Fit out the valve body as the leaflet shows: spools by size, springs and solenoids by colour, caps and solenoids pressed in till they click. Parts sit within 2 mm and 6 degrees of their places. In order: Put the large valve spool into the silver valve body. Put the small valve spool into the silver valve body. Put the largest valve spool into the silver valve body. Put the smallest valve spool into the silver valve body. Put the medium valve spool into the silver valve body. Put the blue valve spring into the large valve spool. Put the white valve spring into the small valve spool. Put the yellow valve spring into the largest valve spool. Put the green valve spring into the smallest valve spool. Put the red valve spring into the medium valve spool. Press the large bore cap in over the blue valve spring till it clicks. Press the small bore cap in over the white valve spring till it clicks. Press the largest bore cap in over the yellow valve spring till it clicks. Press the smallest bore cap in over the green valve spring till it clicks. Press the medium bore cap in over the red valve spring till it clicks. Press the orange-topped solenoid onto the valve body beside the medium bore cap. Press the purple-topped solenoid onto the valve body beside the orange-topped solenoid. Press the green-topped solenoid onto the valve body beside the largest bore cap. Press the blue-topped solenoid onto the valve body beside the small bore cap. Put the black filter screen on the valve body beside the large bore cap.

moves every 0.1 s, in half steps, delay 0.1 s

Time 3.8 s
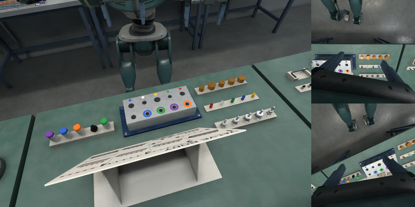C553 R468574394500600500600500504110e395541395 L538584403500600500600500503110e589518458

hold
B505499505
B517497517
B533495532
B547494545
B555493552
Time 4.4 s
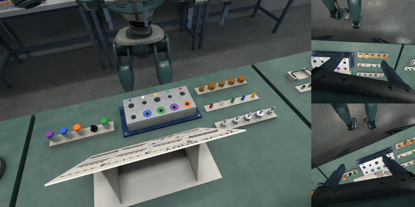C553 R474574383501600500599500512110e401540377 L543584398501600499599500512110e589518456

B554493551
B546493545
B534495534
B517498518
hold
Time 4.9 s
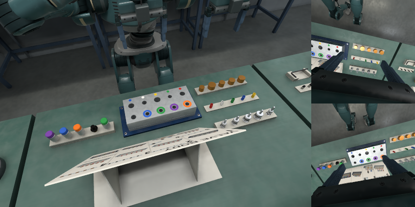C553 R486574362500600500597500526110e415541348 L553584387500600500597500526110e590518452

hold
hold
hold
hold
hold
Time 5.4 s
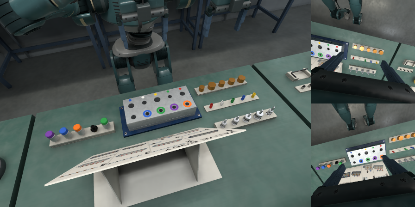C553 R486574363500600500597500526110e415541348 L553584388500600500597500525110e590518453

hold
hold
hold
hold
L506498499499498502500
L515496497497494500500
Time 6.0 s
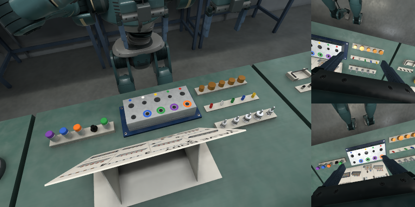C553 R486574363500600500597500526110e415541348 L553584388500600500597500526110e590519453

L524496496496492502500e506510518
L531496497495490503500e507512526
L541494497493486505500e509518533
L548494498491484505500e512526536
L554496497491482505500e515532538
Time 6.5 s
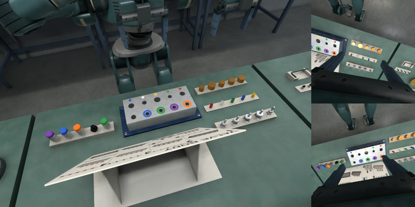C553 R486574363500600500597500526110e415541348 L561583387498600495594504535110e593523460

L558500498491482508500e515538538
L561506498491480511500e515546538
L560512500491480511500e517554537
L560518500491482511500e518560532
L555526499491484514500e517564524
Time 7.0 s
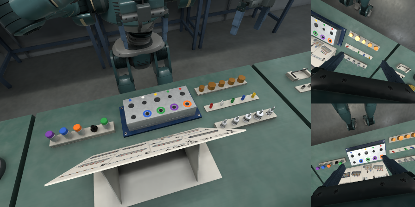C553 R486574363500600500597500526110e415541348 L576584387491598485585516550110e597537470

L548534495493486515500e517570514
L540542489496488515500e517574504
L532548482497492516500e517576495
L522554476499496514500e517576483
L510556469500502513500e512572469
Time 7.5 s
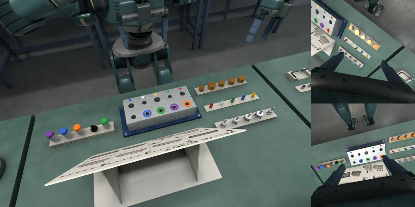C553 R486574363500600500597500526110e415541348 L587595384479595479577530557110e601556470

L498556462501506511500e513566459
L487556456502508507500e510562446
L479548450503512503500e506548438
L475542446503514500500e503536430
L473536447505516497500e500524430
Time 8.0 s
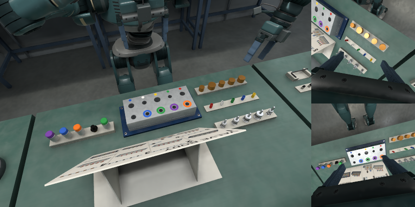C553 R486574363500600500597500526110e415540348 L585609373470594482578534552110e603570455

L470532448506518492500e498510426
L473522447506518489500e495500427
L476516450504518485500e493492430
L478510454505518484500e491488436
L483504458504516483500e488482436
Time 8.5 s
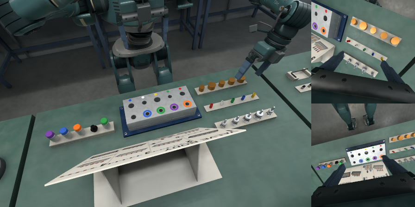C553 R486574363500600500597500526110e415541348 L578615360477597492588525540110e602570436

L489500460502514481500e487476443
L493498464502514481500e486476447
L497494472502512481500e487476456
L499492476501508483500e490476468
L501490480501506486500e491478472
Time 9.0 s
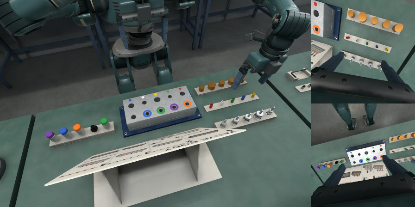C553 R486574363500600500597500526110e415541348 L576615350492600497595508529110e599564424

L503492484502506488500e489482478
L503494490502504491500e494488488
L502496494499502494500e496492492
hold
hold
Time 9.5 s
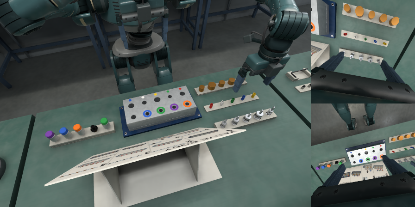C553 R486574363500600500597500526110e415540348 L576613347500600498597500525110e597561420

hold
R480508489e475496503 L503508487500500500460
R456516477500500500460e444492506 L507516469500500500460
R431526464500500500460e415486513 L510526449502500501460
R415532459500500500460e402500516 L514534439502500501460
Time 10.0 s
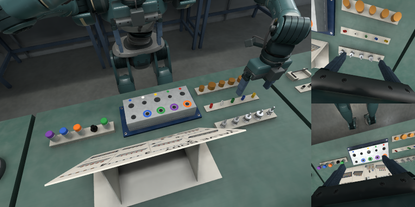C553 R478577359500600500597500526099e405539349 L578616341500600499597500525087e595562415

R406534454500500500460e399524516 L513550446500500500460
R404536453500500500460e404536520 L509558461498500499460
R405536451500500500460 L506550479498500499460
R404536453502500501463 L503536493500500500460
R404536453 L501518498500500500467
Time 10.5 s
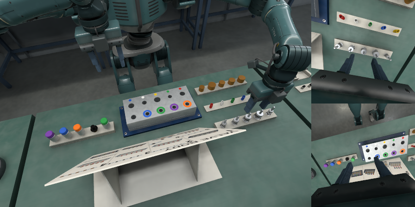C553 R454586347501600500597499526054e380547355 L580628333500600499597500525042e590567408

R405538451
R405538451499500502500 L500500500
R406538454
R409542454e445522545
R411548454e451518545
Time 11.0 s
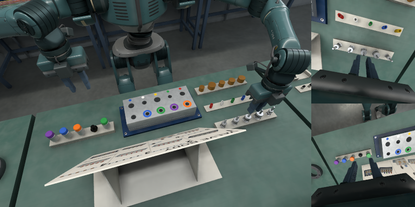C553 R429597334500600500597500526035e362556366 L580629333500600499597500525018e590567408

R416558457
R428564465
R454560478
R480548489
R495526496
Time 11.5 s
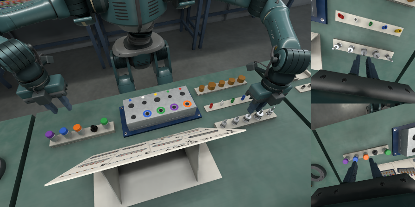C553 R414612326500600500597500526035e355561373 L580629333500600499597500525018e590567408

R498508499
hold
hold
L500508500
L502518501
L502530504
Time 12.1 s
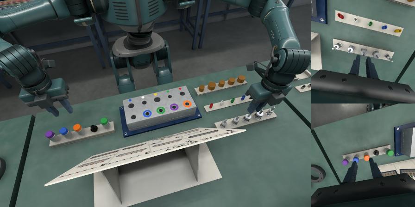C553 R414613326500600500597500526035e355561373 L580630333500600499597500525018e590568408

L503536503
L502532501
L500522500
L500512500
hold
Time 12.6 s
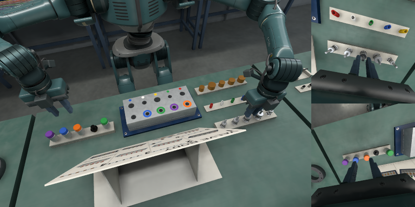C553 R414613326500600500597500526035e355561373 L580637333500600499597500525018e590571408

hold
L500500500500498500482
hold
L500500500500500500500
hold
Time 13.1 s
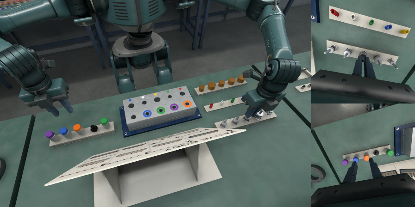C553 R414613326500600500597500526035e355561373 L580638333500600499597500526006e590571408

L500496500
L500482500
L498462499
L492436501
L479416504
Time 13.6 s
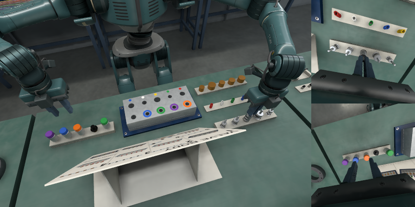C553 R414613326500600500597500526035e355561373 L580631333500600499597500526006e590568408

L454412506
L431424508
L412446510
L400466512501500498500
L395484512
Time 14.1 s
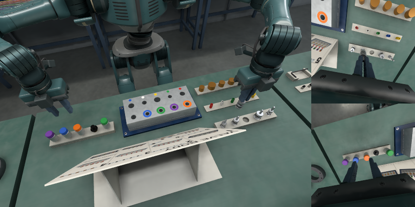C553 R414613326500600500597500526035e355561373 L561614335501600499597500526006e589561406

L393492511
L392496513
L393498511e465494461
L392498513e460488460
L393498511e456490459
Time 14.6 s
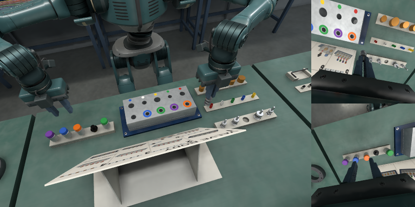C553 R414613326500600500597500526035e355561373 L533612338501600499597500526006e581560396

Re500496500 L393498511501500498500e449498456
L393496511
L390498511
L392500513
L393498511
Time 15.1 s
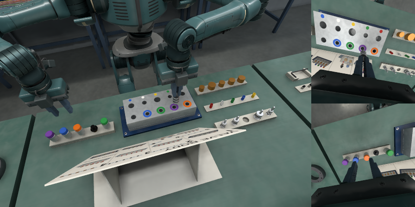C553 R414613326500600500597500526035e355561373 L504612341501600499597499526006e565559384

L393498511
L390500511
L393502511
L396510511
L407518510
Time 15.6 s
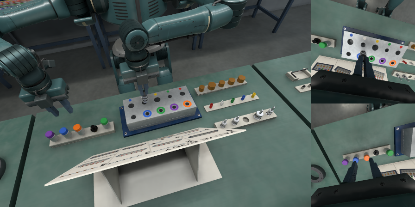C553 R414613326500600500597500526035e355561373 L476612343501600499597499526006e543559376

L437526508
L469528503500500500500
R502500501 L491518498
L497506500
hold
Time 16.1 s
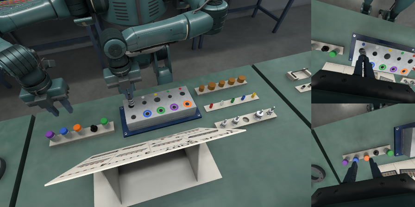C553 R414613326500600500597500526035e355561373 L467617344501600500597499526006e535562374

hold
L494506501
L489512501
hold
L497502500
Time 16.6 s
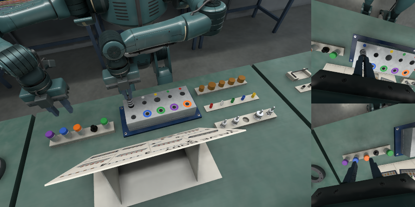C553 R414613326500600500597500526035e355561374 L465619345501600500597499526006e534563374

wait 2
L500500500
L501502498
L501506498
L501510498
L500512500
L500512500
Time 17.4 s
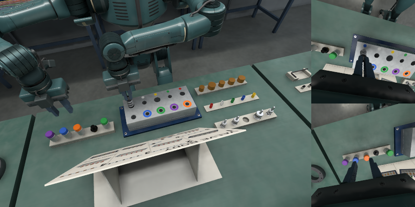C553 R414613326500600500597500526035e355561374 L465621344501600500597499526006e534564374

L500510500
L500510500
L499512502
L499512502
L500512500
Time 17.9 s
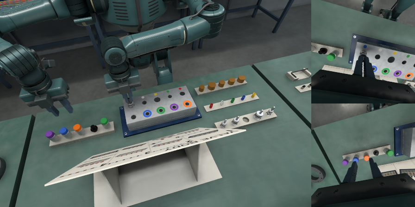C553 R414613326500600500597500526035e355561374 L465624344501600499597499526006e534565374

L500510500
L500510500
L500510500
L500512500
L500512500
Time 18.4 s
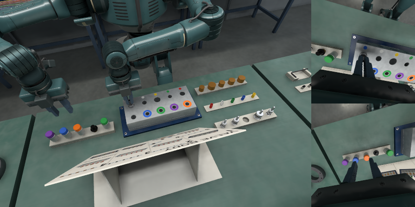C553 R414613326500600500597500526035e355561374 L465627344501600500597499526006e534567374

L500512500
L500510500
L500510500
L500510500
L500512500
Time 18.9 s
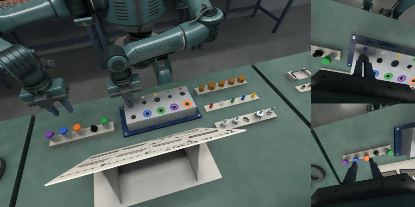C553 R414613326500600500597500526035e355561374 L465630344501600500597499526006e534568374

L500512500
L500512500
L500508500
L500508500
L500500500
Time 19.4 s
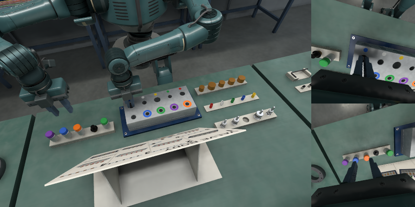C553 R414613326500600500597500526035e355561374 L466632345501600499597499526006e534569374

hold
hold
hold
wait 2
L500500500500500500515
L500500500500500500512
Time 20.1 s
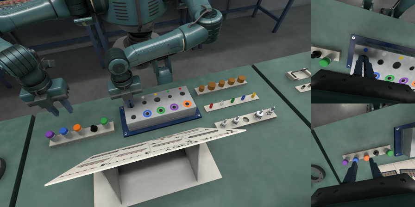C553 R414613326500600500597500526035e355561374 L465632345501600499597499526010e534569374

hold
hold
L500488500
L502466501
L520450498
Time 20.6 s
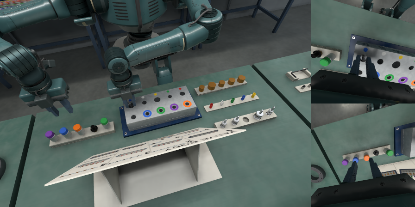C553 R414613326500600500597500526035e355561374 L466629345501600499597499526018e534568374

L549448491
L581460483
L599478480
L609494478
L611502477
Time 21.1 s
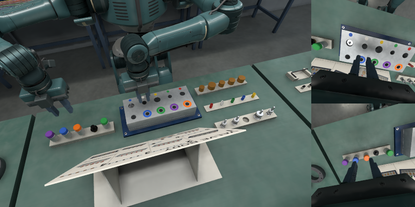C553 R414613326500600500597500526035e355561374 L486620340501600499597500526018e551563378

L610504479
L609504478500500500500
L610504476
L611504477
L611504477500500500500
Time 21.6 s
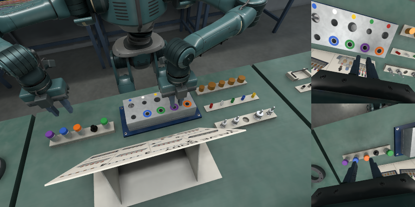C553 R414613326500600500597500526035e355561374 L516622335501600499597499526018e570564387

L610504476
L609506478
L609506478500500500500
L606514478
L600528478
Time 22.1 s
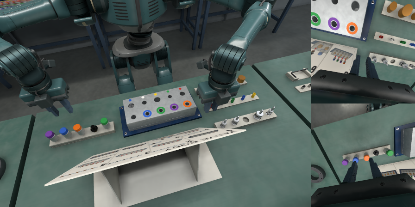C553 R414613326500600500597500526035e355561374 L544624329500600499597500526018e580565395

L579540485
L543542491
L517534495
hold
hold
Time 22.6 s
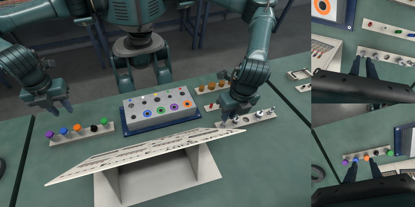C553 R414613326500600500597500526035e355561374 L556632327501600500597499525018e581568397

hold
hold
L500512500
L500524500499500502500
L500528500
L500522500
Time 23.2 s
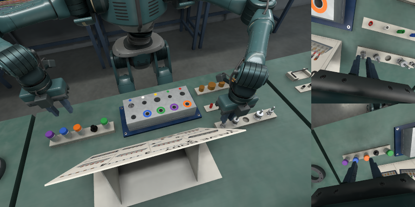C553 R414613326500600500597500526035e355561374 L556636327500600499597500525018e581570397

L500514500
hold
hold
L498500499500500500482
hold
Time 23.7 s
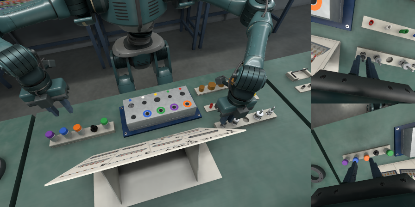C553 R414613326500600500597500526035e355561373 L556638327500600499597500525018e581571397

hold
hold
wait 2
L502496501
L502482501
L499462502
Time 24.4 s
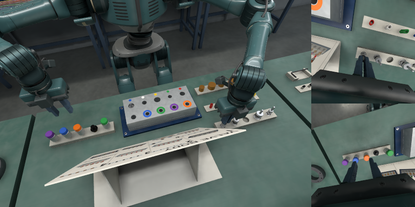C553 R414613326500600500597500526035e355561374 L556637327500600499597500525006e581570397

L489436504
L477418507
L453418513
L431430521
L412454526e483472483
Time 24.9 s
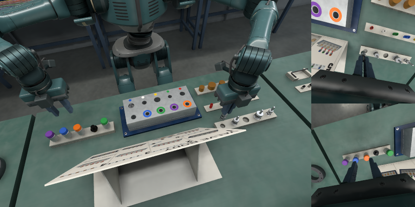C553 R414613326500600500597500526035e355561374 L549620329500600499597500526006e581563397

L399474529
L394488529
L394492529
L395492531
L394492529
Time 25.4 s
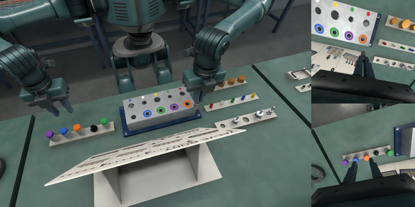C553 R414613326500600500597500526035e355561373 L522614336500600499597500526006e573560390

L395492528500500500500
L395492531
L394492532
L395496528
L402510526
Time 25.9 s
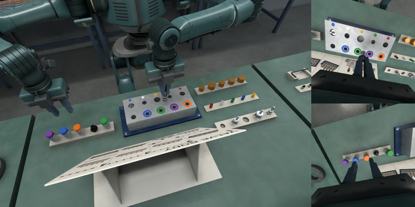C553 R414613326500600500597500526035e355561373 L494612344500600499597500526006e558558381

L414524523
L445534517
L474536507
L494526501
hold
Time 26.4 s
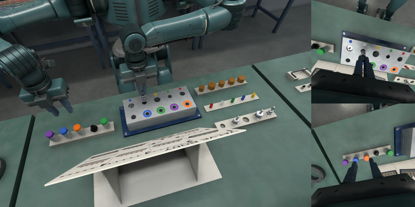C553 R414613326500600500597500526035e355561373 L479619348500600499597501526006e548562377

hold
hold
L500500500
L499504502
L499508502
L499510502
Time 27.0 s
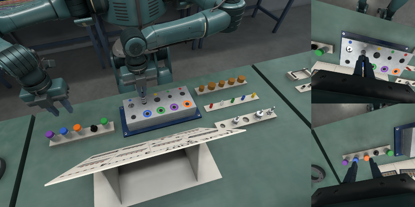C553 R414613326500600500597500526035e355561373 L478620348499600499597501526006e548563377

L500510500
L502510501
L500512500
L500514500
L500512500
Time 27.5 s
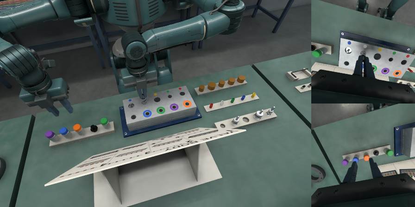C553 R414613326500600500597500526035e355561373 L479623348500600499597501526006e548564377

L500512500
L500512500
L500512500
L500510500
L500510500
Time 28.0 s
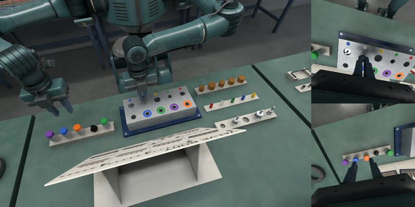C553 R414613326500600500597500526035e355561374 L479626348499600499597501526006e548566377

L500512500
L500512500
L500512500
L500510500
L500512500
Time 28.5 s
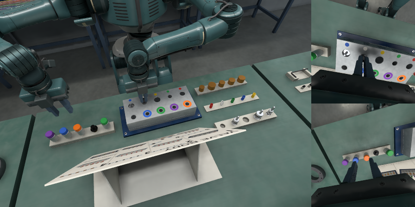C553 R414613326500600500597500526035e355561374 L479629348499600499597501526006e548567377

L500512500
L500512500
L500510500
L500510500
L500512500
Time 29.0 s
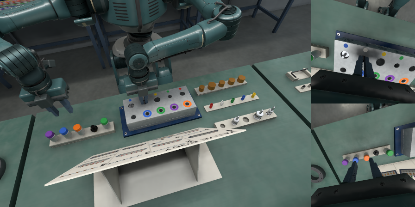C553 R414613326500600500597500526035e355561373 L479632348499600499597501526006e548569377

L500500500
hold
hold
hold
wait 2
L500500500500500500514
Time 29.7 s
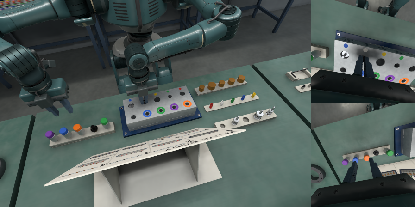C553 R414613326500600500597500526035e355561373 L479632348499600499597501526006e548569377

L500500500500500500512
hold
hold
hold
L500486500
L503464500
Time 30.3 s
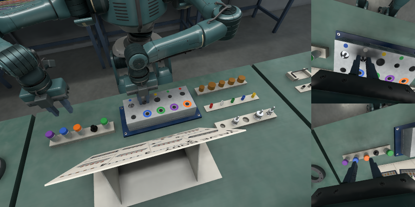C553 R414613326500600500597500526035e355561374 L479631348499600499597501526018e548568377

L520448498
L549444496500498500500
L580456493
L600476488501498498500
L608492487501496498500
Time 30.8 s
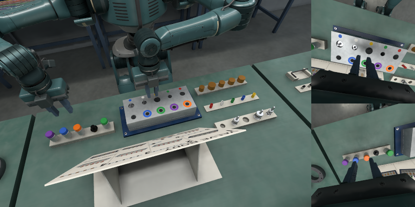C553 R414613326500600500597500526035e355561374 L494620346500600498596501527018e561562382

L610502489
L613506488500496500500
L610508489
L611508487500496500500
L608508487
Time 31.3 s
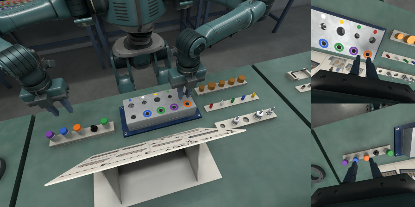C553 R414613326500600500597500526035e355561374 L523621344500600499595501530018e579563394

L611508487500496500500
L611508487
L610506489501496498500
L610506489501496498500
L608508487500496500500e525496533
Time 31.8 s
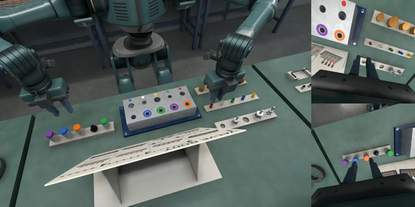C553 R414613326500600500597500526035e355561374 L552623341500600499594500533018e589564406

L609508486
L611508487498496499500
L608510487
L608516487500496500500
L603524488500496500500
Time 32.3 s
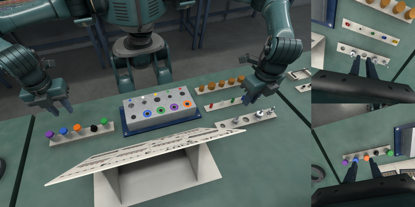C553 R414613326500600500597500526035e355561374 L581626338500600499593500536018e593565412

L577530491
L543534494
L515526497
L506512499
hold
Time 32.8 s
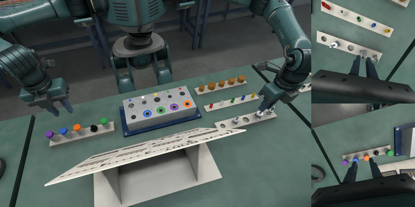C553 R414613326500600500597500526035e355561374 L592632337501600500593500536018e593568412

hold
L500512500
L500524500
L500528500
L500522500
L498514499
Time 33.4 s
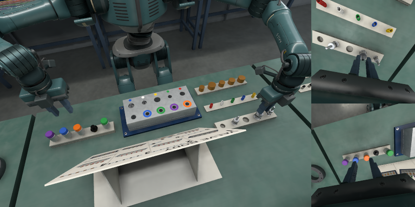C553 R414613326500600500597500526035e355561373 L592637337501600499593499536018e592570411

hold
L500500500
L500500500500500500482
hold
L500500500
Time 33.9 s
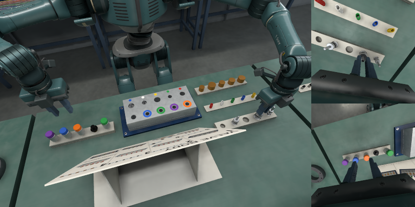C553 R414613326500600500597500526035e355561373 L592638337501600499593499536006e592570411

hold
L500496500
L500482500
L500464500
L499444502
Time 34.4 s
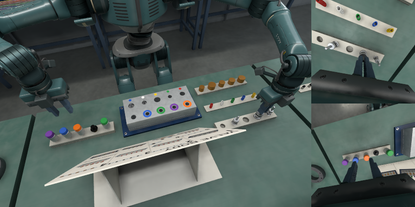C553 R414613326500600500597500526035e355561373 L592634337501600499593499536006e592569411

L493434502
L471440504
L441452509500502500500
L415464513500504500500
Re499500502 L401474517e498484496
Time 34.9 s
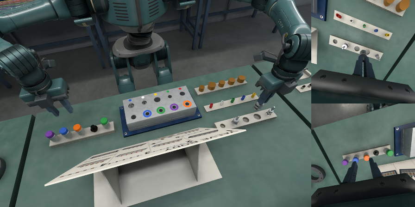C553 R414613326500600500597500526035e355561373 L582621338501600499593499535006e594564413

L392482518502504501500e493484489
L390488518502504501500
L391490517500504500500
L391490517500504500500
L391492517
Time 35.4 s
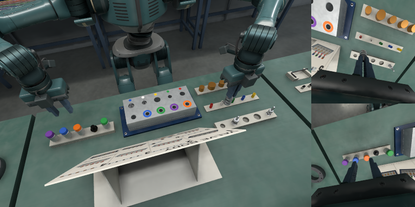C553 R414613326500600500597500526035e355561373 L553617342501600499595500532006e590561408

L391492517502504501500
L388492517
L391492517500504500500
L392492515500504500500
L392494515500504500500
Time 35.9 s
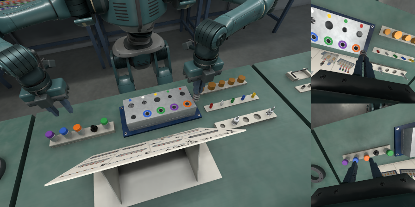C553 R414613326500600500597500526035e355561373 L524615346500600499596500529006e581560396

L391496517500504500500
L391498517500504500500e438494452
L396504516499504502500e431494454
L406512514
L434520511500502500500
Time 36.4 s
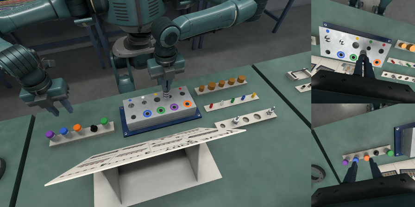C553 R414613326500600500597500526035e355562373 L496616351500600499596500526006e564560384

L466522503
L490518502
hold
L500500500
hold
hold
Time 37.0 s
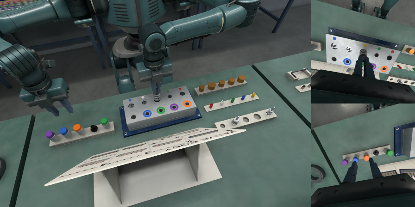C553 R414613326500600500597500526035e355562373 L492619351500600499597500526006e560561382

L500502500
L502504501
L500508503
L500510500
L500510500
L500510500
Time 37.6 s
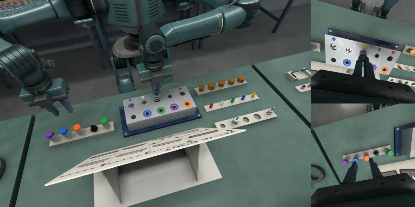C553 R414613326500600500597500526035e355562373 L492621351500600499597500526006e561562382

L500512500
L500512500
L500510500
L500510500
L500512500
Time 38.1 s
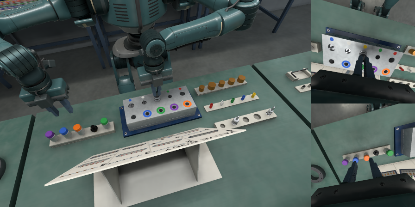C553 R414613326500600500597500526035e355562373 L492624351500600499597500526006e561564382

L500512500
L500510500
L500510500
L500512500
L500512500
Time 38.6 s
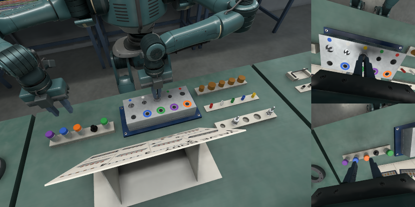C553 R414613326500600500597500526035e355562373 L492627351500600499597500526006e560566382

L500510500
L500510500
L500512500
L499512502
L499510502
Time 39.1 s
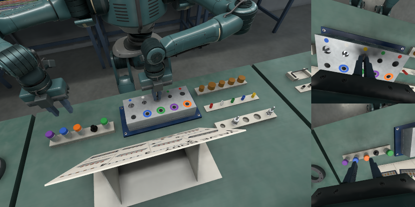C553 R414613326500600500597500526035e355562373 L492631351500600499597500526006e560568382

L500510500
L500510500
L500510500
L500500500
hold
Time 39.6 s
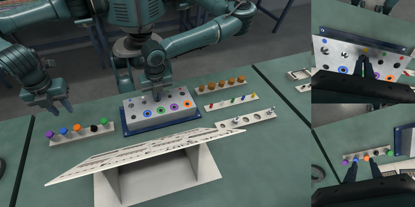C553 R414613326500600500597500526035e355562373 L492632351500600498597500526006e560568382

hold
hold
hold
hold
L500500500500500500514
L500500500500500500512
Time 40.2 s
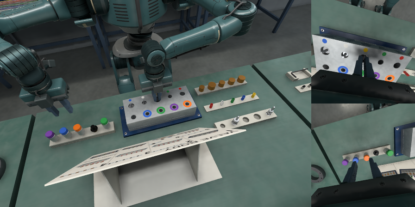C553 R414613326500600500597500526035e355562373 L492632351500600499597500526006e560568382

hold
hold
hold
L500482500
L504460501
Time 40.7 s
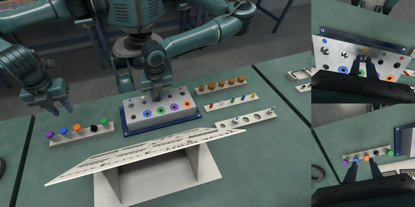C553 R414613326500600500597500526035e355562373 L492631351500600499597500526018e560567382

L527448499500498500500
L556450494500496500500
L584464491502496501500
L600478488502494501500
L608492487500492500500
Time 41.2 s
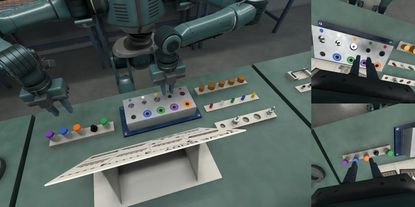C553 R414613326500600500597500526035e355562373 L508620350500600499596501529018e572562389

L610498489500494500500
L610504489500494500500
L611506487500492500500
L609508486501492498500
L608508487501494498500
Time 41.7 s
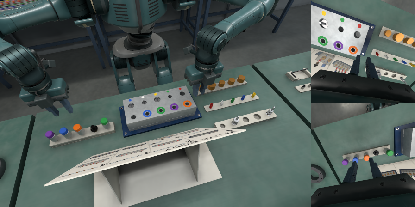C553 R414613326500600500597500526035e355562373 L537621347500600499594500535018e587563403

L610508489500494500500e531500544
L610508489500494500500e530496545
L608508487498492499500
L607508486498492499500
L608508487500494500500
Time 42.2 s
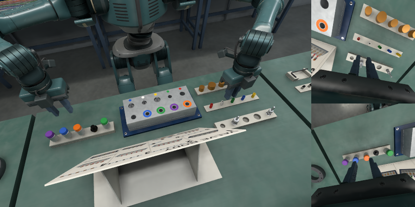C553 R414613326500600500597500526035e355562373 L566623344501600499591500541018e594564414

L611508487500494500500
L608510487500494500500
L607512486498492499500
L604518487498492499500
L598524487500494497500
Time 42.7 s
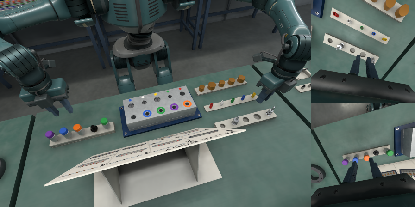C553 R414613326500600500597500526035e355562373 L594626341500600499589500546018e595566416

L570530490
L538532495498498499500
L513522497
hold
hold
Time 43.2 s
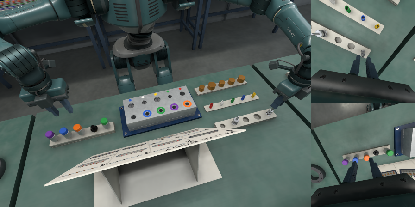C553 R414613326500600500597500526035e355562373 L605632340501600499588499548018e594568414

hold
L500512500
L500524500
L498528499
L498524499
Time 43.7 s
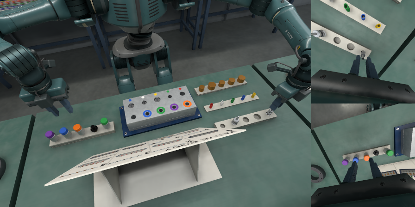C553 R414613326500600500597500526035e355562373 L604636340501600499588499548018e594570414

L500514500
hold
hold
L500500500500500500482
hold
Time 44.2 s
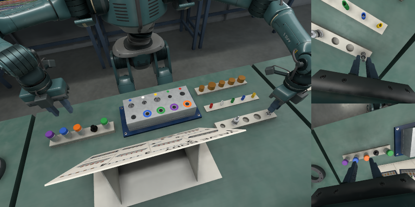C553 R414613326500600500597500526035e355562373 L604638340501600499588499548013e594570414

hold
hold
L500496500
L500482500
L499464502
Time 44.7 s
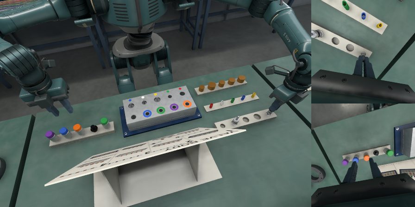C553 R414613326500600500597500526035e355562373 L604637340501600499588499548006e594570414

L499446502
L494434501
L471440504502502501500
Re499500502 L443452510502504501500e507474511
L418466516501506498500
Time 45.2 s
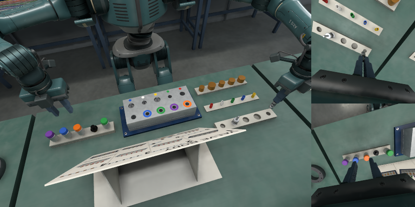C553 R414613326500600500597500526035e355562373 L599623341501600499588499547006e595564416

L401474517500506500500
L392484518502508501500
L392488518502508501500
L391490517502508501500
L391490517502508501500
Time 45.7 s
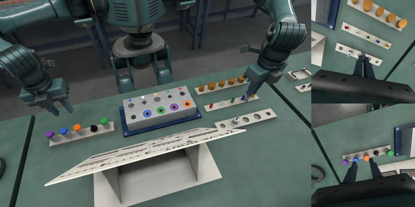C553 R414613326500600500597500526035e355562373 L571618345501600499591499541006e595562416

L391492517500508500500
L391492517500508500500e481488469
L391492517500508500500
L391492517502508501500
L392492518502506501500
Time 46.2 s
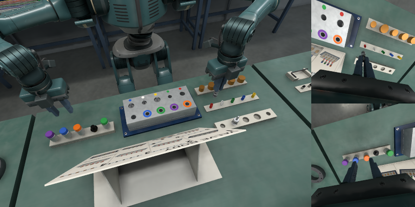C553 R414613326500600500597500526035e355563373 L542615349501600499594499534006e590560407

L392494518500506500500
L391496517499508502500
L391498517499508502500
L396506516500508500500
L406512514500506500500
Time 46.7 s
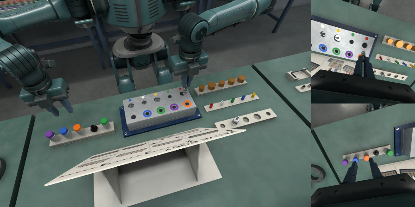C553 R414613326500600500597500526035e355563373 L514615353501600498596500528006e578559394

L437522508502504501500
L468526505
L492518501
L497506500499502502500
hold
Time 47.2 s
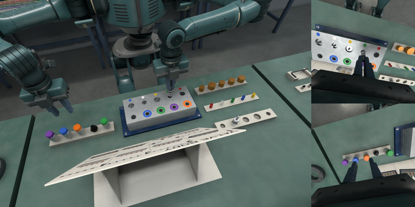C553 R414613326500600500597500526035e355563373 L505619354500600499597500526006e572562389

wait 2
L500502503
L499504502
L499504502
hold
L500506500
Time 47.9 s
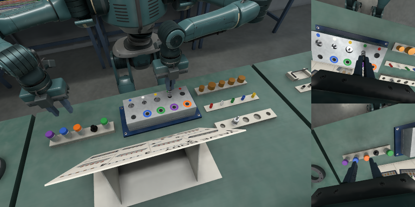C553 R414613326500600500597500526035e355563373 L505620355500600499597501526006e572562389

L500510500
L500512500
L500510500
L499514502
L499514502
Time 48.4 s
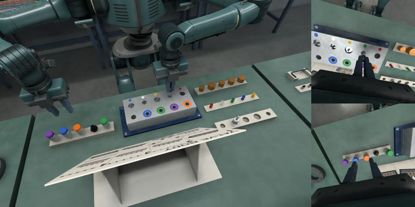C553 R414613326500600500597500526035e355563373 L505622355500600498597500526006e572564389

L499512502
L499510502
L499512502
L499512502
L499512502
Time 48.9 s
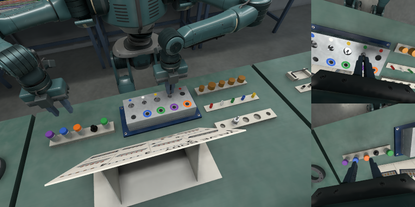C553 R414613326500600500597500526035e355563373 L505626355500600498597501526006e572565389

L500512500
L500512500
L500512500
L499512502
L499512502
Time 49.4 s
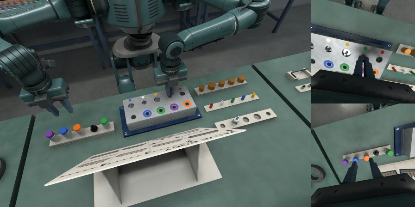C553 R414613326500600500597500526035e355563373 L505629355500600499597501525006e572567389

L499510502
L500510500
L500512500
L500512500
L500510500
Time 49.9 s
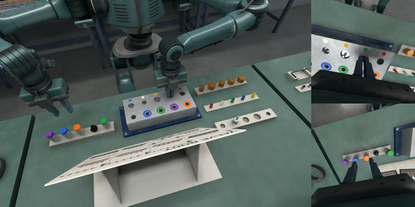C553 R414613326500600500597500526035e355563373 L505632355500600499597501525006e572568389

L500508500e498494499
L500500500e500500500
hold
hold
hold
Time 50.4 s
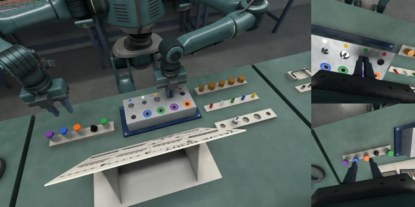C553 R414613326500600500597500526035e355563373 L505632355500600499597501525006e572568389

hold
hold
L500500500500500500514
L500500500500500500512
hold
hold
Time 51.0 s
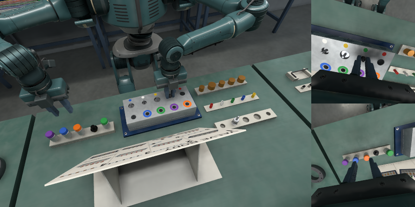C553 R414613326500600500597500526035e355563373 L505632355500600499597501525018e572568389

hold
L500484500
L503462500
L523446491
L553446479
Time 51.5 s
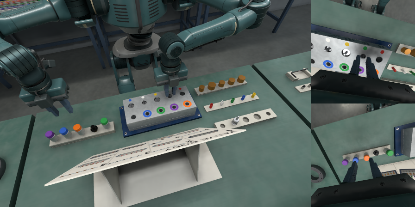C553 R414613326500600500597500526035e355563373 L506625354500600499597501525018e573565390

L581458468
L597476463
L602490460
L605498457
L605502457
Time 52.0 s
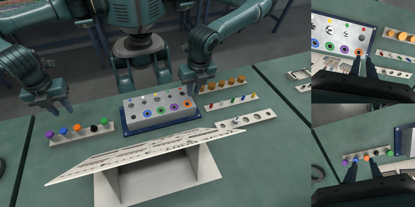C553 R414613326500600500597500526035e355563373 L531619344500600499597500526018e583563399

L607506458
L605510457
L605516457
L598526459
L593540462
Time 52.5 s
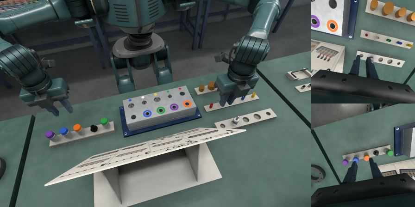C553 R414613326500600500597500526035e355563373 L559623334500600499597500525018e587565403

L567548472
L533548485
L509532495
L501514498
Le500492500
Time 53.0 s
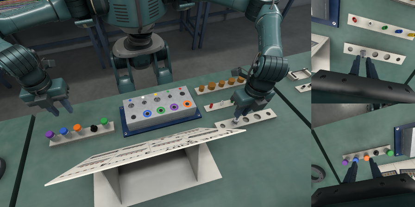C553 R414613326500600500597500526035e355563373 L568632330501600499597499525018e587569403

hold
hold
L500512500
L500522500
L500526500
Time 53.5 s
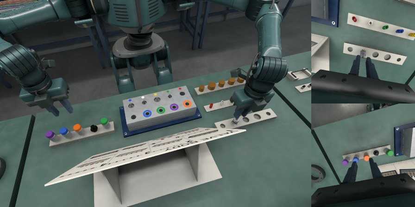C553 R414613326500600500597500526035e355562373 L568635330501600499597499525018e586569403

L500520500
L500512500
hold
hold
L498500499500500500482
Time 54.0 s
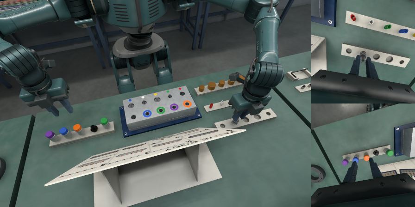C553 R414613326500600500597500526035e355562373 L568637330501600499597499525018e586570402

hold
hold
hold
L502496501
L502482501
L499464502
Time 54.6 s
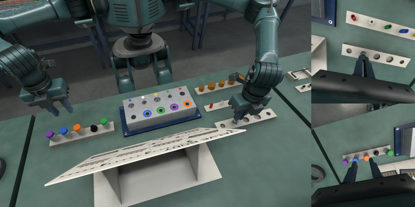C553 R414613326500600500597500526035e355562373 L568637330501600499597499525006e586570402

L491442505
L480426512
L456428526
L433442541
L416458550
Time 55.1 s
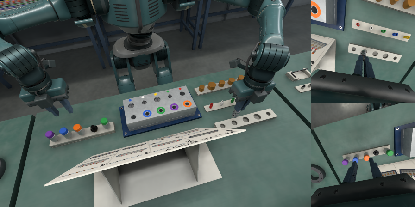C553 R414613326500600500597500526035e355562373 L561621334501600499597499526006e588563405

L410470553
L407478554
L407482554
L405486554
L405490554
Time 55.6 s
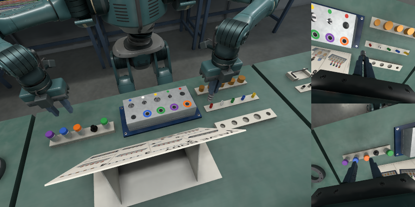C553 R414613326500600500597500526035e355562373 L538614347501600498597500526006e587561403

L411502552e477494474
L421514546e477500474
L448528530e484504482
L474534513e489512488
L493522502
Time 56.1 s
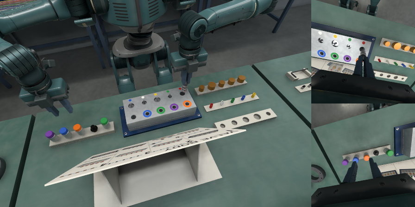C553 R414613326500600500597500526035e355563373 L518617358500600499597500526006e582561398

L499506502500500500500
hold
hold
hold
L502502501
L502504504
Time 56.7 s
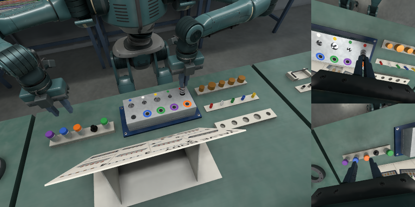C553 R414613326500600500597500526035e355562373 L518619358500600499597500526006e582562398

hold
L500504500
L500506500
L500510500
L500510500
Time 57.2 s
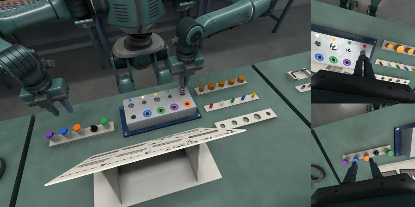C553 R414613326500600500597500526035e355562373 L518620359500600499597500526006e582562398

L500514500
L500500500
hold
hold
hold
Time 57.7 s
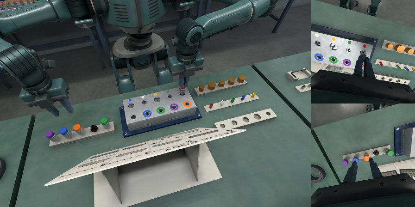C553 R414613326500600500597500526035e355563373 L518621359500600499597500526006e582562398

hold
hold
L500492500
L502486501
L500488500
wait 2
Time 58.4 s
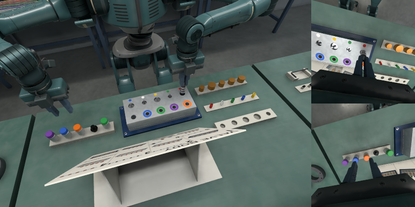C553 R414613326500600500597500526035e355562373 L518619359500600499597500526006e582562398

hold
L500500500
L500504497
L499506494
hold
L500504500
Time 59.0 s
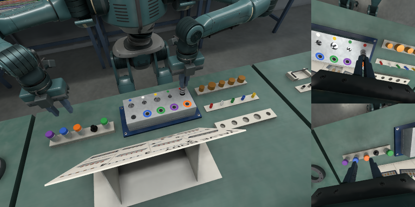C553 R414613326500600500597500526035e355562373 L518620358500600499597500526006e582562398

L499506502
L500510500
L500512500
L500512500
L500512503
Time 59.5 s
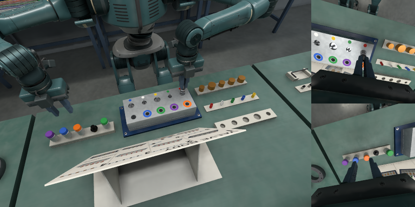C553 R414613326500600500597500526035e355562373 L518622358500600498597500526006e582563398

L499512502
L500512500
L500512500
L500510500
L500510500
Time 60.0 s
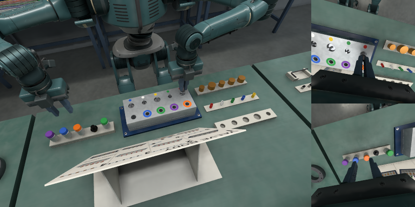C553 R414613326500600500597500526035e355562373 L518625358500600499597500525006e582565398

L500512500
L500512500
L500512500
L500510500
L500510500
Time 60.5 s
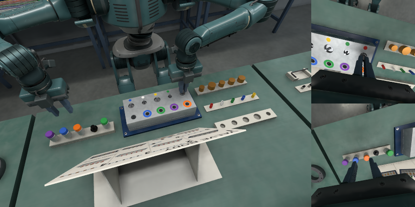C553 R414613326500600500597500526035e355562373 L518628358500600499597500525006e582566397

L500512500
L500512500
L500512500
L500510500
L500510500
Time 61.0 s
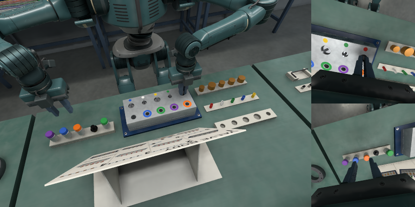C553 R414613326500600500597500526035e355562373 L518631358500600499597500525006e582568397

L500510500
hold
L500500500
hold
hold
hold
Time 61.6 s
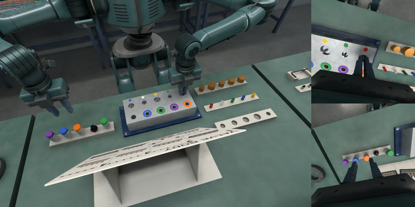C553 R414613326500600500597500526035e355563373 L518631358500600499597500525006e582568397

hold
hold
L500500500500500500514
L500500500500500500512
hold
hold
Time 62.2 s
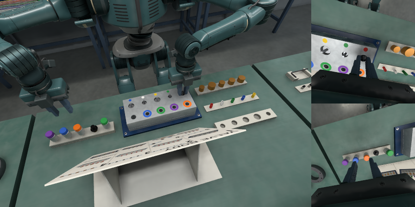C553 R414613326500600500597500526035e355562373 L518631358500600499597500525018e582568397

L500488500
L503466500
L520452501500500500504
L550454502
L581468504500498500500
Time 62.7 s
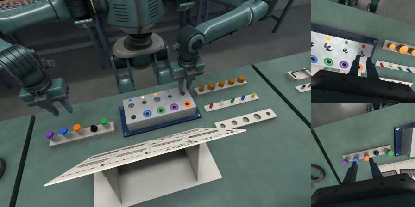C553 R414613326500600500597500526035e355562373 L523623358500600499597500525022e585564401

L603488504
L613504504500498500500
L614516503
L611520503501498498500
L611522503501498498500
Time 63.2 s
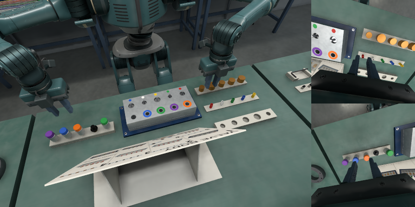C553 R414613326500600500597500526035e355562373 L551624359501600499596500527022e597565419

L611524503e524500559
L611528503500498500500
L608534503500496500500
L601544502
L580548503
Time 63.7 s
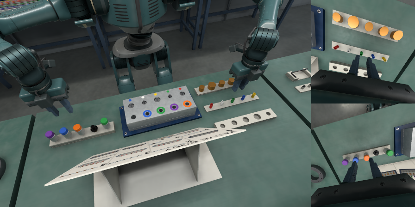C553 R414613326500600500597500526035e355562373 L580633360501600500596500529022e601567432

L546548501
L518534500
L504516498
hold
hold
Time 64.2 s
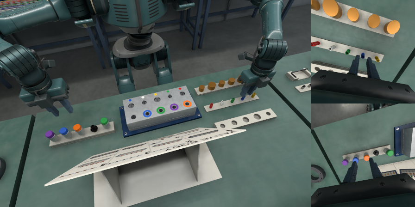C553 R414613326500600500597500526035e355562373 L586640361501600500596499529022e601569433

hold
L499514502
L499526502
L500530500
L500522500
L500514500
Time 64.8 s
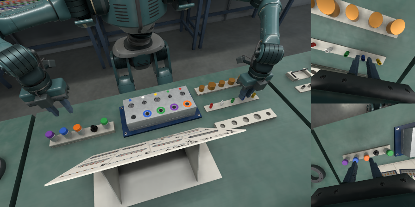C553 R414613326500600500597500526035e355562373 L586645361501600500596499529022e601571432

hold
hold
L500500500500500500478
hold
hold
hold
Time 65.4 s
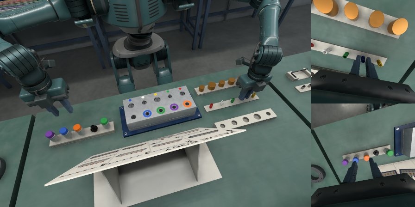C553 R414613326500600500597500526035e355562373 L586646361501600500596499529011e601571432

L500496500
L500482500
L500464500
L499448502
L494438501
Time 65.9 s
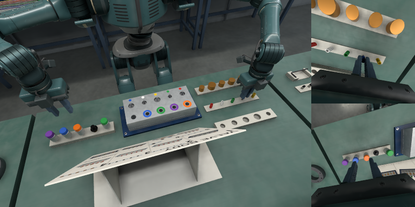C553 R414613326500600500597500526035e355562373 L586641361501600500596499529010e601569433

L471440497
L445452494e497480482
L418466490
L402474487
L395482487500502500500
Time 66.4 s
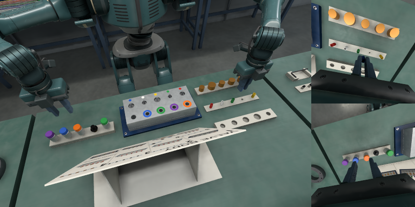C553 R414613326500600500597500526035e355563373 L573628359501600499596499529010e600565427

L393486485
L392488487
L395490487
L392490487e460492429
L392492487502502501500
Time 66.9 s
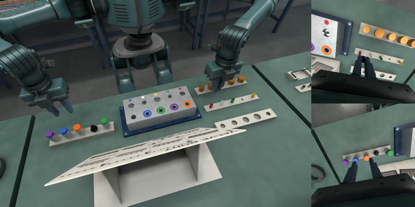C553 R414613326500600500597500526035e355562373 L545624355501600499596499529010e592565410

L393492485
L393492485
L393490485
L395490487499502502500
L390490486
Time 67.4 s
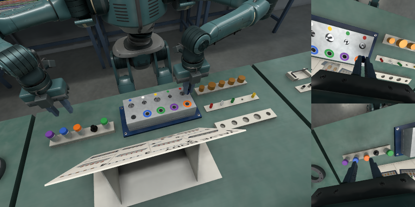C553 R414613326500600500597500526035e355562373 L516622351500600500596500528010e576564392

L393490485
L392490487
L392492487
L392494487498502499500
L393498485
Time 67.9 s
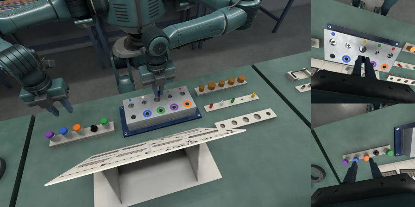C553 R414613326500600500597500526035e355562373 L488620347500600499596500527010e553563379

L398504486499502502500
L408512487
L438522491
L470526496
L491518498
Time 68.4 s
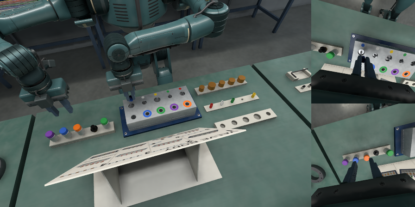C553 R414613326500600500597500526035e355562373 L466623344500600499597500526010e535565374

hold
hold
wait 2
L502504501
L502508501
L502510501
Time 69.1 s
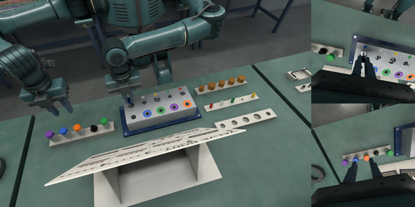C553 R414613326500600500597500526035e355562373 L465625344500600499597501526010e535566374

L500512500
L500512500
L500512500
L500512500
L500512500
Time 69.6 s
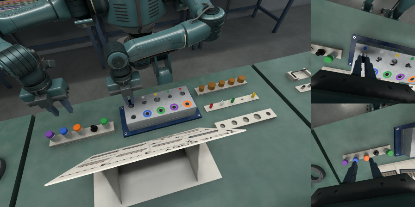C553 R414613326500600500597500526035e355562373 L466628345500600499597501526010e535568374

L498512499
L498512499
L500512500
L500512500
L500512500
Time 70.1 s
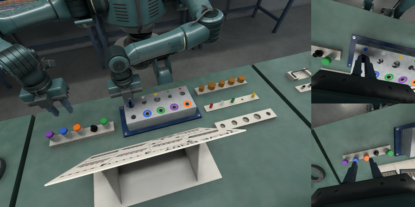C553 R414613326500600500597500526035e355562373 L465631345500600499597501526010e535569374

L500510500
L500500500
hold
hold
hold
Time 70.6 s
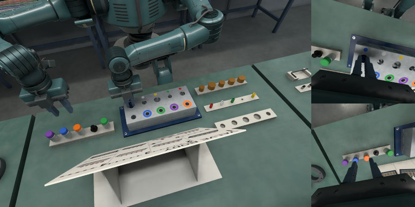C553 R414613326500600500597500526035e355562373 L465631345500600499597501526010e535569374

hold
hold
L500500500500500500514
L500500500500500500512
hold
hold
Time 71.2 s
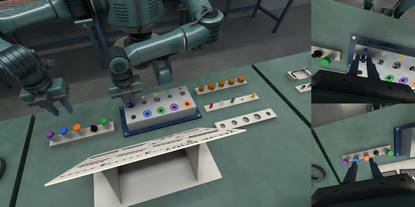C553 R414613326500600500597500526035e355562373 L465631345500600499597501526022e535569374

hold
L500482500
L503460500
L522442502
L547440505
L576458508
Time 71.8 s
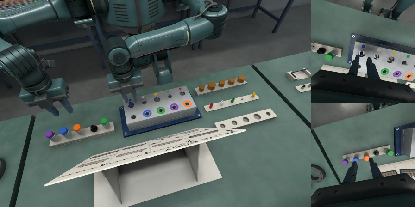C553 R414613326500600500597500526035e355562373 L470621345500600499597501526022e540564375

L596480509
L608502510
L608512510
L606518512501500498500
L608518510
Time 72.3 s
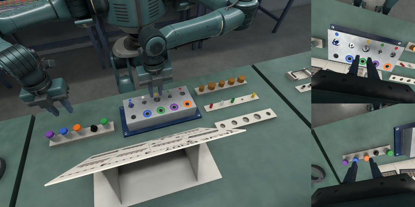C553 R414613326500600500597500526035e355562373 L497620348500600498597501526022e564564383

L606518509
L606518509
L608518510
L608518510
L605518511
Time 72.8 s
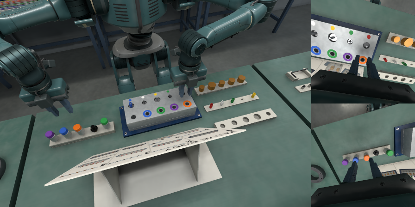C553 R414613326500600500597500526035e355562373 L525625350500600499597500526022e583566399

L605518511
L608520510
L606522509
L599532508e531504554
L592542508e523508545
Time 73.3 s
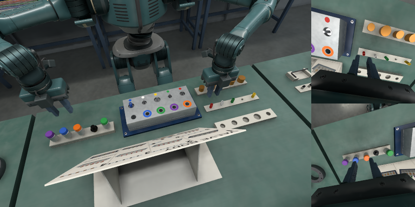C553 R414613326500600500597500526035e355562373 L553631353501600499597500526022e595568415

L563546505e514510530
L532544502
L508528499
hold
L500502500
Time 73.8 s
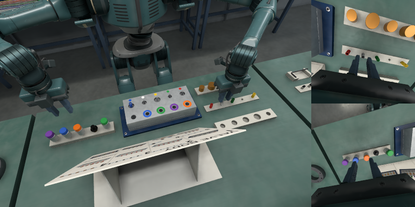C553 R414613326500600500597500526035e355562373 L561640354501600499597499526022e597570419

hold
hold
L500510500
L500522500
L499528502
L500524500
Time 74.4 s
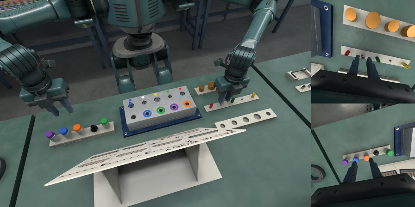C553 R414613326500600500597500526035e355562373 L561643354501600499597499525022e596572419

L500516500
hold
hold
L500498500500500500478
hold
hold
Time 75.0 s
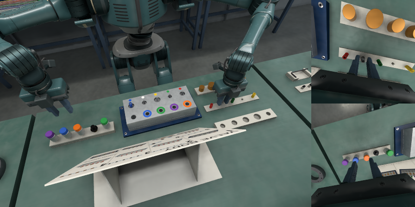C553 R414613326500600500597500526035e355562373 L561646354501600499597499525022e596572419

hold
hold
hold
hold
hold
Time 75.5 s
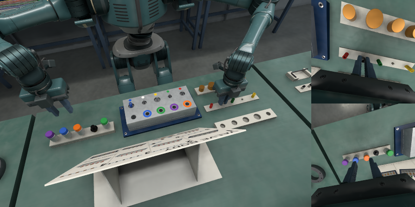C553 R414613326500600500597500526035e355562373 L561645354501600499597499525010e596572419

hold
L500486500
L500466500
L499446502
L494436501
L470438499
L438446496
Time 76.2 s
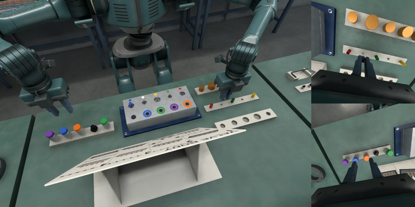C553 R414613326500600500597500526035e355562373 L561634354501600499597499526010e597568419

L410460494
L394470491
L385478492e456490431
L385482492e450490431
L385484492e443492430
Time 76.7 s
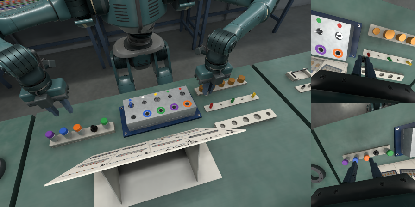C553 R414613326500600500597500526035e355562373 L535625352501600499597499526010e587565403

L385486492e436492430
L385486492
L384486491
L385488492
L385490492
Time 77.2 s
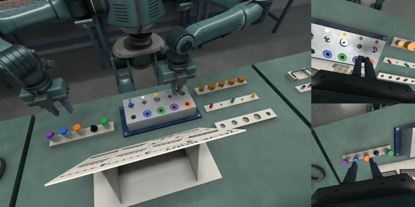C553 R414613326500600500597500526035e355562373 L505621350501600499597500526010e567564386

L388496492
L394504491
L421516495
L458526497
L486522499499500502500
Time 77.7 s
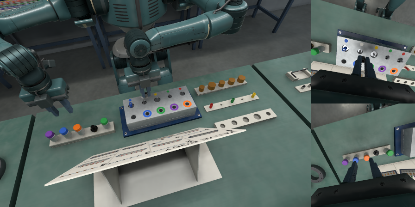C553 R414613326500600500597500526035e355562373 L479622348500600499597500526010e548565377

hold
hold
L500500500
hold
L500502500
L500504503
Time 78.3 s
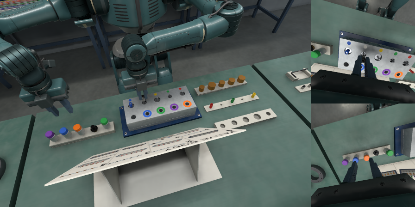C553 R414613326500600500597500526035e355562373 L478624348500600499597501526010e548566377

L500506503
L502510501
L500512500
L500512500
L500512500
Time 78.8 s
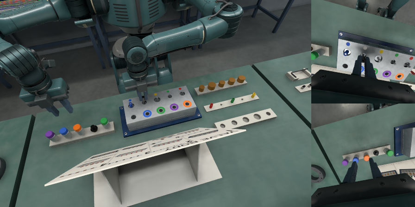C553 R414613326500600500597500526035e355562373 L479627348500600499597501526010e548567377

L500512500
L501512498
L501512498
L500512500
L500512500
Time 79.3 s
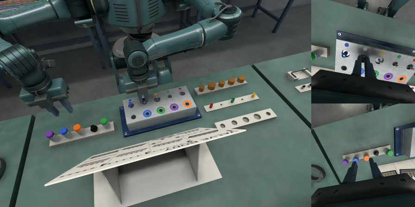C553 R414613326500600500597500526035e355562373 L479630348500600499597501526010e548569377

L500512500
L500512500
L500512500
L500500500
hold
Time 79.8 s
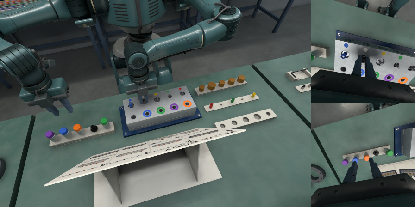C553 R414613326500600500597500526035e355562373 L479631348500600499597501526010e548569377

hold
hold
hold
hold
L500500500500500500515
L500500500500500500512
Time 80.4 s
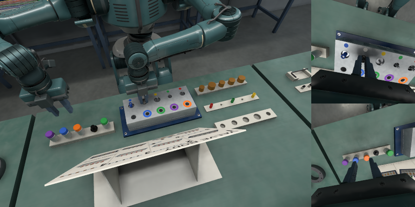C553 R414613326500600500597500526035e355562373 L479631348500600499597501526012e548569377

hold
hold
L500490500
L500470500
L513450503
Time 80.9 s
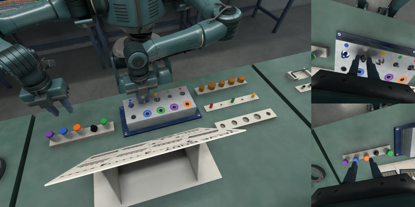C553 R414613326500600500597500526035e355562373 L479628348500600499597501526022e548568377

L539440506
L568448509500498500500
L591470512
L604490515
L607504515501498498500
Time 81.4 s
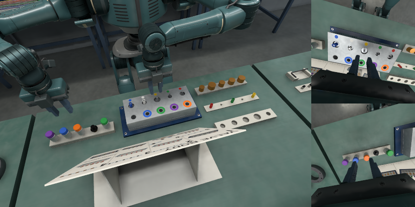C553 R414613326500600500597500526035e355562373 L497618351500600498596501527022e565563384

L606510512
L606514512
L607514515500498500500
L607516515
L607516515501498498500
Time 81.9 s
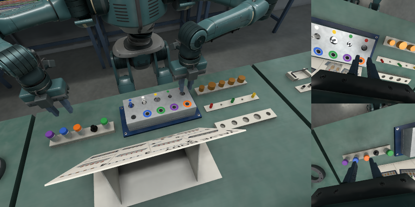C553 R414613326500600500597500526035e355562373 L525621354500600498596501528022e585565401

L606514512501498498500
L605514513
L608514513500498500500e541498570
L608516513500496500500e537494572
L606514512e529498565
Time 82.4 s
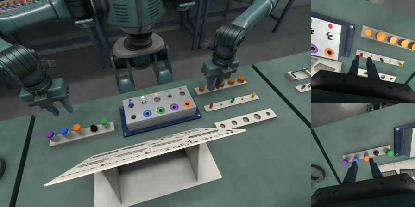C553 R414613326500600500597500526035e355563373 L554625358501600499595500530022e597565420

L605514513
L605514513500498500500
L608516513
L606520512500498500500
L602526511500498497500
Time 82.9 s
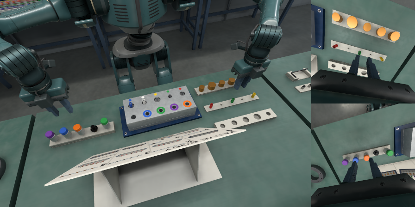C553 R414613326500600500597500526035e355563373 L582630362500600499595500532022e602567434

L595536510500498497500
L578542509
L547544505500498500500
L517534501
L503518500
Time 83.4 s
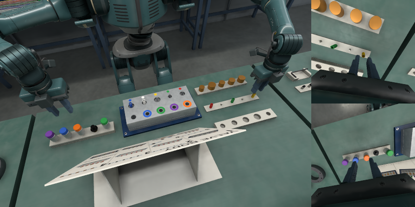C553 R414613326500600500597500526035e355563373 L598640364501600500594499533022e602569438

hold
hold
L499512502
L500524500
L500528500
L500522500
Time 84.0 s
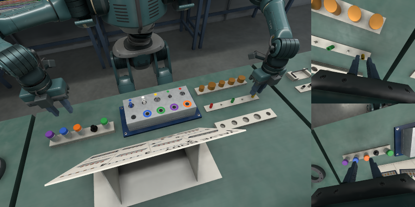C553 R414613326500600500597500526035e355563373 L598643364501600499594499533022e602571437

L500512500
L500504500
hold
L500500500500500500478
hold
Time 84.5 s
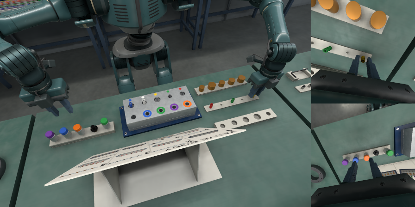C553 R414613326500600500597500526035e355563373 L598646364501600499594499533017e602571437

hold
hold
L500498500
L500482500
L500462500
L499444502
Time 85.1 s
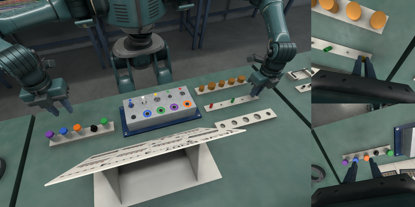C553 R414613326500600500597500526035e355563373 L598643364501600499594499533010e602570438

L492434501e502478507
L464440497e501478498
L433450494
L407464491501502498500
L392472487500504500500
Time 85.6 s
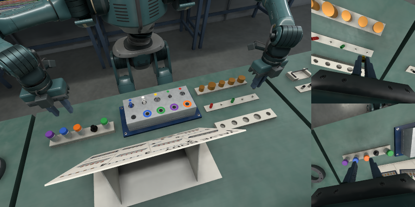C553 R414613326500600500597500526035e355563373 L588629363502600499594499533010e602566436

L388482486
L386486487502502501500
L386488487502502501500
L386490487e475492433
L388490489500502500500
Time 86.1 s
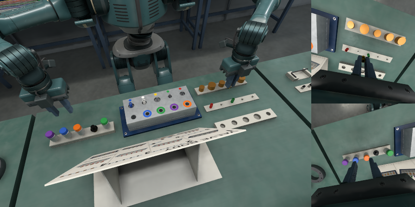C553 R414613326500600500597500526035e355562373 L559624359501600499595499531010e598565421

L386488487500504500500
L386488487
L388488486499502502500
L386490487499502502500
L385490486
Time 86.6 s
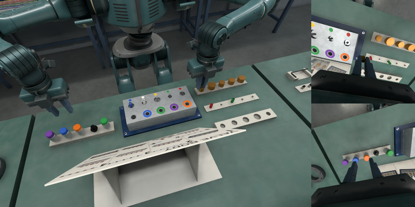C553 R414613326500600500597500526035e355562373 L529621356501600499596499529010e585565401

L385492486500504500500e428494426
L388494486e422490434
L392502487499502502500
L399510488
L429520492
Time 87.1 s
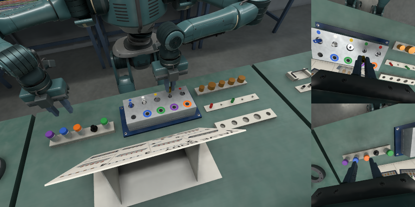C553 R414613326500600500597500526035e355562373 L499620352500600499596500527010e564564384

L464526497500502500500
L488518498
hold
hold
hold
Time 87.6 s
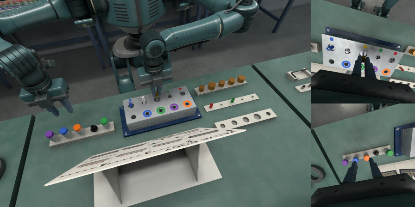C553 R414613326500600500597500526035e355562373 L492624351500600499597500526010e560566382

L502502501
L500504503
L499508502
L500510500
L500512500
L500512500
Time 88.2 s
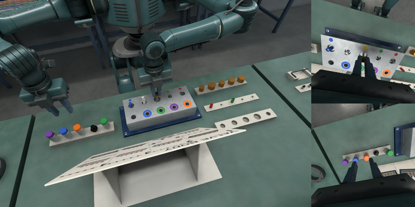C553 R414613326500600500597500526035e355562373 L491626351500600499597500526010e560567382

L500514500
L500512500
L500512500
L500512500
L500512500
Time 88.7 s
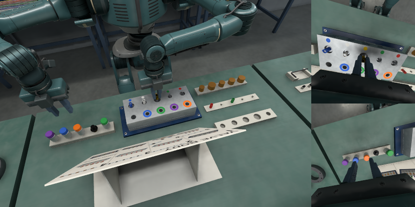C553 R414613326500600500597500526035e355562373 L492629351500600499597500526010e560568382

L500510500
L500512500
L500512500
L500512500
L500500500
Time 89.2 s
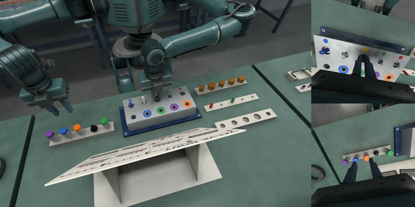C553 R414612326500600500597500526035e355562373 L492631351500600498597500526010e560569382

hold
hold
hold
hold
hold
L500500500500500500514
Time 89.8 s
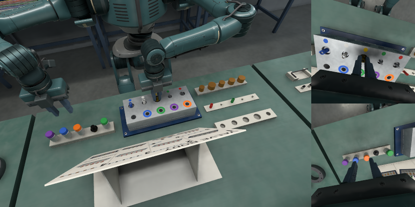C553 R414613326500600500597500526035e355562373 L492631351500600499597500526010e560569382

L500500500500500500512
hold
hold
L500488500
L502468501
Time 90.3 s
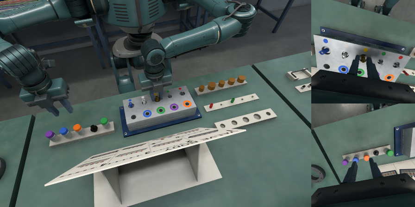C553 R414613326500600500597500526035e355562373 L492630351500600499597500526022e560569382

L514454501
L539454503
L569466504
L590486506
L600502507
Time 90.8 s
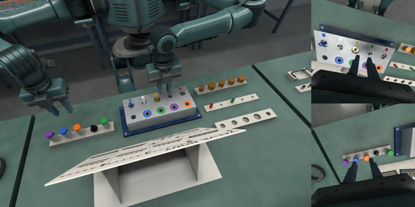C553 R414613326500600500597500526035e355562373 L504621352500600498597500526022e571564388

L603512507
L605516508
L605516508
L603516507
L603516507
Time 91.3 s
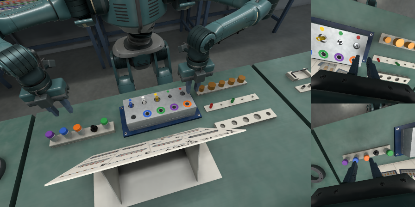C553 R414613326500600500597500526035e355562373 L532625354500600499597500526022e588566405

L605516508
L603516507
L603518507e532500559
L601520505e527494556
L599526506e521500548
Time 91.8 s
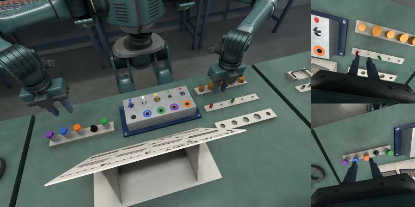C553 R414613326500600500597500526035e355562373 L559629356501600499597499526022e598567421

L591538505
L569546504
L537546502
L513534500
hold
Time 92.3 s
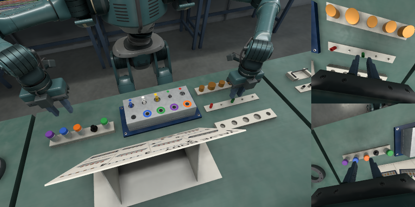C553 R414613326500600500597500526035e355562373 L574640358501600499597499525022e600570427

hold
hold
hold
L498512499
L497526500
L499530502
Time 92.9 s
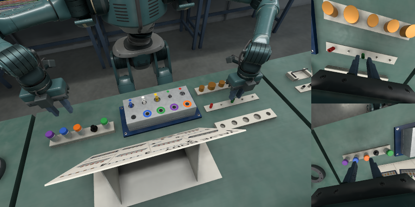C553 R414613326500600500597500526035e355562373 L573642358502600499597499526022e599571426

L500524500
hold
L500504500
L500500500
L500500500500500500478
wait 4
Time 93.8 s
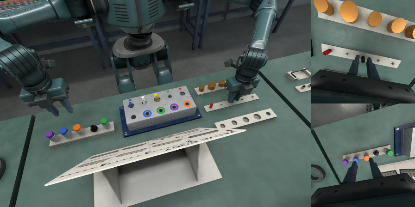C553 R414613326500600500597500526035e355562373 L574646358502600499597499526022e599572426

hold
hold
hold
L500490500
L500474500
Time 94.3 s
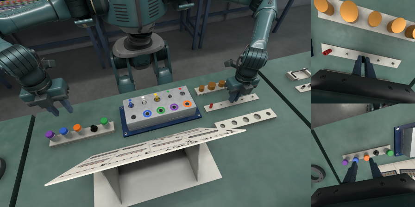C553 R414613326500600500597500526035e355562373 L573645358502600499597499525010e599572426

L500454500
L499438502
L482432500
L450442501
L419452498
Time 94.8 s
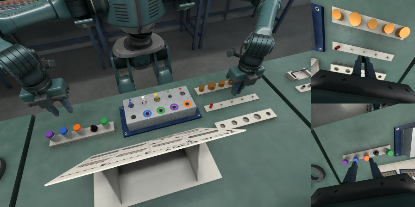C553 R414613326500600500597500526035e355562373 L569630358501600499597499526010e599567426

L400464496
L393474495e476490444
L387478496e469486436
L387482496
L389484497
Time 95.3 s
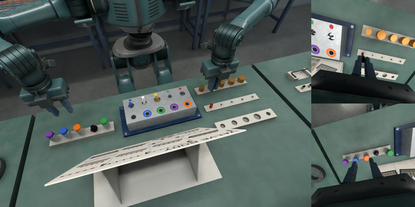C553 R414613326500600500597500526035e355562373 L541623356502600499597499526010e592565411

L387484496
L387486496
L387492496
L394500497
L414510497
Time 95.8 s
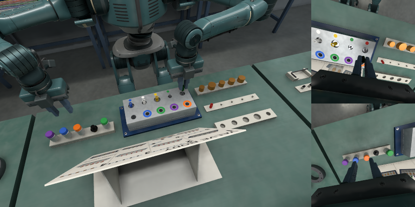C553 R414613326500600500597500526035e355562373 L512620355501600499597499526010e577564393

L448522497
L478522498
L496512499
hold
L500500500
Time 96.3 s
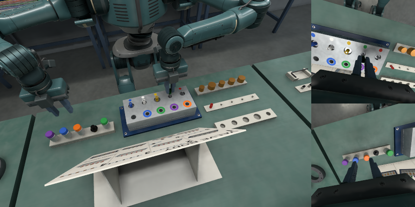C553 R414613326500600500597500526035e355562373 L505624355500600499597500526010e572566389

hold
L500502500
L502504501
L500508503
L500510503
L500510500
L501510498
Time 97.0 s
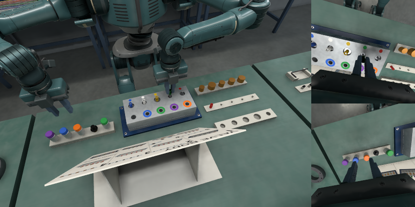C553 R414613326500600500597500526035e355562373 L505626355500600499597500526010e572567389

L500512500
L500512500
L500512500
L500512500
L500512500
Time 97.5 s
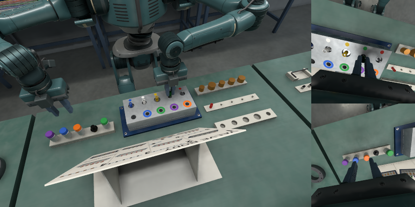C553 R414613326500600500597500526035e355562373 L505629355500600499597500526010e572569389

L500512500
L500512500
L500512500
L500510500
L500500500
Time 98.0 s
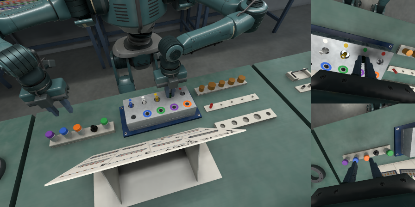C553 R414613326500600500597500526035e355562373 L505631355500600499597500526010e572570389

hold
hold
hold
hold
hold
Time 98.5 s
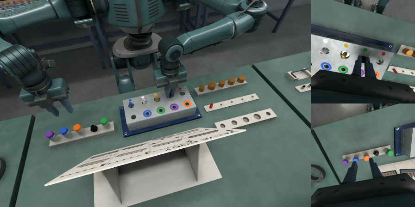C553 R414613326500600500597500526035e355562373 L505631355500600499597500526010e572570389

L500500500500500500514
L500500500500500500512
hold
hold
L500498500
L500482500
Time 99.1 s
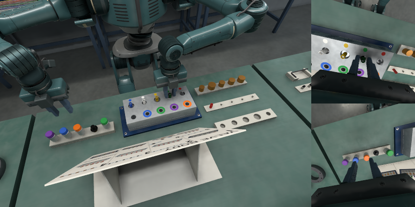C553 R414613326500600500597500526035e355562373 L505631355500600499597500526022e572570389

L503462500
L517452498
L535458498
L559480494
L582508492
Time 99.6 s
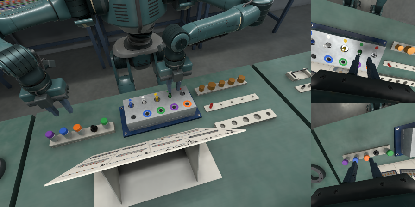C553 R414613326500600500597500526035e355562373 L512622354500600498597500526022e577565393

L594526492
L597532491
L598532490
L596532490
L591540489
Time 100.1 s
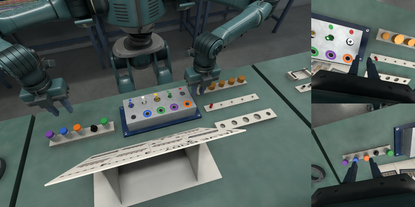C553 R414613326500600500597500526035e355562373 L537630352501600499597500526022e589569406

L580546490
L552546496
L525540497
L506524499
L501510498
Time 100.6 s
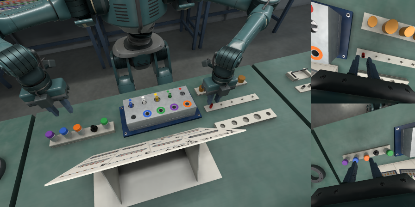C553 R414613326500600500597500526035e355562373 L549640351501600499597499526022e592573412

hold
hold
L497512500
L497524500
L499528502
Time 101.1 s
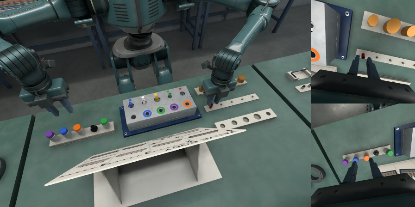C553 R414613326500600500597500526035e355562373 L549642351501600499597499526022e592574411

L500522500
L500514500
hold
hold
L500500500500500500478
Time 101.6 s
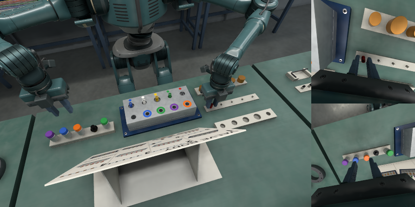C553 R414613326500600500597500526035e355562373 L549646351501600499597499526022e592575411

hold
hold
hold
L500496500
L500482500
L500462500e506478505
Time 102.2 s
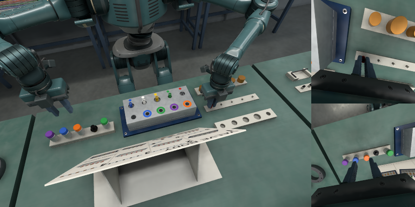C553 R414613326500600500597500526035e355562373 L549645351501600499597499526010e592574411

L499438502e504470501
L492424504e504466501
L463424511e496468489
L432432517
L410448522
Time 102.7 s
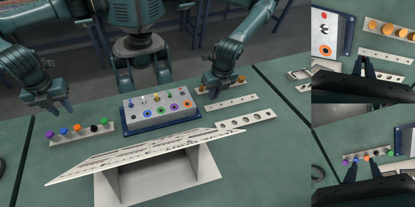C553 R414613326500600500597500526035e355562373 L544628352501600499597499526010e591567409

L401460523
L401474523
L411488520
L442510514
L472524506
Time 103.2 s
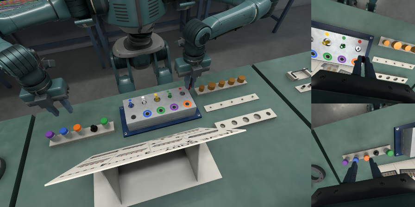C553 R414613326500600500597500526035e355562373 L520621358501600499597499526010e583565398

L492520504
L499508502
hold
hold
L501502498
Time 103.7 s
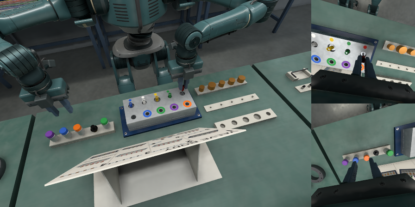C553 R414613326500600500597500526035e355562373 L518624358501600499597500526010e582566398

L500504500
L499508502
L499510502
L500512500
L500512500
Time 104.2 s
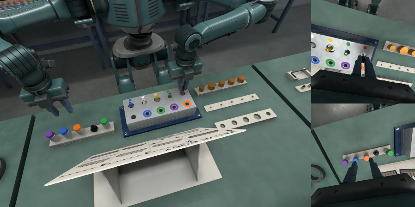C553 R414613326500600500597500526035e355562373 L518626358501600499597500526010e582567398

L500512500
L500512500
L500512500
L500512500
L500512500
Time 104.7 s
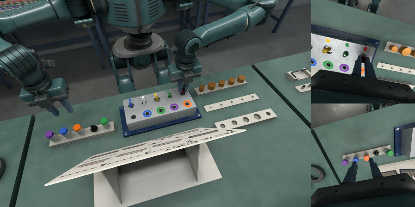C553 R414613326500600500597500526035e355562373 L518629358501600499597500526010e582569398

L500512500
L500512500
L500512500
L500510500
L500500500
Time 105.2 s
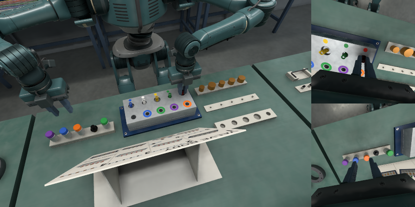C553 R414612326500600500597500526035e355562373 L518631358501600499597500526010e582570398

hold
hold
hold
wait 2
L500500500500500500515
L500500500500500500512
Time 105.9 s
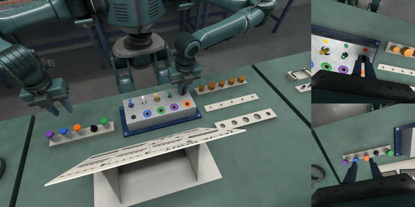C553 R414613326500600500597500526035e355562373 L518631358501600499597500526010e582570398

hold
hold
hold
L502484501
L505462504500500500517
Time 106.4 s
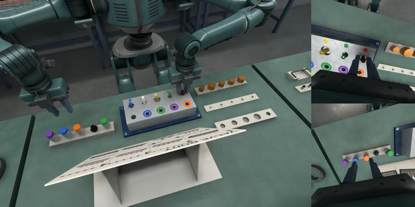C553 R414613326500600500597500526035e355562373 L518630359501600499597500526022e582570398

L528454513
L558458524
L584474533
L599488540
L602502542
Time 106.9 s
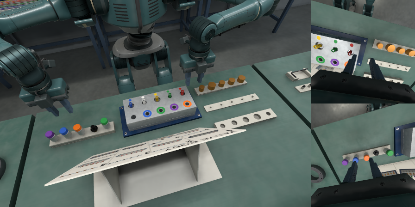C553 R414613326500600500597500526035e355562373 L534621365501600499597500526039e593566412

L604508541
L605512542
L605512542
L604514541
L604516541
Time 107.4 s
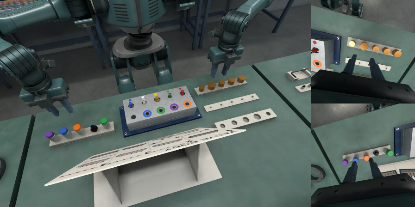C553 R414613326500600500597500526035e355562373 L562624376501600499597499526039e603566439

L602520539
L602524539
L596534537
L587546535
L562552525
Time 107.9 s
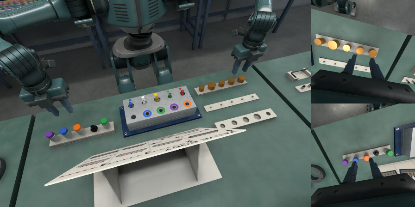C553 R414613326500600500597500526035e355562373 L587632387501600499597499526039e603566459

L532546511498498499500
L510530503
hold
L500502500500500500500
hold
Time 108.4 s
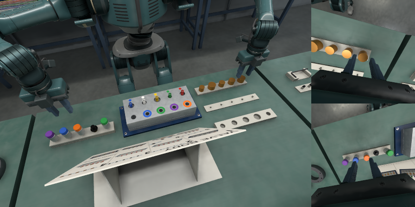C553 R414613326500600500597500526035e355562373 L592639388502600499597499526039e603566461

L498500499
L498512499
L498526499
L500534500
L501532498
L500522500
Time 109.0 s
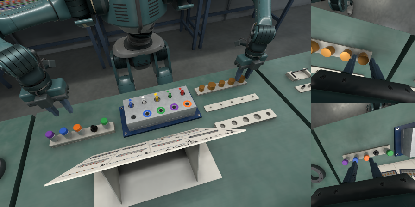C553 R414613326500600500597500526035e355562373 L591645388502600499597499526039e603568459

hold
hold
L500498500500500500461
hold
hold
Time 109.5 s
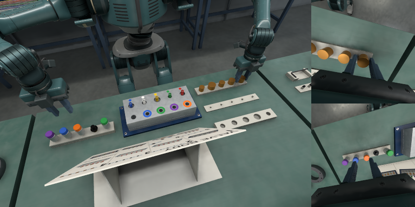C553 R414613326500600500597500526035e355562373 L591646388502600499597499526031e603568459

hold
hold
L500486500
L498468499
L484442495
L465426489
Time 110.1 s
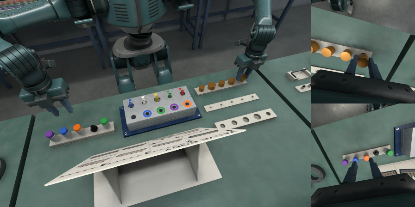C553 R414613326500600500597500526035e355562373 L590640388502600499597499526031e603567460

L441428480
L417444471e505494453
L403460467e503494430
L398472466e498498421
L397482465e494500412
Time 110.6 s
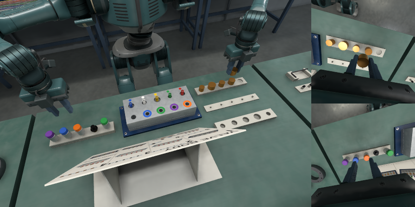C553 R414613326500600500597500526035e355562373 L569626380502600499596499526031e604566447

L395486464
L395488464
L393488464
L394488465
L395488464500502500500
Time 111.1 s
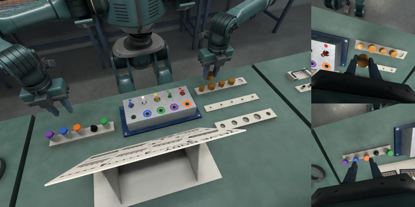C553 R414613326500600500597500526035e355562373 L541623371501600499596499527031e597566421

L395486464e446490399
L394488463
L395488464
L395488464
L395486464
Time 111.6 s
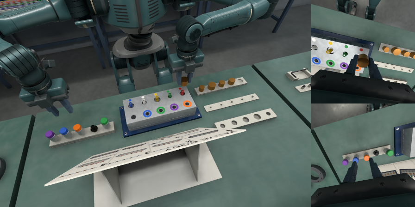C553 R414613326500600500597500526035e355563373 L514620361501600499597499526031e580565396

L393486464
L395488464499500502500
L397488465
L395490464
L395494464
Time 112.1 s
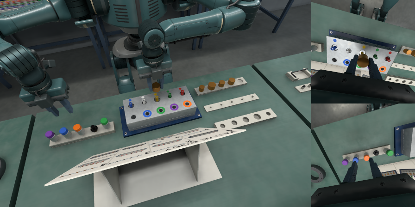C553 R414613326500600500597500526035e355563373 L486617351501600499597500526031e555563380

L398506464499500502500
L406516467
L432528476
L465534487
L489526494
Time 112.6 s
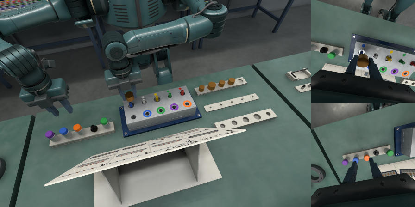C553 R414613326500600500597500526035e355563373 L465622345500600499597500526031e535566374

hold
L503502500
hold
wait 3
L502502501
L503504503
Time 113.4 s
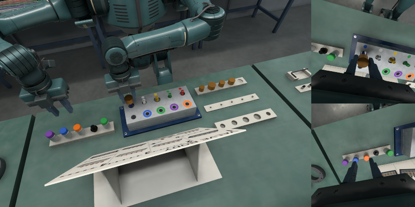C553 R414613326500600500597500526035e355563373 L465624344500600498597500526031e535567374

L502504501
L500502500
L499506502
L500510500
L500510500
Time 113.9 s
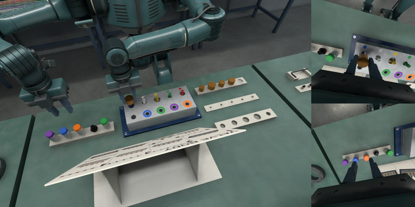C553 R414613326500600500597500526035e355563373 L466625345500600499597500526031e535568374

L500510500
L500510500
L500512500
L500512500
L500512500
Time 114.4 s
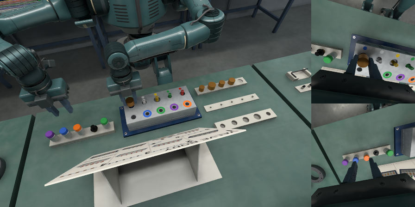C553 R414613326500600500597500526035e355563373 L466628345500600498597500526031e535569374

L500510500
L500510500
L500510500
L500512500
L500514500
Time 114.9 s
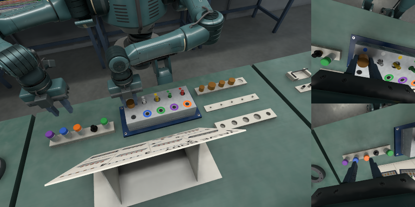C553 R414613326500600500597500526035e355563373 L466631345500600498597500526031e535570374

L500500500
hold
hold
hold
hold
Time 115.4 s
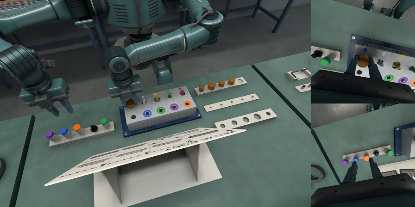C553 R414613326500600500597500526035e355563373 L466631345500600498597501526031e535570374

hold
L501498498500500500514
L501498498500500500509
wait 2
L500498500
L499478502
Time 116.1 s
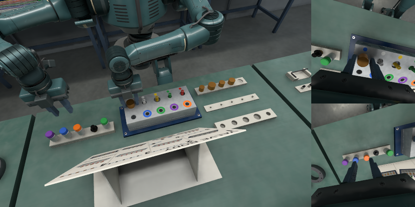C553 R414613326500600500597500526035e355563373 L466631345500600498597501526040e535570374

L499454502
L503442503
L512444504500500500495
L540460514
L569480526
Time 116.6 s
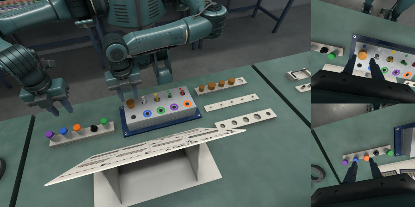C553 R414613326500600500597500526035e355563373 L467619345500600498597501526035e539564375

L594498533
L606506537
L608512539
L609516540
L609518540
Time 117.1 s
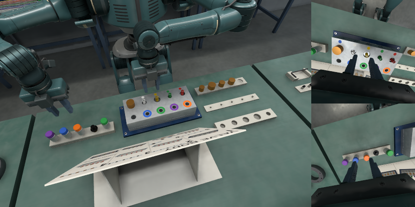C553 R414613326500600500597500526035e355563373 L493619354499600498597501526035e566565385

L609518540
L608518539503500497500
L608518539
L608516539
L608516539
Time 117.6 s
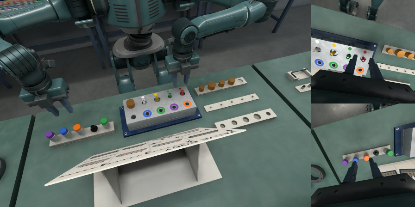C553 R414613326500600500597500526035e355563373 L521623365500600499597500526035e588567405

L609516540500500500500
L608518539
L606520537
L605524536
L602534536
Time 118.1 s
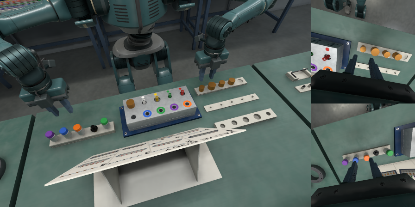C553 R414613326500600500597500526035e355563373 L549628375501600498597500526035e602568433

L593542535
L568544524
L537542512
L513526503
hold
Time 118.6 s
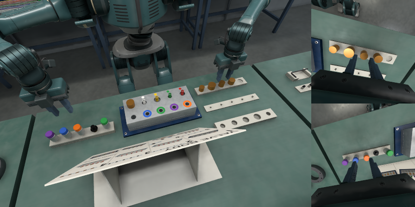C553 R414613326500600500597500526035e355563373 L567638382501600499597499525035e603570446

L500500500
hold
L498502499
L500514500e499496494
L500528500
L501534498
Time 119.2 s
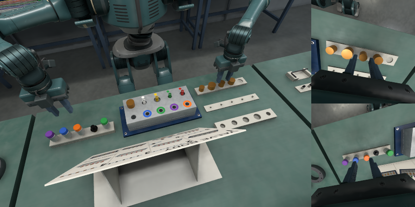C553 R414613326500600500597500526035e355563373 L567641382501600499597499526035e603569446

L500532500
L500520500
hold
hold
L500500500500500500465
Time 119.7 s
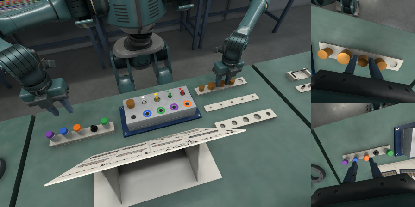C553 R414613326500600500597500526035e355563373 L567646382501600499597499526035e603571445

hold
hold
hold
L500498500
L500484500
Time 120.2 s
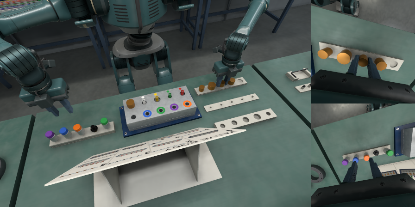C553 R414613326500600500597500526035e355563373 L567646382501600499597499526026e603571445

L498464499
L484442495
L468424489
L444426480
L423440471
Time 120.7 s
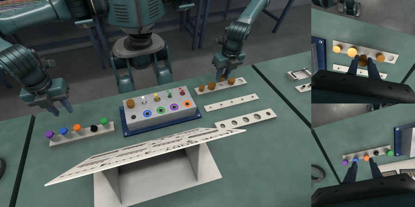C553 R414613326500600500597500526035e355563373 L561631379501600498597499526026e603568441

L408458467
L403468464e471488399
L401478463
L399482462
L399486462
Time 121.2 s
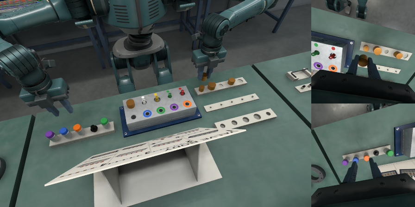C553 R414613326500600500597500526035e355563373 L536623370501600499597499526026e595566416

L398488461
L398490461
L398488461
L399488462
L397490462
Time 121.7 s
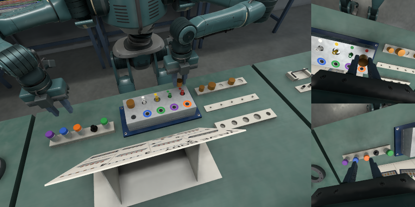C553 R414613326500600500597500526035e355563373 L509620359501600499597500526026e576566392

L398492461
L398494461
L401500463
L410508465499500502500
L438518475
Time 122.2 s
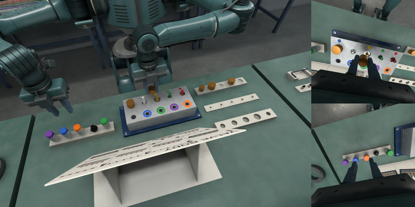C553 R414613326500600500597500526035e355563373 L483620349500600499597500526026e552566378

L467526486
L491520495
hold
hold
hold
hold
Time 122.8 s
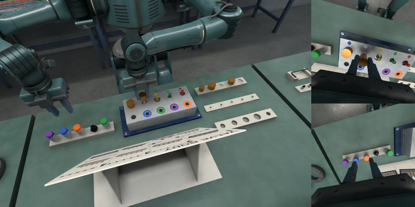C553 R414613326500600500597500526035e355563373 L478624348500600499597500526026e548568377

L502504501
L502506501
L502510501
L502510501
L500512500
L500512500
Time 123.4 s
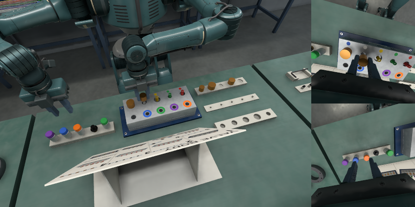C553 R414613326500600500597500526035e355563373 L479626348500600499597500526026e548569377

L500512500
L500510500
L500510500
L500512500
L500512500
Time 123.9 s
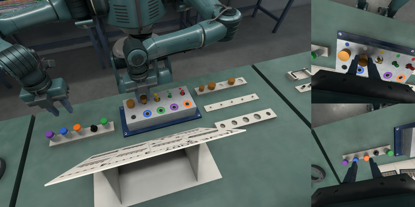C553 R414613326500600500597500526035e355563373 L479629348500600499597500526026e548570377

L500510500
L500510500
L500512500
L500514500
L500516500
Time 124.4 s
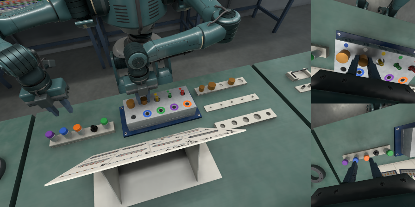C553 R414612326500600500597500526035e355563373 L479631348500600498597501526026e548571377

L500498500
hold
hold
hold
hold
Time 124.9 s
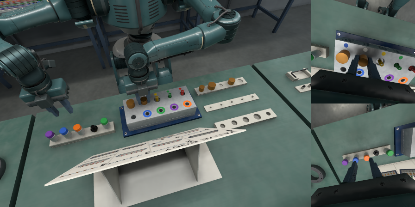C553 R414613326500600500597500526035e355563373 L479631348500600498597501526026e548571377

hold
L500498500500500500514
L500498500500500500509
L500500500
hold
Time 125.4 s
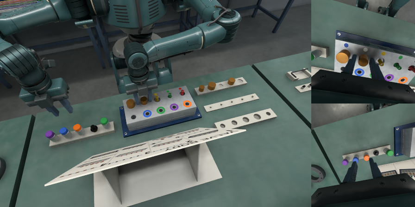C553 R414613326500600500597500526035e355563373 L479631348500600498597501526035e548571377

L500490500
L499468502
L505452504
L516450508
L541462516500500500507
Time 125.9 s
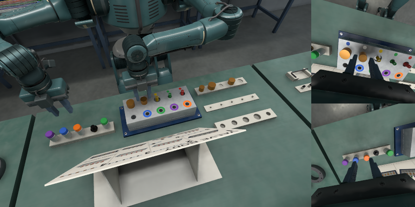C553 R414613326500600500597500526035e355563373 L480623349500600498597501526035e550567378

L572480525
L592496536
L601506541
L601512541
L602516539
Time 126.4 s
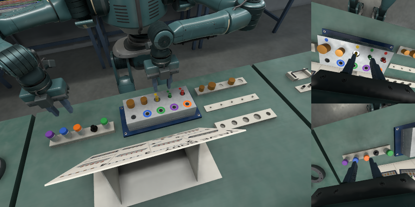C553 R414613326500600500597500526035e355563373 L503621358500600498597501526042e572567389

L601518538
L602518539
L601518541501500498500
L599518540
L599522540
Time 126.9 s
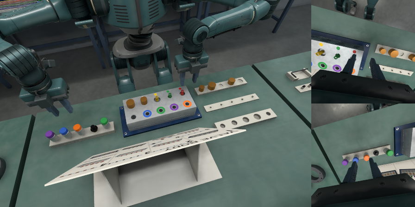C553 R414613326500600500597500526035e355563373 L529626368500600498597500526042e592569410

L598526538
L596532537
L590538535
L571544527
L541544516e508502535
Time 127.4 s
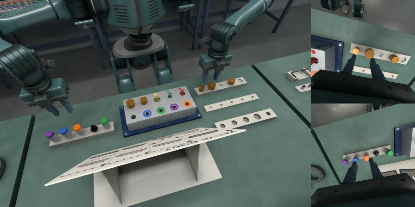C553 R414613326500600500597500526035e355563373 L553635378500600499597500526042e602571434

L516532505
L504514501
hold
hold
hold
L498516499
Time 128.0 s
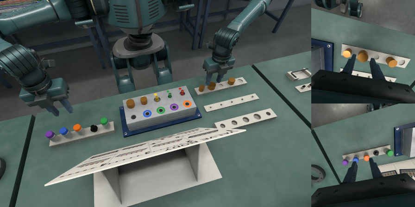C553 R414613326500600500597500526035e355563373 L555639379501600499597500526042e602571436

L500530500
L500534500
L500528500
L500518500
hold
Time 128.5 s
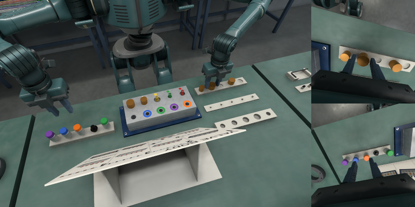C553 R414613326500600500597500526035e355563373 L555645379501600499597499526042e602573435

hold
L500500500500500500460
L500500500500500500460
L500500500500500500462
hold
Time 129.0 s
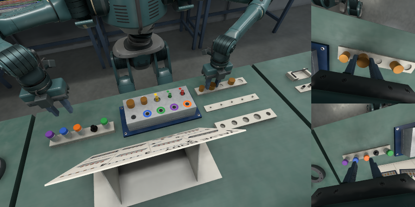C553 R414613326500600500597500526035e355563373 L555646379501600499597499526034e602573435

L500496500
L500484500
L497464497
L484442495
L469426488
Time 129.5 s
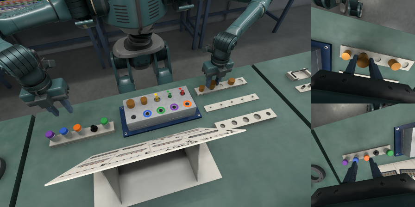C553 R414613326500600500597500526035e355563373 L554639378501600499597500526033e602572435

L445430476
L426440468
L414456463e463484406
L408466461
L406474460
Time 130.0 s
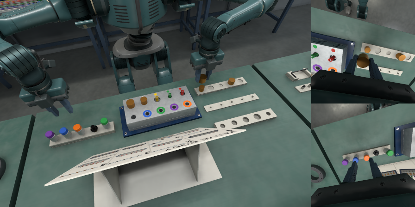C553 R414613326500600500597500526035e355563373 L534625370501600499597499526033e595568415

L404478460
L402480459
L402482459
L405486459
L405490459
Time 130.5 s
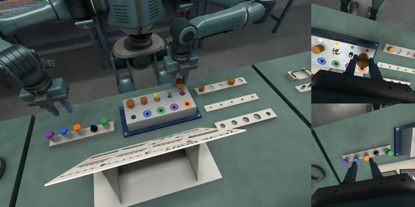C553 R414613326500600500597500526035e355563373 L509620359501600499597500526033e576567392

L408496461
L417504466
L445514476
L474522487
L493516497
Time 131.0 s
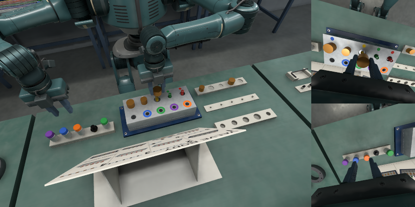C553 R414613326500600500597500526035e355563373 L492623351500600499597500526033e561568382

hold
L500500500
hold
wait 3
L502502501
L502504501
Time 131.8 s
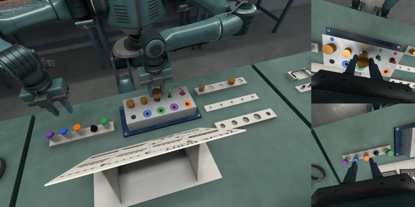C553 R414613326500600500597500526035e355563373 L491624351500600499597500526033e560568382

hold
L502502501
L500506500
L500510500
L500512500
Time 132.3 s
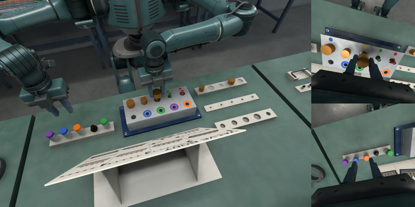C553 R414613326500600500597500526035e355563373 L492625351500600499597500526033e561569382

L500512500
L500510500
L500510500
L500510500
L500512500
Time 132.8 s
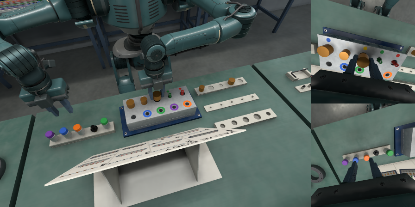C553 R414613326500600500597500526035e355563373 L492628351500600499597500526033e561571382

L500510500
L500510500
L500510500
L500512500
L500516500
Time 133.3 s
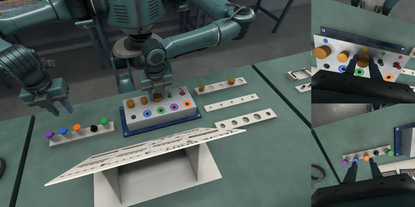C553 R414613326500600500597500526035e355563373 L492631351500600498597500526033e561572382

L500500500
hold
hold
hold
hold
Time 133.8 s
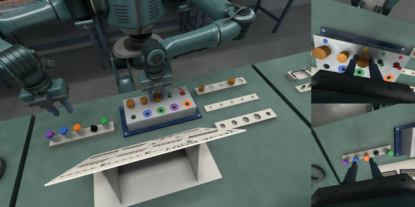C553 R414613326500600500597500526035e355563373 L492631352500600499597500526033e561572382

hold
L500498500500500500514
L500498500500500500509
hold
hold
L500496500
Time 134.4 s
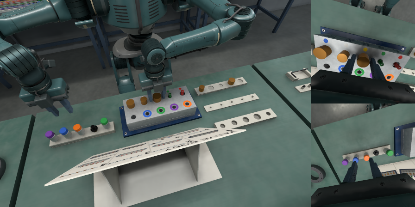C553 R414613326500600500597500526035e355563373 L492631351500600499597500526042e561572382

L500476500
L500452500500500500489
L503442503
L512444507
L539464519
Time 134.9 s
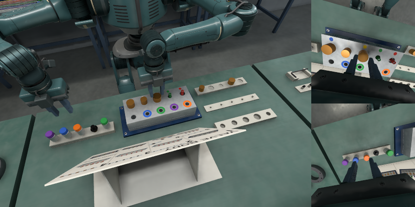C553 R414613326500600500597500526035e355563373 L492621352500600498597500526031e562566382

L567488531
L591506540
L600518545
L601524546
L603528548
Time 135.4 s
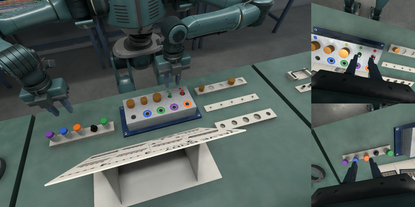C553 R414613326500600500597500526035e355563373 L512620361500600498597501526031e582568397

L601530546
L600536545
L591550543
L578560538
L549558522
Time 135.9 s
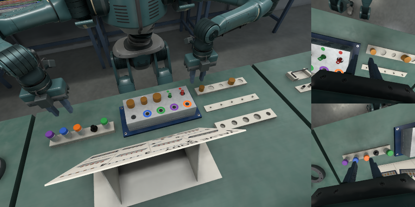C553 R414613326500600500597500526035e355563373 L538630373500600498597500526031e598572422

L524548509
L507530501
hold
hold
hold
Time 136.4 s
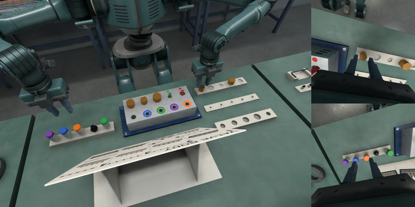C553 R414613326500600500597500526035e355563373 L543639375501600499597500526031e599574425

L500514500e498496496
L500530500e498502496
L500534500e497512497
L500530500e497512497
L500518500e498506499
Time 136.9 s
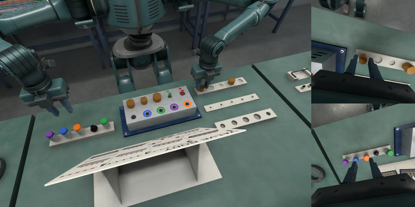C553 R414613326500600500597500526035e355563373 L543645375501600499597500526031e598576424

Le500502500
hold
L500498500500500500469
hold
hold
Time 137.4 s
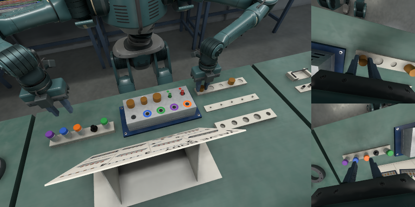C553 R414613326500600500597500526035e355563373 L543646375501600499597500526024e598576424

hold
L500498500
L498484499
L497466497
L488442496
L478424490
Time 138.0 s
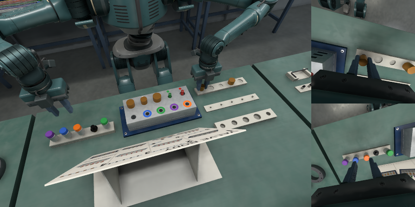C553 R414613326500600500597500526035e355563373 L542641375501600499597500526023e598574424

L458418479
L440428469
L425444459
L417460456
L410472452
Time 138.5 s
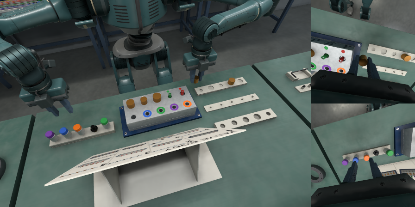C553 R414613326500600500597500526035e355563373 L528623367501600499597500526023e589568406

L410480452
L414488453
L425500459e437492444
L450514472
L476524485
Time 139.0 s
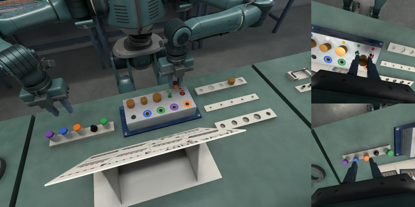C553 R414613326500600500597500526035e355563373 L506620356501600499597500526023e573567389

L493520497
hold
hold
hold
hold
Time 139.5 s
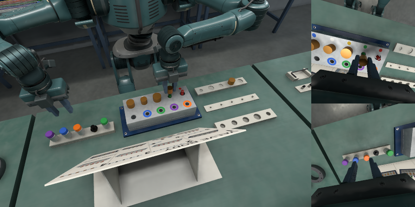C553 R414613326500600500597500526035e355563373 L505623355500600499597500526023e572568389

L502502501
L502504501
L502508501
L502510501
L500510500
L500510500
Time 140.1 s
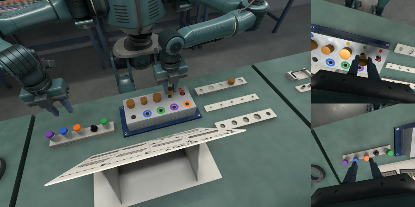C553 R414613326500600500597500526035e355563373 L505625355500600499597500526023e572569389

L500512500
L500512500
L500512500
L500512500
L500512500
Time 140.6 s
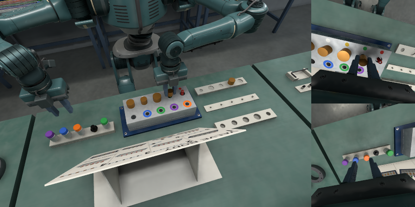C553 R414613326500600500597500526035e355563373 L505629355500600499597500526023e572571389

L500510500
L500510500
L500512500
L500512500
L500514500
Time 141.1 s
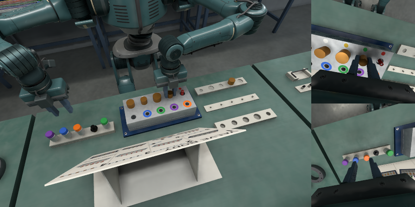C553 R414612326500600500597500526035e355563373 L505631355500600498597500526023e572572389

L500500500
hold
hold
hold
hold
hold
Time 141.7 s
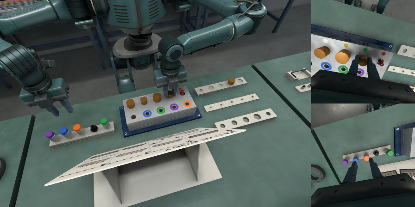C553 R414613326500600500597500526035e355563373 L505631355500600499597500526023e572572389

L500498500500500500514
L500498500500500500509
hold
hold
hold
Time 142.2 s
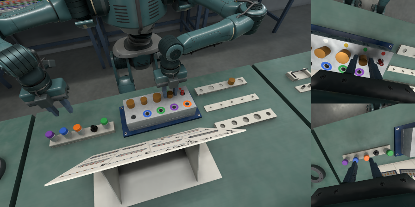C553 R414613326500600500597500526035e355563373 L505631355500600499597500526032e572572389

L502484501
L502462501
L509444505
L521440509500500500505
L548456521
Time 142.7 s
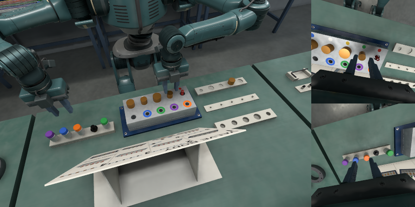C553 R414613326500600500597500526035e355563373 L507621356500600498597500526035e574567390

L577482532
L593504537
L598516538
L598522538
L598524538
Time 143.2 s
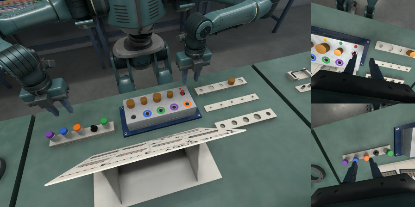C553 R414613326500600500597500526035e355563373 L530621365500600498597501526037e591568409

L598524538
L598524538
L598524538
L595522539
L595522539
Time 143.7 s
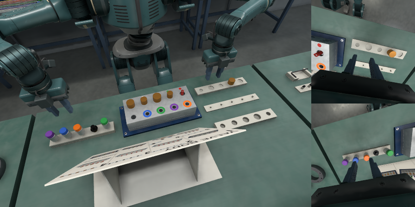C553 R414613326500600500597500526035e355563373 L556627375500600498597500526037e602569435

L596524537
L593532535
L586538534
L561542524
L532540511
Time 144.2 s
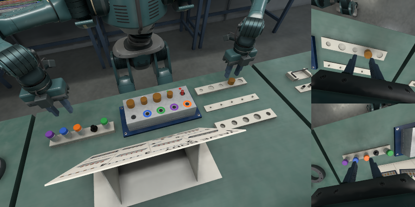C553 R414613326500600500597500526035e355563373 L578635385501600499597499526037e604569455

L510526503
L503510500
hold
L500500500
hold
L500512500
L500526500
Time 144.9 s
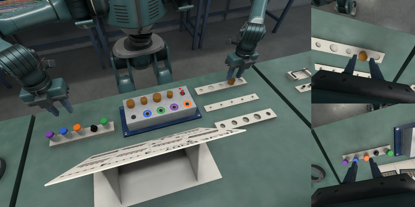C553 R414613326500600500597500526035e355563373 L579639385501600499597499526037e604569455

L500534500
L498530499
L500520500
hold
hold
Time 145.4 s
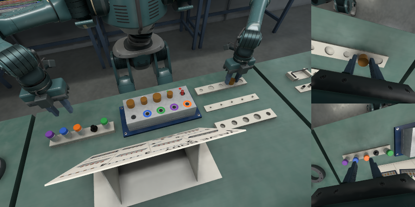C553 R414613326500600500597500526035e355563373 L579646385501600499597499526037e604571454

L500500500500500500463
hold
hold
hold
L500498500
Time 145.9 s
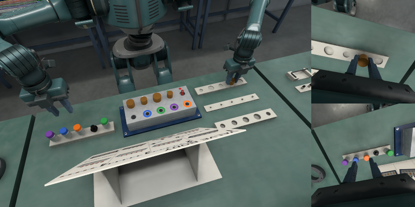C553 R414613326500600500597500526035e355563373 L579646385501600499597499526028e604571454

L500484500
L497466500
L476446491e502486488
L450434480
L426438468
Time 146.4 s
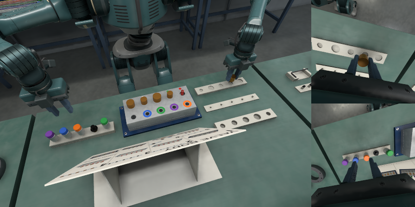C553 R414613326500600500597500526035e355563373 L575636383501600499597499526028e604569451

L409450462
L402460459
L399466456
L399470456
L399472456e465492397
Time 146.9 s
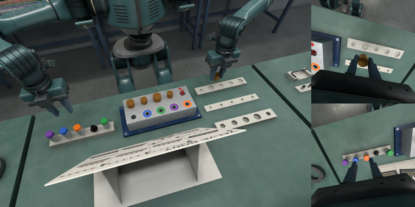C553 R414613326500600500597500526035e355563373 L549625372501600499597499526028e600569427

L399474456e454488395
L396476457e445488396
L400482458
L406490460
L432504470
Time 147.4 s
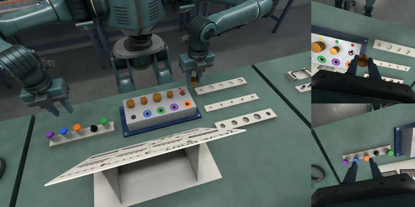C553 R414613326500600500597500526035e355564373 L523620360501600499597500526028e586567402

L461520484
L487520494
hold
hold
hold
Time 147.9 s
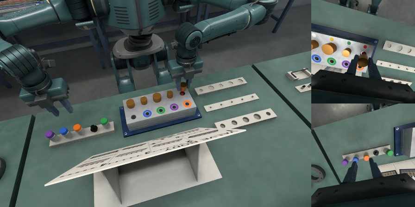C553 R414613326500600500597500526035e355564373 L518623358500600498597500526028e582568398

hold
L502502501
L502504501
L500508500
L500510500
L500512500
L500512500
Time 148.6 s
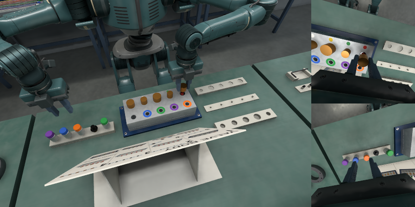C553 R414613326500600500597500526035e355564373 L518625358500600499597500526028e582570398

L500512500
L500510500
L500510500
L500512500
L500512500
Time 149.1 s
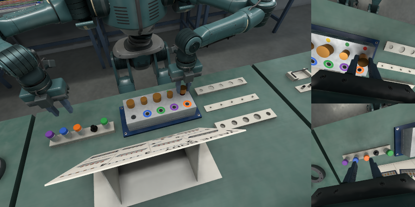C553 R414613326500600500597500526035e355564373 L518629358500600499597500526028e582571398

L500510500
L500510500
L500512500
L500512500
L500514500
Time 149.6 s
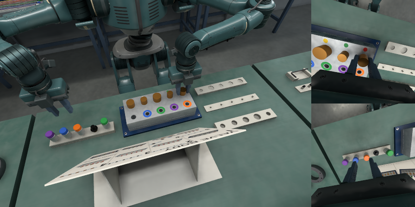C553 R414613326500600500597500526035e355564373 L518631358500600498597500526028e582572398

L500500500
hold
hold
hold
hold
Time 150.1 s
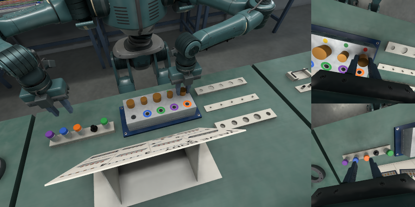C553 R414613326500600500597500526035e355564373 L518631358500600498597500526028e582572398

hold
L500498500500500500514
L500498500502500501509
hold
hold
R501502498 L500498503
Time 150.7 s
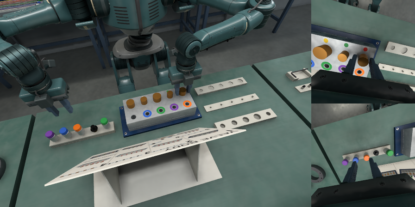C553 R414613326500600500597500526035e355564373 L518631358500600499597501526037e582572398

R510510490 L500478503
R517522483 L500456500
R518540481 L503440500
R513552484 L512434502
R508550494 L541440507
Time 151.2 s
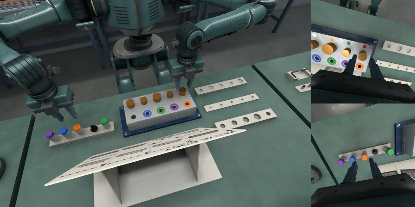C553 R417620322500600500597500526035e358566370 L519619358500600499597501526037e583567399

R503538497 L570454513
R502522501 L593468516
L603476516
L606482519
L609486519
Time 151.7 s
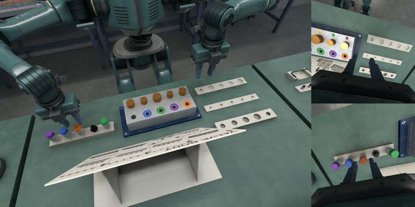C553 R418626322500600500597500526035e359568369 L542611362500600499597501526037e595564416

L609492519e534492579
L607494517
L603500516
L591510515
L562522509500500497500
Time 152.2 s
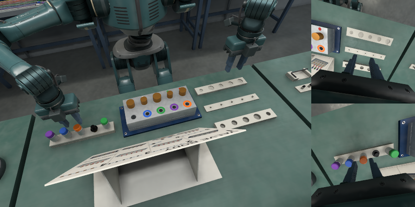C553 R418626322500600500597500526035e359568370 L570610367500600499597500526037e602565435

L533526504
L510518500
L503508500
hold
hold
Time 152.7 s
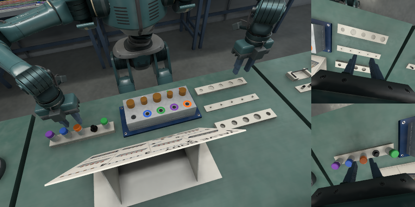C553 R418626322500600500597500526035e359568370 L574614368501600499597499526037e603566437

R500510497
R499524494
R501538496
R503544497
R500542500
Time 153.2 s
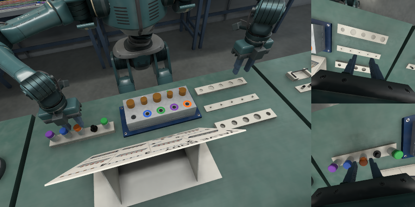C553 R418632321500600500597500526035e359570369 L574614368501600499597499526037e602566437

R500532500
R500518500
hold
hold
R500500500500500500465
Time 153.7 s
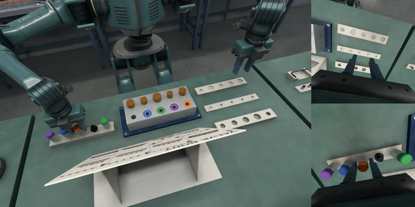C553 R418637321500600500597500526035e360572369 L574614368501600499597499526037e602566437

hold
hold
hold
R499496502
R500482500
R500462500
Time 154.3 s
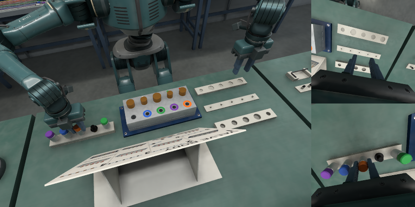C553 R418636321500600500597500526026e360571369 L574614368501600499597499526037e602566437

R503436500e497474500
R512420502
R541426507
R573440515
R596458521 L500500500
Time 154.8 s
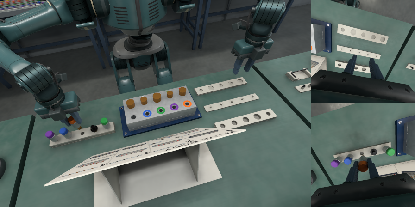C553 R423620323500600500597500526026e363566365 L574614368501600499597499526037e602566437

R608472523
R612484524
R612490524
R610492523e586488454
R612494524e587488460
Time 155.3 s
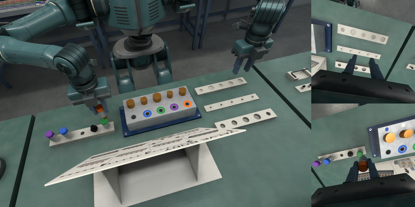C553 R451614329500600500597500526026e382563352 L574614368502600499597499526037e602566437

R610494523e593492465
R610496523e595492472
R612494524e600492478
R612492524
R612492524
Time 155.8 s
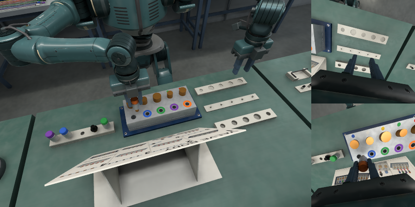C553 R481613336500600500597500526026e409561345 L574614368501600499597499526037e602566437

R612494524
R610498523
R610500523498500499500
R608506523
R599514521
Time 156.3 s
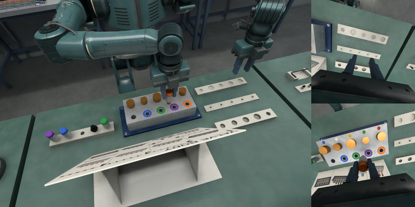C553 R510612342500600500597500526026e437561348 L574614368502600499597499526037e602566437

R568524514
R533528507
R510520500
hold
hold
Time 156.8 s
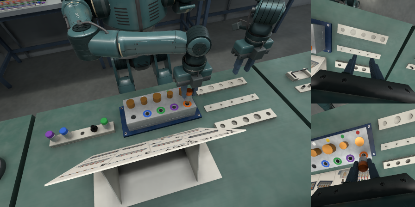C553 R522618345500600500597500526026e447564352 L574614368501600499597499526037e602566437

hold
R500500500
R502504501
R503504503
hold
R500502500
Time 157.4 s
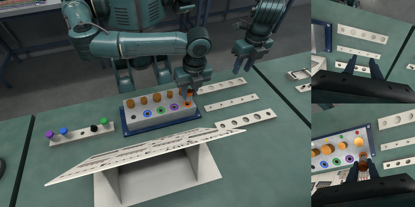C553 R523618346500600500597500526026e447564352 L574614368501600499597499526037e602566437

R500508500
R500512500
R500512500
R500510500
R499510502
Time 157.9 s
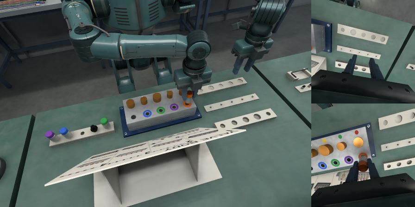C553 R522621346500600500597500526026e447565352 L574614368501600499597499526037e602566437

R500514500
R500512500
R500510500
R500510500
R500510500
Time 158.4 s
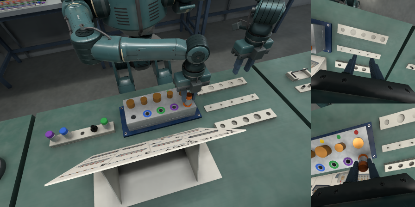C553 R523624346500600500597500526026e447567352 L574614368501600499597499526037e602566437

R500512500
R500512500
R500512500
R500514500
R500500500
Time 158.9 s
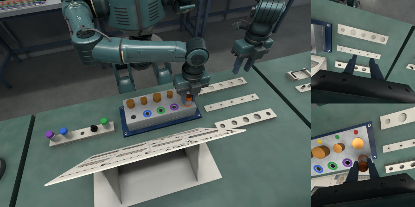C553 R522626346500600500597500526026e447568352 L574614368501600499597499526037e602566437

hold
hold
hold
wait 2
R500500500500500500514
R500500500500500500510
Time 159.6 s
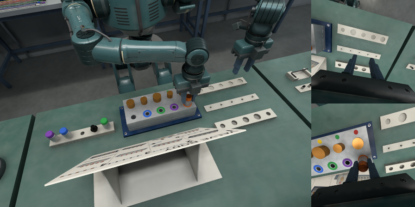C553 R522626346500600500597500526026e447568352 L574614368501600499597499526037e602566437

hold
hold
R500496500
R500476500
R500452500
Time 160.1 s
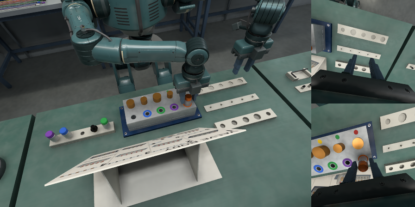C553 R523624346500600500597500526036e447567352 L574614368501600499597499526037e602566437

R497440500
R488442498
R458460489
R424478482
R398492476
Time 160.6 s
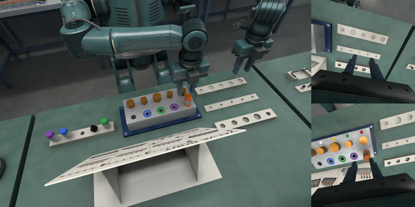C553 R514612343500600499597500526036e438561349 L574614368501600499597499526037e602566437

R391500476502502501500
R388506476
R388508476
R389508474
R387510475
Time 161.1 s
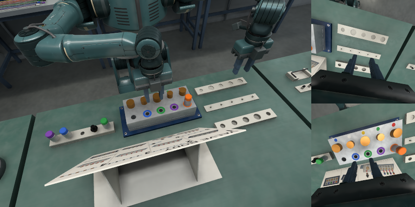C553 R485613337500600500597500525036e410562345 L574614368501600499597499526037e602566437

R387510475500502500500
R387510475
R387510475
R389510474
R389510474
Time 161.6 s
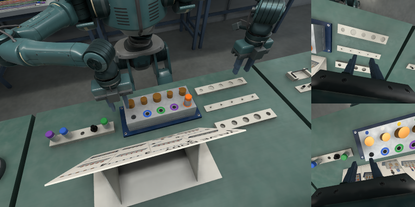C553 R456616330501600499597499524036e383565352 L574614368501600499597499526037e602566437

R389508474502502501500e419498545
R387508475
R389508474
R388510476
R388510476
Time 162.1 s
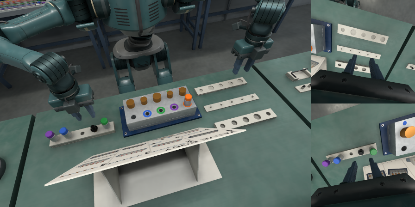C553 R427618323501600500597499523036e364566365 L574614368501600499597499526037e602567437

R388512476
R391516476500502500500
R394522475
R402526477
R433530484
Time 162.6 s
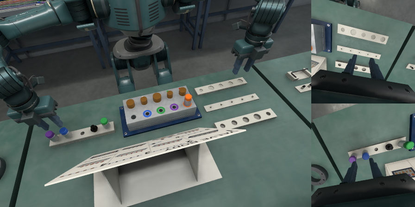C553 R399623316501600500597499522036e353568376 L574614368501600499597499526037e602567437

R464532491
R487520497
hold
hold
hold
R503512500
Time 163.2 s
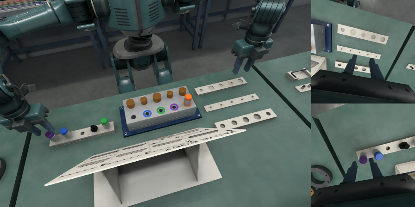C553 R394627315501600500597500522036e352569378 L574614368501600499597499526037e602567437

R503526500e503498497
R500538500
R499540502
R500534500
R500524500
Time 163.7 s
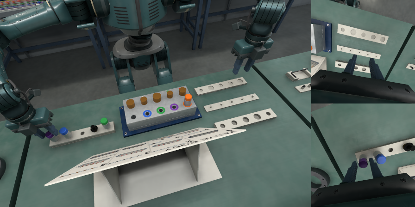C553 R394635315500600500597500522036e352570377 L574614368501600499597499526037e602566437

R500512500
hold
hold
R500500500499500502464
hold
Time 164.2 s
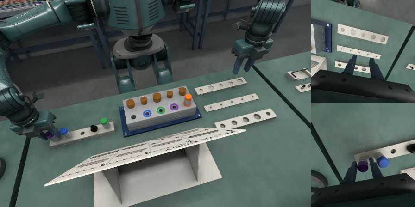C553 R394637315500600500597500522035e352571377 L574614368501600499597499526037e602566437

hold
hold
R500496500
R500482500
R501462498
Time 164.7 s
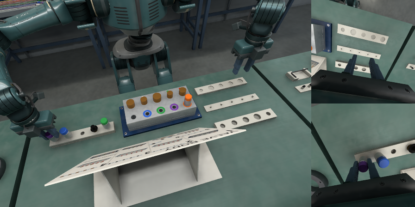C553 R394636315500600500597500522026e352570377 L574614368501600499597499526037e602566437

R504436501
R509414502
R526404506
R546408509
R571424514
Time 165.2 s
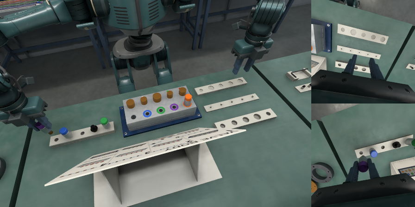C553 R399615316500600499597500522026e353566376 L574614368501600499597499526037e602566437

R589444518e530478463 Le499500502
R600464522e536482459
R605478523501498498500e545482454
R608490523
R608496523
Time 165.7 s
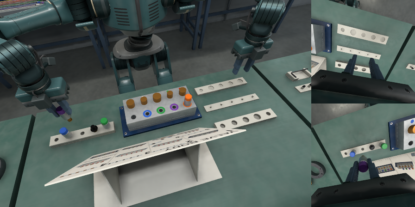C553 R424606322500600500597500523026e363562365 L574614368501600499597499526037e602567437

R606502525
R608502523
R608502523500498500500
R605502523
R606500525
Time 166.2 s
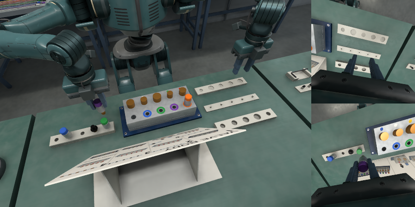C553 R452607329500600500597500524026e382561353 L574614368501600499597499526037e602567437

R605500523e585490466
R608502523e591490471
R606502522498498499500e593490478
R606504525
R605502523
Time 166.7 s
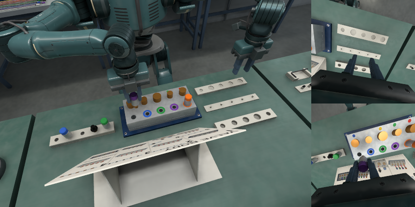C553 R480607335500600500597500525026e406559346 L574614368501600499597499526037e602567437

R605508523
R605514523
R599528521
R586540518498498499500
R555544511
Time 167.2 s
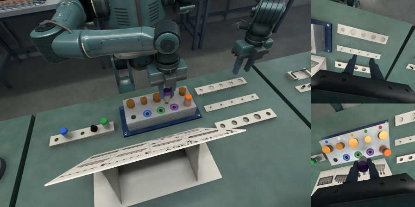C553 R506613341500600500597500525026e431561347 L574614368501600499597499526037e602567437

R525540505
R504526501
hold
hold
hold
hold
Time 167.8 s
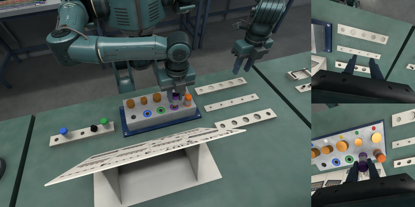C553 R509619342500600499597500526026e434564347 L574614368501600499597499526037e602567437

hold
R500500500
R500504500
R500508500
R500512500
R499512502
R499512502
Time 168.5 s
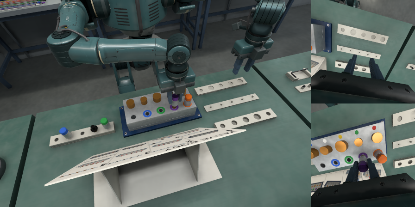C553 R509621342500600499597500526026e434565347 L574614368501600499597499526037e602567437

R500512500
R500510500
R500510500
R500510500
R500510500
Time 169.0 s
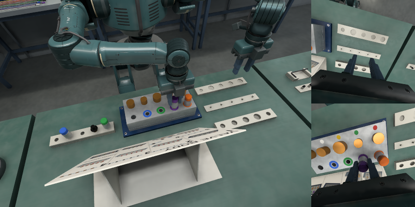C553 R509624342500600500597500525026e434567347 L574614368501600499597499526037e602567437

R500510500
R500512500
R500512500
R500514500
hold
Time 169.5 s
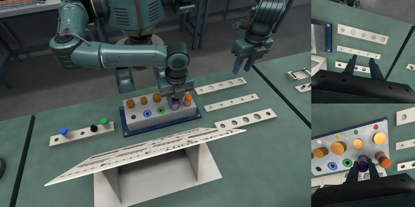C553 R509626342500600499597500526026e434568347 L574614368501600499597499526037e602566437

R500500500
hold
hold
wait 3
R500500500500500500515
R500500500502500501510
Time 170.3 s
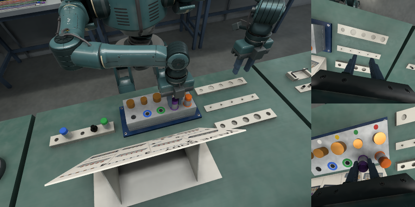C553 R509626342500600499597500526026e434568347 L574614368501600499597499526037e602567437

hold
R502500501500500500500
R500496500
R500474500
R500452500
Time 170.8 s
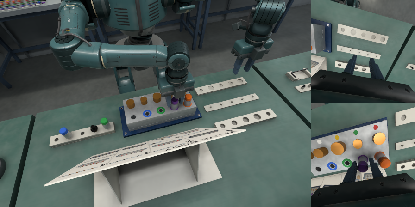C553 R509625342500600500597500525036e434567347 L574614368501600499597499526037e602567437

R497440500
R487444497
R456462490
R426482486
R404496481
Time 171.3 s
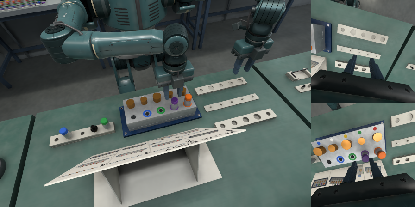C553 R504613341500600499597500525036e426561346 L574614368501600499597499526037e602567437

R394504478
R390510477
R390512477
R388514479502500501500
R390516480
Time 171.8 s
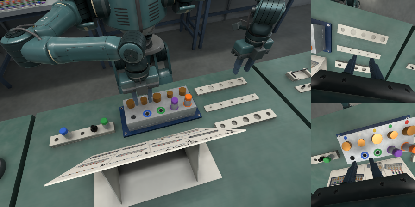C553 R476614335501600499597500526036e398563347 L574614368501600499597499526037e602567437

R391518478
R394522478
R398532479
R409540482
R439544489e456510526
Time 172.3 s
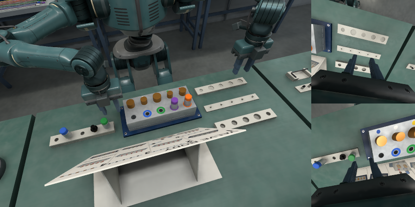C553 R448621329500600500597500525036e375568356 L574614368501600499597499526037e602567437

R471540494
R491524498
hold
hold
hold
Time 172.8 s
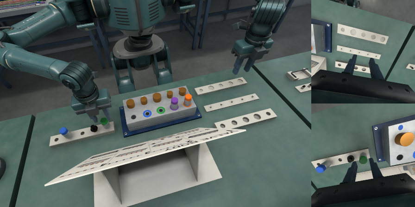C553 R442627328500600500597500526036e373569358 L574614368501600499597499526037e602566437

R500510500
R500524500
R500534500
R500538500
R500532500
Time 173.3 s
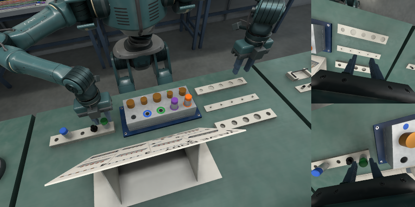C553 R442634328500600500597500525036e373571358 L574614368501600499597499526037e602566437

R500524500
R500512500
hold
hold
R500500500500500500464
hold
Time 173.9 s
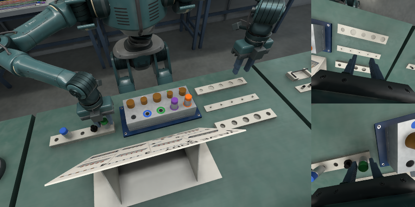C553 R442637328500600500597500526035e373573358 L574614368501600499597499526037e602566437

hold
hold
R500496500
R500482500
R500462500
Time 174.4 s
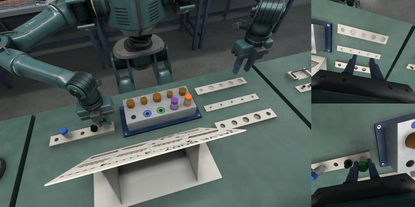C553 R442636328500600500597500526026e373572358 L574614368501600499597499526037e602566437

R502440501
R509426502
R535428505
R565440512
R591458515
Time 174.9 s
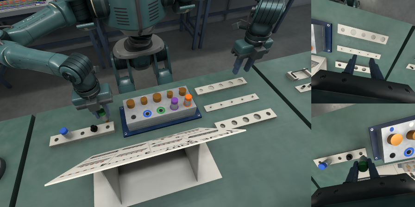C553 R449619329500600500597500526026e378566355 L574614368501600499597499526037e602566437

R603470516e583480462
R607482520e590482465
R607486520
R609490519
R609494519
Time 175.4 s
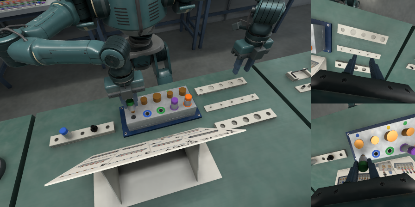C553 R476614335500600500597500526026e402563346 L574614368502600499597499526037e602566437

R603502519
R594510517
R565520512
R532526505
R509518502
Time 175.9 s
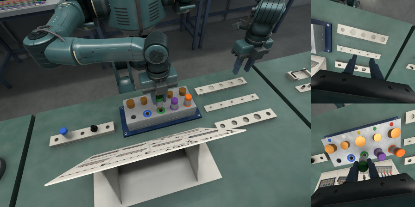C553 R496618338500600500597500525026e421564345 L574614368501600499597499526037e602566437

hold
hold
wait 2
R500502500
R500506500
R500510500
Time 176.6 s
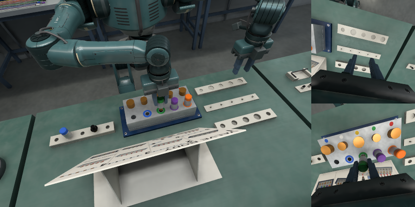C553 R496619339500600500597500526026e421565345 L574614368501600499597499526037e602566437

R500510500
R500510500
R500510500
R500512500
R500514500
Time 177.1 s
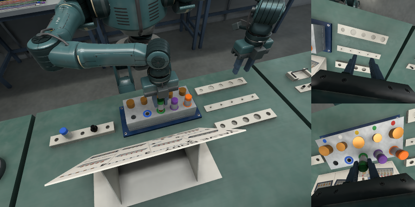C553 R496622339500600500597500525026e421567345 L574614368501600499597499526037e602566437

R500512500
R500510500
R500510500
R500510500
R500512500
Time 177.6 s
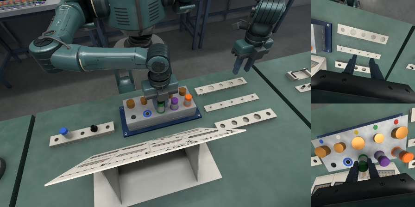C553 R496625338500600500597500526026e421568345 L574614368501600499597499526037e602566437

R500512500
R500514500
R500498500
hold
hold
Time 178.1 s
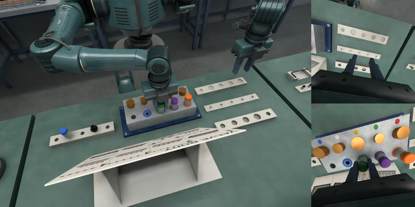C553 R496626339500600500597500526026e421568345 L574614368501600499597499526037e602566437

hold
hold
hold
R500500500500500500515
R500500500500500500510
hold
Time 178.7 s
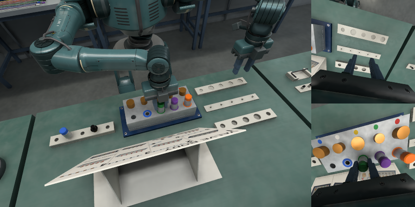C553 R496626338500600500597500525035e421568345 L574614368501600499597499526037e602566437

hold
R500496500
R500476500
R500454500
R497442500
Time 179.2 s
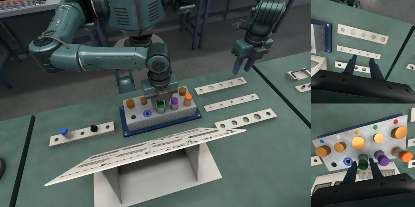C553 R496621338500600500597500526036e421566345 L574614368501600499597499526037e602566437

R488444498
R461460491
R430476484
R403492480
R394500478
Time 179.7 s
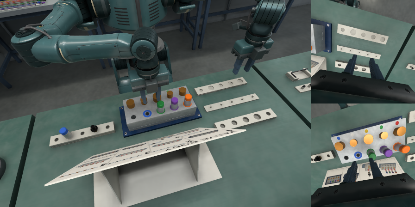C553 R483612336500600499597500526036e408562345 L574614368501600499597499526037e602566437

R390506477
R390510477
R392510477502502501500
R392510477
R390510477
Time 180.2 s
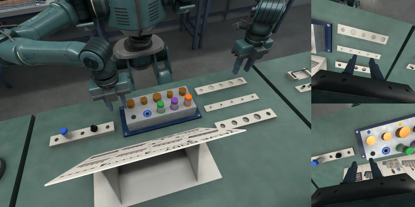C553 R455614329500600500597500525036e383565352 L574614368501600499597499526037e602566437

R390510477
R391512476e423498551
R391514476e430500551
R391514476500502500500
R392518477
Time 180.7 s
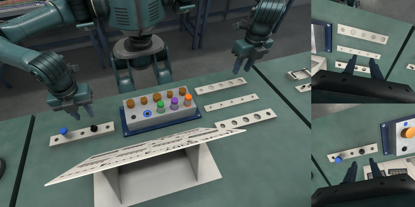C553 R426617323500600500597500524036e363566365 L574614368501600499597499526037e602566437

R394530478
R406536480
R436542487
R469538493
R488526498
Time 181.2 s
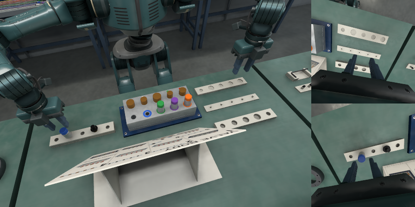C553 R406626318500600500597500524036e355569374 L574614368501600499597499526037e602566437

hold
hold
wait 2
R503510500
R503524500
R500534500
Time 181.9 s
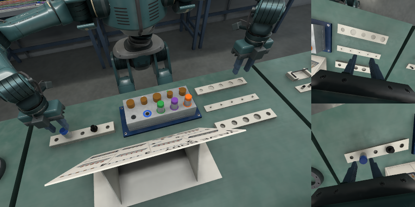C553 R406629318500600500597500524036e355570374 L574614368501600499597499526037e602566437

R500538500
R500532500
R500522500
R500512500
hold
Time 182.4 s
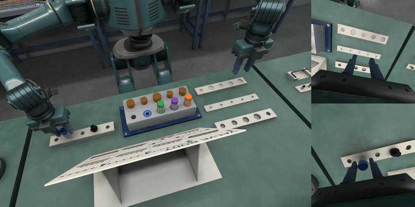C553 R406637318500600500597500524036e355572373 L574614368501600499597499526037e602566437

hold
R500500500500500500464
hold
hold
hold
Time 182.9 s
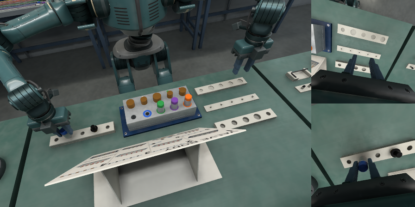C553 R406637318500600500597500524026e355572373 L574614368501600499597499526037e602566437

R500496500
R500482500
R500462500
R500444500
R506434502
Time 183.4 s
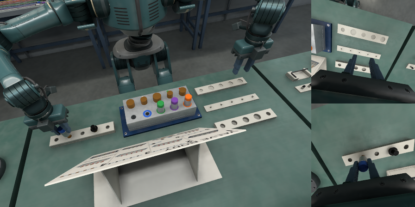C553 R406630318500600500597500524026e355570374 L574614368501600499597499526037e602566437

R532438505e510480485
R562450512e523482472
R589464518e537486461
R602474521e546490453
R608482523
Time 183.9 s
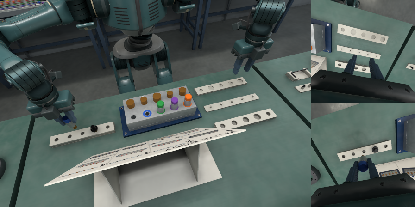C553 R423618322500600500597500524026e362566366 L574614368501600499597499526037e602566437

R609484522500498500500
R609488522
R609488522
R609490522
R610490523e585488459
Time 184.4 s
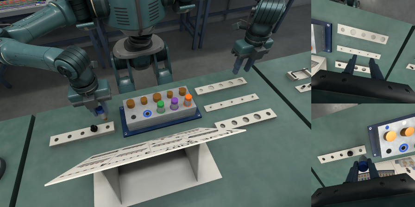C553 R451615328499600500597501525026e381565353 L574614368502600499597499526037e602566437

R610492523498498499500e589488464
R609496522e592494469
R604502521e589498477
R594510520
R565518515
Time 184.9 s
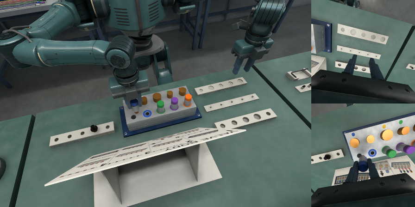C553 R479615334500600500597501525026e404564346 L574614368501600499597499526037e602567437

R535524508
R512518502
hold
hold
hold
R498500499
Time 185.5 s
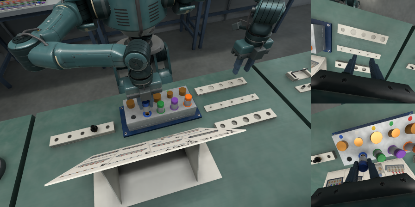C553 R484619335500600500597500525026e409565345 L574614368501600499597499526037e602567437

R500504500
R500508500
R502510501
R500510500
R500510500
R500512500
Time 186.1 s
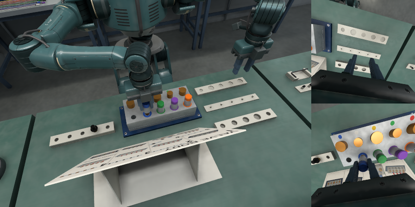C553 R484621335500600500597500525026e409567345 L574614368501600499597499526037e602567437

R500514500
R500510500
R500510500
R500510500
R500510500
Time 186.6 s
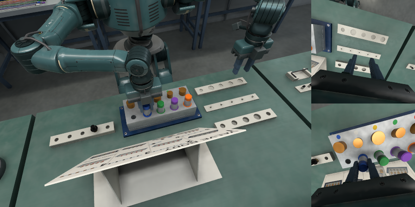C553 R484624335500600500597500525026e409568345 L574614368501600499597499526037e602567437

R500510500
R500512500
R500512500
R500516500
R500498500
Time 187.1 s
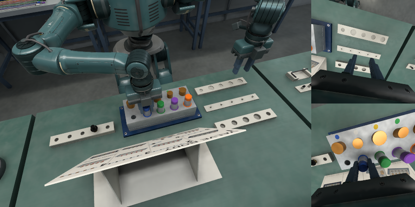C553 R483626335500600500597500525026e409569345 L574614368501600499597499526037e602567437

hold
hold
hold
hold
hold
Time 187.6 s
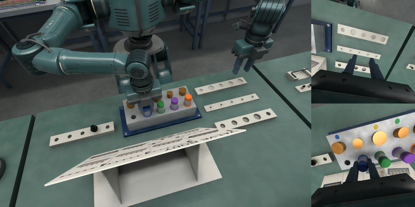C553 R483626335500600500597500525026e408569345 L574614368501600499597499526037e602567437

R502500501500500500514
R502500501500500500510
hold
hold
R500486500
R500464500
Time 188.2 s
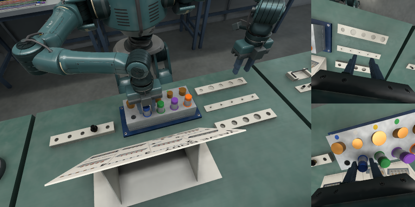C553 R484626335500600500597500525036e409569345 L574614368501600499597499526037e602567437

R498446499500500500490
R496442499
R478452495
R446474490
R417500484
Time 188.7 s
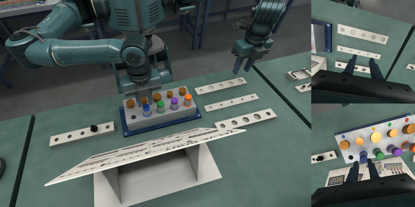C553 R481613334500600499597500525026e404563346 L574614368501600499597499526037e602567437

R400516483
R393524483
R394526481
R394530481
R394534481
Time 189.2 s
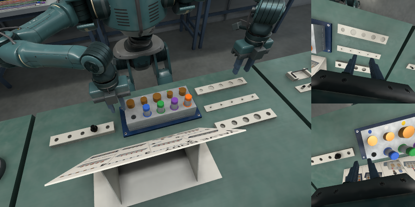C553 R454618329500600499597500525026e380567354 L574614368501600499597499526037e602567437

R397540481
R403550483e435512545
R426554489
R458550492
R484536497
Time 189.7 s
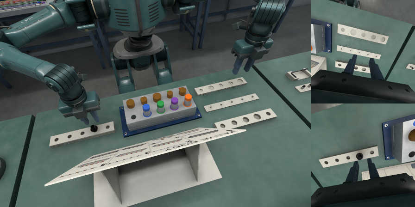C553 R431630325500600500597500525026e365571363 L574614368501600499597499526037e602567437

R496518499
hold
hold
R500512500
R501524498
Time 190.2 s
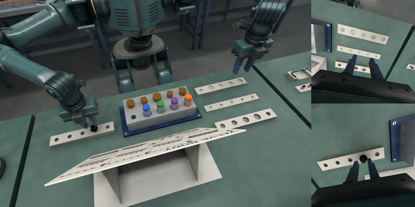C553 R430634325500600499597500525026e365572363 L574614368501600499597499526037e602567437

R500528500
R500522500
R500512500
R500504500
hold
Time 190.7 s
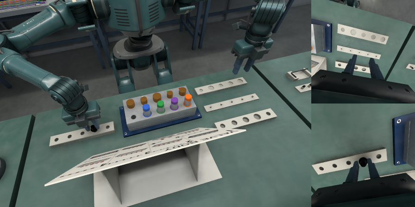C553 R430639325500600499597500525026e366574363 L574614368501600499597499526037e602567437

R500500500500500500474
hold
hold
hold
R500492500
R500476500
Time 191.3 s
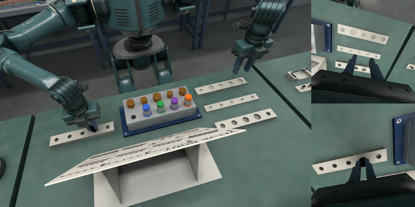C553 R430639325500600499597500525015e366574363 L574614368501600499597499526037e602567437

R500454500
R503436500
R517432504
R543436507
R571450511
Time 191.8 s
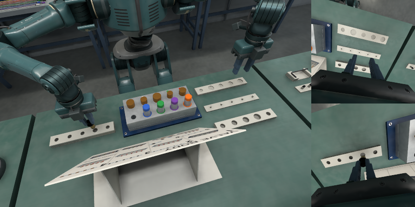C553 R432625325500600499597500525015e367569362 L574614368501600499597499526037e602567437

R592464513e565480455
R601476515e576482454
R605480516
R601488515
R600496514
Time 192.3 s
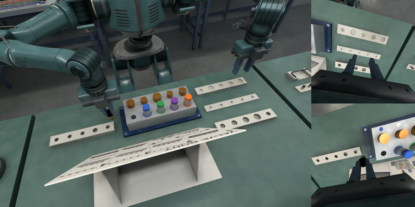C553 R457617329500600500597500525015e387565350 L574614368501600499597499526037e602568437

R575514512
R543526507
R516524503
hold
hold
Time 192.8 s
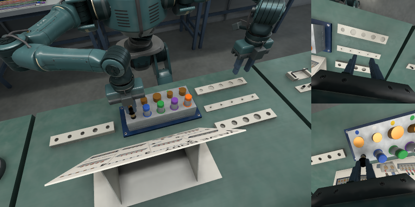C553 R470621331500600500597500525015e396567347 L574614368501600499597499526037e602568437

R500500500
hold
R500502500
R500506500
R500508500
R500510500
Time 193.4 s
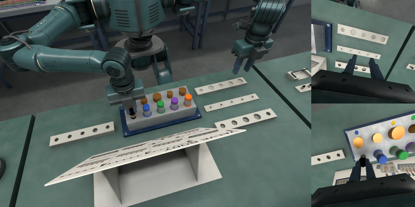C553 R470622331500600500597500525015e396568347 L574614368501600499597499526037e602568437

R500512500
R500512500
R500512500
R500512500
R499512502
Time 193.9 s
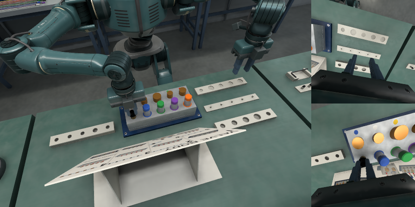C553 R470625331500600500597500525015e396569347 L574614368501600499597499526037e602568437

R499512502
R500512500
R500512500
R500512500
R500512500
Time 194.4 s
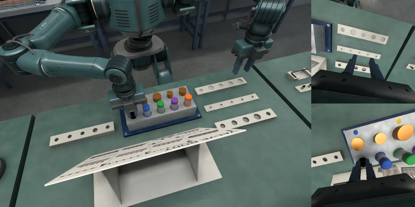C553 R470628332500600499597500525015e396571347 L574614368501600499597499526037e602568437

R500512500
R500512500
R500512500
R500500500
hold
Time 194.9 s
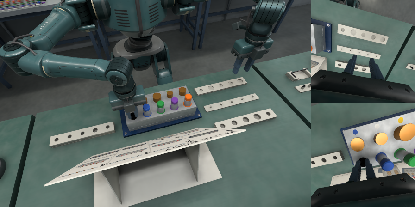C553 R470629332500600499597500525015e396571347 L574614368501600499597499526037e602568437

hold
hold
hold
hold
R500500500500500500515
R500500500500500500511
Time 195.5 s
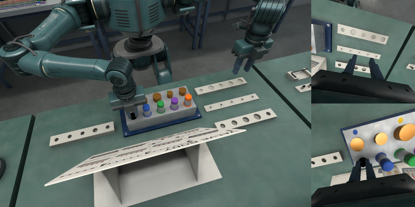C553 R470629332500600500597500525020e396571347 L574614368501600499597499526037e602568437

hold
hold
R500496500
R498476499
R493452499
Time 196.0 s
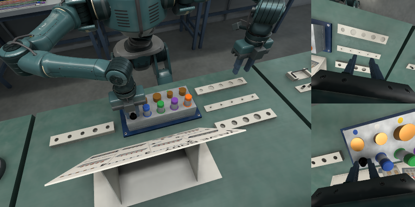C553 R470627332500600500597500525026e396571347 L574614368501600499597499526037e602568437

R470432496
R440428495
R412440491
R397458491
R391474491
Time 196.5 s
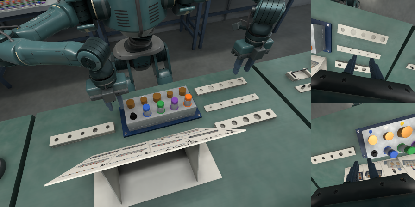C553 R453612330501600499597500525026e381565353 L574614368501600499597499526037e602568437

R388482489
R388486489
R388490489502500501500
R390498490e435500558
R401508492
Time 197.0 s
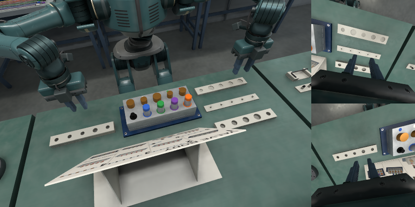C553 R424608326500600500597500526026e361565367 L574614368501600499597499526037e602568437

R433518494
R464528497
R487520497
hold
hold
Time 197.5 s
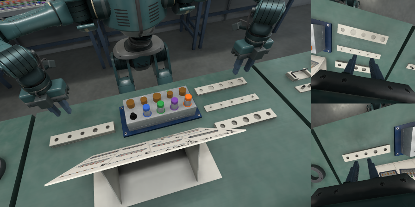C553 R414613325500600500597500526026e356567373 L574614368501600499597499526037e602567437

hold
hold
hold
hold
hold
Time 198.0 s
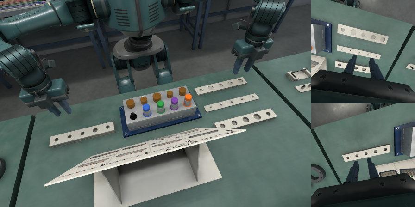C553 R414613325500600500597500525026e356567373 L574614368501600499597499526037e602567437

hold
hold
hold
hold
hold
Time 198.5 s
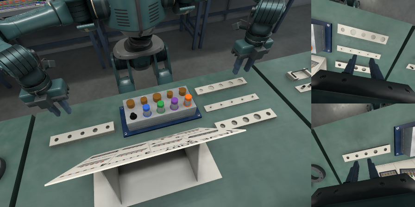C553 R414613325500600500597500525026e356567373 L574614368501600499597499526037e602567437

done
